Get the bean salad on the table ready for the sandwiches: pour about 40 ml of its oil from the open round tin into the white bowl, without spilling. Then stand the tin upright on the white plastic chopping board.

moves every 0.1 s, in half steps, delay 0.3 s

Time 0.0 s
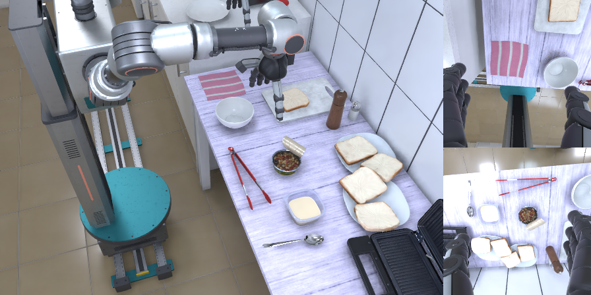C547 R530689472500600500470500595126t500425645i523574647m500574647r477574647e454626437 L515703603500600500530500405126t500576645i523426647m500426647r477426647e457672656

hold
B500500497
B500500490
B500500481
B500500471
B500500461
B500500452
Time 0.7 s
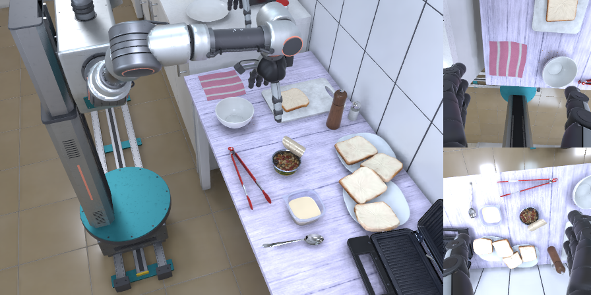C547 R529689471500600500472500596126t500425645i523574647m500574647r477574647e453626436 L516703602500600500528500404126t500576645i523426647m500426647r477426647e458672655

B500500445
B500500439
B500500433
B500500428
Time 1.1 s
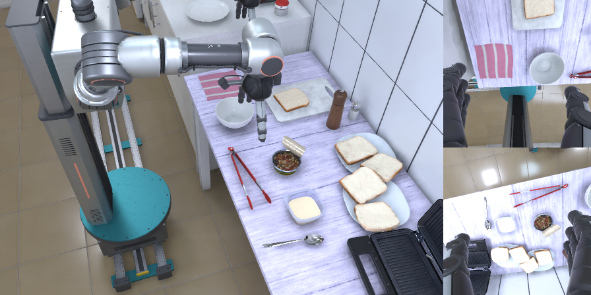C547 R520689454500600500483500599126t500425645i523574647m500574647r477574647e440626429 L521703586500600500517500402126t500576645i523426647m500426647r477426647e470672645

B500500425
B500500423
B500500422
B500500422
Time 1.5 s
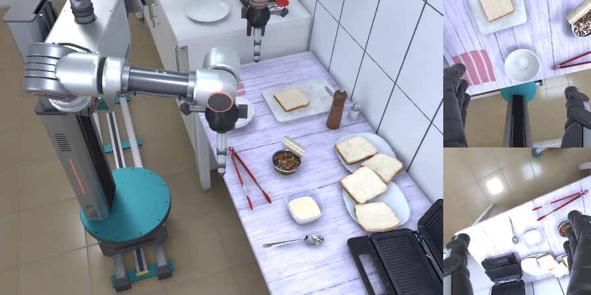C547 R498689427500600500503500600126t500425645i523574647m500574647r477574647e415626419 L527703556500600500497500400126t500576645i523426647m500426647r477426647e489672624

B500500423
B500500426
B500500430
B500500435
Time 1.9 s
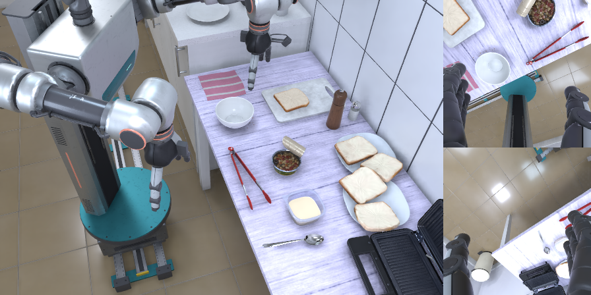C547 R462689399501600500530500595126t500425645i523574647m500574647r477574647e383626414 L524703516500600501470500405126t500576645i523426647m500426647r477426647e504672596

B500500441
B500500448
B500500456
B500500465
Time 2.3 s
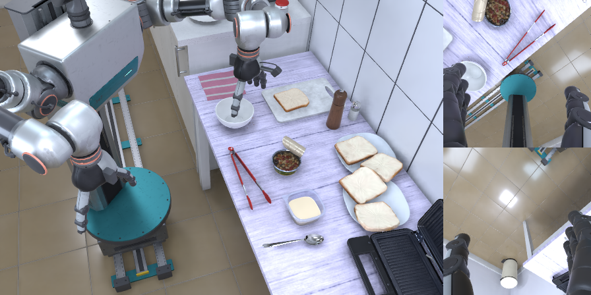C547 R432689386501600500547500588126t500425645i523574647m500574647r477574647e354626416 L516703489500600501453501412126t500576645i523426647m500426647r477426647e512672567

B500500474
B500500483
hold
hold
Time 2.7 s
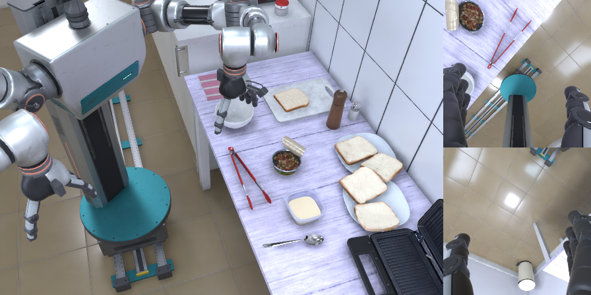C547 R409689381501600500559500580126t500425645i523574647m500574647r477574647e336626421 L506703470500600501441501419126t500576645i523426647m500426647r477426647e514672548

hold
hold
hold
hold
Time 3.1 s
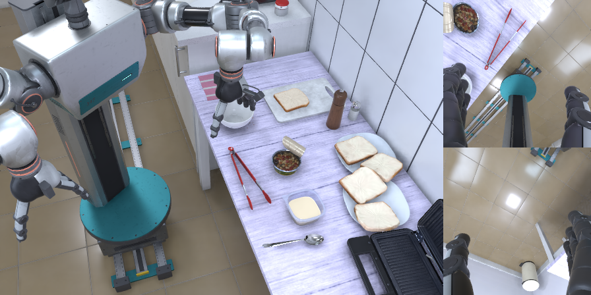C547 R405689380500600500562500579126t500425645i523574647m500574647r477574647e333626422 L504703467500600500438500421126t500576645i523426647m500426647r477426647e514672544

L502502501500498500500
L508504503e501490506
L512506507500494500500e503488512
L517510510500490500500e507492518
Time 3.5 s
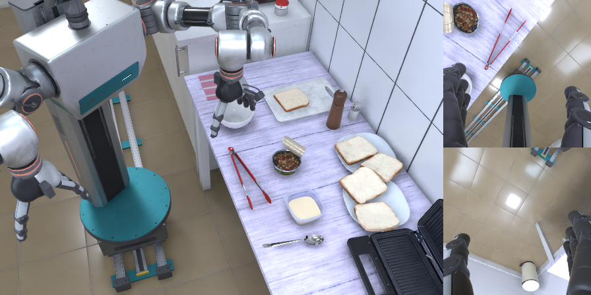C547 R405689380500600500562500579126t500425645i523574647m500574647r477574647e333626422 L504703467500600500438500421126t500576645i523426647m500426647r477426647e514672545

L523512512500488500500e507492520
L528516516500486500500e508488523
L534520518500482500500
L537524520500480500500
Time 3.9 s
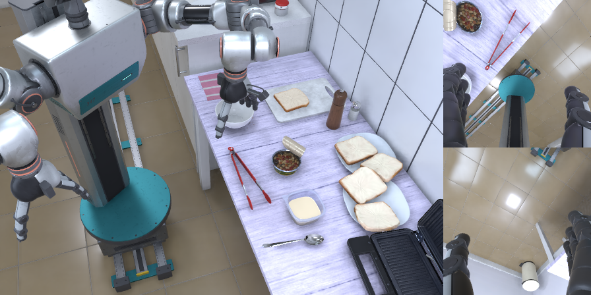C547 R405689380500600500562500579126t500425645i523574647m500574647r477574647e333626422 L507705468500600500443500418126t500576645i523426647m500426647r477426647e515671547

L539528522500476500500
L540530523500474500500
L544530525500472500500
L545532524500470500500
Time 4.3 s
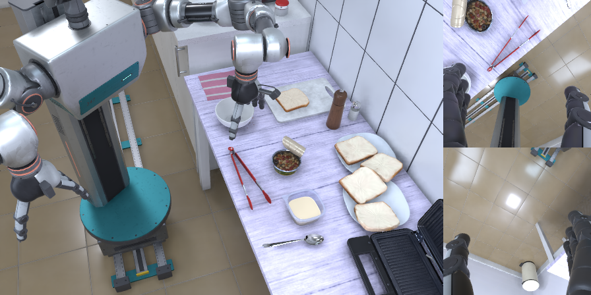C547 R405689380500600500562500579126t500425645i523574647m500574647r477574647e333626422 L515710473500600500456500410126t500576645i523426647m500426647r477426647e517670553

L546536525500468500500
L548538526500466500500
L546540525500466500500
L546540525501464498500
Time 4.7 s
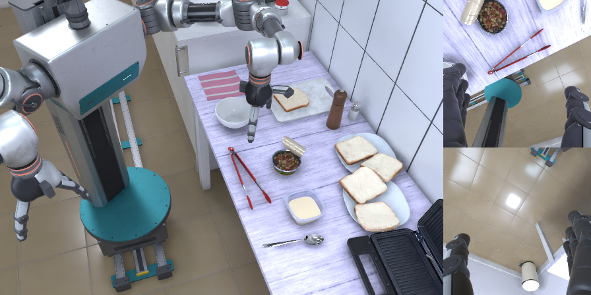C547 R405689380500600500562500579126t500425645i523574647m500574647r477574647e333626422 L524717478500600500477500403126t500576645i523426647m500426647r477426647e520674559

L543542522501464498500
L542544521498464499500
L538546519498464499500
L537546518500464500500
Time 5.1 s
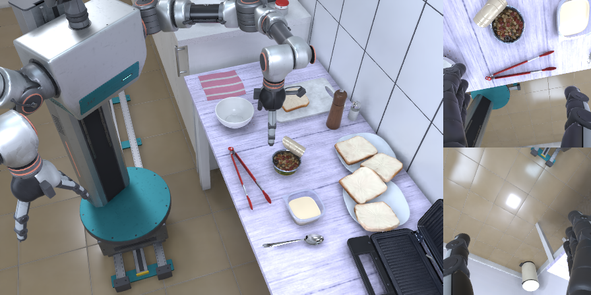C547 R405689380500600500562500579126t500425645i523574647m500574647r477574647e333626422 L535726484500600501504501400126t500576645i523426647m500426647r477426647e523679564

L532546517500464500500
L530546517500464500500
L525546516500464500500
L522544514501466498500
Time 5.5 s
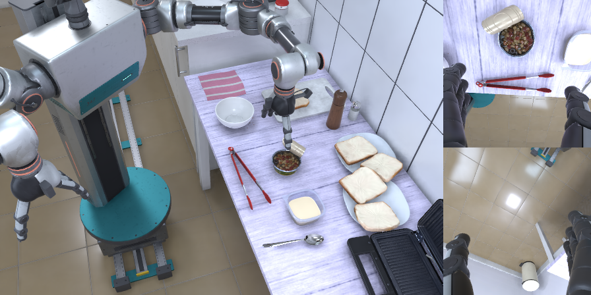C547 R405689380500600500562500579126t500425645i523574647m500574647r477574647e333626422 L543737488499600500532501405126t500576645i523426647m500426647r477426647e524684568

L518542509501468498500
L515540506500470500500
L514538505498472499500
L511536506498474499500
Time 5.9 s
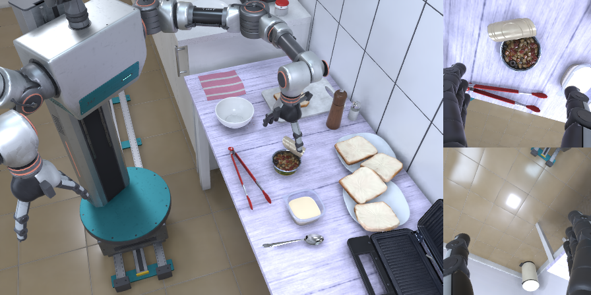C547 R405689380500600500562500579126t500425645i523574647m500574647r477574647e333626422 L549746491500600501556501417126t500576645i523426647m500426647r477426647e525689570

L509532504500476500500
L508530503500478500500
L504528501500482500500
L504522501500484500500
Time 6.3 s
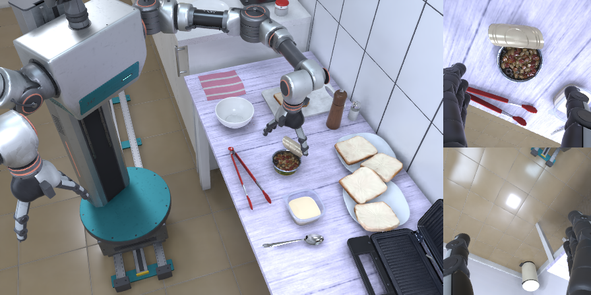C547 R405689380500600500562500579126t500425645i523574647m500574647r477574647e333626422 L551755493500600500573500431126t500576645i523426647m500426647r477426647e526693571

L502518501500488500500
L500516503500490500500
L500510503500492500500
L500506500
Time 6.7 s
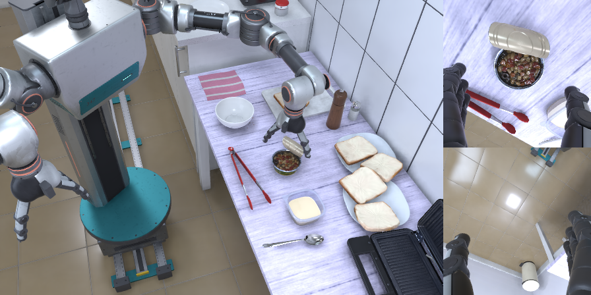C547 R405689380500600500562500579126t500425645i523574647m500574647r477574647e333626422 L553760493499600500581501442126t500576645i523426647m500426647r477426647e525696571

hold
hold
hold
L502502501t500499500i500501500m500501500r500501500
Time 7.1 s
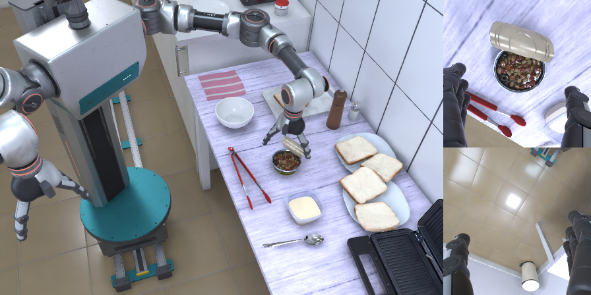C547 R405689380500600500562500579126t500425645i523574647m500574647r477574647e333626423 L553763493499600500584501446126t500576645i523426647m500426647r477426647e525697571

L502504501t500495502i500503501m500503501r500503501
L501510498t500498500i500502500m500502500r500502500
L500514497t500496502i500502501m500502501r500502501
L500520497500502500500t500491503i500505502m500505502r500505502
L501524498t500499500i500501500m500501500r500501500
L503530500500502500500t500495502i500503501m500503501r500503501
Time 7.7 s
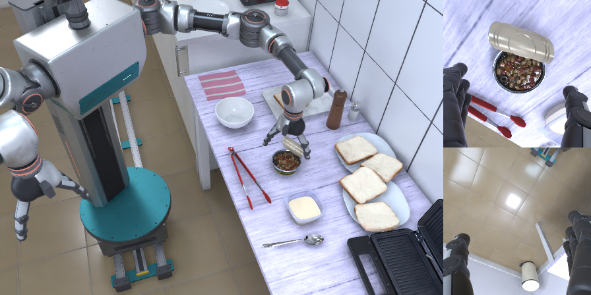C547 R405689380500600500562500579126t500425645i523574647m500574647r477574647e333626422 L553764493499600500584501446126t500573646i523428647m500428647r477428647e525698571

L503536500t500491502i500504501m500504501r500504501
L501538498500502500500t500489502i500505501m500505501r500505501
L498540499
L500536500498502499500t500509496i500496498m500496498r500496498
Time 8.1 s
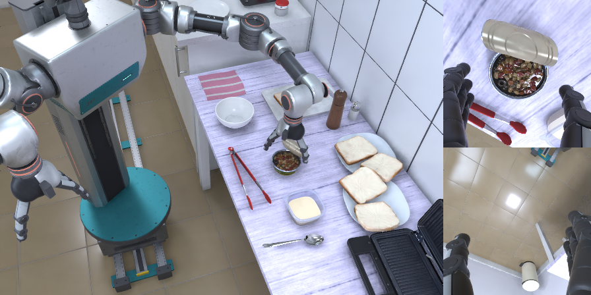C547 R405689380500600500562500579126t500425645i523574647m500574647r477574647e333626422 L553769493499600500583501444121t500569647i523431648m500431648r477431648e525701570

L502530501
L502522501
L500514500t500506498
hold
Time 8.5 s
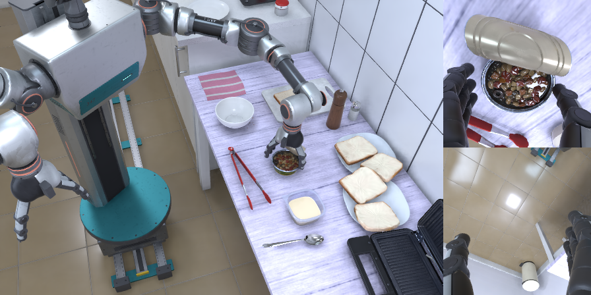C547 R405689380500600500562500579126t500425645i523574647m500574647r477574647e333626422 L553778492499600500582501443108t500561649i523435649m500435649r477435649e525705569

L499502502
Lt500496500i500502500m500502500r500502500
Lt500494500i500504500m500504500r500504500
Li500504500m500504500r500504500
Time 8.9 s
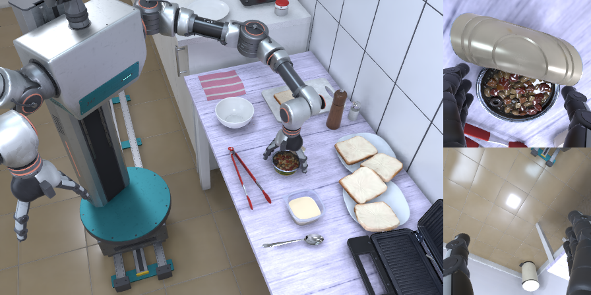C547 R405689380500600500562500579126t500425645i523574647m500574647r477574647e333626423 L553781493500600500582500443124t500572645i523430647m500430647r477430647e524707569

Lt500497500i500504500m500504500r500504500
Lt500498500i500504500m500504500r500504500
Lt500498500i500504500m500504500r500504500
Lt500498500i500504500m500504500r500504500
Lt500497500i500504500m500504500r500504500
Lt500497500i500504500m500504500r500504500
Lt500497500i500504500m500504500r500504500
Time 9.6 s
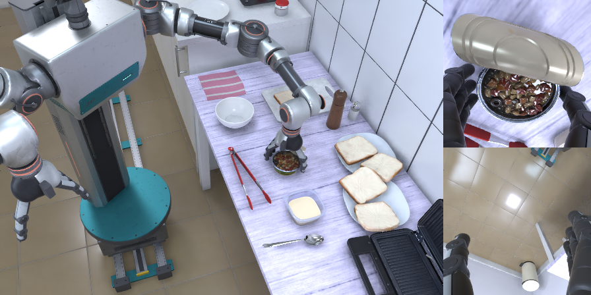C547 R405689380500600500562500579126t500425645i523574647m500574647r477574647e333626422 L553781493500600500582500443109t500565645i523438647m500438647r477438647e524707569

Lt500497500i500504500m500504500r500504500
Lt500497500i500504500m500504500r500504500
Lt500497500i500504500m500504500r500504500
Lt500496500i500504500m500504500r500504500
Li500504500m500504500r500504500
Lt500501500i500504500m500504500r500504500
Li500504500m500499500r500504500
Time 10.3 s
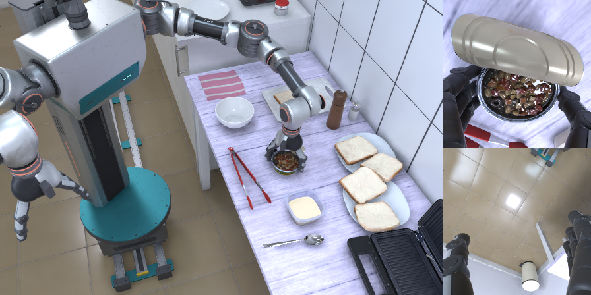C547 R405689380500600500562500579126t500425645i523574647m500574647r477574647e333626422 L553781493500600500582500443096t500559646i523446647m500446647r477446647e524707569

L500500500i500504500m500499500r500504500
Li500504500r500504500
Li500504500r500504500
Li500504500r500504500
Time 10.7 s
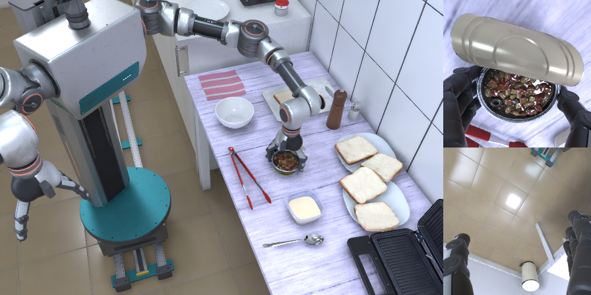C547 R405689380500600500562500579126t500425645i523574647m500574647r477574647e333626422 L553781493500600500582500443095t500560645i523450647m500447647r477450647e524707569

Li500505500r500499500
Lt500493500i500501500m500501500r500501500
Lt500486500i500503500m500504500r500504500
Lt500481500i500506500m500507500r500507500
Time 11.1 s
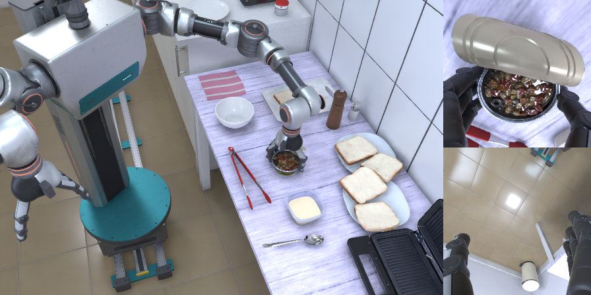C547 R405689380500600500562500579126t500425645i523574647m500574647r477574647e333626422 L553781493500600500582500443096t500561645i523454647m500446647r477453647e524707569

Lt500481500i500510500m500508501r500509500
Lt500481500m500509501r500510500
hold
Lm500510500
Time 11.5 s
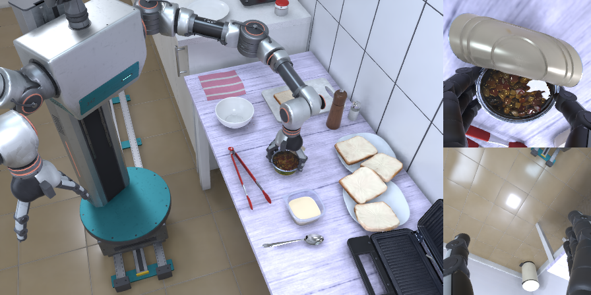C547 R405689380500600500562500579126t500425645i523574647m500574647r477574647e333626422 L553781493500600500582500443091t500556645i523453647m500447647r477452647e524707569

hold
hold
hold
hold
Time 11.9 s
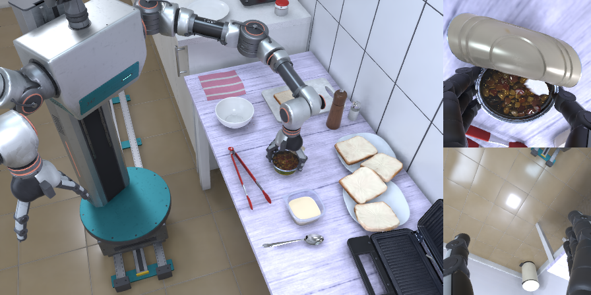C547 R405689380500600500562500579126t500425645i523574647m500574647r477574647e333626422 L553781493499600500582500443090t500554645i523453647m500447647r477452647e524707569

hold
hold
hold
hold
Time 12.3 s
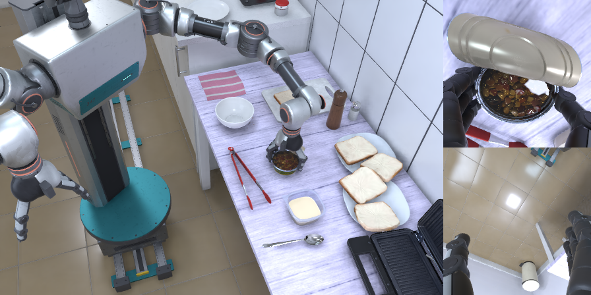C547 R405689380500600500562500579126t500425645i523574647m500574647r477574647e333626422 L553781493499600500582500443090t500555645i523453647m500447647r477452647e524707569

Lt500486500i500509499m500508500r500509499
Lt500487500i500508499m500507500
Lt500488500r500508499
Lt500489500i500507500m500506500r500507500
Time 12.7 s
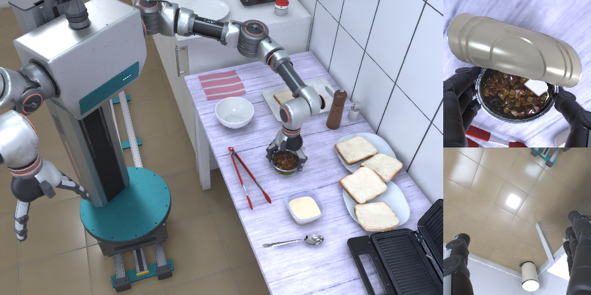C547 R405689380500600500562500579126t500425645i523574647m500574647r477574647e333626422 L553781493499600500582500443090t500555645i523453647m500447647r477452647e524707569

hold
hold
L500496500t500488501i500508500m500507501r500508500
L500494500t500487501
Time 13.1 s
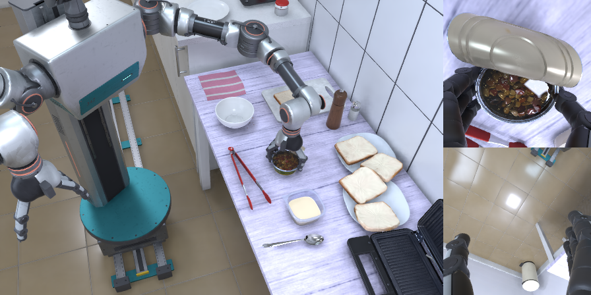C547 R405689380500600500562500579126t500425645i523574647m500574647r477574647e333626422 L553781493499600500582500443090t500555645i523453646m500447646r477452646e524707569

L501490498
L501488498502502501500
L498486499
L498482499
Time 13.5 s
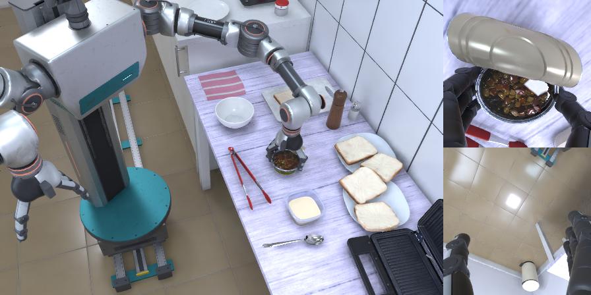C547 R405689380500600500562500579126t500425645i523574647m500574647r477574647e333626422 L553781493500600500582500443090t500555645i523452646m500447647r477452646e524706569

L499480502
L498480503
L498482503502500501500
L499482504
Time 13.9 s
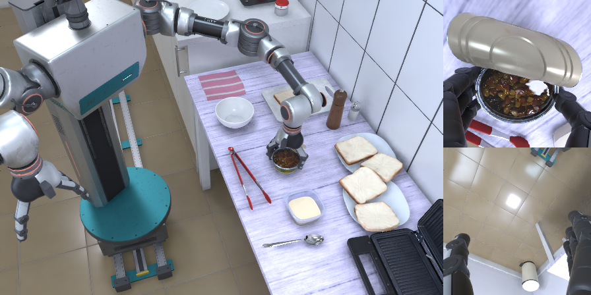C547 R405689380500600500562500579126t500425645i523574647m500574647r477574647e333626423 L553777492499600500582501442090t500555645i523452646m500447647r477452646e524705568

L500484503502502501500
L500484503
L498488503
L498490503
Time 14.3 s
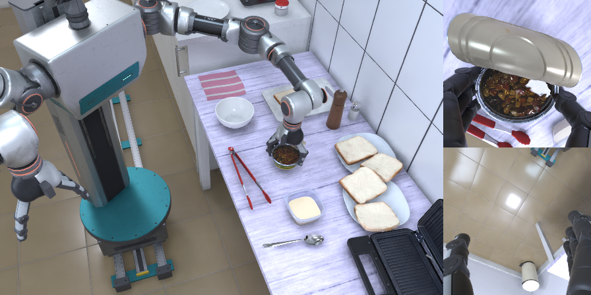C547 R405689380500600500562500579126t500425645i523574647m500574647r477574647e333626422 L553774493499600501582502442090t500555645i523452646m500447647r477452646e525703569

L499494502
L499496502
hold
hold
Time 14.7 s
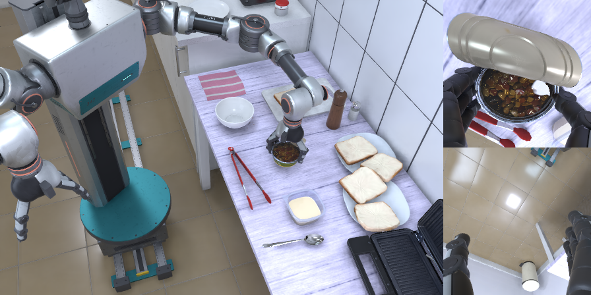C547 R405689380500600500562500579126t500425645i523574647m500574647r477574647e333626422 L553771494498600502581502442090t500555645i523452646m500447647r477452646e525702570

hold
hold
hold
hold
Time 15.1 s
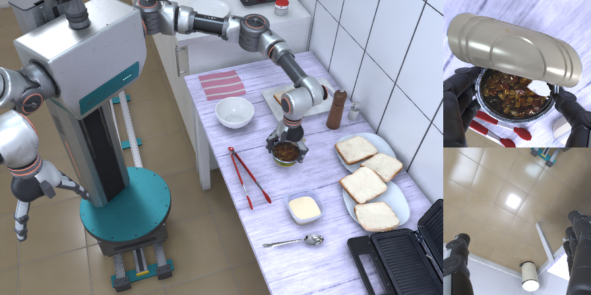C547 R405689380500600500562500579126t500425645i523574647m500574647r477574647e333626422 L553771494498600502581502442090t500555645i523452646m500447647r477452646e525702570

hold
hold
hold
hold
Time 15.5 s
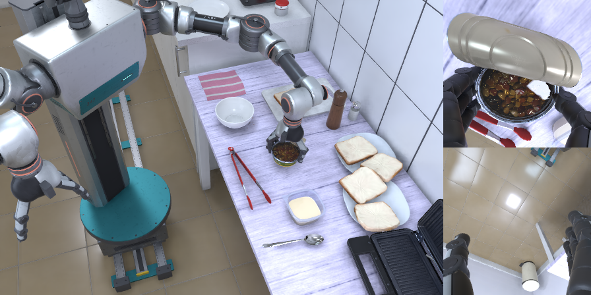C547 R405689380500600500562500579126t500425645i523574647m500574647r477574647e333626422 L553771494498600502581502442090t500555645i523452646m500447647r477452646e525702570

hold
L499496502
L499494502500502500500
L499492502
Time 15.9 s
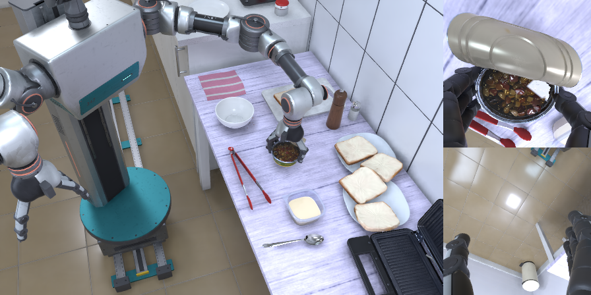C547 R405689380500600500562500579126t500425645i523574647m500574647r477574647e333626422 L553771494498600502581502442090t500555645i523452646m500447647r477452646e525702570

L498492503
L498492506500502500500
L498490506
L497490508499502502500
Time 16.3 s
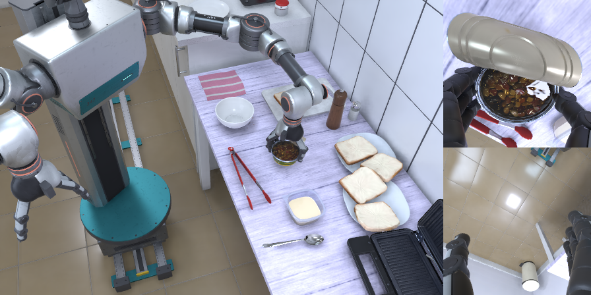C547 R405689380500600500562500579126t500425645i523574647m500574647r477574647e333626422 L552770494498600502581502441090t500555645i523452646m500447647r477452646e525701571

L497490510
L497488510502502501500
L494488511502504501500
L493488512500504500500
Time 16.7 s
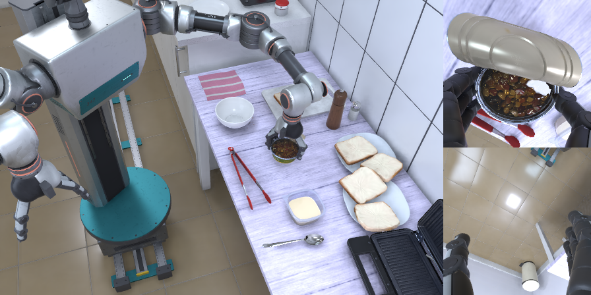C547 R405689380500600500562500579126t500425645i523574647m500574647r477574647e333626422 L552769496498600501580502440090t500555645i523452646m500447647r477452646e526701573

L494488515
L492488517500504500500
L491490518
L489490522500504500500
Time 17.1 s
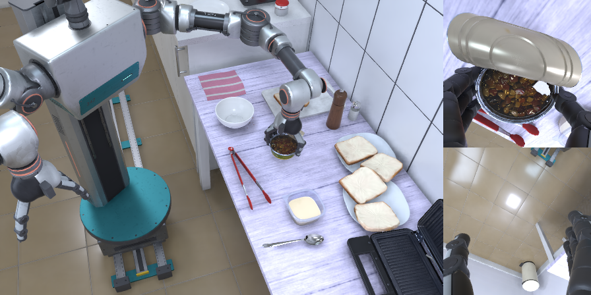C547 R405689380500600500562500579126t500425645i523574647m500574647r477574647e333626422 L551766499498600502578503438090t500555645i523452646m500447647r477452646e526699576

L488488523500504500500
L488488526502504501500
L484490528502504501500
L483492532500504500500
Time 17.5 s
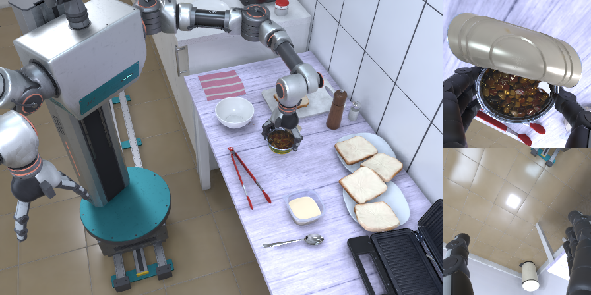C547 R405689380500600500562500579126t500425645i523574647m500574647r477574647e333626422 L549765503498600502577503436090t500555645i523452646m500447647r477452646e527698581

L484490535500504500500
L482490537500504500500
L482492537500506503500
L482494537500506503500
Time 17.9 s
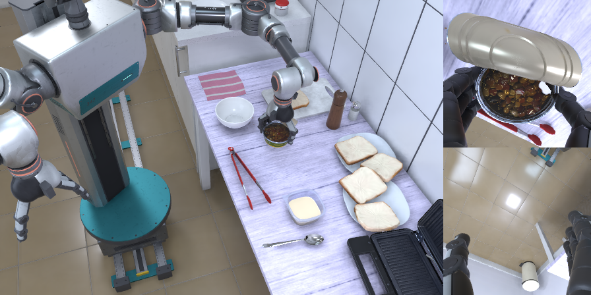C547 R405689380500600500562500579126t500425645i523574647m500574647r477574647e333626422 L545763510498600502575503433090t500555645i523452646m500447647r477452646e527697588

L482494537500504500500
L480496537500504500500
L478496539502504501500
L480498540502504501500
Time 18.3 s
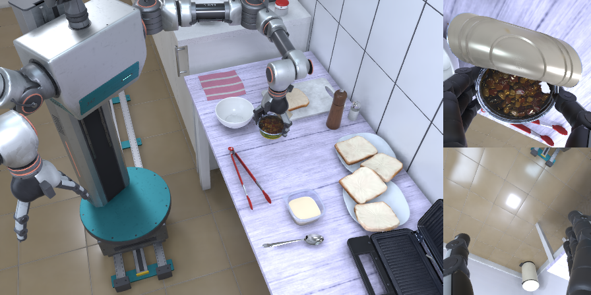C547 R405689380500600500562500579126t500425645i523574647m500574647r477574647e333626422 L541761518498600502572503430090t500555645i523452646m500447647r477452646e526697597

L482498541500504500500
L482496541500504500500
L482494541502506501500
L480496540
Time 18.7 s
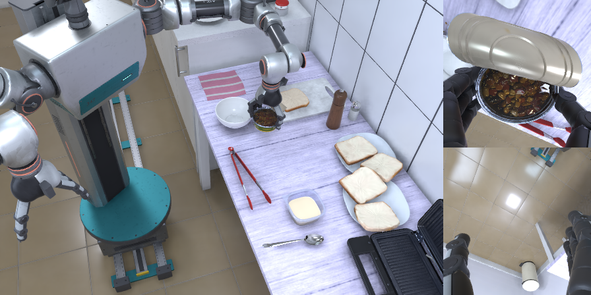C547 R405689380500600500562500579126t500425645i523574647m500574647r477574647e333626422 L537761526498600502570503429090t500555645i523452646m500447647r477452646e525696606

L480498540499504502500
L481500538499504502500
L482498537502504501500
L484498535502504501500
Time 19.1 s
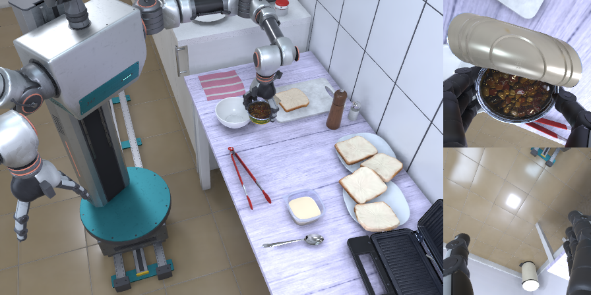C547 R405689380500600500562500579126t500425645i523574647m500574647r477574647e333626422 L532760536498600502567503426090t500555645i523452646m500447647r477452646e522696616

L483500532500504500500
L484500531
L484500531502502501500
L487500528502504501500
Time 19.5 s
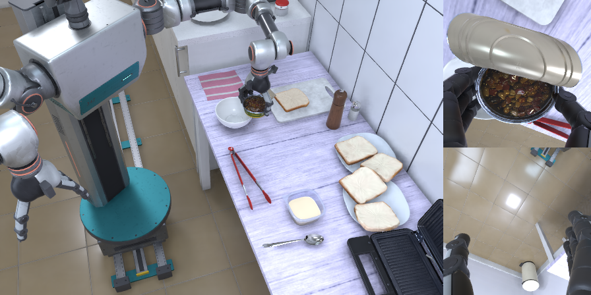C547 R405689380500600500562500579126t500425645i523574647m500574647r477574647e333626422 L528760544498600502565503424090t500555645i523452646m500447647r477452646e519696624

L489500524500504500500
L489500522
L489500522500502500500
L490498520
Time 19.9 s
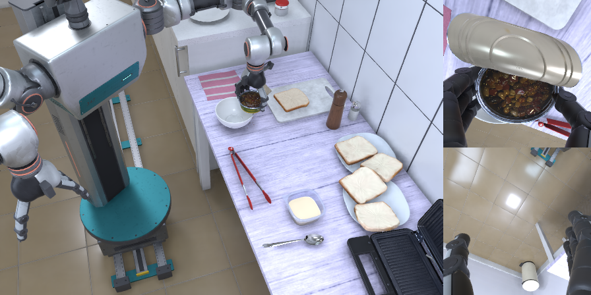C547 R405689380500600500562500579126t500425645i523574647m500574647r477574647e333626422 L525760551498600502563503422090t500555645i523452646m500447647r477452646e516696631

L492498517502502501500
L495500514
L496500512500502500500
L496500509
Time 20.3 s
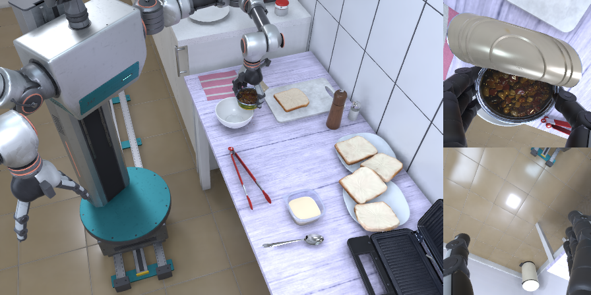C547 R405689380500600500562500579126t500425645i523574647m500574647r477574647e333626422 L523760555498600502562503421090t500555645i523452646m500447647r477452646e513696636

L495498506
L498498503
L499500502
hold
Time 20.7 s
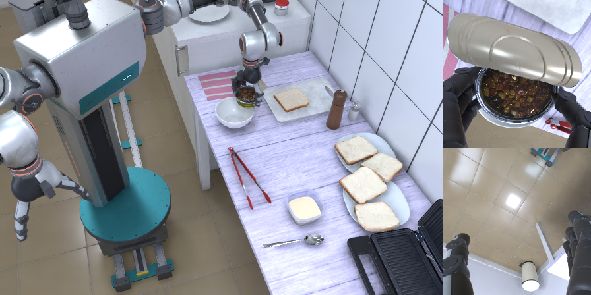C547 R405689380500600500562500579126t500425645i523574647m500574647r477574647e333626422 L522761557498600502561503421090t500555645i523452646m500447647r477452646e511696638

hold
hold
hold
hold
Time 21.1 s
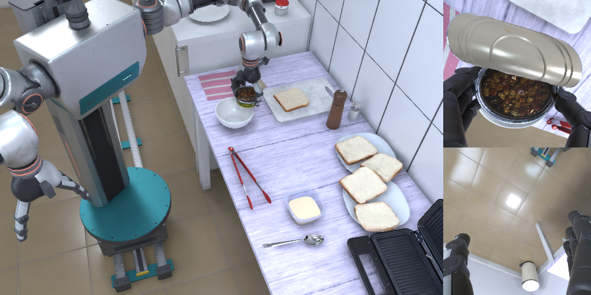C547 R405689380500600500562500579126t500425645i523574647m500574647r477574647e333626422 L522761558498600502561503421090t500555645i523452646m500447647r477452646e511696639

L500498500
hold
hold
hold
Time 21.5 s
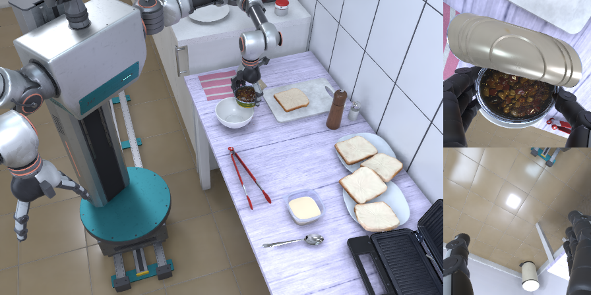C547 R405689380500600500562500579126t500425645i523574647m500574647r477574647e333626422 L522761558498600502561503421090t500555645i523452646m500447647r477452646e511696639

hold
L498498499501500498500
hold
L498498499502500497500
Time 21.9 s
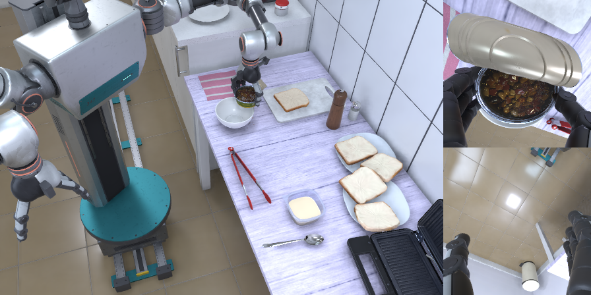C547 R405689380500600500562500579126t500425645i523574647m500574647r477574647e333626423 L522761558498600502561503421090t500555645i523452646m500447647r477452646e511696639

hold
L498500499502500497500
L498500499504500495500
L498498499504502495500
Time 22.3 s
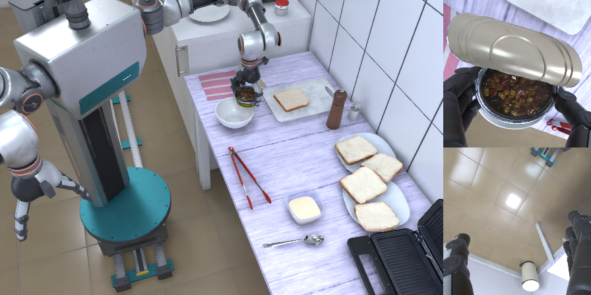C547 R405689380500600500562500579126t500425645i523574647m500574647r477574647e333626423 L522761558500600504561503421090t500555645i523452646m500447647r477452646e511696638

L497498498504502495500
L497500498504500495500e506492495
L497500500504498495500
L498498499504500495500
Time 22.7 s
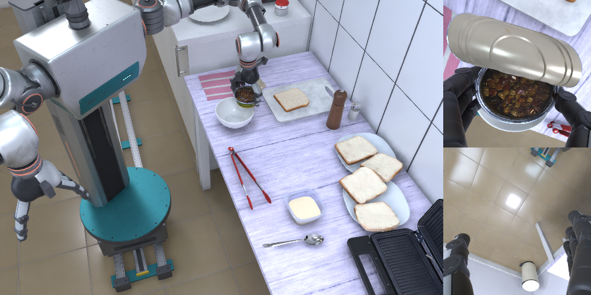C547 R405689380500600500562500579126t500425645i523574647m500574647r477574647e333626423 L521761558503600506560503420090t500555645i523452646m500447647r477452646e512696637

L498500499504500495500
L498500499504500495500
L498498499504500495500
L500498497504500495500
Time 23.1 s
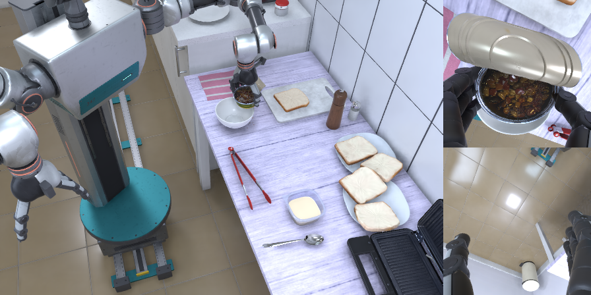C547 R405689380500600500562500579126t500425645i523574647m500574647r477574647e333626422 L521761558507599509561503421090t500555645i523452646m500447647r477452646e513695635

L498498499504500495500
L498500499504500495500
L498500499
L498498499503500500500
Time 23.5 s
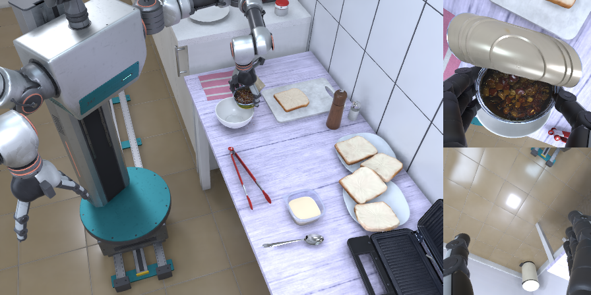C547 R405689380500600500562500579126t500425645i523574647m500574647r477574647e333626422 L521761557511599511561503421090t500555645i523452646m500447647r477452646e514695633

L498498499501500498500
L498500499501500498500
L499500502
hold
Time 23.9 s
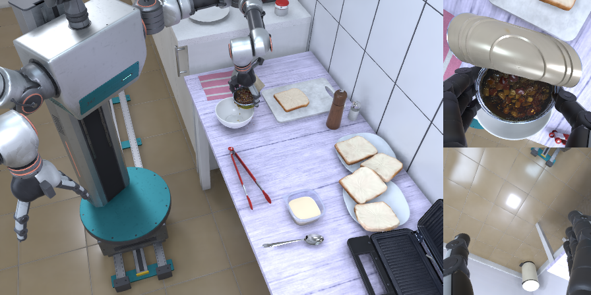C547 R405689380500600500562500579126t500425645i523574647m500574647r477574647e333626422 L521761557512598513561503421090t500555645i523452646m500447647r477452646e515695632

hold
hold
hold
hold
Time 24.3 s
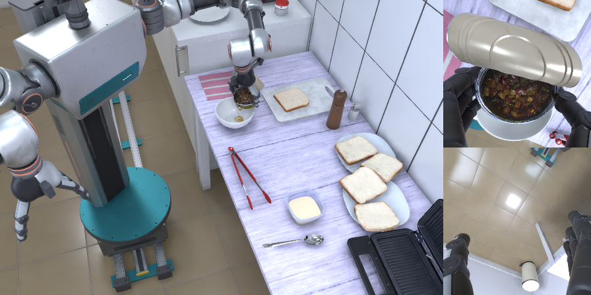C547 R405689380500600500562500579126t500425645i523574647m500574647r477574647e333626422 L521761557513598514561503421090t500555645i523452646m500447647r477452646e515695632

hold
hold
hold
hold
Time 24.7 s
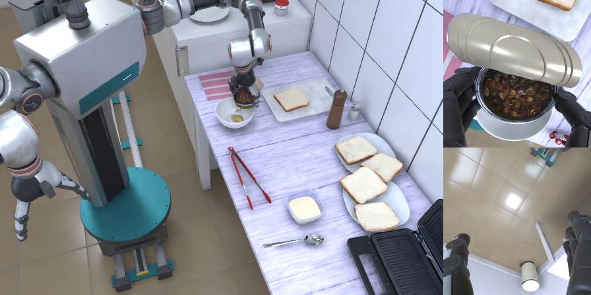C547 R405689380500600500562500579126t500425645i523574647m500574647r477574647e333626422 L521761557513598514561503421090t500555645i523452646m500447647r477452646e515695632

hold
hold
hold
hold
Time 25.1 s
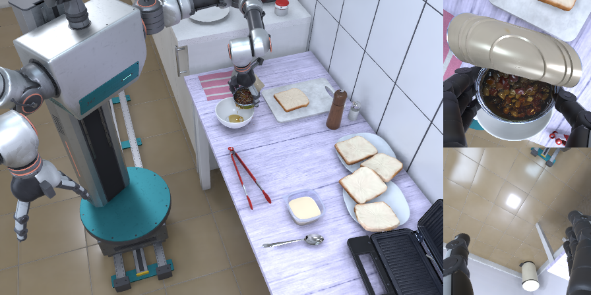C547 R405689380500600500562500579126t500425645i523574647m500574647r477574647e333626422 L521761557513598514561503421090t500555645i523452646m500447647r477452646e515695632

hold
hold
hold
hold
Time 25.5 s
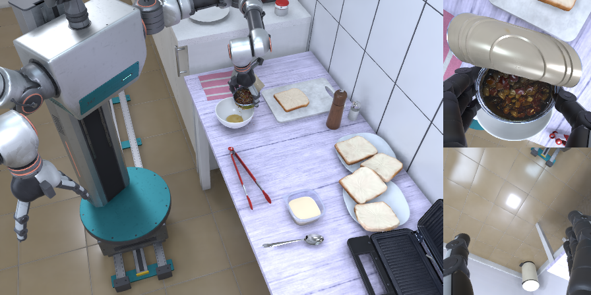C547 R405689380500600500562500579126t500425645i523574647m500574647r477574647e333626422 L521761557513598514561503421090t500555645i523452646m500447647r477452646e515695632

hold
hold
hold
hold
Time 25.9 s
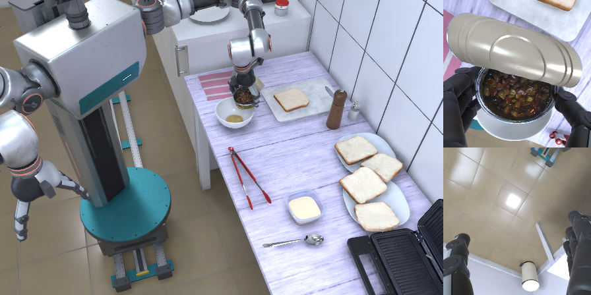C547 R405689380500600500562500579126t500425645i523574647m500574647r477574647e333626422 L521761557513598514561503421090t500555645i523452646m500447647r477452646e515695632

hold
hold
hold
hold
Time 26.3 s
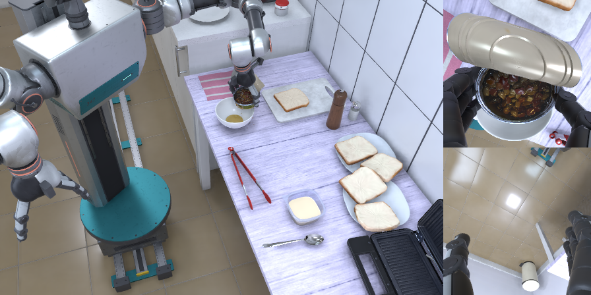C547 R405689380500600500562500579126t500425645i523574647m500574647r477574647e333626422 L521761557513598514561503421090t500555645i523452646m500447647r477452646e515695632

hold
hold
hold
hold
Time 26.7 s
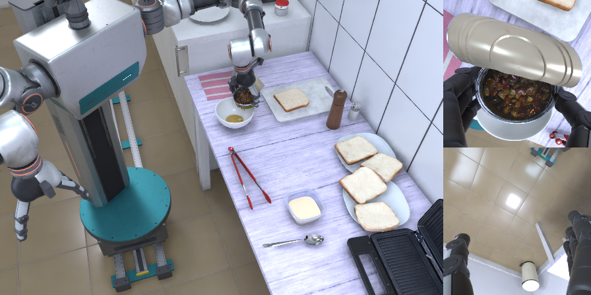C547 R405689380500600500562500579126t500425645i523574647m500574647r477574647e333626422 L521761557513598514561503421090t500555645i523452646m500447647r477452646e515695632

hold
hold
hold
hold
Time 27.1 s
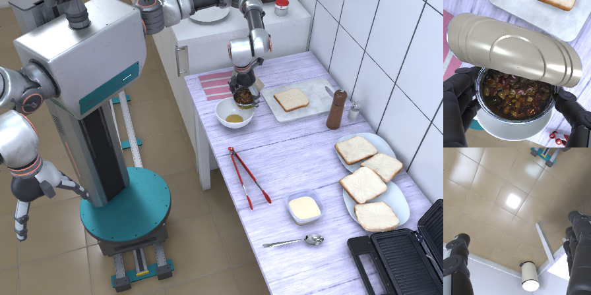C547 R405689380500600500562500579126t500425645i523574647m500574647r477574647e333626422 L521761557513598514561503421090t500555645i523452646m500447647r477452646e515695632

hold
hold
hold
hold
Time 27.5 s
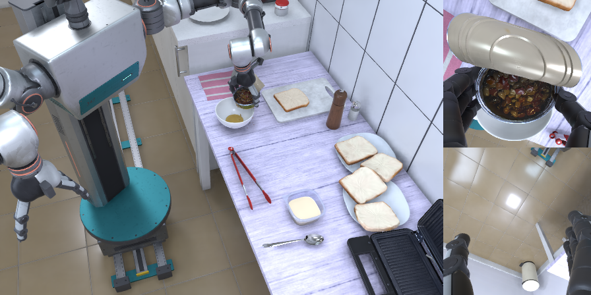C547 R405689380500600500562500579126t500425645i523574647m500574647r477574647e333626422 L521761557513598514561503421090t500555645i523452646m500447647r477452646e515695632

hold
hold
hold
hold
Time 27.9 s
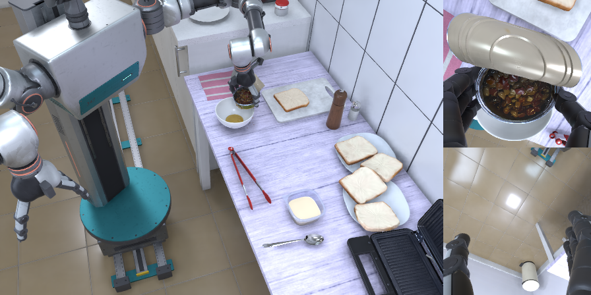C547 R405689380500600500562500579126t500425645i523574647m500574647r477574647e333626422 L521761557513598514561503421090t500555645i523452646m500447647r477452646e515695632

hold
hold
hold
hold
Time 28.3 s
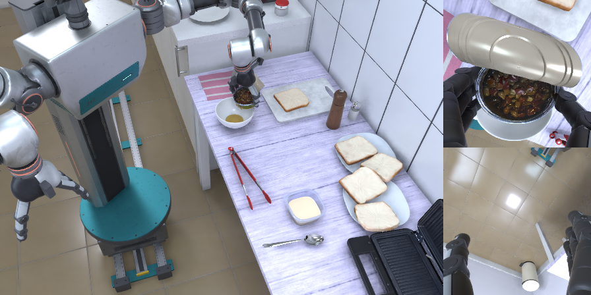C547 R405689380500600500562500579126t500425645i523574647m500574647r477574647e333626422 L521761557513598514561503421090t500555645i523452646m500447647r477452646e515695632

hold
hold
hold
hold
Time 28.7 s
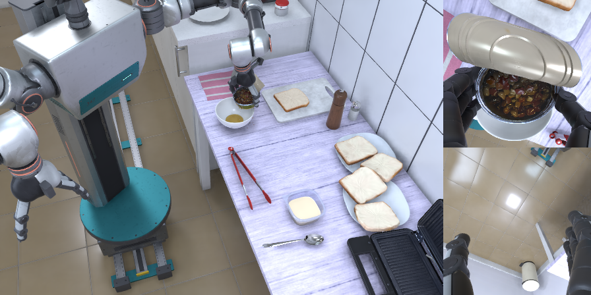C547 R405689380500600500562500579126t500425645i523574647m500574647r477574647e333626422 L521761557513598514561503421090t500555645i523452646m500447647r477452646e515695632

hold
hold
hold
hold
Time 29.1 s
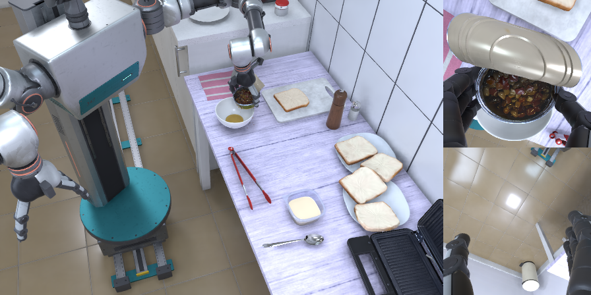C547 R405689380500600500562500579126t500425645i523574647m500574647r477574647e333626422 L521761557513598514561503421090t500555645i523452646m500447647r477452646e515695632

hold
hold
hold
hold
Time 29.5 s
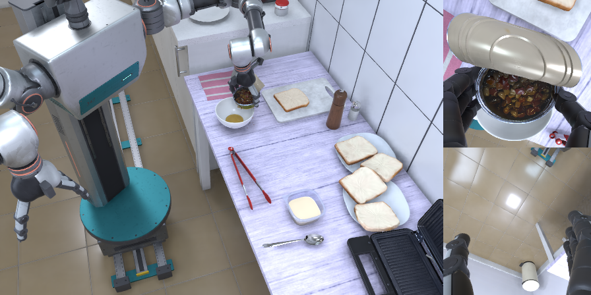C547 R405689380500600500562500579126t500425645i523574647m500574647r477574647e333626422 L521761557513598514561503421090t500555645i523452646m500447647r477452646e515695632

hold
hold
hold
hold
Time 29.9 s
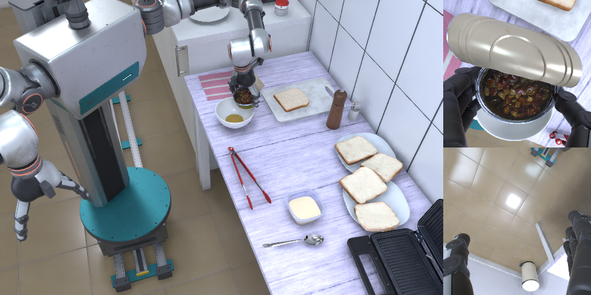C547 R405689380500600500562500579126t500425645i523574647m500574647r477574647e333626422 L521761557513598514561503421090t500555645i523452646m500447647r477452646e515695632

hold
hold
hold
hold
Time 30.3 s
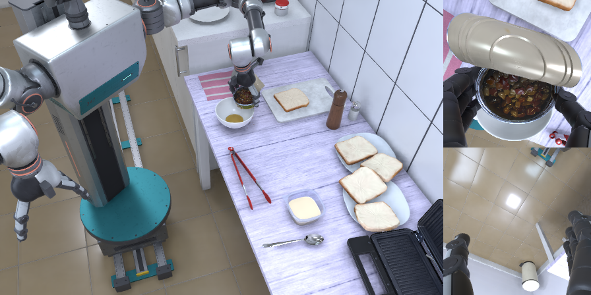C547 R405689380500600500562500579126t500425645i523574647m500574647r477574647e333626422 L521761557513598514561503421090t500555645i523452646m500447647r477452646e515695632

hold
hold
hold
hold
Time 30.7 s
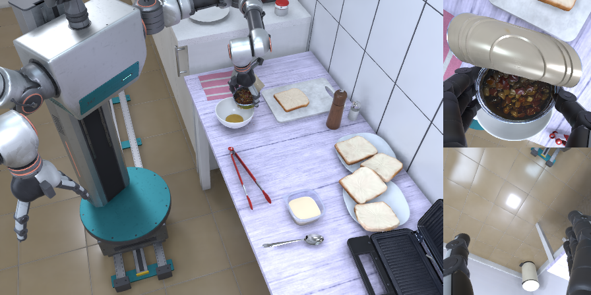C547 R405689380500600500562500579126t500425645i523574647m500574647r477574647e333626422 L521761557513598514561503421090t500555645i523452646m500447647r477452646e515695632

hold
hold
hold
hold
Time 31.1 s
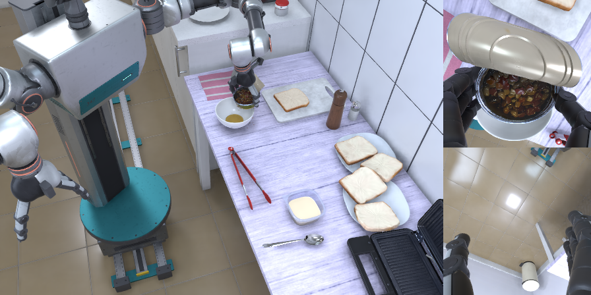C547 R405689380500600500562500579126t500425645i523574647m500574647r477574647e333626422 L521761557513598514561503421090t500555645i523452646m500447647r477452646e515695632

hold
hold
hold
hold
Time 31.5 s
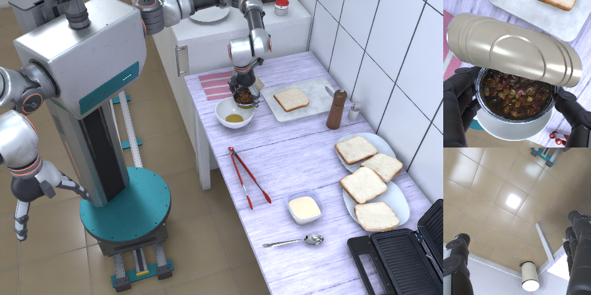C547 R405689380500600500562500579126t500425645i523574647m500574647r477574647e333626422 L521761557513598514561503421090t500555645i523452646m500447647r477452646e515695632

hold
hold
hold
hold
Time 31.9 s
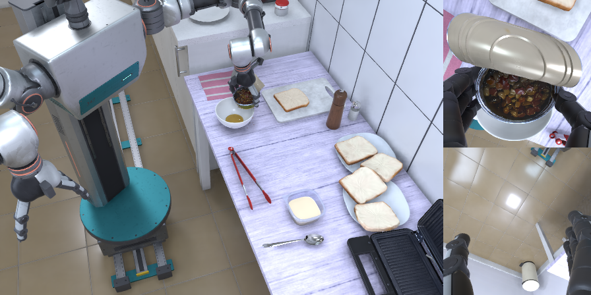C547 R405689380500600500562500579126t500425645i523574647m500574647r477574647e333626422 L521761557513598514561503421090t500555645i523452646m500447647r477452646e515695632

hold
hold
hold
hold
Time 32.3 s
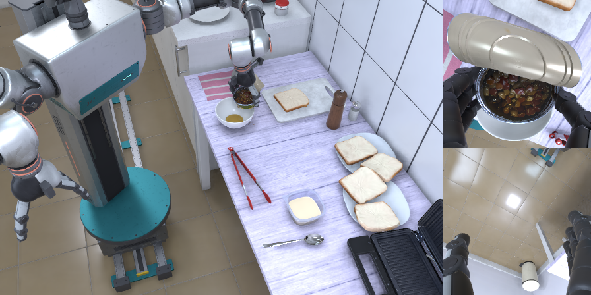C547 R405689380500600500562500579126t500425645i523574647m500574647r477574647e333626422 L521761557513598514561503421090t500555645i523452646m500447647r477452646e515695632

hold
hold
hold
hold
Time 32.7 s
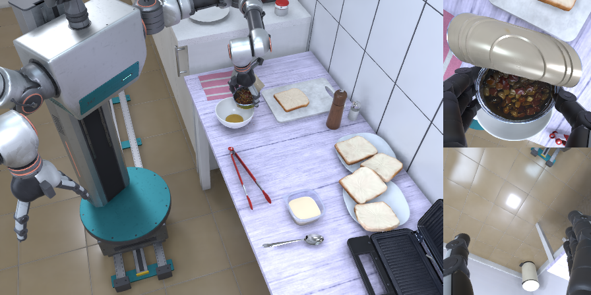C547 R405689380500600500562500579126t500425645i523574647m500574647r477574647e333626422 L521761557513598514561503421090t500555645i523452646m500447647r477452646e515695632

hold
hold
hold
hold
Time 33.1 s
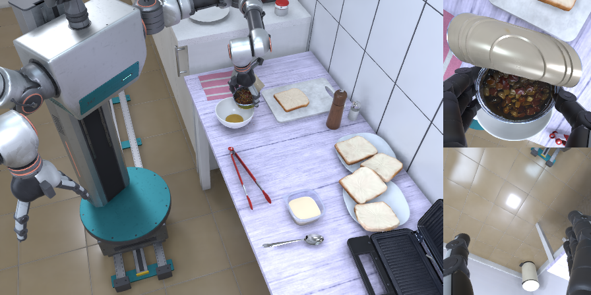C547 R405689380500600500562500579126t500425645i523574647m500574647r477574647e333626422 L521761557513598514561503421090t500555645i523452646m500447647r477452646e515695632

hold
hold
hold
hold
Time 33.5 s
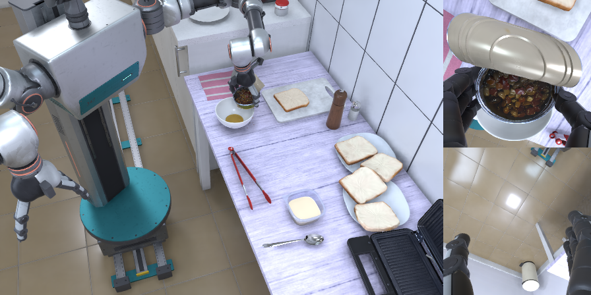C547 R405689380500600500562500579126t500425645i523574647m500574647r477574647e333626422 L521761557513598514561503421090t500555645i523452646m500447647r477452646e515695632

hold
hold
hold
hold
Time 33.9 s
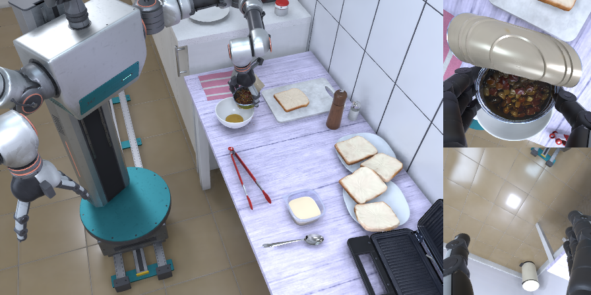C547 R405689380500600500562500579126t500425645i523574647m500574647r477574647e333626422 L521761557513598514561503421090t500555645i523452646m500447647r477452646e515695632

hold
hold
hold
hold
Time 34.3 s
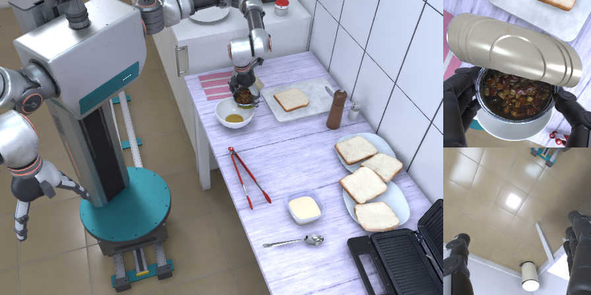C547 R405689380500600500562500579126t500425645i523574647m500574647r477574647e333626422 L521761557513598514561503421090t500555645i523452646m500447647r477452646e515695632

hold
hold
hold
hold
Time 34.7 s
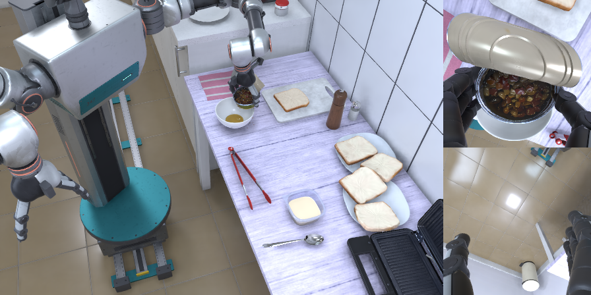C547 R405689380500600500562500579126t500425645i523574647m500574647r477574647e333626422 L521761557513598514561503421090t500555645i523452646m500447647r477452646e515695632

hold
hold
hold
hold
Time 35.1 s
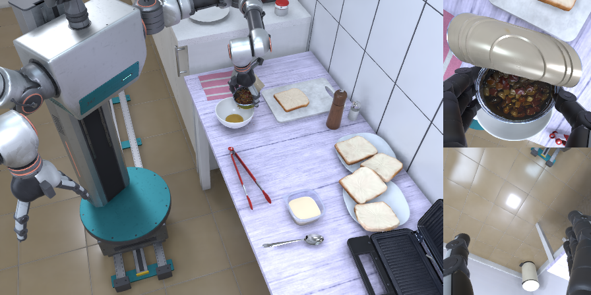C547 R405689380500600500562500579126t500425645i523574647m500574647r477574647e333626422 L521761557513598514561503421090t500555645i523452646m500447647r477452646e515695632

hold
hold
hold
hold
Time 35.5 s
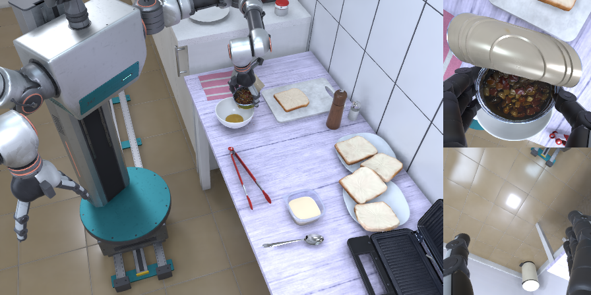C547 R405689380500600500562500579126t500425645i523574647m500574647r477574647e333626422 L521761557513598514561503421090t500555645i523452646m500447647r477452646e515695632

hold
hold
hold
hold
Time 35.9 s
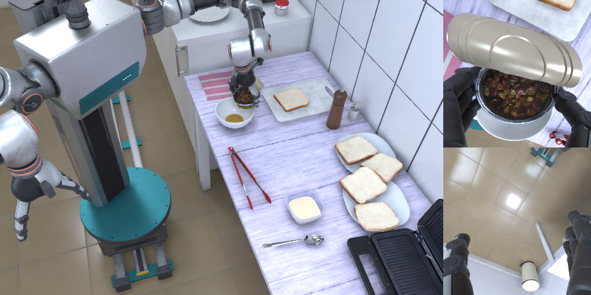C547 R405689380500600500562500579126t500425645i523574647m500574647r477574647e333626422 L521761557513598514561503421090t500555645i523452646m500447647r477452646e515695632

hold
hold
hold
hold
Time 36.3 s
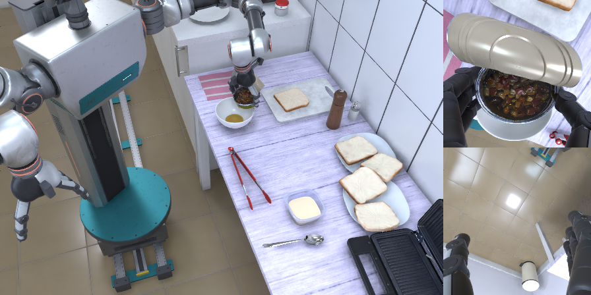C547 R405689380500600500562500579126t500425645i523574647m500574647r477574647e333626422 L521761557513598514561503421090t500555645i523452646m500447647r477452646e515695632

L500498500501500498500
hold
L500498497501500498500
hold
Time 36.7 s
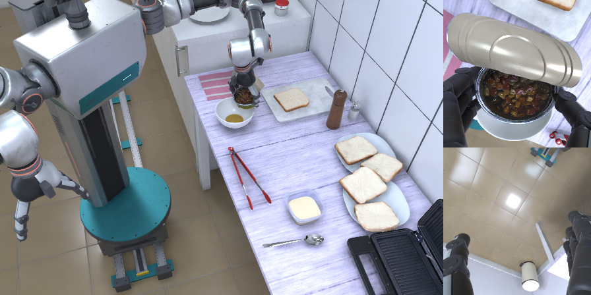C547 R405689380500600500562500579126t500425645i523574647m500574647r477574647e333626422 L521761557513598514561503421090t500555645i523452646m500447647r477452646e515695632

L500498500502500497500
hold
L498500499501500498500
L498500499501500498500
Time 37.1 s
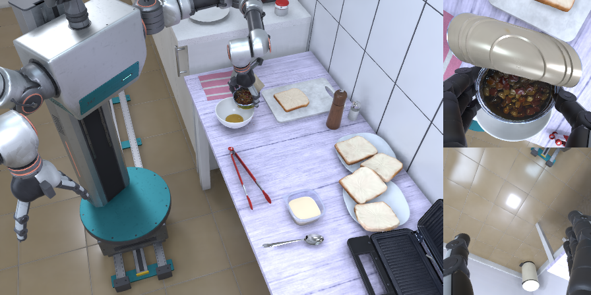C547 R405689380500600500562500579126t500425645i523574647m500574647r477574647e333626422 L521761557514598515561503421090t500555645i523452646m500447647r477452646e516695631

L500498500501500498500
L500498500501500498500
hold
hold
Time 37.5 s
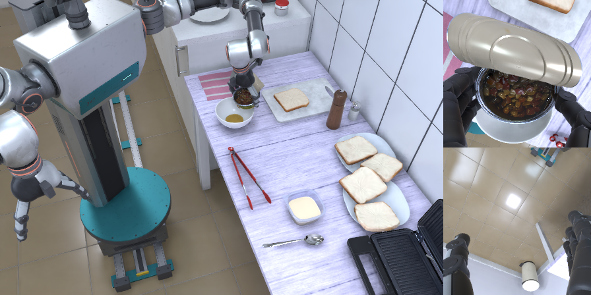C547 R405689380500600500562500579126t500425645i523574647m500574647r477574647e333626422 L521761557516597516561503421090t500555645i523452646m500447647r477452646e516695630

hold
hold
hold
hold
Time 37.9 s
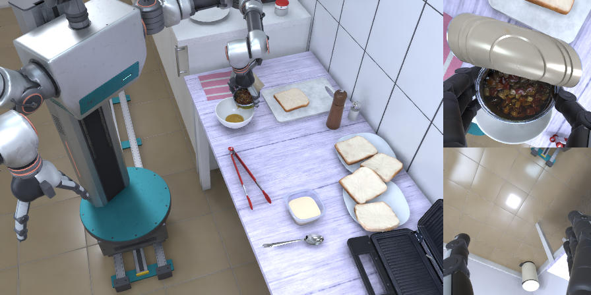C547 R405689380500600500562500579126t500425645i523574647m500574647r477574647e333626422 L521761557517597516561503421090t500555645i523452646m500447647r477452646e516695630

hold
hold
hold
hold
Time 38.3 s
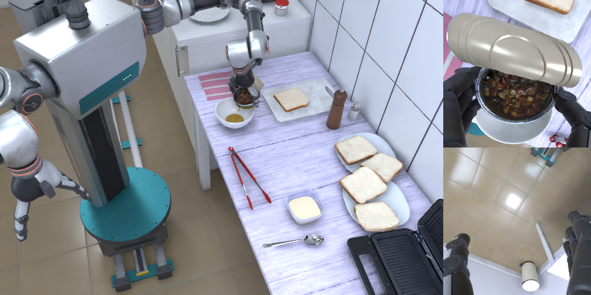C547 R405689380500600500562500579126t500425645i523574647m500574647r477574647e333626422 L521761557517597516561503421090t500555645i523452646m500447647r477452646e516695630

hold
hold
hold
hold
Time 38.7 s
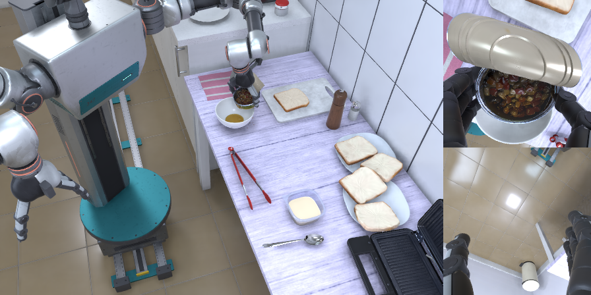C547 R405689380500600500562500579126t500425645i523574647m500574647r477574647e333626422 L521761557517597516561503421090t500555645i523452646m500447647r477452646e516695630

hold
hold
hold
hold
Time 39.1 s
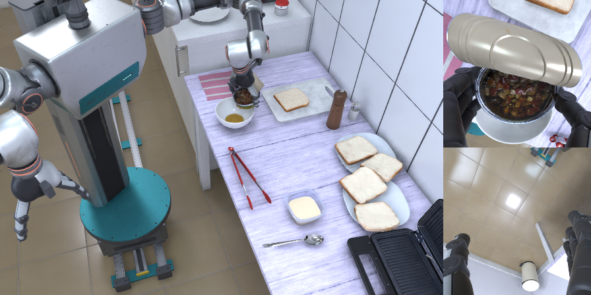C547 R405689380500600500562500579126t500425645i523574647m500574647r477574647e333626422 L521761557517597516561503421090t500555645i523452646m500447647r477452646e516695630

hold
hold
hold
hold
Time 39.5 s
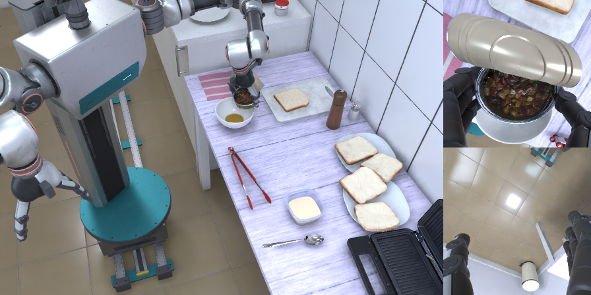C547 R405689380500600500562500579126t500425645i523574647m500574647r477574647e333626422 L521761557517597516561503421090t500555645i523452646m500447647r477452646e516695630

hold
hold
hold
hold
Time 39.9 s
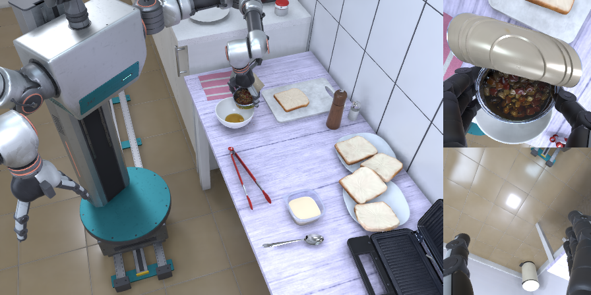C547 R405689380500600500562500579126t500425645i523574647m500574647r477574647e333626422 L521761557517597516561503421090t500555645i523452646m500447647r477452646e516695630

hold
hold
hold
hold
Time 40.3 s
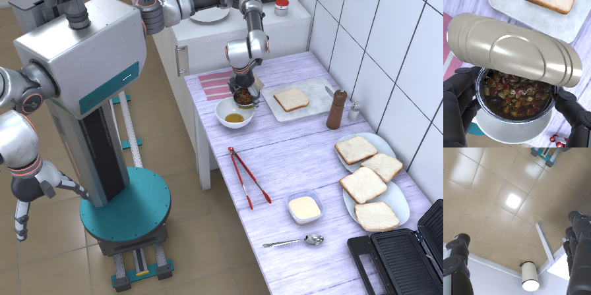C547 R405689380500600500562500579126t500425645i523574647m500574647r477574647e333626422 L521761557517597516561503421090t500555645i523452646m500447647r477452646e516695630

hold
hold
hold
hold
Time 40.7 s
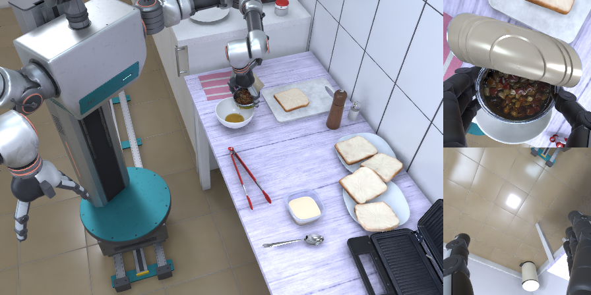C547 R405689380500600500562500579126t500425645i523574647m500574647r477574647e333626422 L521761557517597516561503421090t500555645i523452646m500447647r477452646e516695630

hold
hold
hold
hold
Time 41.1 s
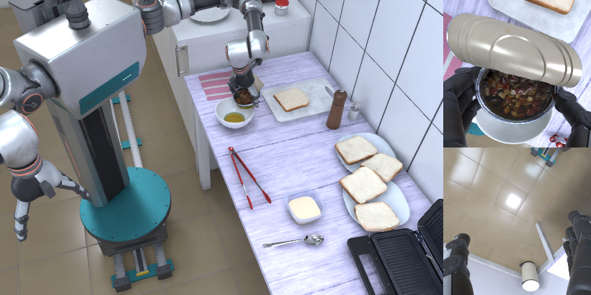C547 R405689380500600500562500579126t500425645i523574647m500574647r477574647e333626422 L521761557517597516561503421090t500555645i523452646m500447647r477452646e516695630

hold
hold
hold
hold
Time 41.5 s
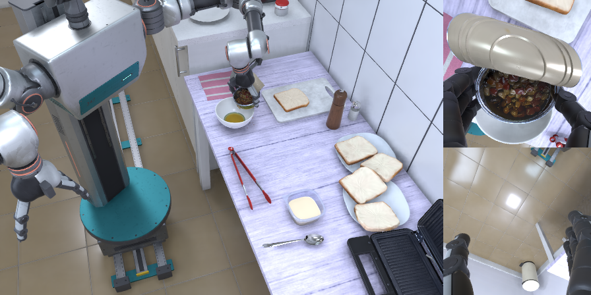C547 R405689380500600500562500579126t500425645i523574647m500574647r477574647e333626422 L521761557517597516561503421090t500555645i523452646m500447647r477452646e516695630

hold
hold
hold
hold
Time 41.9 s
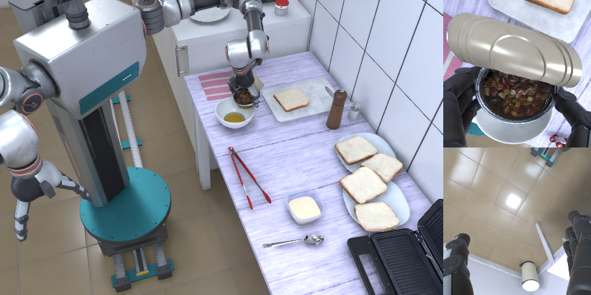C547 R405689380500600500562500579126t500425645i523574647m500574647r477574647e333626422 L521761557517597516561503421090t500555645i523452646m500447647r477452646e516695630

hold
hold
hold
hold
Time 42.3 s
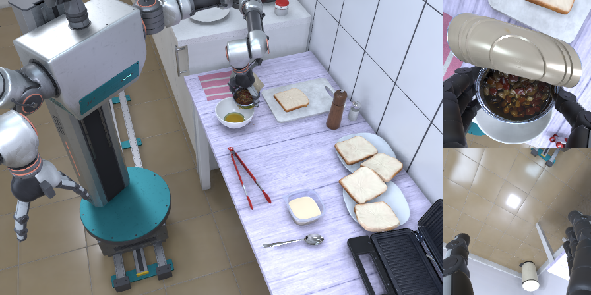C547 R405689380500600500562500579126t500425645i523574647m500574647r477574647e333626422 L521761557517597516561503421090t500555645i523452646m500447647r477452646e516695630

hold
hold
hold
hold
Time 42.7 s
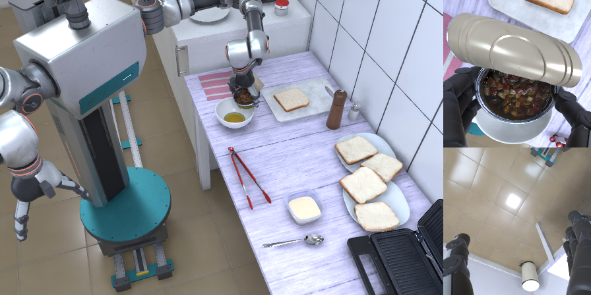C547 R405689380500600500562500579126t500425645i523574647m500574647r477574647e333626422 L521761557517597516561503421090t500555645i523452646m500447647r477452646e516695630

hold
hold
hold
hold
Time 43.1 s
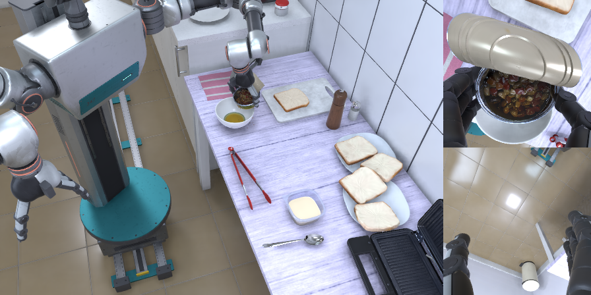C547 R405689380500600500562500579126t500425645i523574647m500574647r477574647e333626422 L521761557517597516561503421090t500555645i523452646m500447647r477452646e516695630

hold
hold
hold
hold
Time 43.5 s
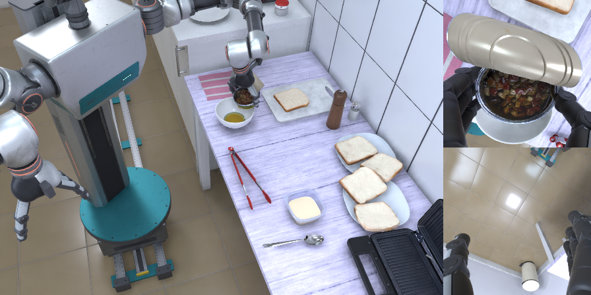C547 R405689380500600500562500579126t500425645i523574647m500574647r477574647e333626422 L521761557517597516561503421090t500555645i523452646m500447647r477452646e516695630

hold
hold
hold
hold
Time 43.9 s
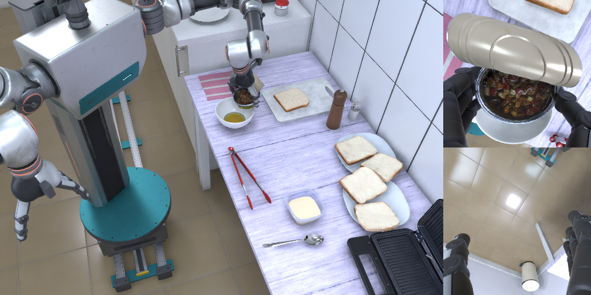C547 R405689380500600500562500579126t500425645i523574647m500574647r477574647e333626422 L521761557517597516561503421090t500555645i523452646m500447647r477452646e516695630

hold
hold
hold
hold
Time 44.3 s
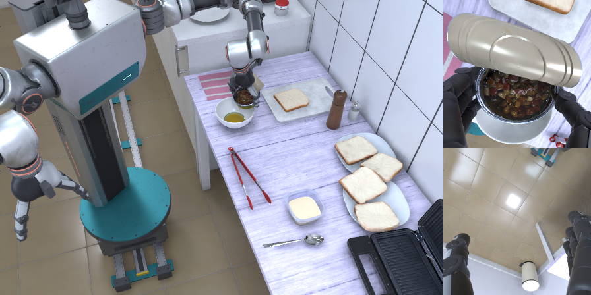C547 R405689380500600500562500579126t500425645i523574647m500574647r477574647e333626422 L521761557517597516561503421090t500555645i523452646m500447647r477452646e516695630

hold
hold
hold
hold
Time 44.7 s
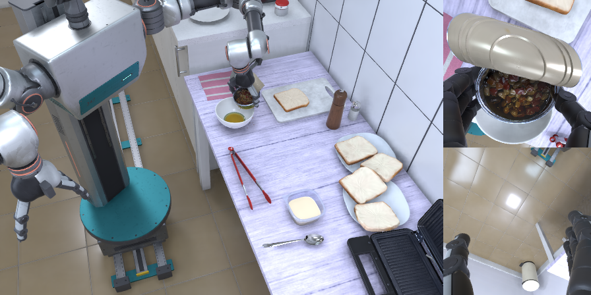C547 R405689380500600500562500579126t500425645i523574647m500574647r477574647e333626422 L521761557517597516561503421090t500555645i523452646m500447647r477452646e516695630

hold
hold
hold
hold
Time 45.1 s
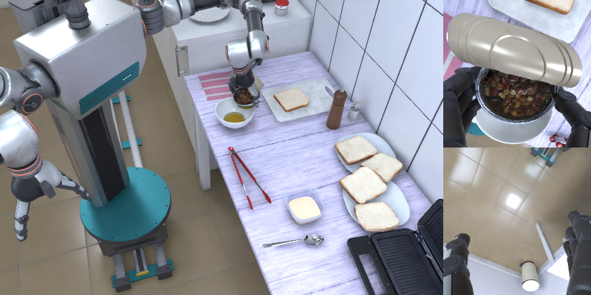C547 R405689380500600500562500579126t500425645i523574647m500574647r477574647e333626422 L521761557517597516561503421090t500555645i523452646m500447647r477452646e516695630

hold
hold
hold
hold
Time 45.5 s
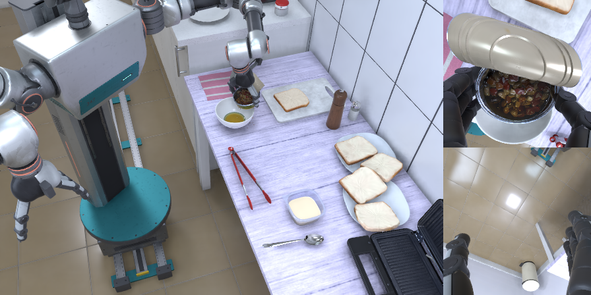C547 R405689380500600500562500579126t500425645i523574647m500574647r477574647e333626422 L521761557517597516561503421090t500555645i523452646m500447647r477452646e516695630

hold
hold
hold
hold
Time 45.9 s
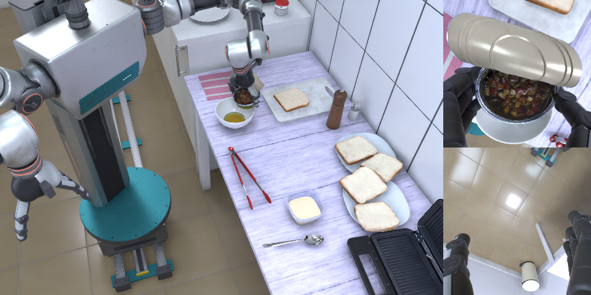C547 R405689380500600500562500579126t500425645i523574647m500574647r477574647e333626422 L521761557517597516561503421090t500555645i523452646m500447647r477452646e516695630

hold
hold
hold
hold
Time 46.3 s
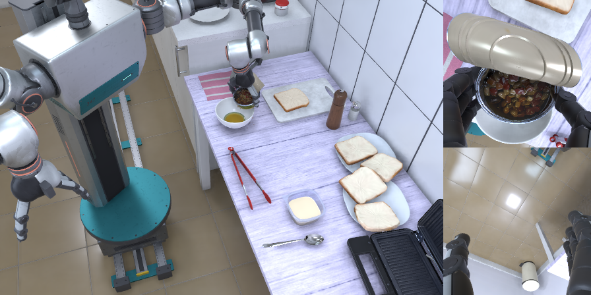C547 R405689380500600500562500579126t500425645i523574647m500574647r477574647e333626422 L521761557517597516561503421090t500555645i523452646m500447647r477452646e516695630

hold
hold
hold
hold
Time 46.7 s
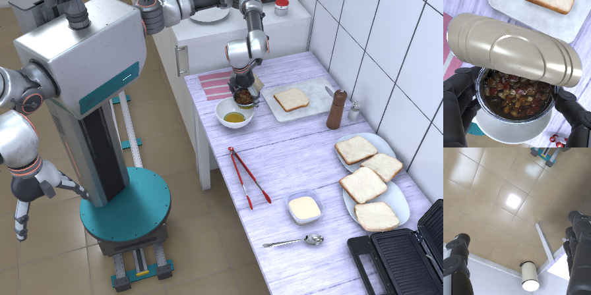C547 R405689380500600500562500579126t500425645i523574647m500574647r477574647e333626422 L521761557517597516561503421090t500555645i523452646m500447647r477452646e516695630

hold
hold
hold
hold
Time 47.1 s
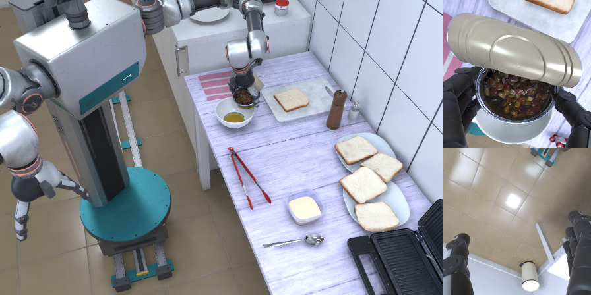C547 R405689380500600500562500579126t500425645i523574647m500574647r477574647e333626422 L521761557517597516561503421090t500555645i523452646m500447647r477452646e516695630

hold
hold
hold
hold
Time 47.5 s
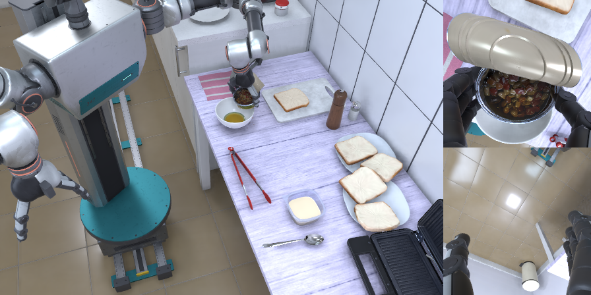C547 R405689380500600500562500579126t500425645i523574647m500574647r477574647e333626422 L521761557517597516561503421090t500555645i523452646m500447647r477452646e516695630

hold
hold
hold
hold
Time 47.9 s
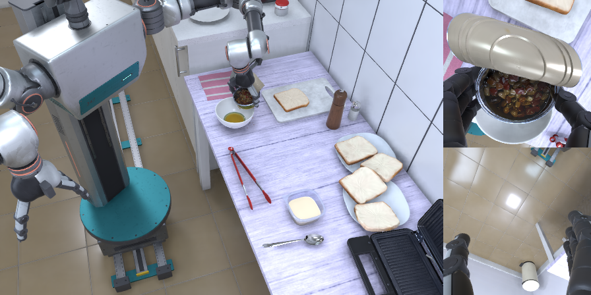C547 R405689380500600500562500579126t500425645i523574647m500574647r477574647e333626422 L521761557517597516561503421090t500555645i523452646m500447647r477452646e516695630

hold
hold
hold
hold
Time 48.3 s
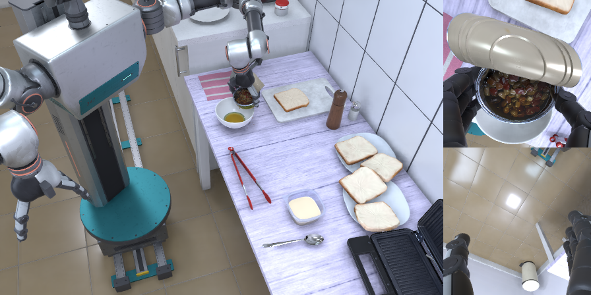C547 R405689380500600500562500579126t500425645i523574647m500574647r477574647e333626422 L521761557517597516561503421090t500555645i523452646m500447647r477452646e516695630

hold
hold
hold
hold
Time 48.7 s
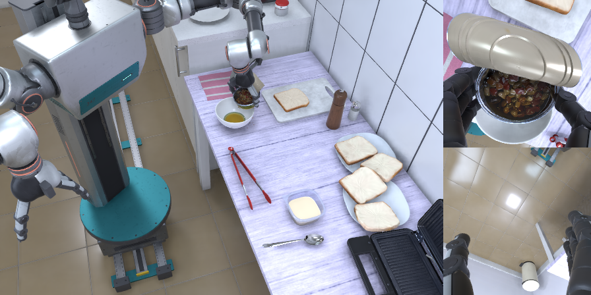C547 R405689380500600500562500579126t500425645i523574647m500574647r477574647e333626422 L521761557517597516561503421090t500555645i523452646m500447647r477452646e516695630

hold
hold
hold
hold
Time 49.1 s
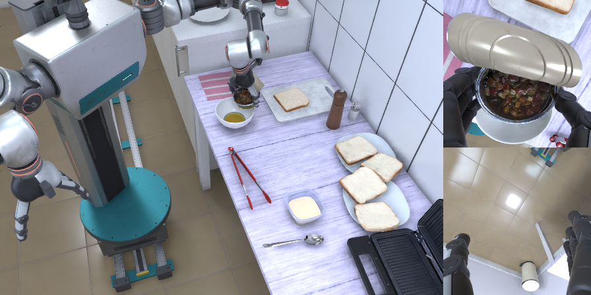C547 R405689380500600500562500579126t500425645i523574647m500574647r477574647e333626422 L521761557517597516561503421090t500555645i523452646m500447647r477452646e516695630

hold
hold
hold
hold
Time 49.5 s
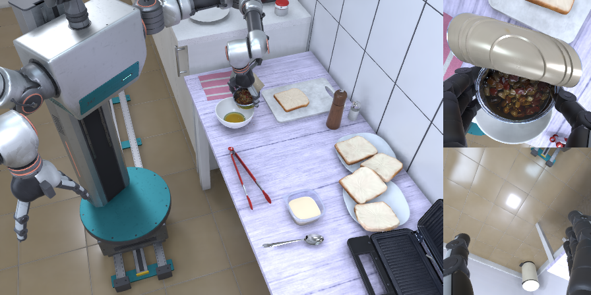C547 R405689380500600500562500579126t500425645i523574647m500574647r477574647e333626422 L521761557517597516561503421090t500555645i523452646m500447647r477452646e516695630

hold
hold
hold
hold
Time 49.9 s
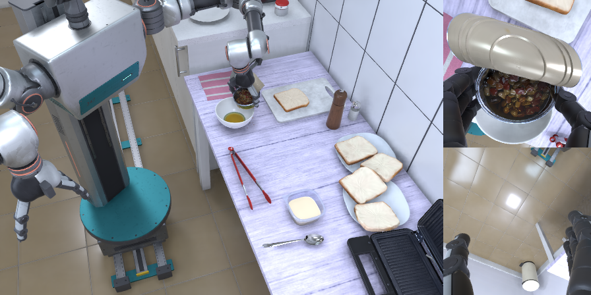C547 R405689380500600500562500579126t500425645i523574647m500574647r477574647e333626422 L521761557517597516561503421090t500555645i523452646m500447647r477452646e516695630

hold
hold
hold
hold
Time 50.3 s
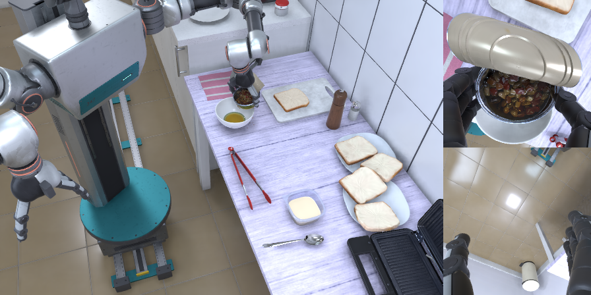C547 R405689380500600500562500579126t500425645i523574647m500574647r477574647e333626422 L521761557517597516561503421090t500555645i523452646m500447647r477452646e516695630

L498500499501500498500
hold
L500498500501500498500
hold
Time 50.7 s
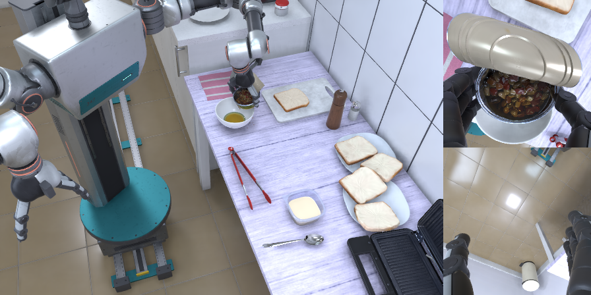C547 R405689380500600500562500579126t500425645i523574647m500574647r477574647e333626422 L521761557517597517561503421090t500555645i523452646m500447647r477452646e516695630

L499498502501500498500
hold
L500500500501500498500
hold
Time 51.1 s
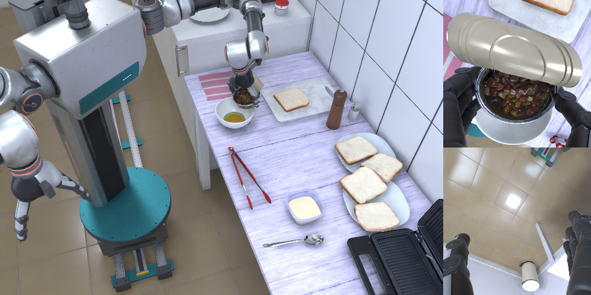C547 R405689380500600500562500579126t500425645i523574647m500574647r477574647e333626422 L521761557518597517561503421090t500555645i523452646m500447647r477452646e517695629

hold
hold
hold
L500498500
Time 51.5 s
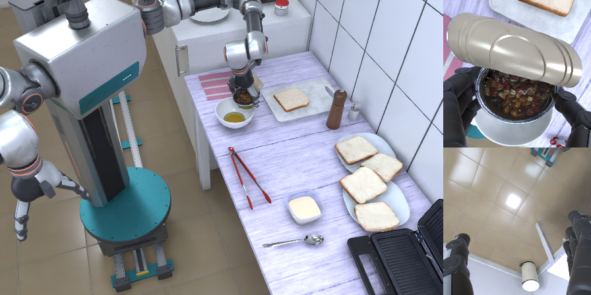C547 R405689380500600500562500579126t500425645i523574647m500574647r477574647e333626422 L521761557519597518561503421090t500555645i523452646m500447647r477452646e517695629

hold
hold
hold
hold
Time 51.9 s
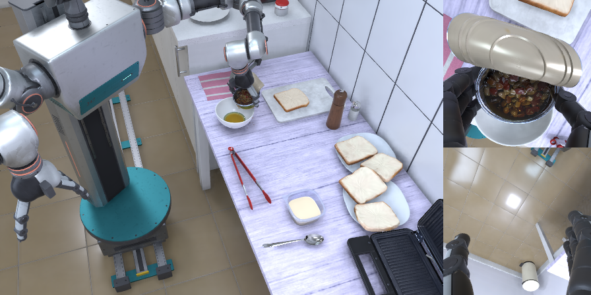C547 R405689380500600500562500579126t500425645i523574647m500574647r477574647e333626422 L521761557519597518561503421090t500555645i523452646m500447647r477452646e517695629

hold
hold
hold
hold
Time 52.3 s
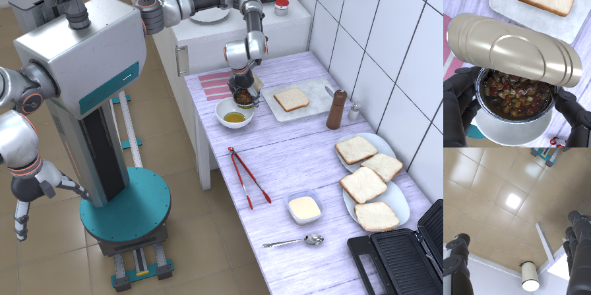C547 R405689380500600500562500579126t500425645i523574647m500574647r477574647e333626422 L521761557519597518561503421090t500555645i523452646m500447647r477452646e517695629

hold
hold
hold
hold
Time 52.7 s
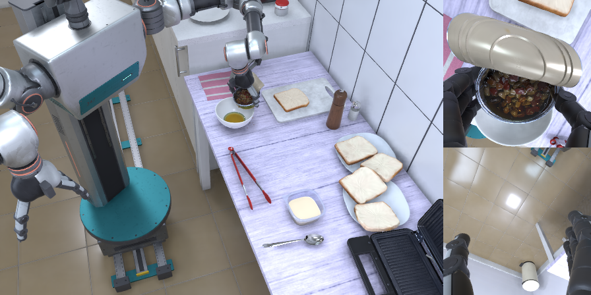C547 R405689380500600500562500579126t500425645i523574647m500574647r477574647e333626422 L521761557519597518561503421090t500555645i523452646m500447647r477452646e517695629

hold
hold
hold
hold
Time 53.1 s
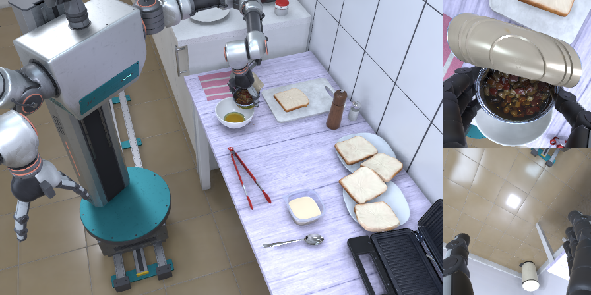C547 R405689380500600500562500579126t500425645i523574647m500574647r477574647e333626422 L521761557519597518561503421090t500555645i523452646m500447647r477452646e517695629

hold
hold
hold
hold
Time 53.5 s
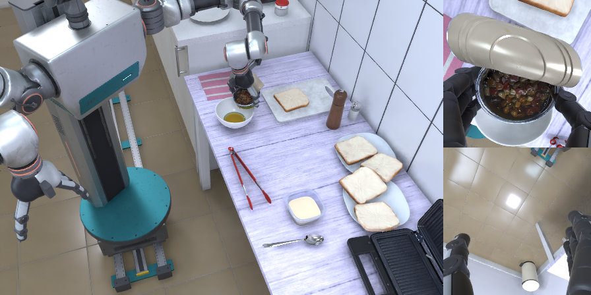C547 R405689380500600500562500579126t500425645i523574647m500574647r477574647e333626422 L521761557519597518561503421090t500555645i523452646m500447647r477452646e517695629

hold
hold
hold
hold
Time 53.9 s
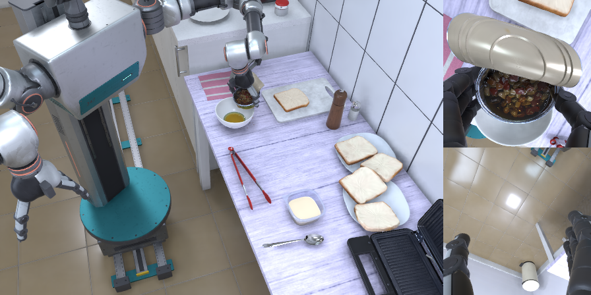C547 R405689380500600500562500579126t500425645i523574647m500574647r477574647e333626422 L521761557519597518561503421090t500555645i523452646m500447647r477452646e517695629

hold
hold
hold
hold
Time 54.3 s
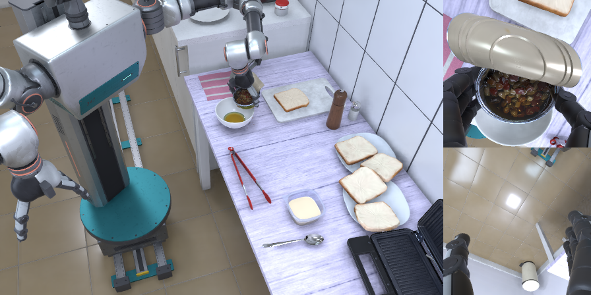C547 R405689380500600500562500579126t500425645i523574647m500574647r477574647e333626422 L521761557519597518561503421090t500555645i523452646m500447647r477452646e517695629

hold
hold
hold
hold
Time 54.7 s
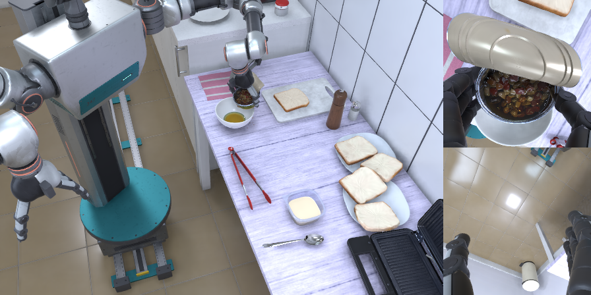C547 R405689380500600500562500579126t500425645i523574647m500574647r477574647e333626422 L521761557519597518561503421090t500555645i523452646m500447647r477452646e517695629

hold
hold
hold
hold
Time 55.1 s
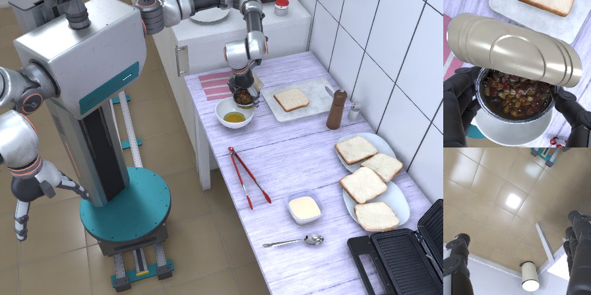C547 R405689380500600500562500579126t500425645i523574647m500574647r477574647e333626422 L521761557519597518561503421090t500555645i523452646m500447647r477452646e517695629

hold
hold
hold
hold
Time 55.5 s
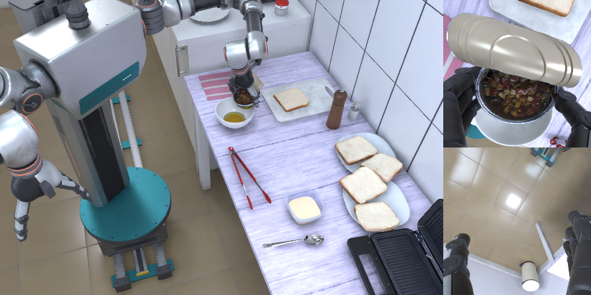C547 R405689380500600500562500579126t500425645i523574647m500574647r477574647e333626422 L521761557519597518561503421090t500555645i523452646m500447647r477452646e517695629

hold
hold
hold
hold
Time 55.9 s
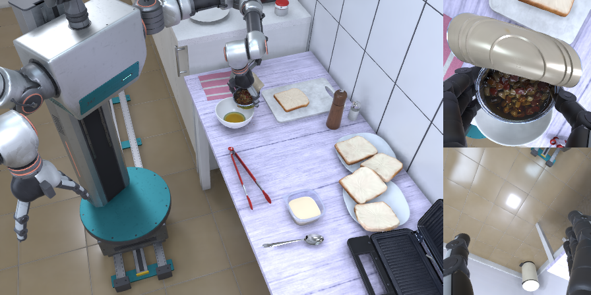C547 R405689380500600500562500579126t500425645i523574647m500574647r477574647e333626422 L521761557519597518561503421090t500555645i523452646m500447647r477452646e517695629

hold
hold
hold
hold
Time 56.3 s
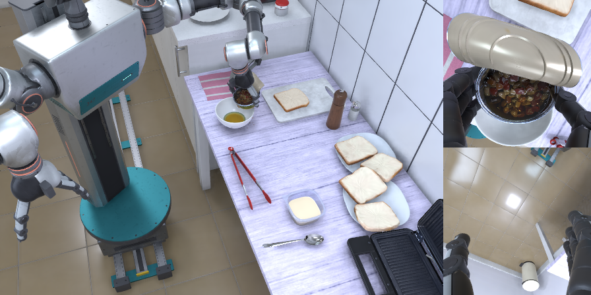C547 R405689380500600500562500579126t500425645i523574647m500574647r477574647e333626422 L521761557519597518561503421090t500555645i523452646m500447647r477452646e517695629

hold
hold
hold
hold
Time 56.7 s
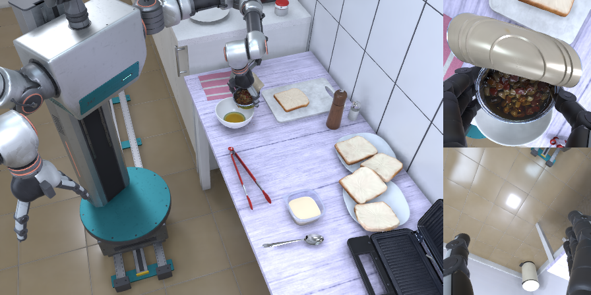C547 R405689380500600500562500579126t500425645i523574647m500574647r477574647e333626422 L521761557519597518561503421090t500555645i523452646m500447647r477452646e517695629

hold
hold
hold
hold
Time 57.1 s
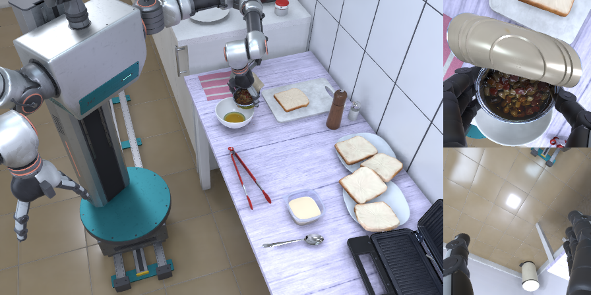C547 R405689380500600500562500579126t500425645i523574647m500574647r477574647e333626422 L521761557519597518561503421090t500555645i523452646m500447647r477452646e517695629

hold
hold
hold
hold
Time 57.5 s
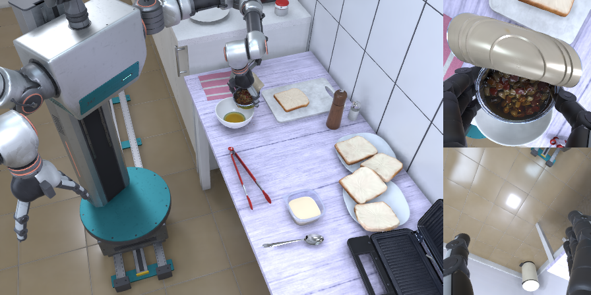C547 R405689380500600500562500579126t500425645i523574647m500574647r477574647e333626422 L521761557519597518561503421090t500555645i523452646m500447647r477452646e517695629

hold
hold
hold
hold
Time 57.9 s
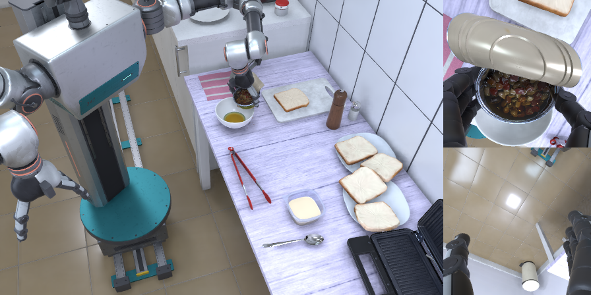C547 R405689380500600500562500579126t500425645i523574647m500574647r477574647e333626422 L521761557519597518561503421090t500555645i523452646m500447647r477452646e517695629

hold
hold
hold
hold
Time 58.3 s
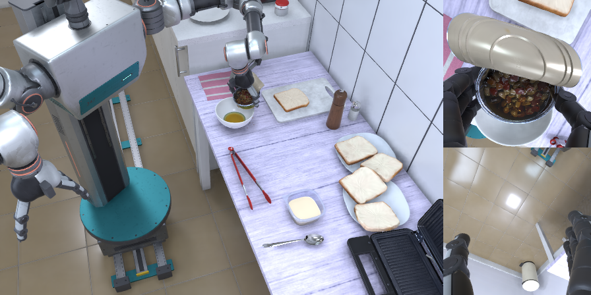C547 R405689380500600500562500579126t500425645i523574647m500574647r477574647e333626422 L521761557519597518561503421090t500555645i523452646m500447647r477452646e517695629

hold
hold
hold
hold
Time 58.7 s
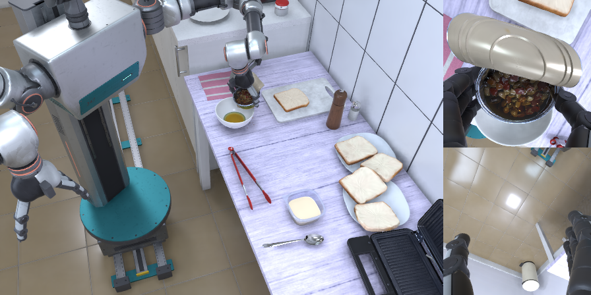C547 R405689380500600500562500579126t500425645i523574647m500574647r477574647e333626422 L521761557519597518561503421090t500555645i523452646m500447647r477452646e517695629

hold
hold
hold
hold
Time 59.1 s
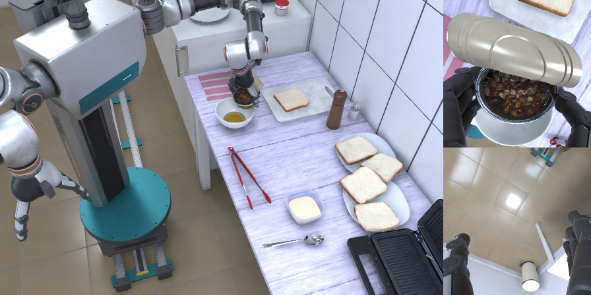C547 R405689380500600500562500579126t500425645i523574647m500574647r477574647e333626422 L521761557519597518561503421090t500555645i523452646m500447647r477452646e517695629

hold
hold
L498498499501500498500
hold
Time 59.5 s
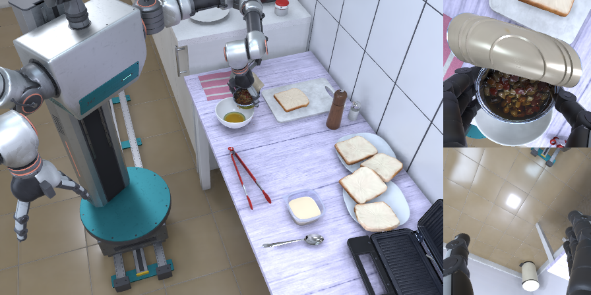C547 R405689380500600500562500579126t500425645i523574647m500574647r477574647e333626422 L521761557519597518561503421090t500555645i523452646m500447647r477452646e517695629

L498500499501500498500
L500500500502500497500
hold
L498498499501500498500
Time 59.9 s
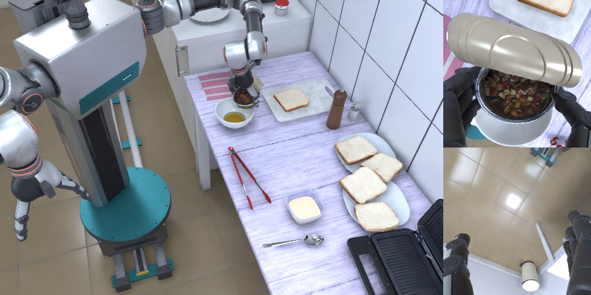C547 R405689380500600500562500579126t500425645i523574647m500574647r477574647e333626422 L521761557519596519561503421090t500555645i523452646m500447647r477452646e517695628

L498498499502500497500
hold
L498500499501500498500
L497500500502500497500
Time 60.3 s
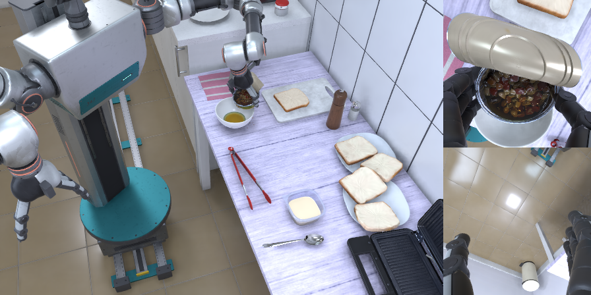C547 R405689380500600500562500579126t500425645i523574647m500574647r477574647e333626422 L520761557521596520561503421090t500555645i523452646m500447647r477452646e517695627

hold
hold
L500500500501500498500
hold
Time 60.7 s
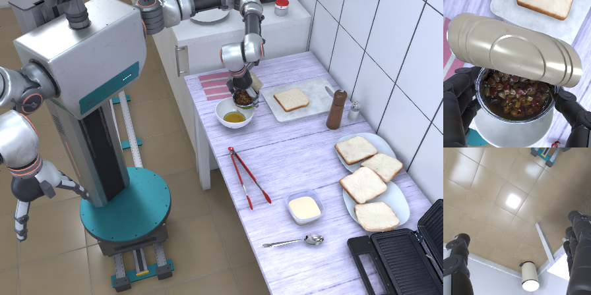C547 R405689380500600500562500579126t500425645i523574647m500574647r477574647e333626422 L520761557523595521561503421090t500555645i523452646m500447647r477452646e518695626

L501498498
hold
L500498500
hold
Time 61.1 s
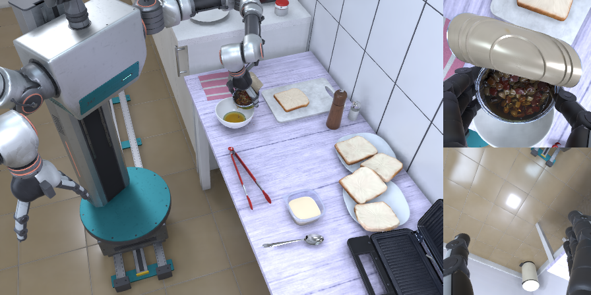C547 R405689380500600500562500579126t500425645i523574647m500574647r477574647e333626422 L520762557524595522561503421090t500555645i523452646m500447647r477452646e518695626

hold
hold
hold
hold
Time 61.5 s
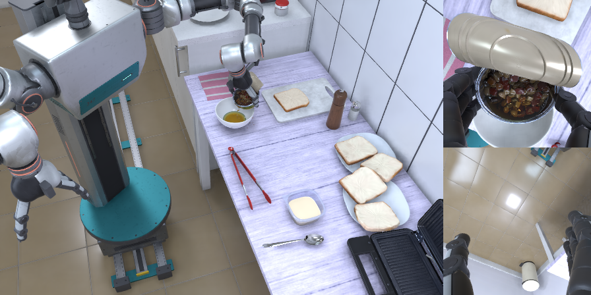C547 R405689380500600500562500579126t500425645i523574647m500574647r477574647e333626422 L520761557524595522561503421090t500555645i523452646m500447647r477452646e518695626

hold
hold
hold
hold
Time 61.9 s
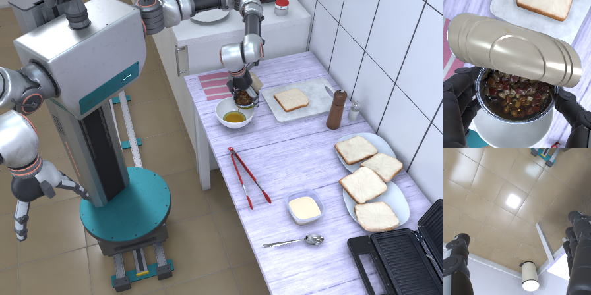C547 R405689380500600500562500579126t500425645i523574647m500574647r477574647e333626422 L520761557524595522561503421090t500555645i523452646m500447647r477452646e518695626

hold
hold
hold
hold
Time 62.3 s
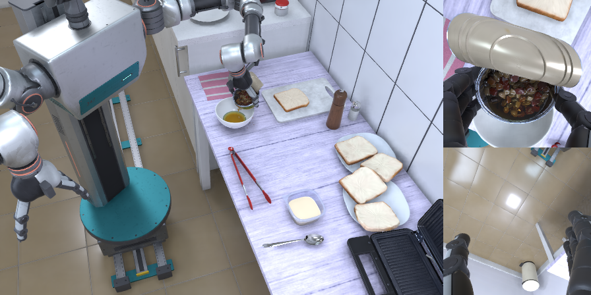C547 R405689380500600500562500579126t500425645i523574647m500574647r477574647e333626422 L520761557524595522561503421090t500555645i523452646m500447647r477452646e518695626

hold
hold
hold
hold
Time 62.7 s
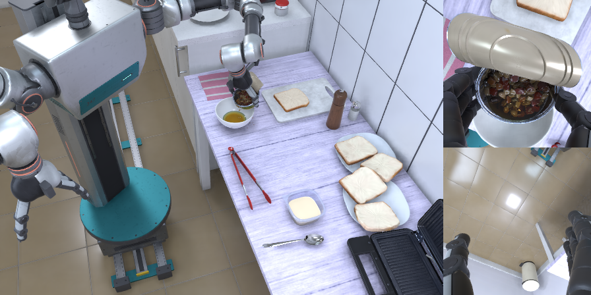C547 R405689380500600500562500579126t500425645i523574647m500574647r477574647e333626422 L520761557524595522561503421090t500555645i523452646m500447647r477452646e518695626

hold
hold
hold
hold
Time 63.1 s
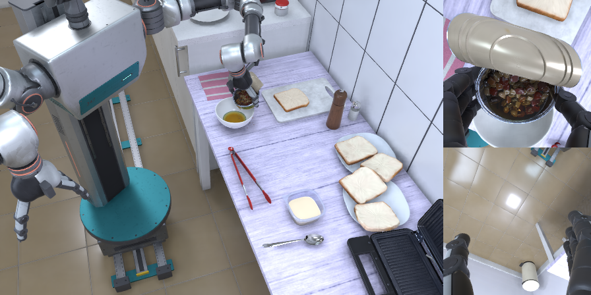C547 R405689380500600500562500579126t500425645i523574647m500574647r477574647e333626422 L520761557524595522561503421090t500555645i523452646m500447647r477452646e518695626

hold
hold
hold
hold
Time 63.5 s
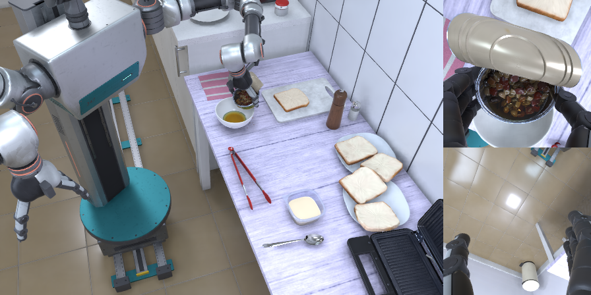C547 R405689380500600500562500579126t500425645i523574647m500574647r477574647e333626422 L520761557524595522561503421090t500555645i523452646m500447647r477452646e518695626

hold
hold
hold
hold
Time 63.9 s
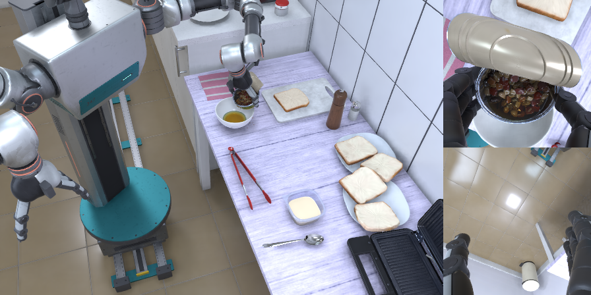C547 R405689380500600500562500579126t500425645i523574647m500574647r477574647e333626422 L520761557524595522561503421090t500555645i523452646m500447647r477452646e518695626

hold
hold
hold
hold
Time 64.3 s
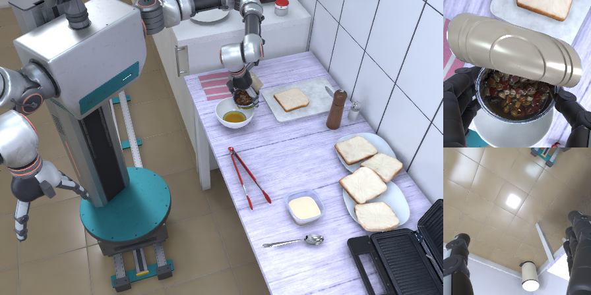C547 R405689380500600500562500579126t500425645i523574647m500574647r477574647e333626422 L520761557524595522561503421090t500555645i523452646m500447647r477452646e518695626

hold
hold
hold
hold
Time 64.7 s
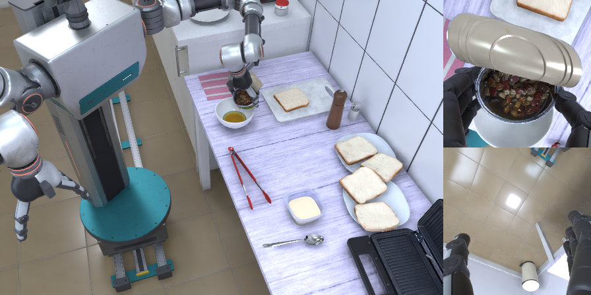C547 R405689380500600500562500579126t500425645i523574647m500574647r477574647e333626422 L520761557524595522561503421090t500555645i523452646m500447647r477452646e518695626

hold
hold
hold
hold
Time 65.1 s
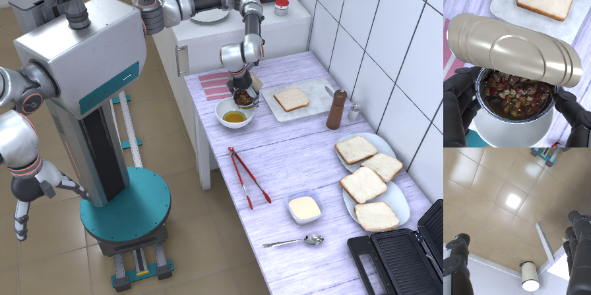C547 R405689380500600500562500579126t500425645i523574647m500574647r477574647e333626422 L520761557524595522561503421090t500555645i523452646m500447647r477452646e518695626

hold
hold
hold
hold
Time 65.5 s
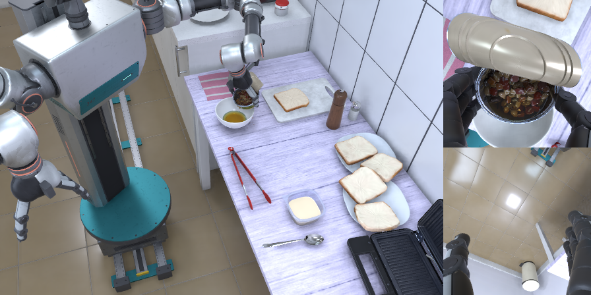C547 R405689380500600500562500579126t500425645i523574647m500574647r477574647e333626422 L520761557524595522561503421090t500555645i523452646m500447647r477452646e518695626

hold
hold
hold
hold
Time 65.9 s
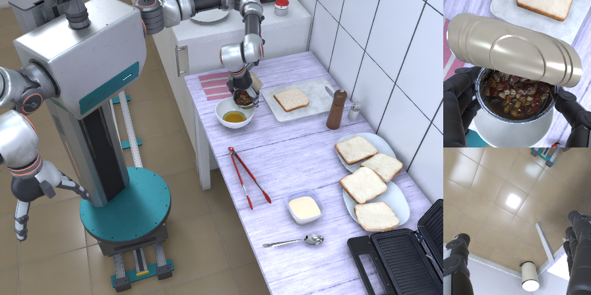C547 R405689380500600500562500579126t500425645i523574647m500574647r477574647e333626422 L520761557524595522561503421090t500555645i523452646m500447647r477452646e518695626

hold
hold
hold
hold
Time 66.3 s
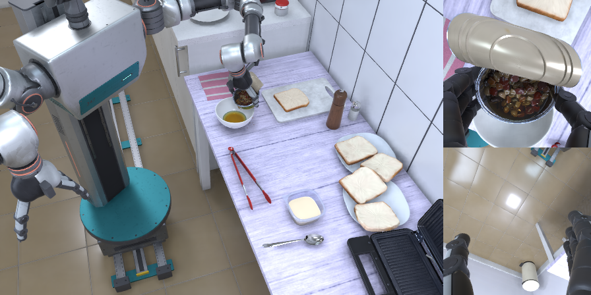C547 R405689380500600500562500579126t500425645i523574647m500574647r477574647e333626422 L520761557524595522561503421090t500555645i523452646m500447647r477452646e518695626

hold
hold
hold
hold
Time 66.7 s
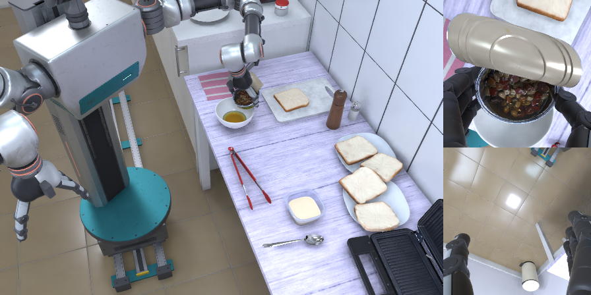C547 R405689380500600500562500579126t500425645i523574647m500574647r477574647e333626422 L520761557524595522561503421090t500555645i523452646m500447647r477452646e518695626

hold
hold
hold
hold
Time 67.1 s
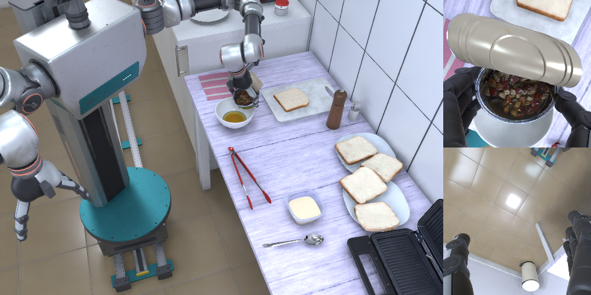C547 R405689380500600500562500579126t500425645i523574647m500574647r477574647e333626422 L520761557524595522561503421090t500555645i523452646m500447647r477452646e518695626

hold
hold
hold
hold
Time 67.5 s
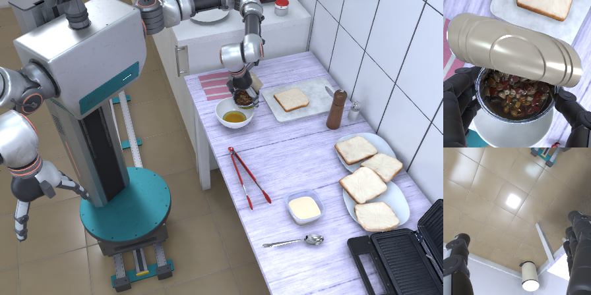C547 R405689380500600500562500579126t500425645i523574647m500574647r477574647e333626422 L520761557524595522561503421090t500555645i523452646m500447647r477452646e518695626

hold
hold
hold
hold
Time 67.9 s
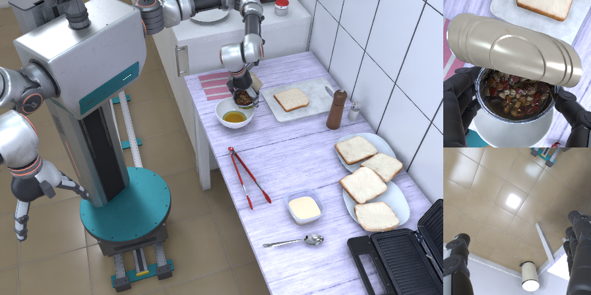C547 R405689380500600500562500579126t500425645i523574647m500574647r477574647e333626422 L520761557524595522561503421090t500555645i523452646m500447647r477452646e518695626

hold
hold
hold
hold
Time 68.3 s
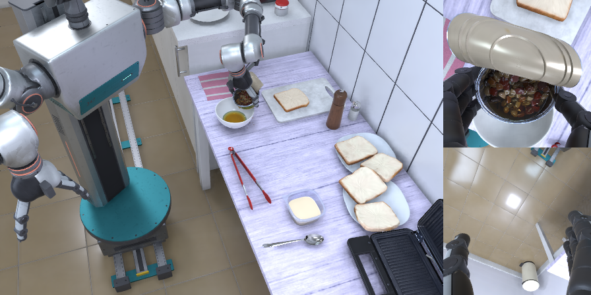C547 R405689380500600500562500579126t500425645i523574647m500574647r477574647e333626422 L520761557524595522561503421090t500555645i523452646m500447647r477452646e518695626

hold
hold
hold
hold
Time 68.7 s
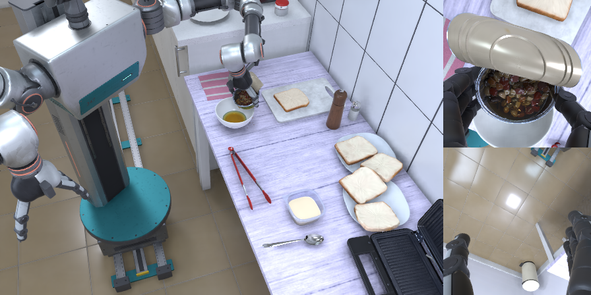C547 R405689380500600500562500579126t500425645i523574647m500574647r477574647e333626422 L520761557524595522561503421090t500555645i523452646m500447647r477452646e518695626

hold
hold
hold
L500498500499500502500
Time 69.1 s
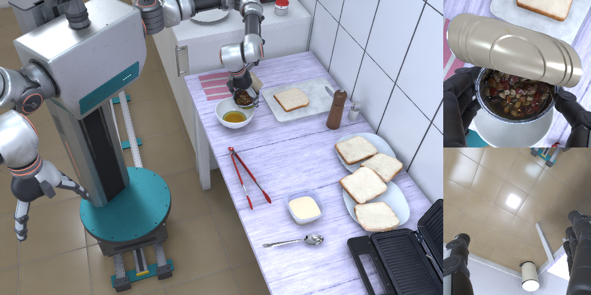C547 R405689380500600500562500579126t500425645i523574647m500574647r477574647e333626422 L520761557524595522561503421090t500555645i523452646m500447647r477452646e518695626

L500498500498500503500
L500498500496500505500
L500498500496500505500
L500498503496500505500
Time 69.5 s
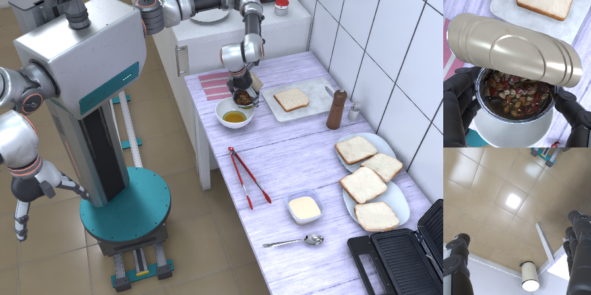C547 R405689380500600500562500579126t500425645i523574647m500574647r477574647e333626422 L520761557524595522561503421090t500555645i523452646m500447647r477452646e518695626

L502498501495500506500
L500500500495500506500
L500500500495500506500
L502498501494500508500
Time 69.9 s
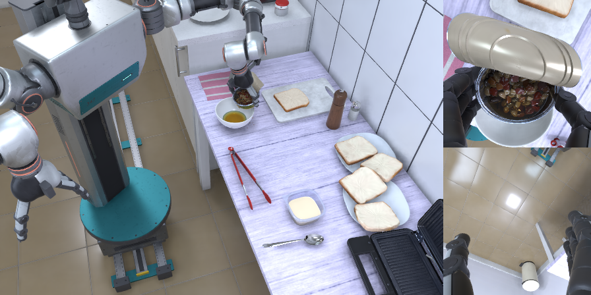C547 R405689380500600500562500579126t500425645i523574647m500574647r477574647e333626422 L520761557520596519561503421090t500555645i523452646m500447647r477452646e517695628

L502498501492500507500
L502498501492500507500
L502498504494500508500
L503498502494500508500
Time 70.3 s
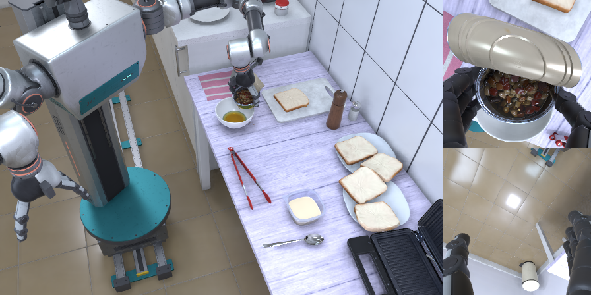C547 R405689380500600500562500579126t500425645i523574647m500574647r477574647e333626422 L521761557515598515561503421090t500555645i523452646m500447647r477452646e516695631

L503498502494500508500
L502498501494500508500
L502498501494500508500
L502498501494500508500
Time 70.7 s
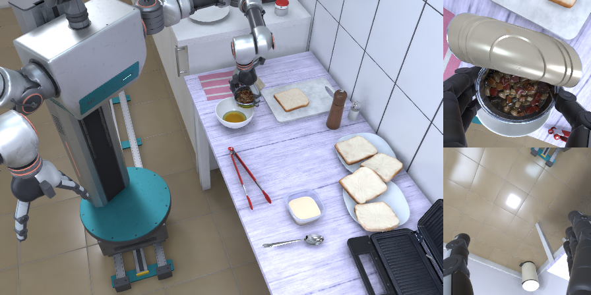C547 R405689380500600500562500579126t500425645i523574647m500574647r477574647e333626422 L521761558508599510561503421090t500555645i523452646m500447647r477452646e514695634

L503498502495500506500
L502498501496500505500
L502498501496500505500
hold
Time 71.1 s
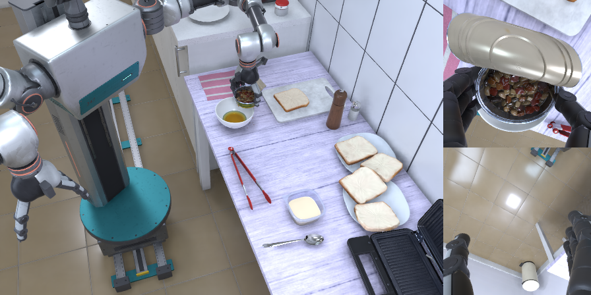C547 R405689380500600500562500579126t500425645i523574647m500574647r477574647e333626422 L521761558502600505561503421090t500555645i523452646m500447647r477452646e512696637

L500498500498500503500
hold
hold
hold
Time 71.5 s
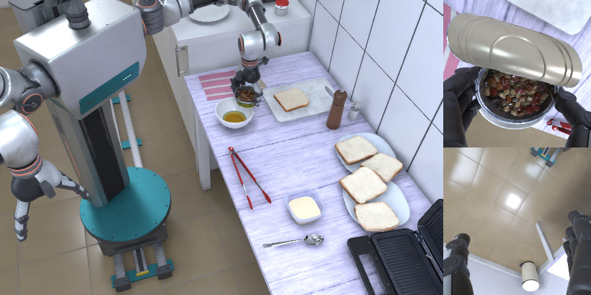C547 R405689380500600500562500579126t500425645i523574647m500574647r477574647e333626422 L522761558499600503561503420090t500555645i523452646m500447647r477452646e511696638

hold
hold
hold
hold
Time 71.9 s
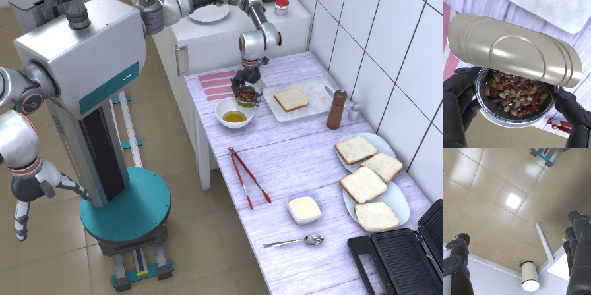C547 R405689380500600500562500579126t500425645i523574647m500574647r477574647e333626422 L522761558498600503561503420090t500555645i523452646m500447647r477452646e511696638

hold
hold
hold
hold
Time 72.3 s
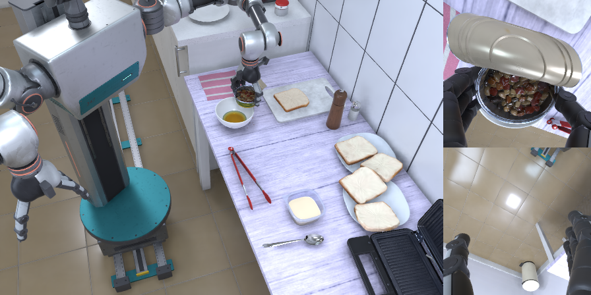C547 R405689380500600500562500579126t500425645i523574647m500574647r477574647e333626422 L522761558498600503561503420090t500555645i523452646m500447647r477452646e511696638

hold
hold
hold
hold
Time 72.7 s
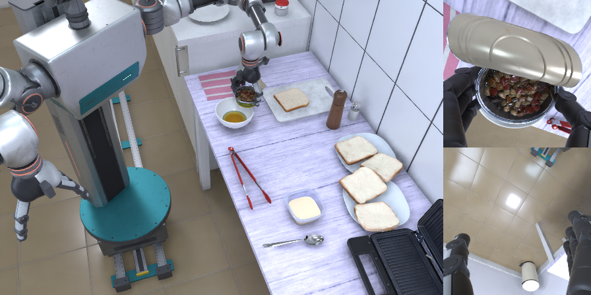C547 R405689380500600500562500579126t500425645i523574647m500574647r477574647e333626422 L522761558498600503561503420090t500555645i523452646m500447647r477452646e511696638

hold
hold
hold
hold
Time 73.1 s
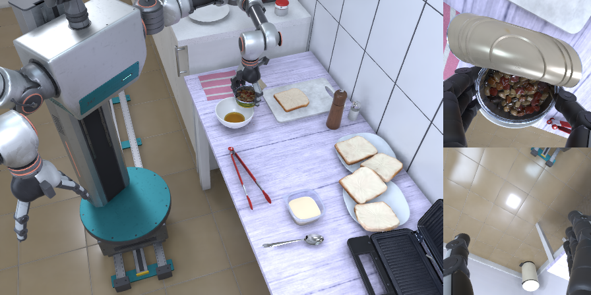C547 R405689380500600500562500579126t500425645i523574647m500574647r477574647e333626422 L522761558498600503561503420090t500555645i523452646m500447647r477452646e511696638

hold
hold
hold
hold
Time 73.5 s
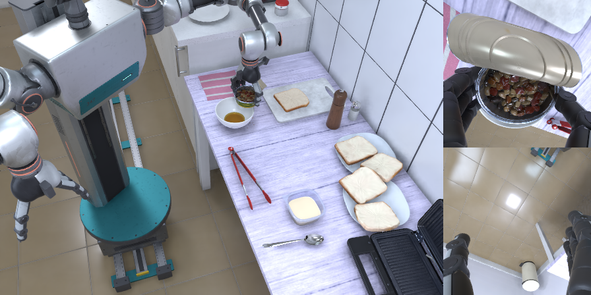C547 R405689380500600500562500579126t500425645i523574647m500574647r477574647e333626422 L522761558498600503561503420090t500555645i523452646m500447647r477452646e511696638

hold
hold
hold
hold
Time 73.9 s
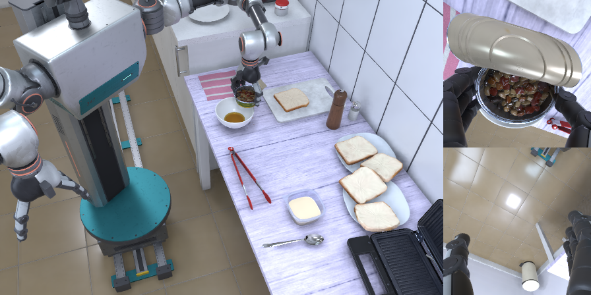C547 R405689380500600500562500579126t500425645i523574647m500574647r477574647e333626422 L522761558498600503561503420090t500555645i523452646m500447647r477452646e511696638

hold
hold
hold
hold
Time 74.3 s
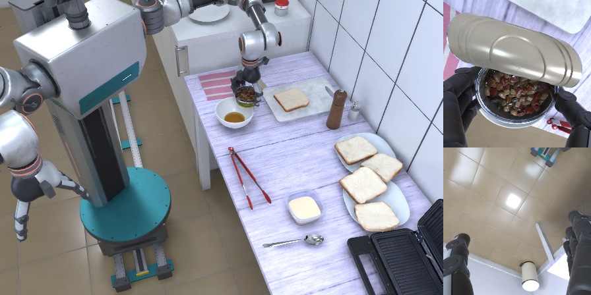C547 R405689380500600500562500579126t500425645i523574647m500574647r477574647e333626422 L522761558498600503561503420090t500555645i523452646m500447647r477452646e511696638

hold
hold
hold
hold
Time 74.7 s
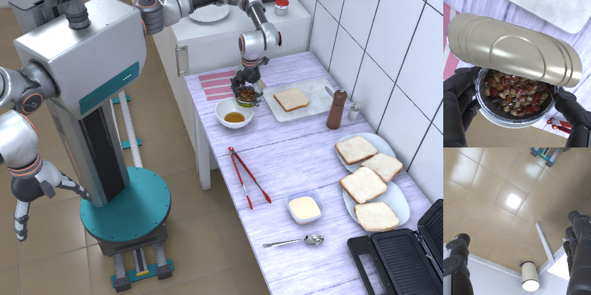C547 R405689380500600500562500579126t500425645i523574647m500574647r477574647e333626422 L522761558498600503561503420090t500555645i523452646m500447647r477452646e511696638

hold
hold
hold
hold
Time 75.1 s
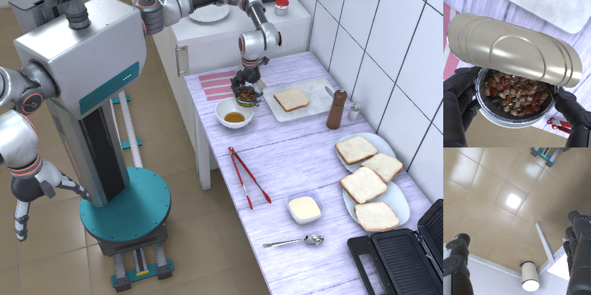C547 R405689380500600500562500579126t500425645i523574647m500574647r477574647e333626422 L522761558498600503561503420090t500555645i523452646m500447647r477452646e511696638

hold
hold
hold
hold
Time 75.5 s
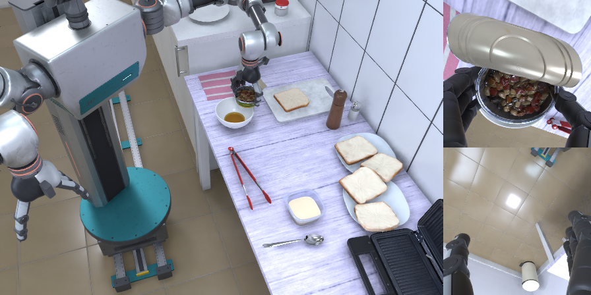C547 R405689380500600500562500579126t500425645i523574647m500574647r477574647e333626422 L522761558498600503561503420090t500555645i523452646m500447647r477452646e511696638

hold
hold
hold
hold
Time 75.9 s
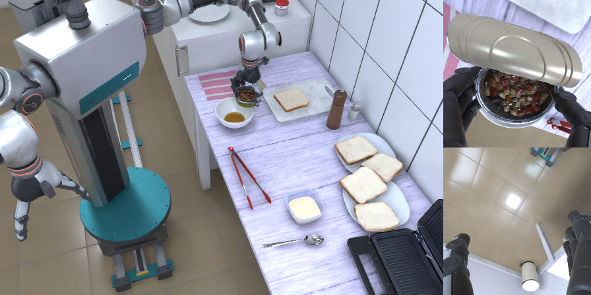C547 R405689380500600500562500579126t500425645i523574647m500574647r477574647e333626422 L522761558498600503561503420090t500555645i523452646m500447647r477452646e511696638

hold
hold
hold
hold
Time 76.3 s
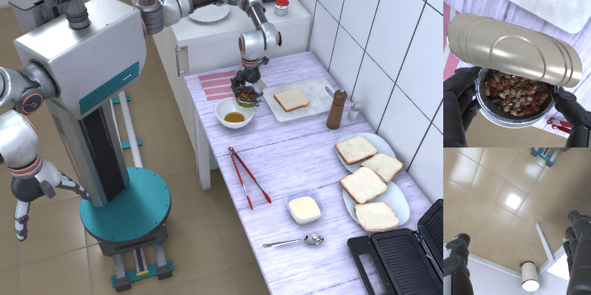C547 R405689380500600500562500579126t500425645i523574647m500574647r477574647e333626422 L522761558498600503561503420090t500555645i523452646m500447647r477452646e511696638

hold
hold
hold
hold
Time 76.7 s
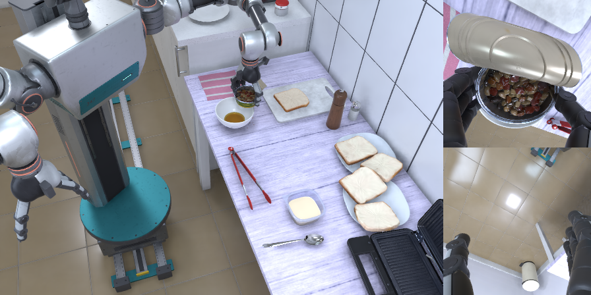C547 R405689380500600500562500579126t500425645i523574647m500574647r477574647e333626422 L522761558498600503561503420090t500555645i523452646m500447647r477452646e511696638

hold
hold
hold
hold
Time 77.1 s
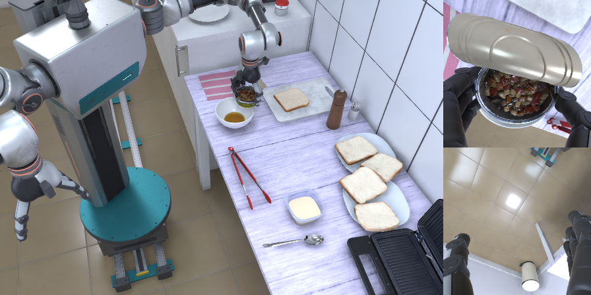C547 R405689380500600500562500579126t500425645i523574647m500574647r477574647e333626422 L522761558498600503561503420090t500555645i523452646m500447647r477452646e511696638

hold
hold
L502498501
L506498502
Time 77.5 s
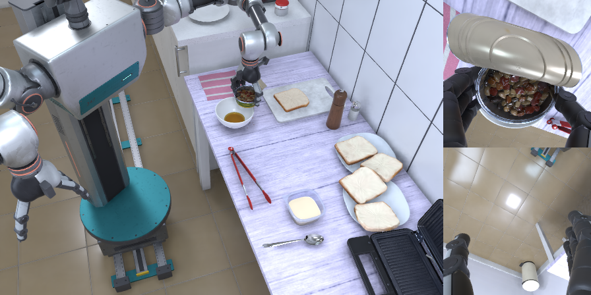C547 R405689380500600500562500579126t500425645i523574647m500574647r477574647e333626422 L522761558498600503561503420090t500555645i523452646m500447647r477452646e511696638

L510498503
L515498506
L521498508
L527498510
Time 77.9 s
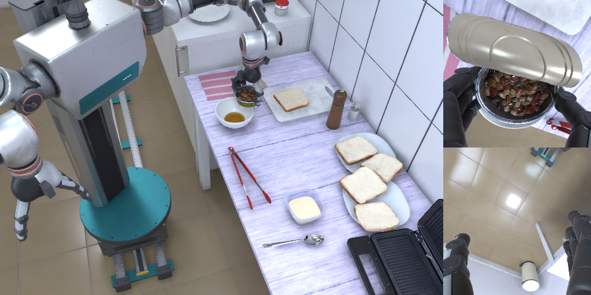C547 R405689380500600500562500579126t500425645i523574647m500574647r477574647e333626422 L522761558498600503560503420090t500555645i523452646m500447647r477452646e511696639

L533498512
L536498515
L541498516
L545496516
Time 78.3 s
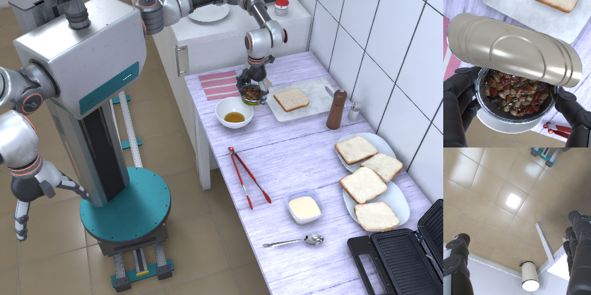C547 R405689380500600500562500579126t500425645i523574647m500574647r477574647e333626422 L528760560498600503561503420090t500555645i523452646m500447647r477452646e510696639

L550496517
L554498518
L559500522
L562500524
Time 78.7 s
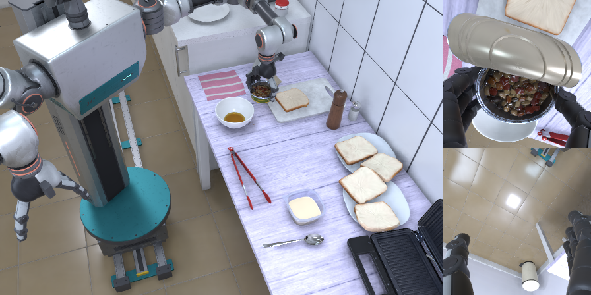C547 R405689380500600500562500579126t500425645i523574647m500574647r477574647e333626422 L538760564498600502560503420090t500555645i523452646m500447647r477452646e510696640

L562500524e505494494
L564500525e509492492
L566502525
L568504523
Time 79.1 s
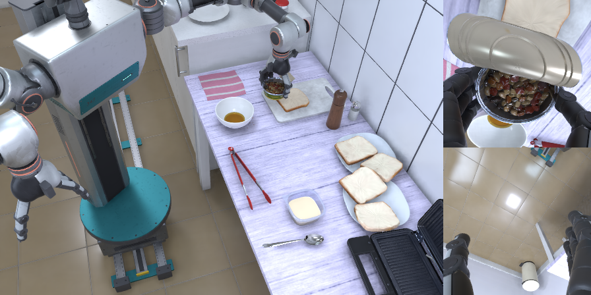C547 R405689380500600500562500579126t500425645i523574647m500574647r477574647e333626422 L549760568498600502560503420090t500555645i523452646m500447647r477452646e510696639

L564504521
L562504521
L560504523
L558506523
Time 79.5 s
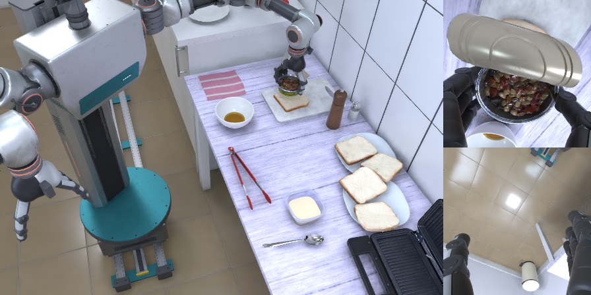C547 R405689380500600500562500579126t500425645i523574647m500574647r477574647e333626423 L566761574498600502560503420090t500555645i523452646m500447647r477452646e512695636

L553508520
L551510516
L548510513
L540512513
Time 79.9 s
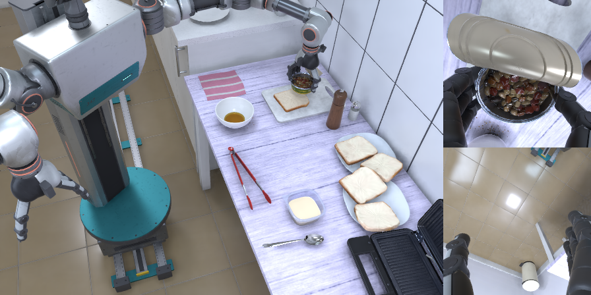C547 R405689380500600500562500579126t500425645i523574647m500574647r477574647e333626423 L579763579498600502560503420090t500555645i523452646m500447647r477452646e516696631

L536512512
L532512511
L526512509
L521514508
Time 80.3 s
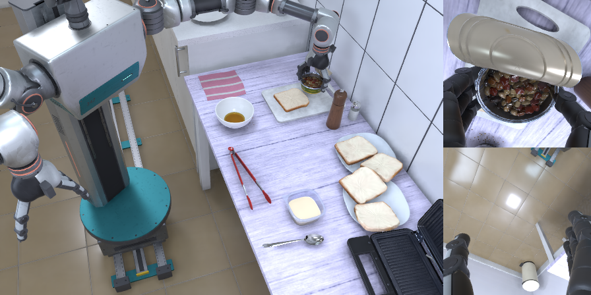C547 R405689380500600500562500579126t500425645i523574647m500574647r477574647e333626423 L589765583498600502560503420090t500555645i523452646m500447647r477452646e519698624

L517514508
L514512505
L510512503
L508512503
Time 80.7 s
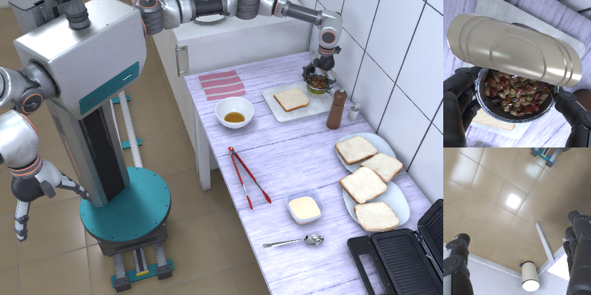C547 R405689380500600500562500579126t500425645i523574647m500574647r477574647e333626423 L594768585498600502560503420090t500555645i523452646m500447647r477452646e521699619

L504510501
L503508500
L500508500
L499506502
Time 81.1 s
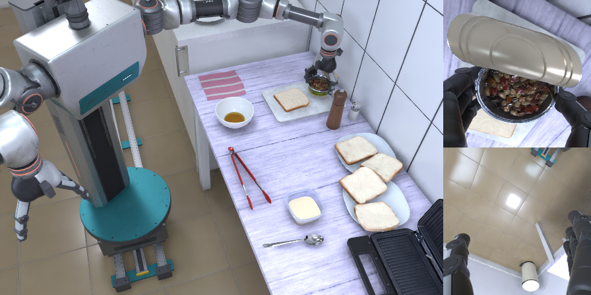C547 R405689380500600500562500579126t500425645i523574647m500574647r477574647e333626423 L597772586498600502561503420090t500555645i523452646m500447647r477452646e522701616

hold
L500500500
L500500500
hold
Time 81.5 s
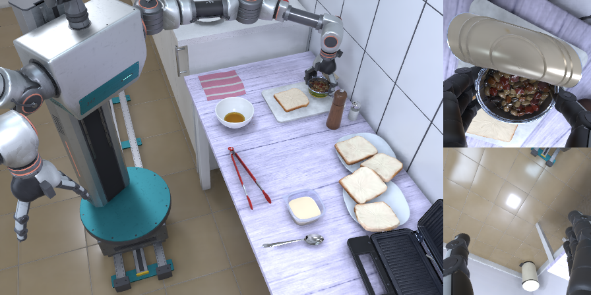C547 R405689380500600500562500579126t500425645i523574647m500574647r477574647e333626423 L597773586498600503561503420090t500555645i523452646m500447647r477452646e522702616

hold
hold
hold
hold
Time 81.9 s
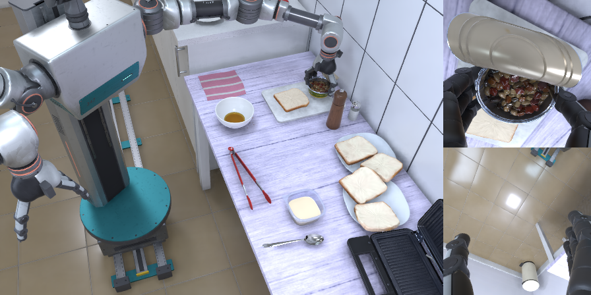C547 R405689380500600500562500579126t500425645i523574647m500574647r477574647e333626422 L597773586498600503561503420090t500555645i523452646m500447647r477452646e522702616

hold
hold
hold
hold
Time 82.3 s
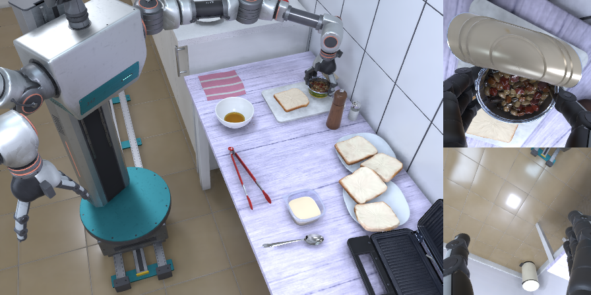C547 R405689380500600500562500579126t500425645i523574647m500574647r477574647e333626422 L597773586498600503561503420090t500555645i523452646m500447647r477452646e522702616

hold
hold
hold
hold
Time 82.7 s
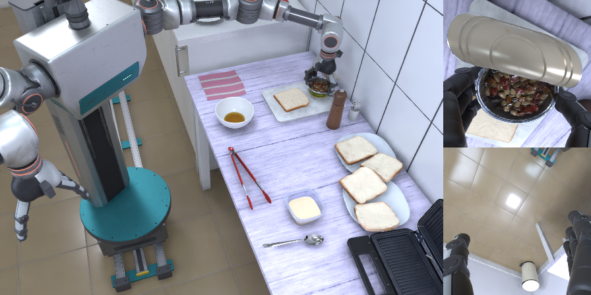C547 R405689380500600500562500579126t500425645i523574647m500574647r477574647e333626422 L597773586498600503561503420090t500555645i523452646m500447647r477452646e522702616

hold
hold
hold
hold
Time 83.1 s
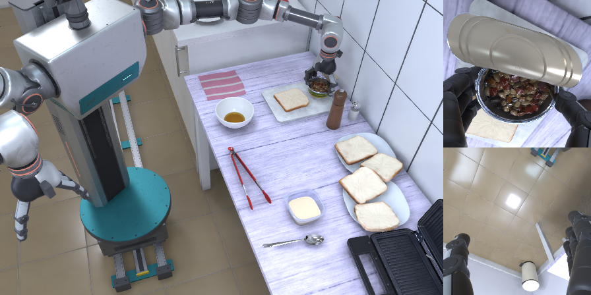C547 R405689380500600500562500579126t500425645i523574647m500574647r477574647e333626423 L597773586498600503561503420090t500555645i523452646m500447647r477452646e522702616

hold
hold
hold
hold
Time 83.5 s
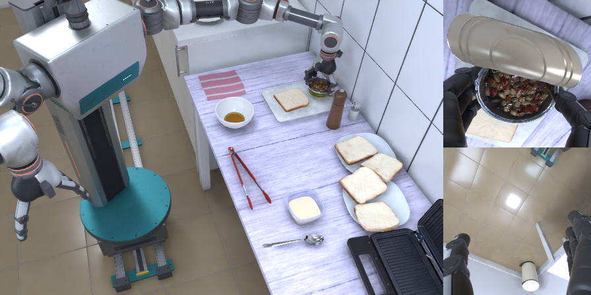C547 R405689380500600500562500579126t500425645i523574647m500574647r477574647e333626423 L597773586498600503561503420090t500555645i523452646m500447647r477452646e522702616

hold
hold
hold
hold
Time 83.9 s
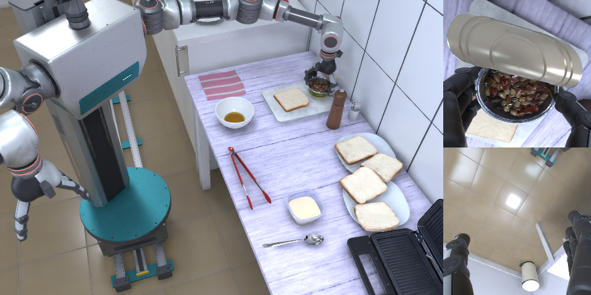C547 R405689380500600500562500579126t500425645i523574647m500574647r477574647e333626423 L597773586498600503561503420090t500555645i523452646m500447647r477452646e522702616

hold
hold
hold
hold
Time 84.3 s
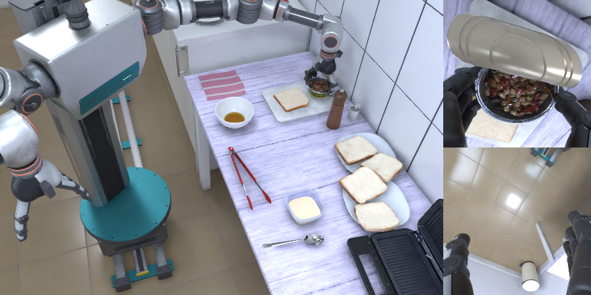C547 R405689380500600500562500579126t500425645i523574647m500574647r477574647e333626423 L597773586498600503561503420090t500555645i523452646m500447647r477452646e522702616

hold
hold
hold
hold
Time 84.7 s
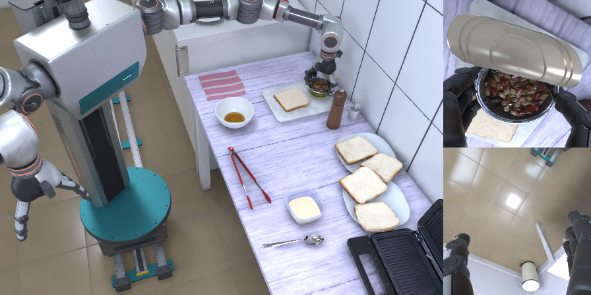C547 R405689380500600500562500579126t500425645i523574647m500574647r477574647e333626423 L597773586498600503561503420090t500555645i523452646m500447647r477452646e522702616

hold
hold
hold
hold
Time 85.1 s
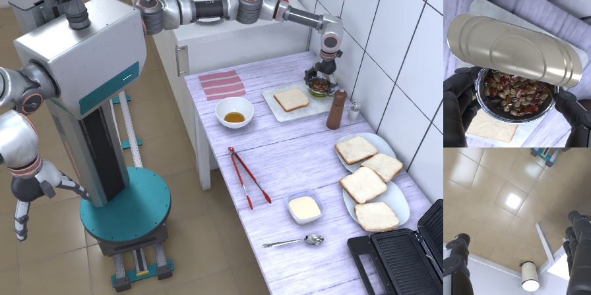C547 R405689380500600500562500579126t500425645i523574647m500574647r477574647e333626423 L597773586498600503561503420090t500555645i523452646m500447647r477452646e522702616

hold
hold
hold
hold
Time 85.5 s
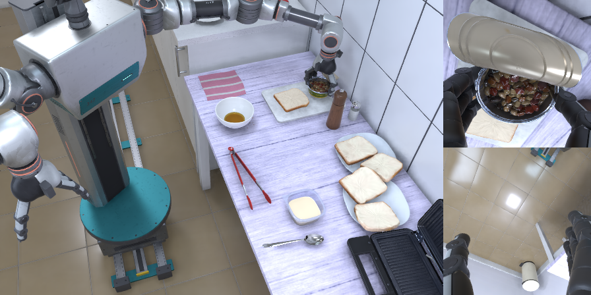C547 R405689380500600500562500579126t500425645i523574647m500574647r477574647e333626423 L597773586498600503561503420090t500555645i523452646m500447647r477452646e522702616

L500500500
L500504500
L500506500
L500506500
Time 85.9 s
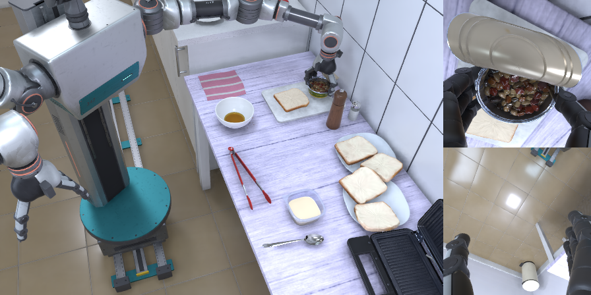C547 R405689380500600500562500579126t500425645i523574647m500574647r477574647e333626423 L597773586498600503561503420090t500555645i523452646m500447647r477452646e522702616

L500508500
L500508500
L499508502
L497508500
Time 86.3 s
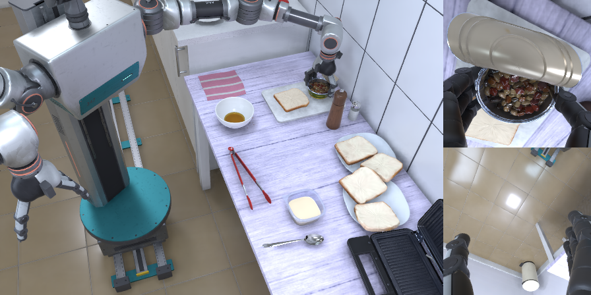C547 R405689380500600500562500579126t500425645i523574647m500574647r477574647e333626423 L597775586498600503560503420090t500555645i523452646m500447647r477452646e522703615

L497508500
L500508500
L502506501
L500504500
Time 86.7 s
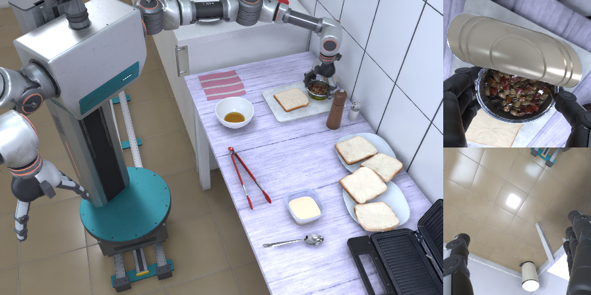C547 R405689380500600500562500579126t500425645i523574647m500574647r477574647e333626423 L597777586498600503561503420090t500555645i523452646m500447647r477452646e522704615

L501502498
hold
hold
hold
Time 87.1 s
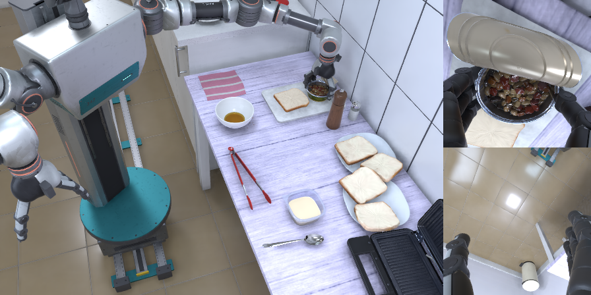C547 R405689380500600500562500579126t500425645i523574647m500574647r477574647e333626423 L597779586498600502561503420090t500555645i523452646m500447647r477452646e522704615

L500502500t500489501i500507500m500506500r500507500
Lt500499503i500497502m500497501r500497502
Lt500512503i500483502m500490502r500482502
Lt500518501i500479501m500480500r500477500
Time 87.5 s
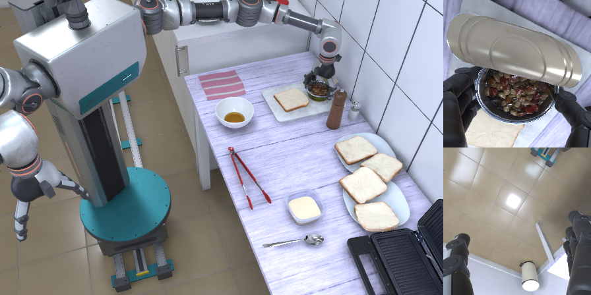C547 R405689380500600500562500579126t500425645i523574647m500574647r477574647e333626423 L597779586499600502561503420090t500555645i523452646m500447647r477452646e522704615

Lt500517499i500483499r500481499
Li500488498r500489498
Lt500508498i500493498
Lt500504499i500495499
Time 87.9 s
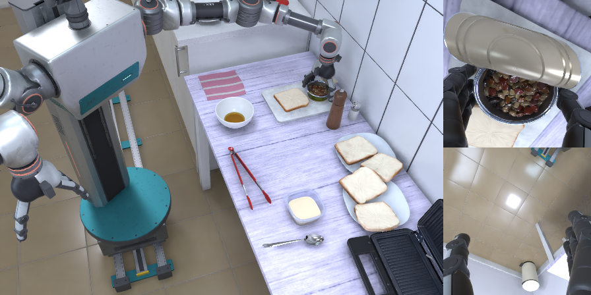C547 R405689380500600500562500579126t500425645i523574647m500574647r477574647e333626422 L597779586498600502561503420109t500563647i523439649m500436648r477437648e522705615

hold
hold
hold
hold
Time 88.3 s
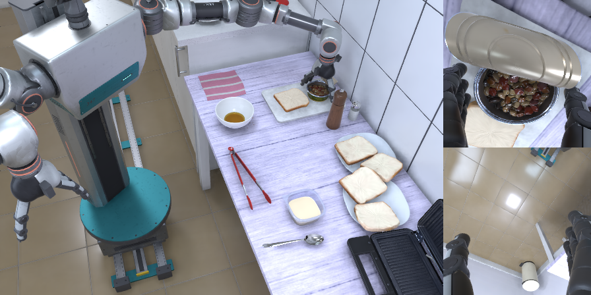C547 R405689380500600500562500579126t500425645i523574647m500574647r477574647e333626422 L597779586498600503561503420126t500576645i523426646m500426647r477426647e522705615

L500496500
L500494500
L500488500
L501482498
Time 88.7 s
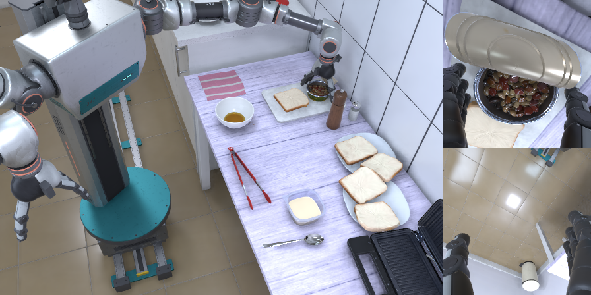C547 R405689380500600500562500579126t500425645i523574647m500574647r477574647e333626423 L597779586498600503561503420126t500576645i523426646m500426647r477426647e522705615

L498476499
L498472499
L500468500
L499464502
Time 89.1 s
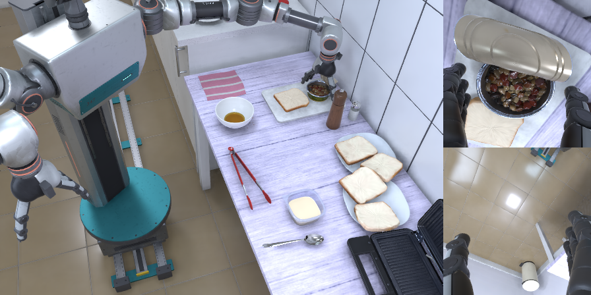C547 R405689380500600500562500579126t500425645i523574647m500574647r477574647e333626423 L597776586499600503560503420126t500576645i523426646m500426647r477426647e522703615

L497458500
L496456499497500500500
L493454500
L493452502
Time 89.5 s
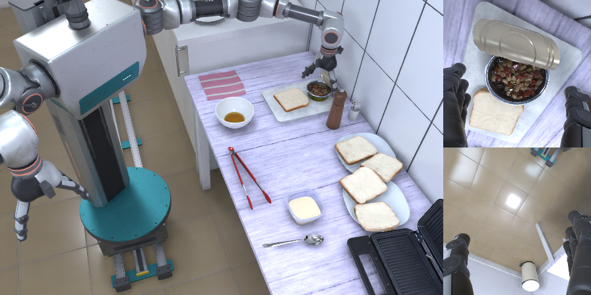C547 R405689380500600500562500579126t500425645i523574647m500574647r477574647e333626422 L597768586499600503561503420126t500576645i523426646m500426647r477426647e522700617

L490452500
L487456500500500500500
L482458501
L477460500
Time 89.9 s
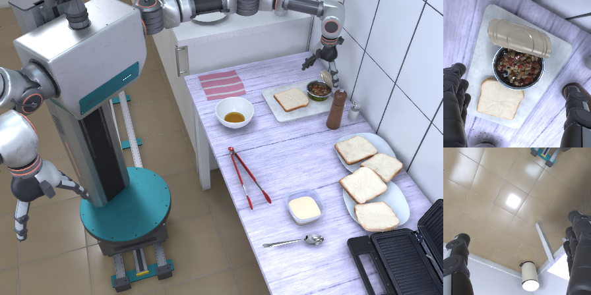C547 R405689380500600500562500579126t500425645i523574647m500574647r477574647e333626422 L595757586499600501561502420126t500576645i523426646m500426647r477426647e521696620

L473466500500500500500e489484524
L470470497e488486526
L467472498e484488528
L465476496
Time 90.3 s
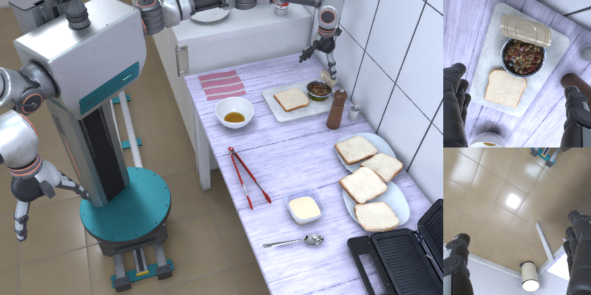C547 R405689380500600500562500579126t500425645i523574647m500574647r477574647e333626422 L591748586499600501561501420126t500576645i523426646m500426647r477426647e519693625

L464480498499500502500
L464482501
L464486501
L466490499
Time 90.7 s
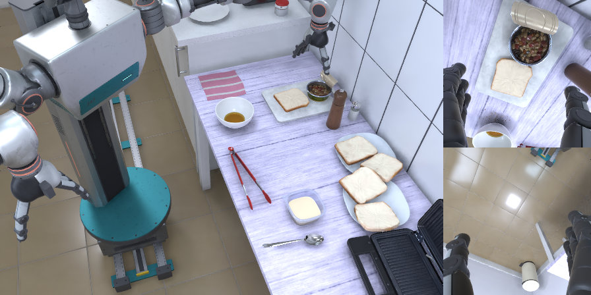C547 R405689380500600500562500579126t500425645i523574647m500574647r477574647e333626422 L583742585500600501561501420126t500576645i523426646m500426647r477426647e515690631

L471492498
L476494499
L481496498
L488498499
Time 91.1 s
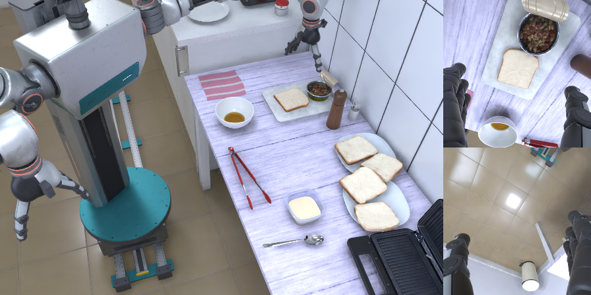C547 R405689380500600500562500579126t500425645i523574647m500574647r477574647e333626423 L575740585500600501561501420126t500576645i523426646m500426647r477426647e512690637

hold
L500500500498500499500
hold
hold
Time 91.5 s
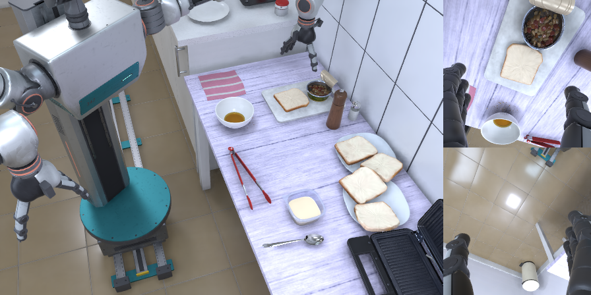C547 R405689380500600500562500579126t500425645i523574647m500574647r477574647e333626423 L572739585499600501561501420126t500576645i523426646m500426647r477426647e510690639

hold
hold
hold
hold
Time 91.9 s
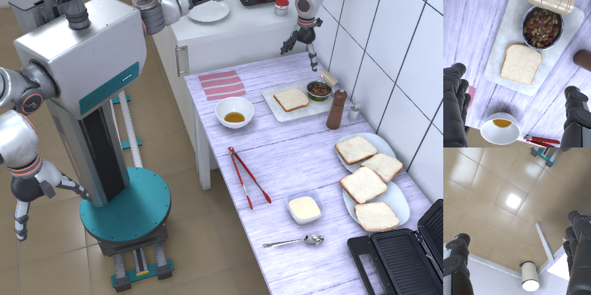C547 R405689380500600500562500579126t500425645i523574647m500574647r477574647e333626423 L572739585500600500561500420126t500576645i523426646m500426647r477426647e510690640

hold
hold
hold
hold
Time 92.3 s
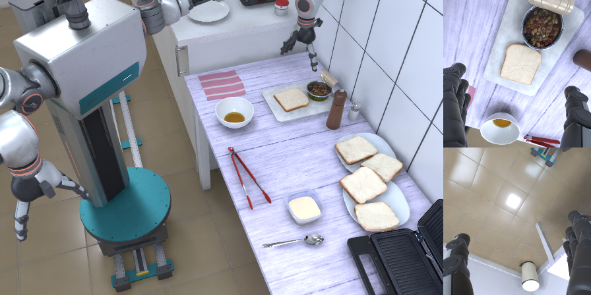C547 R405689380500600500562500579126t500425645i523574647m500574647r477574647e333626423 L572739585500600500561500420126t500576645i523426646m500426647r477426647e510690640

hold
hold
hold
hold
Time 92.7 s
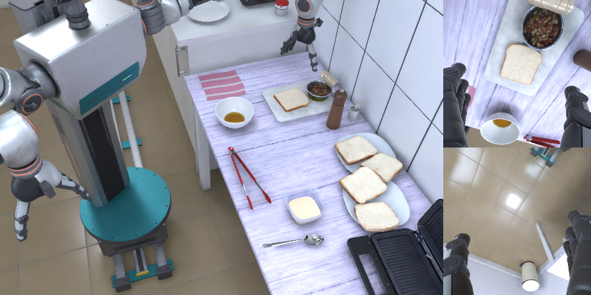C547 R405689380500600500562500579126t500425645i523574647m500574647r477574647e333626423 L572739585500600500561500420126t500576645i523426646m500426647r477426647e510690640

hold
hold
hold
hold
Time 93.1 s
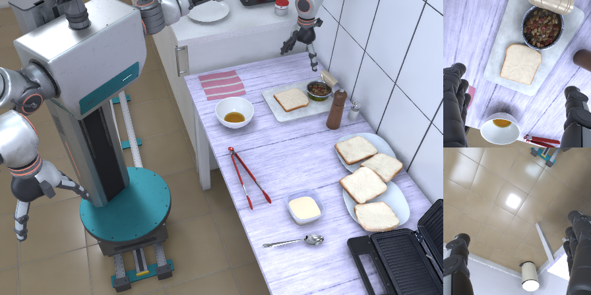C547 R405689380500600500562500579126t500425645i523574647m500574647r477574647e333626423 L572739585500600500561500420126t500576645i523426646m500426647r477426647e510690640

hold
hold
hold
hold
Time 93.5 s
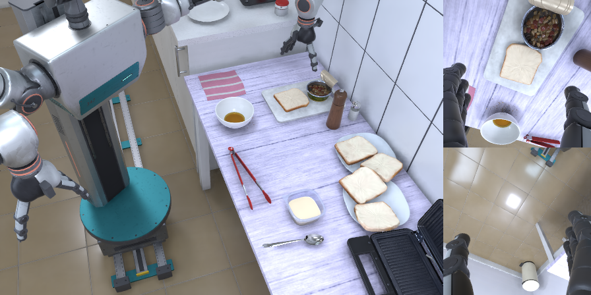C547 R405689380500600500562500579126t500425645i523574647m500574647r477574647e333626423 L572739585500600500561500420126t500576645i523426646m500426647r477426647e510690640

hold
hold
hold
hold
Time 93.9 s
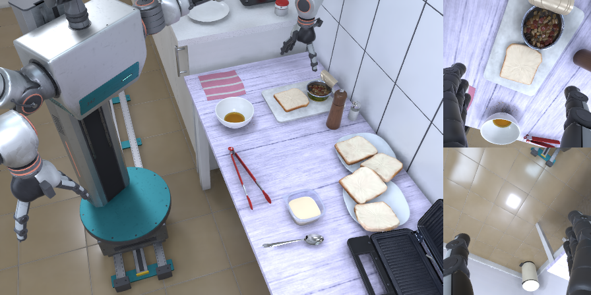C547 R405689380500600500562500579126t500425645i523574647m500574647r477574647e333626423 L572739585500600500561500420126t500576645i523426646m500426647r477426647e510690640

hold
hold
hold
hold
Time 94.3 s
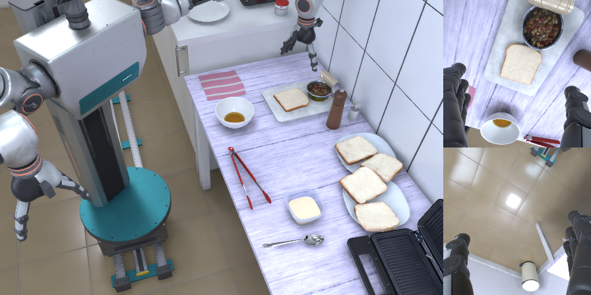C547 R405689380500600500562500579126t500425645i523574647m500574647r477574647e333626423 L572739585500600500561500420126t500576645i523426646m500426647r477426647e510690640

done
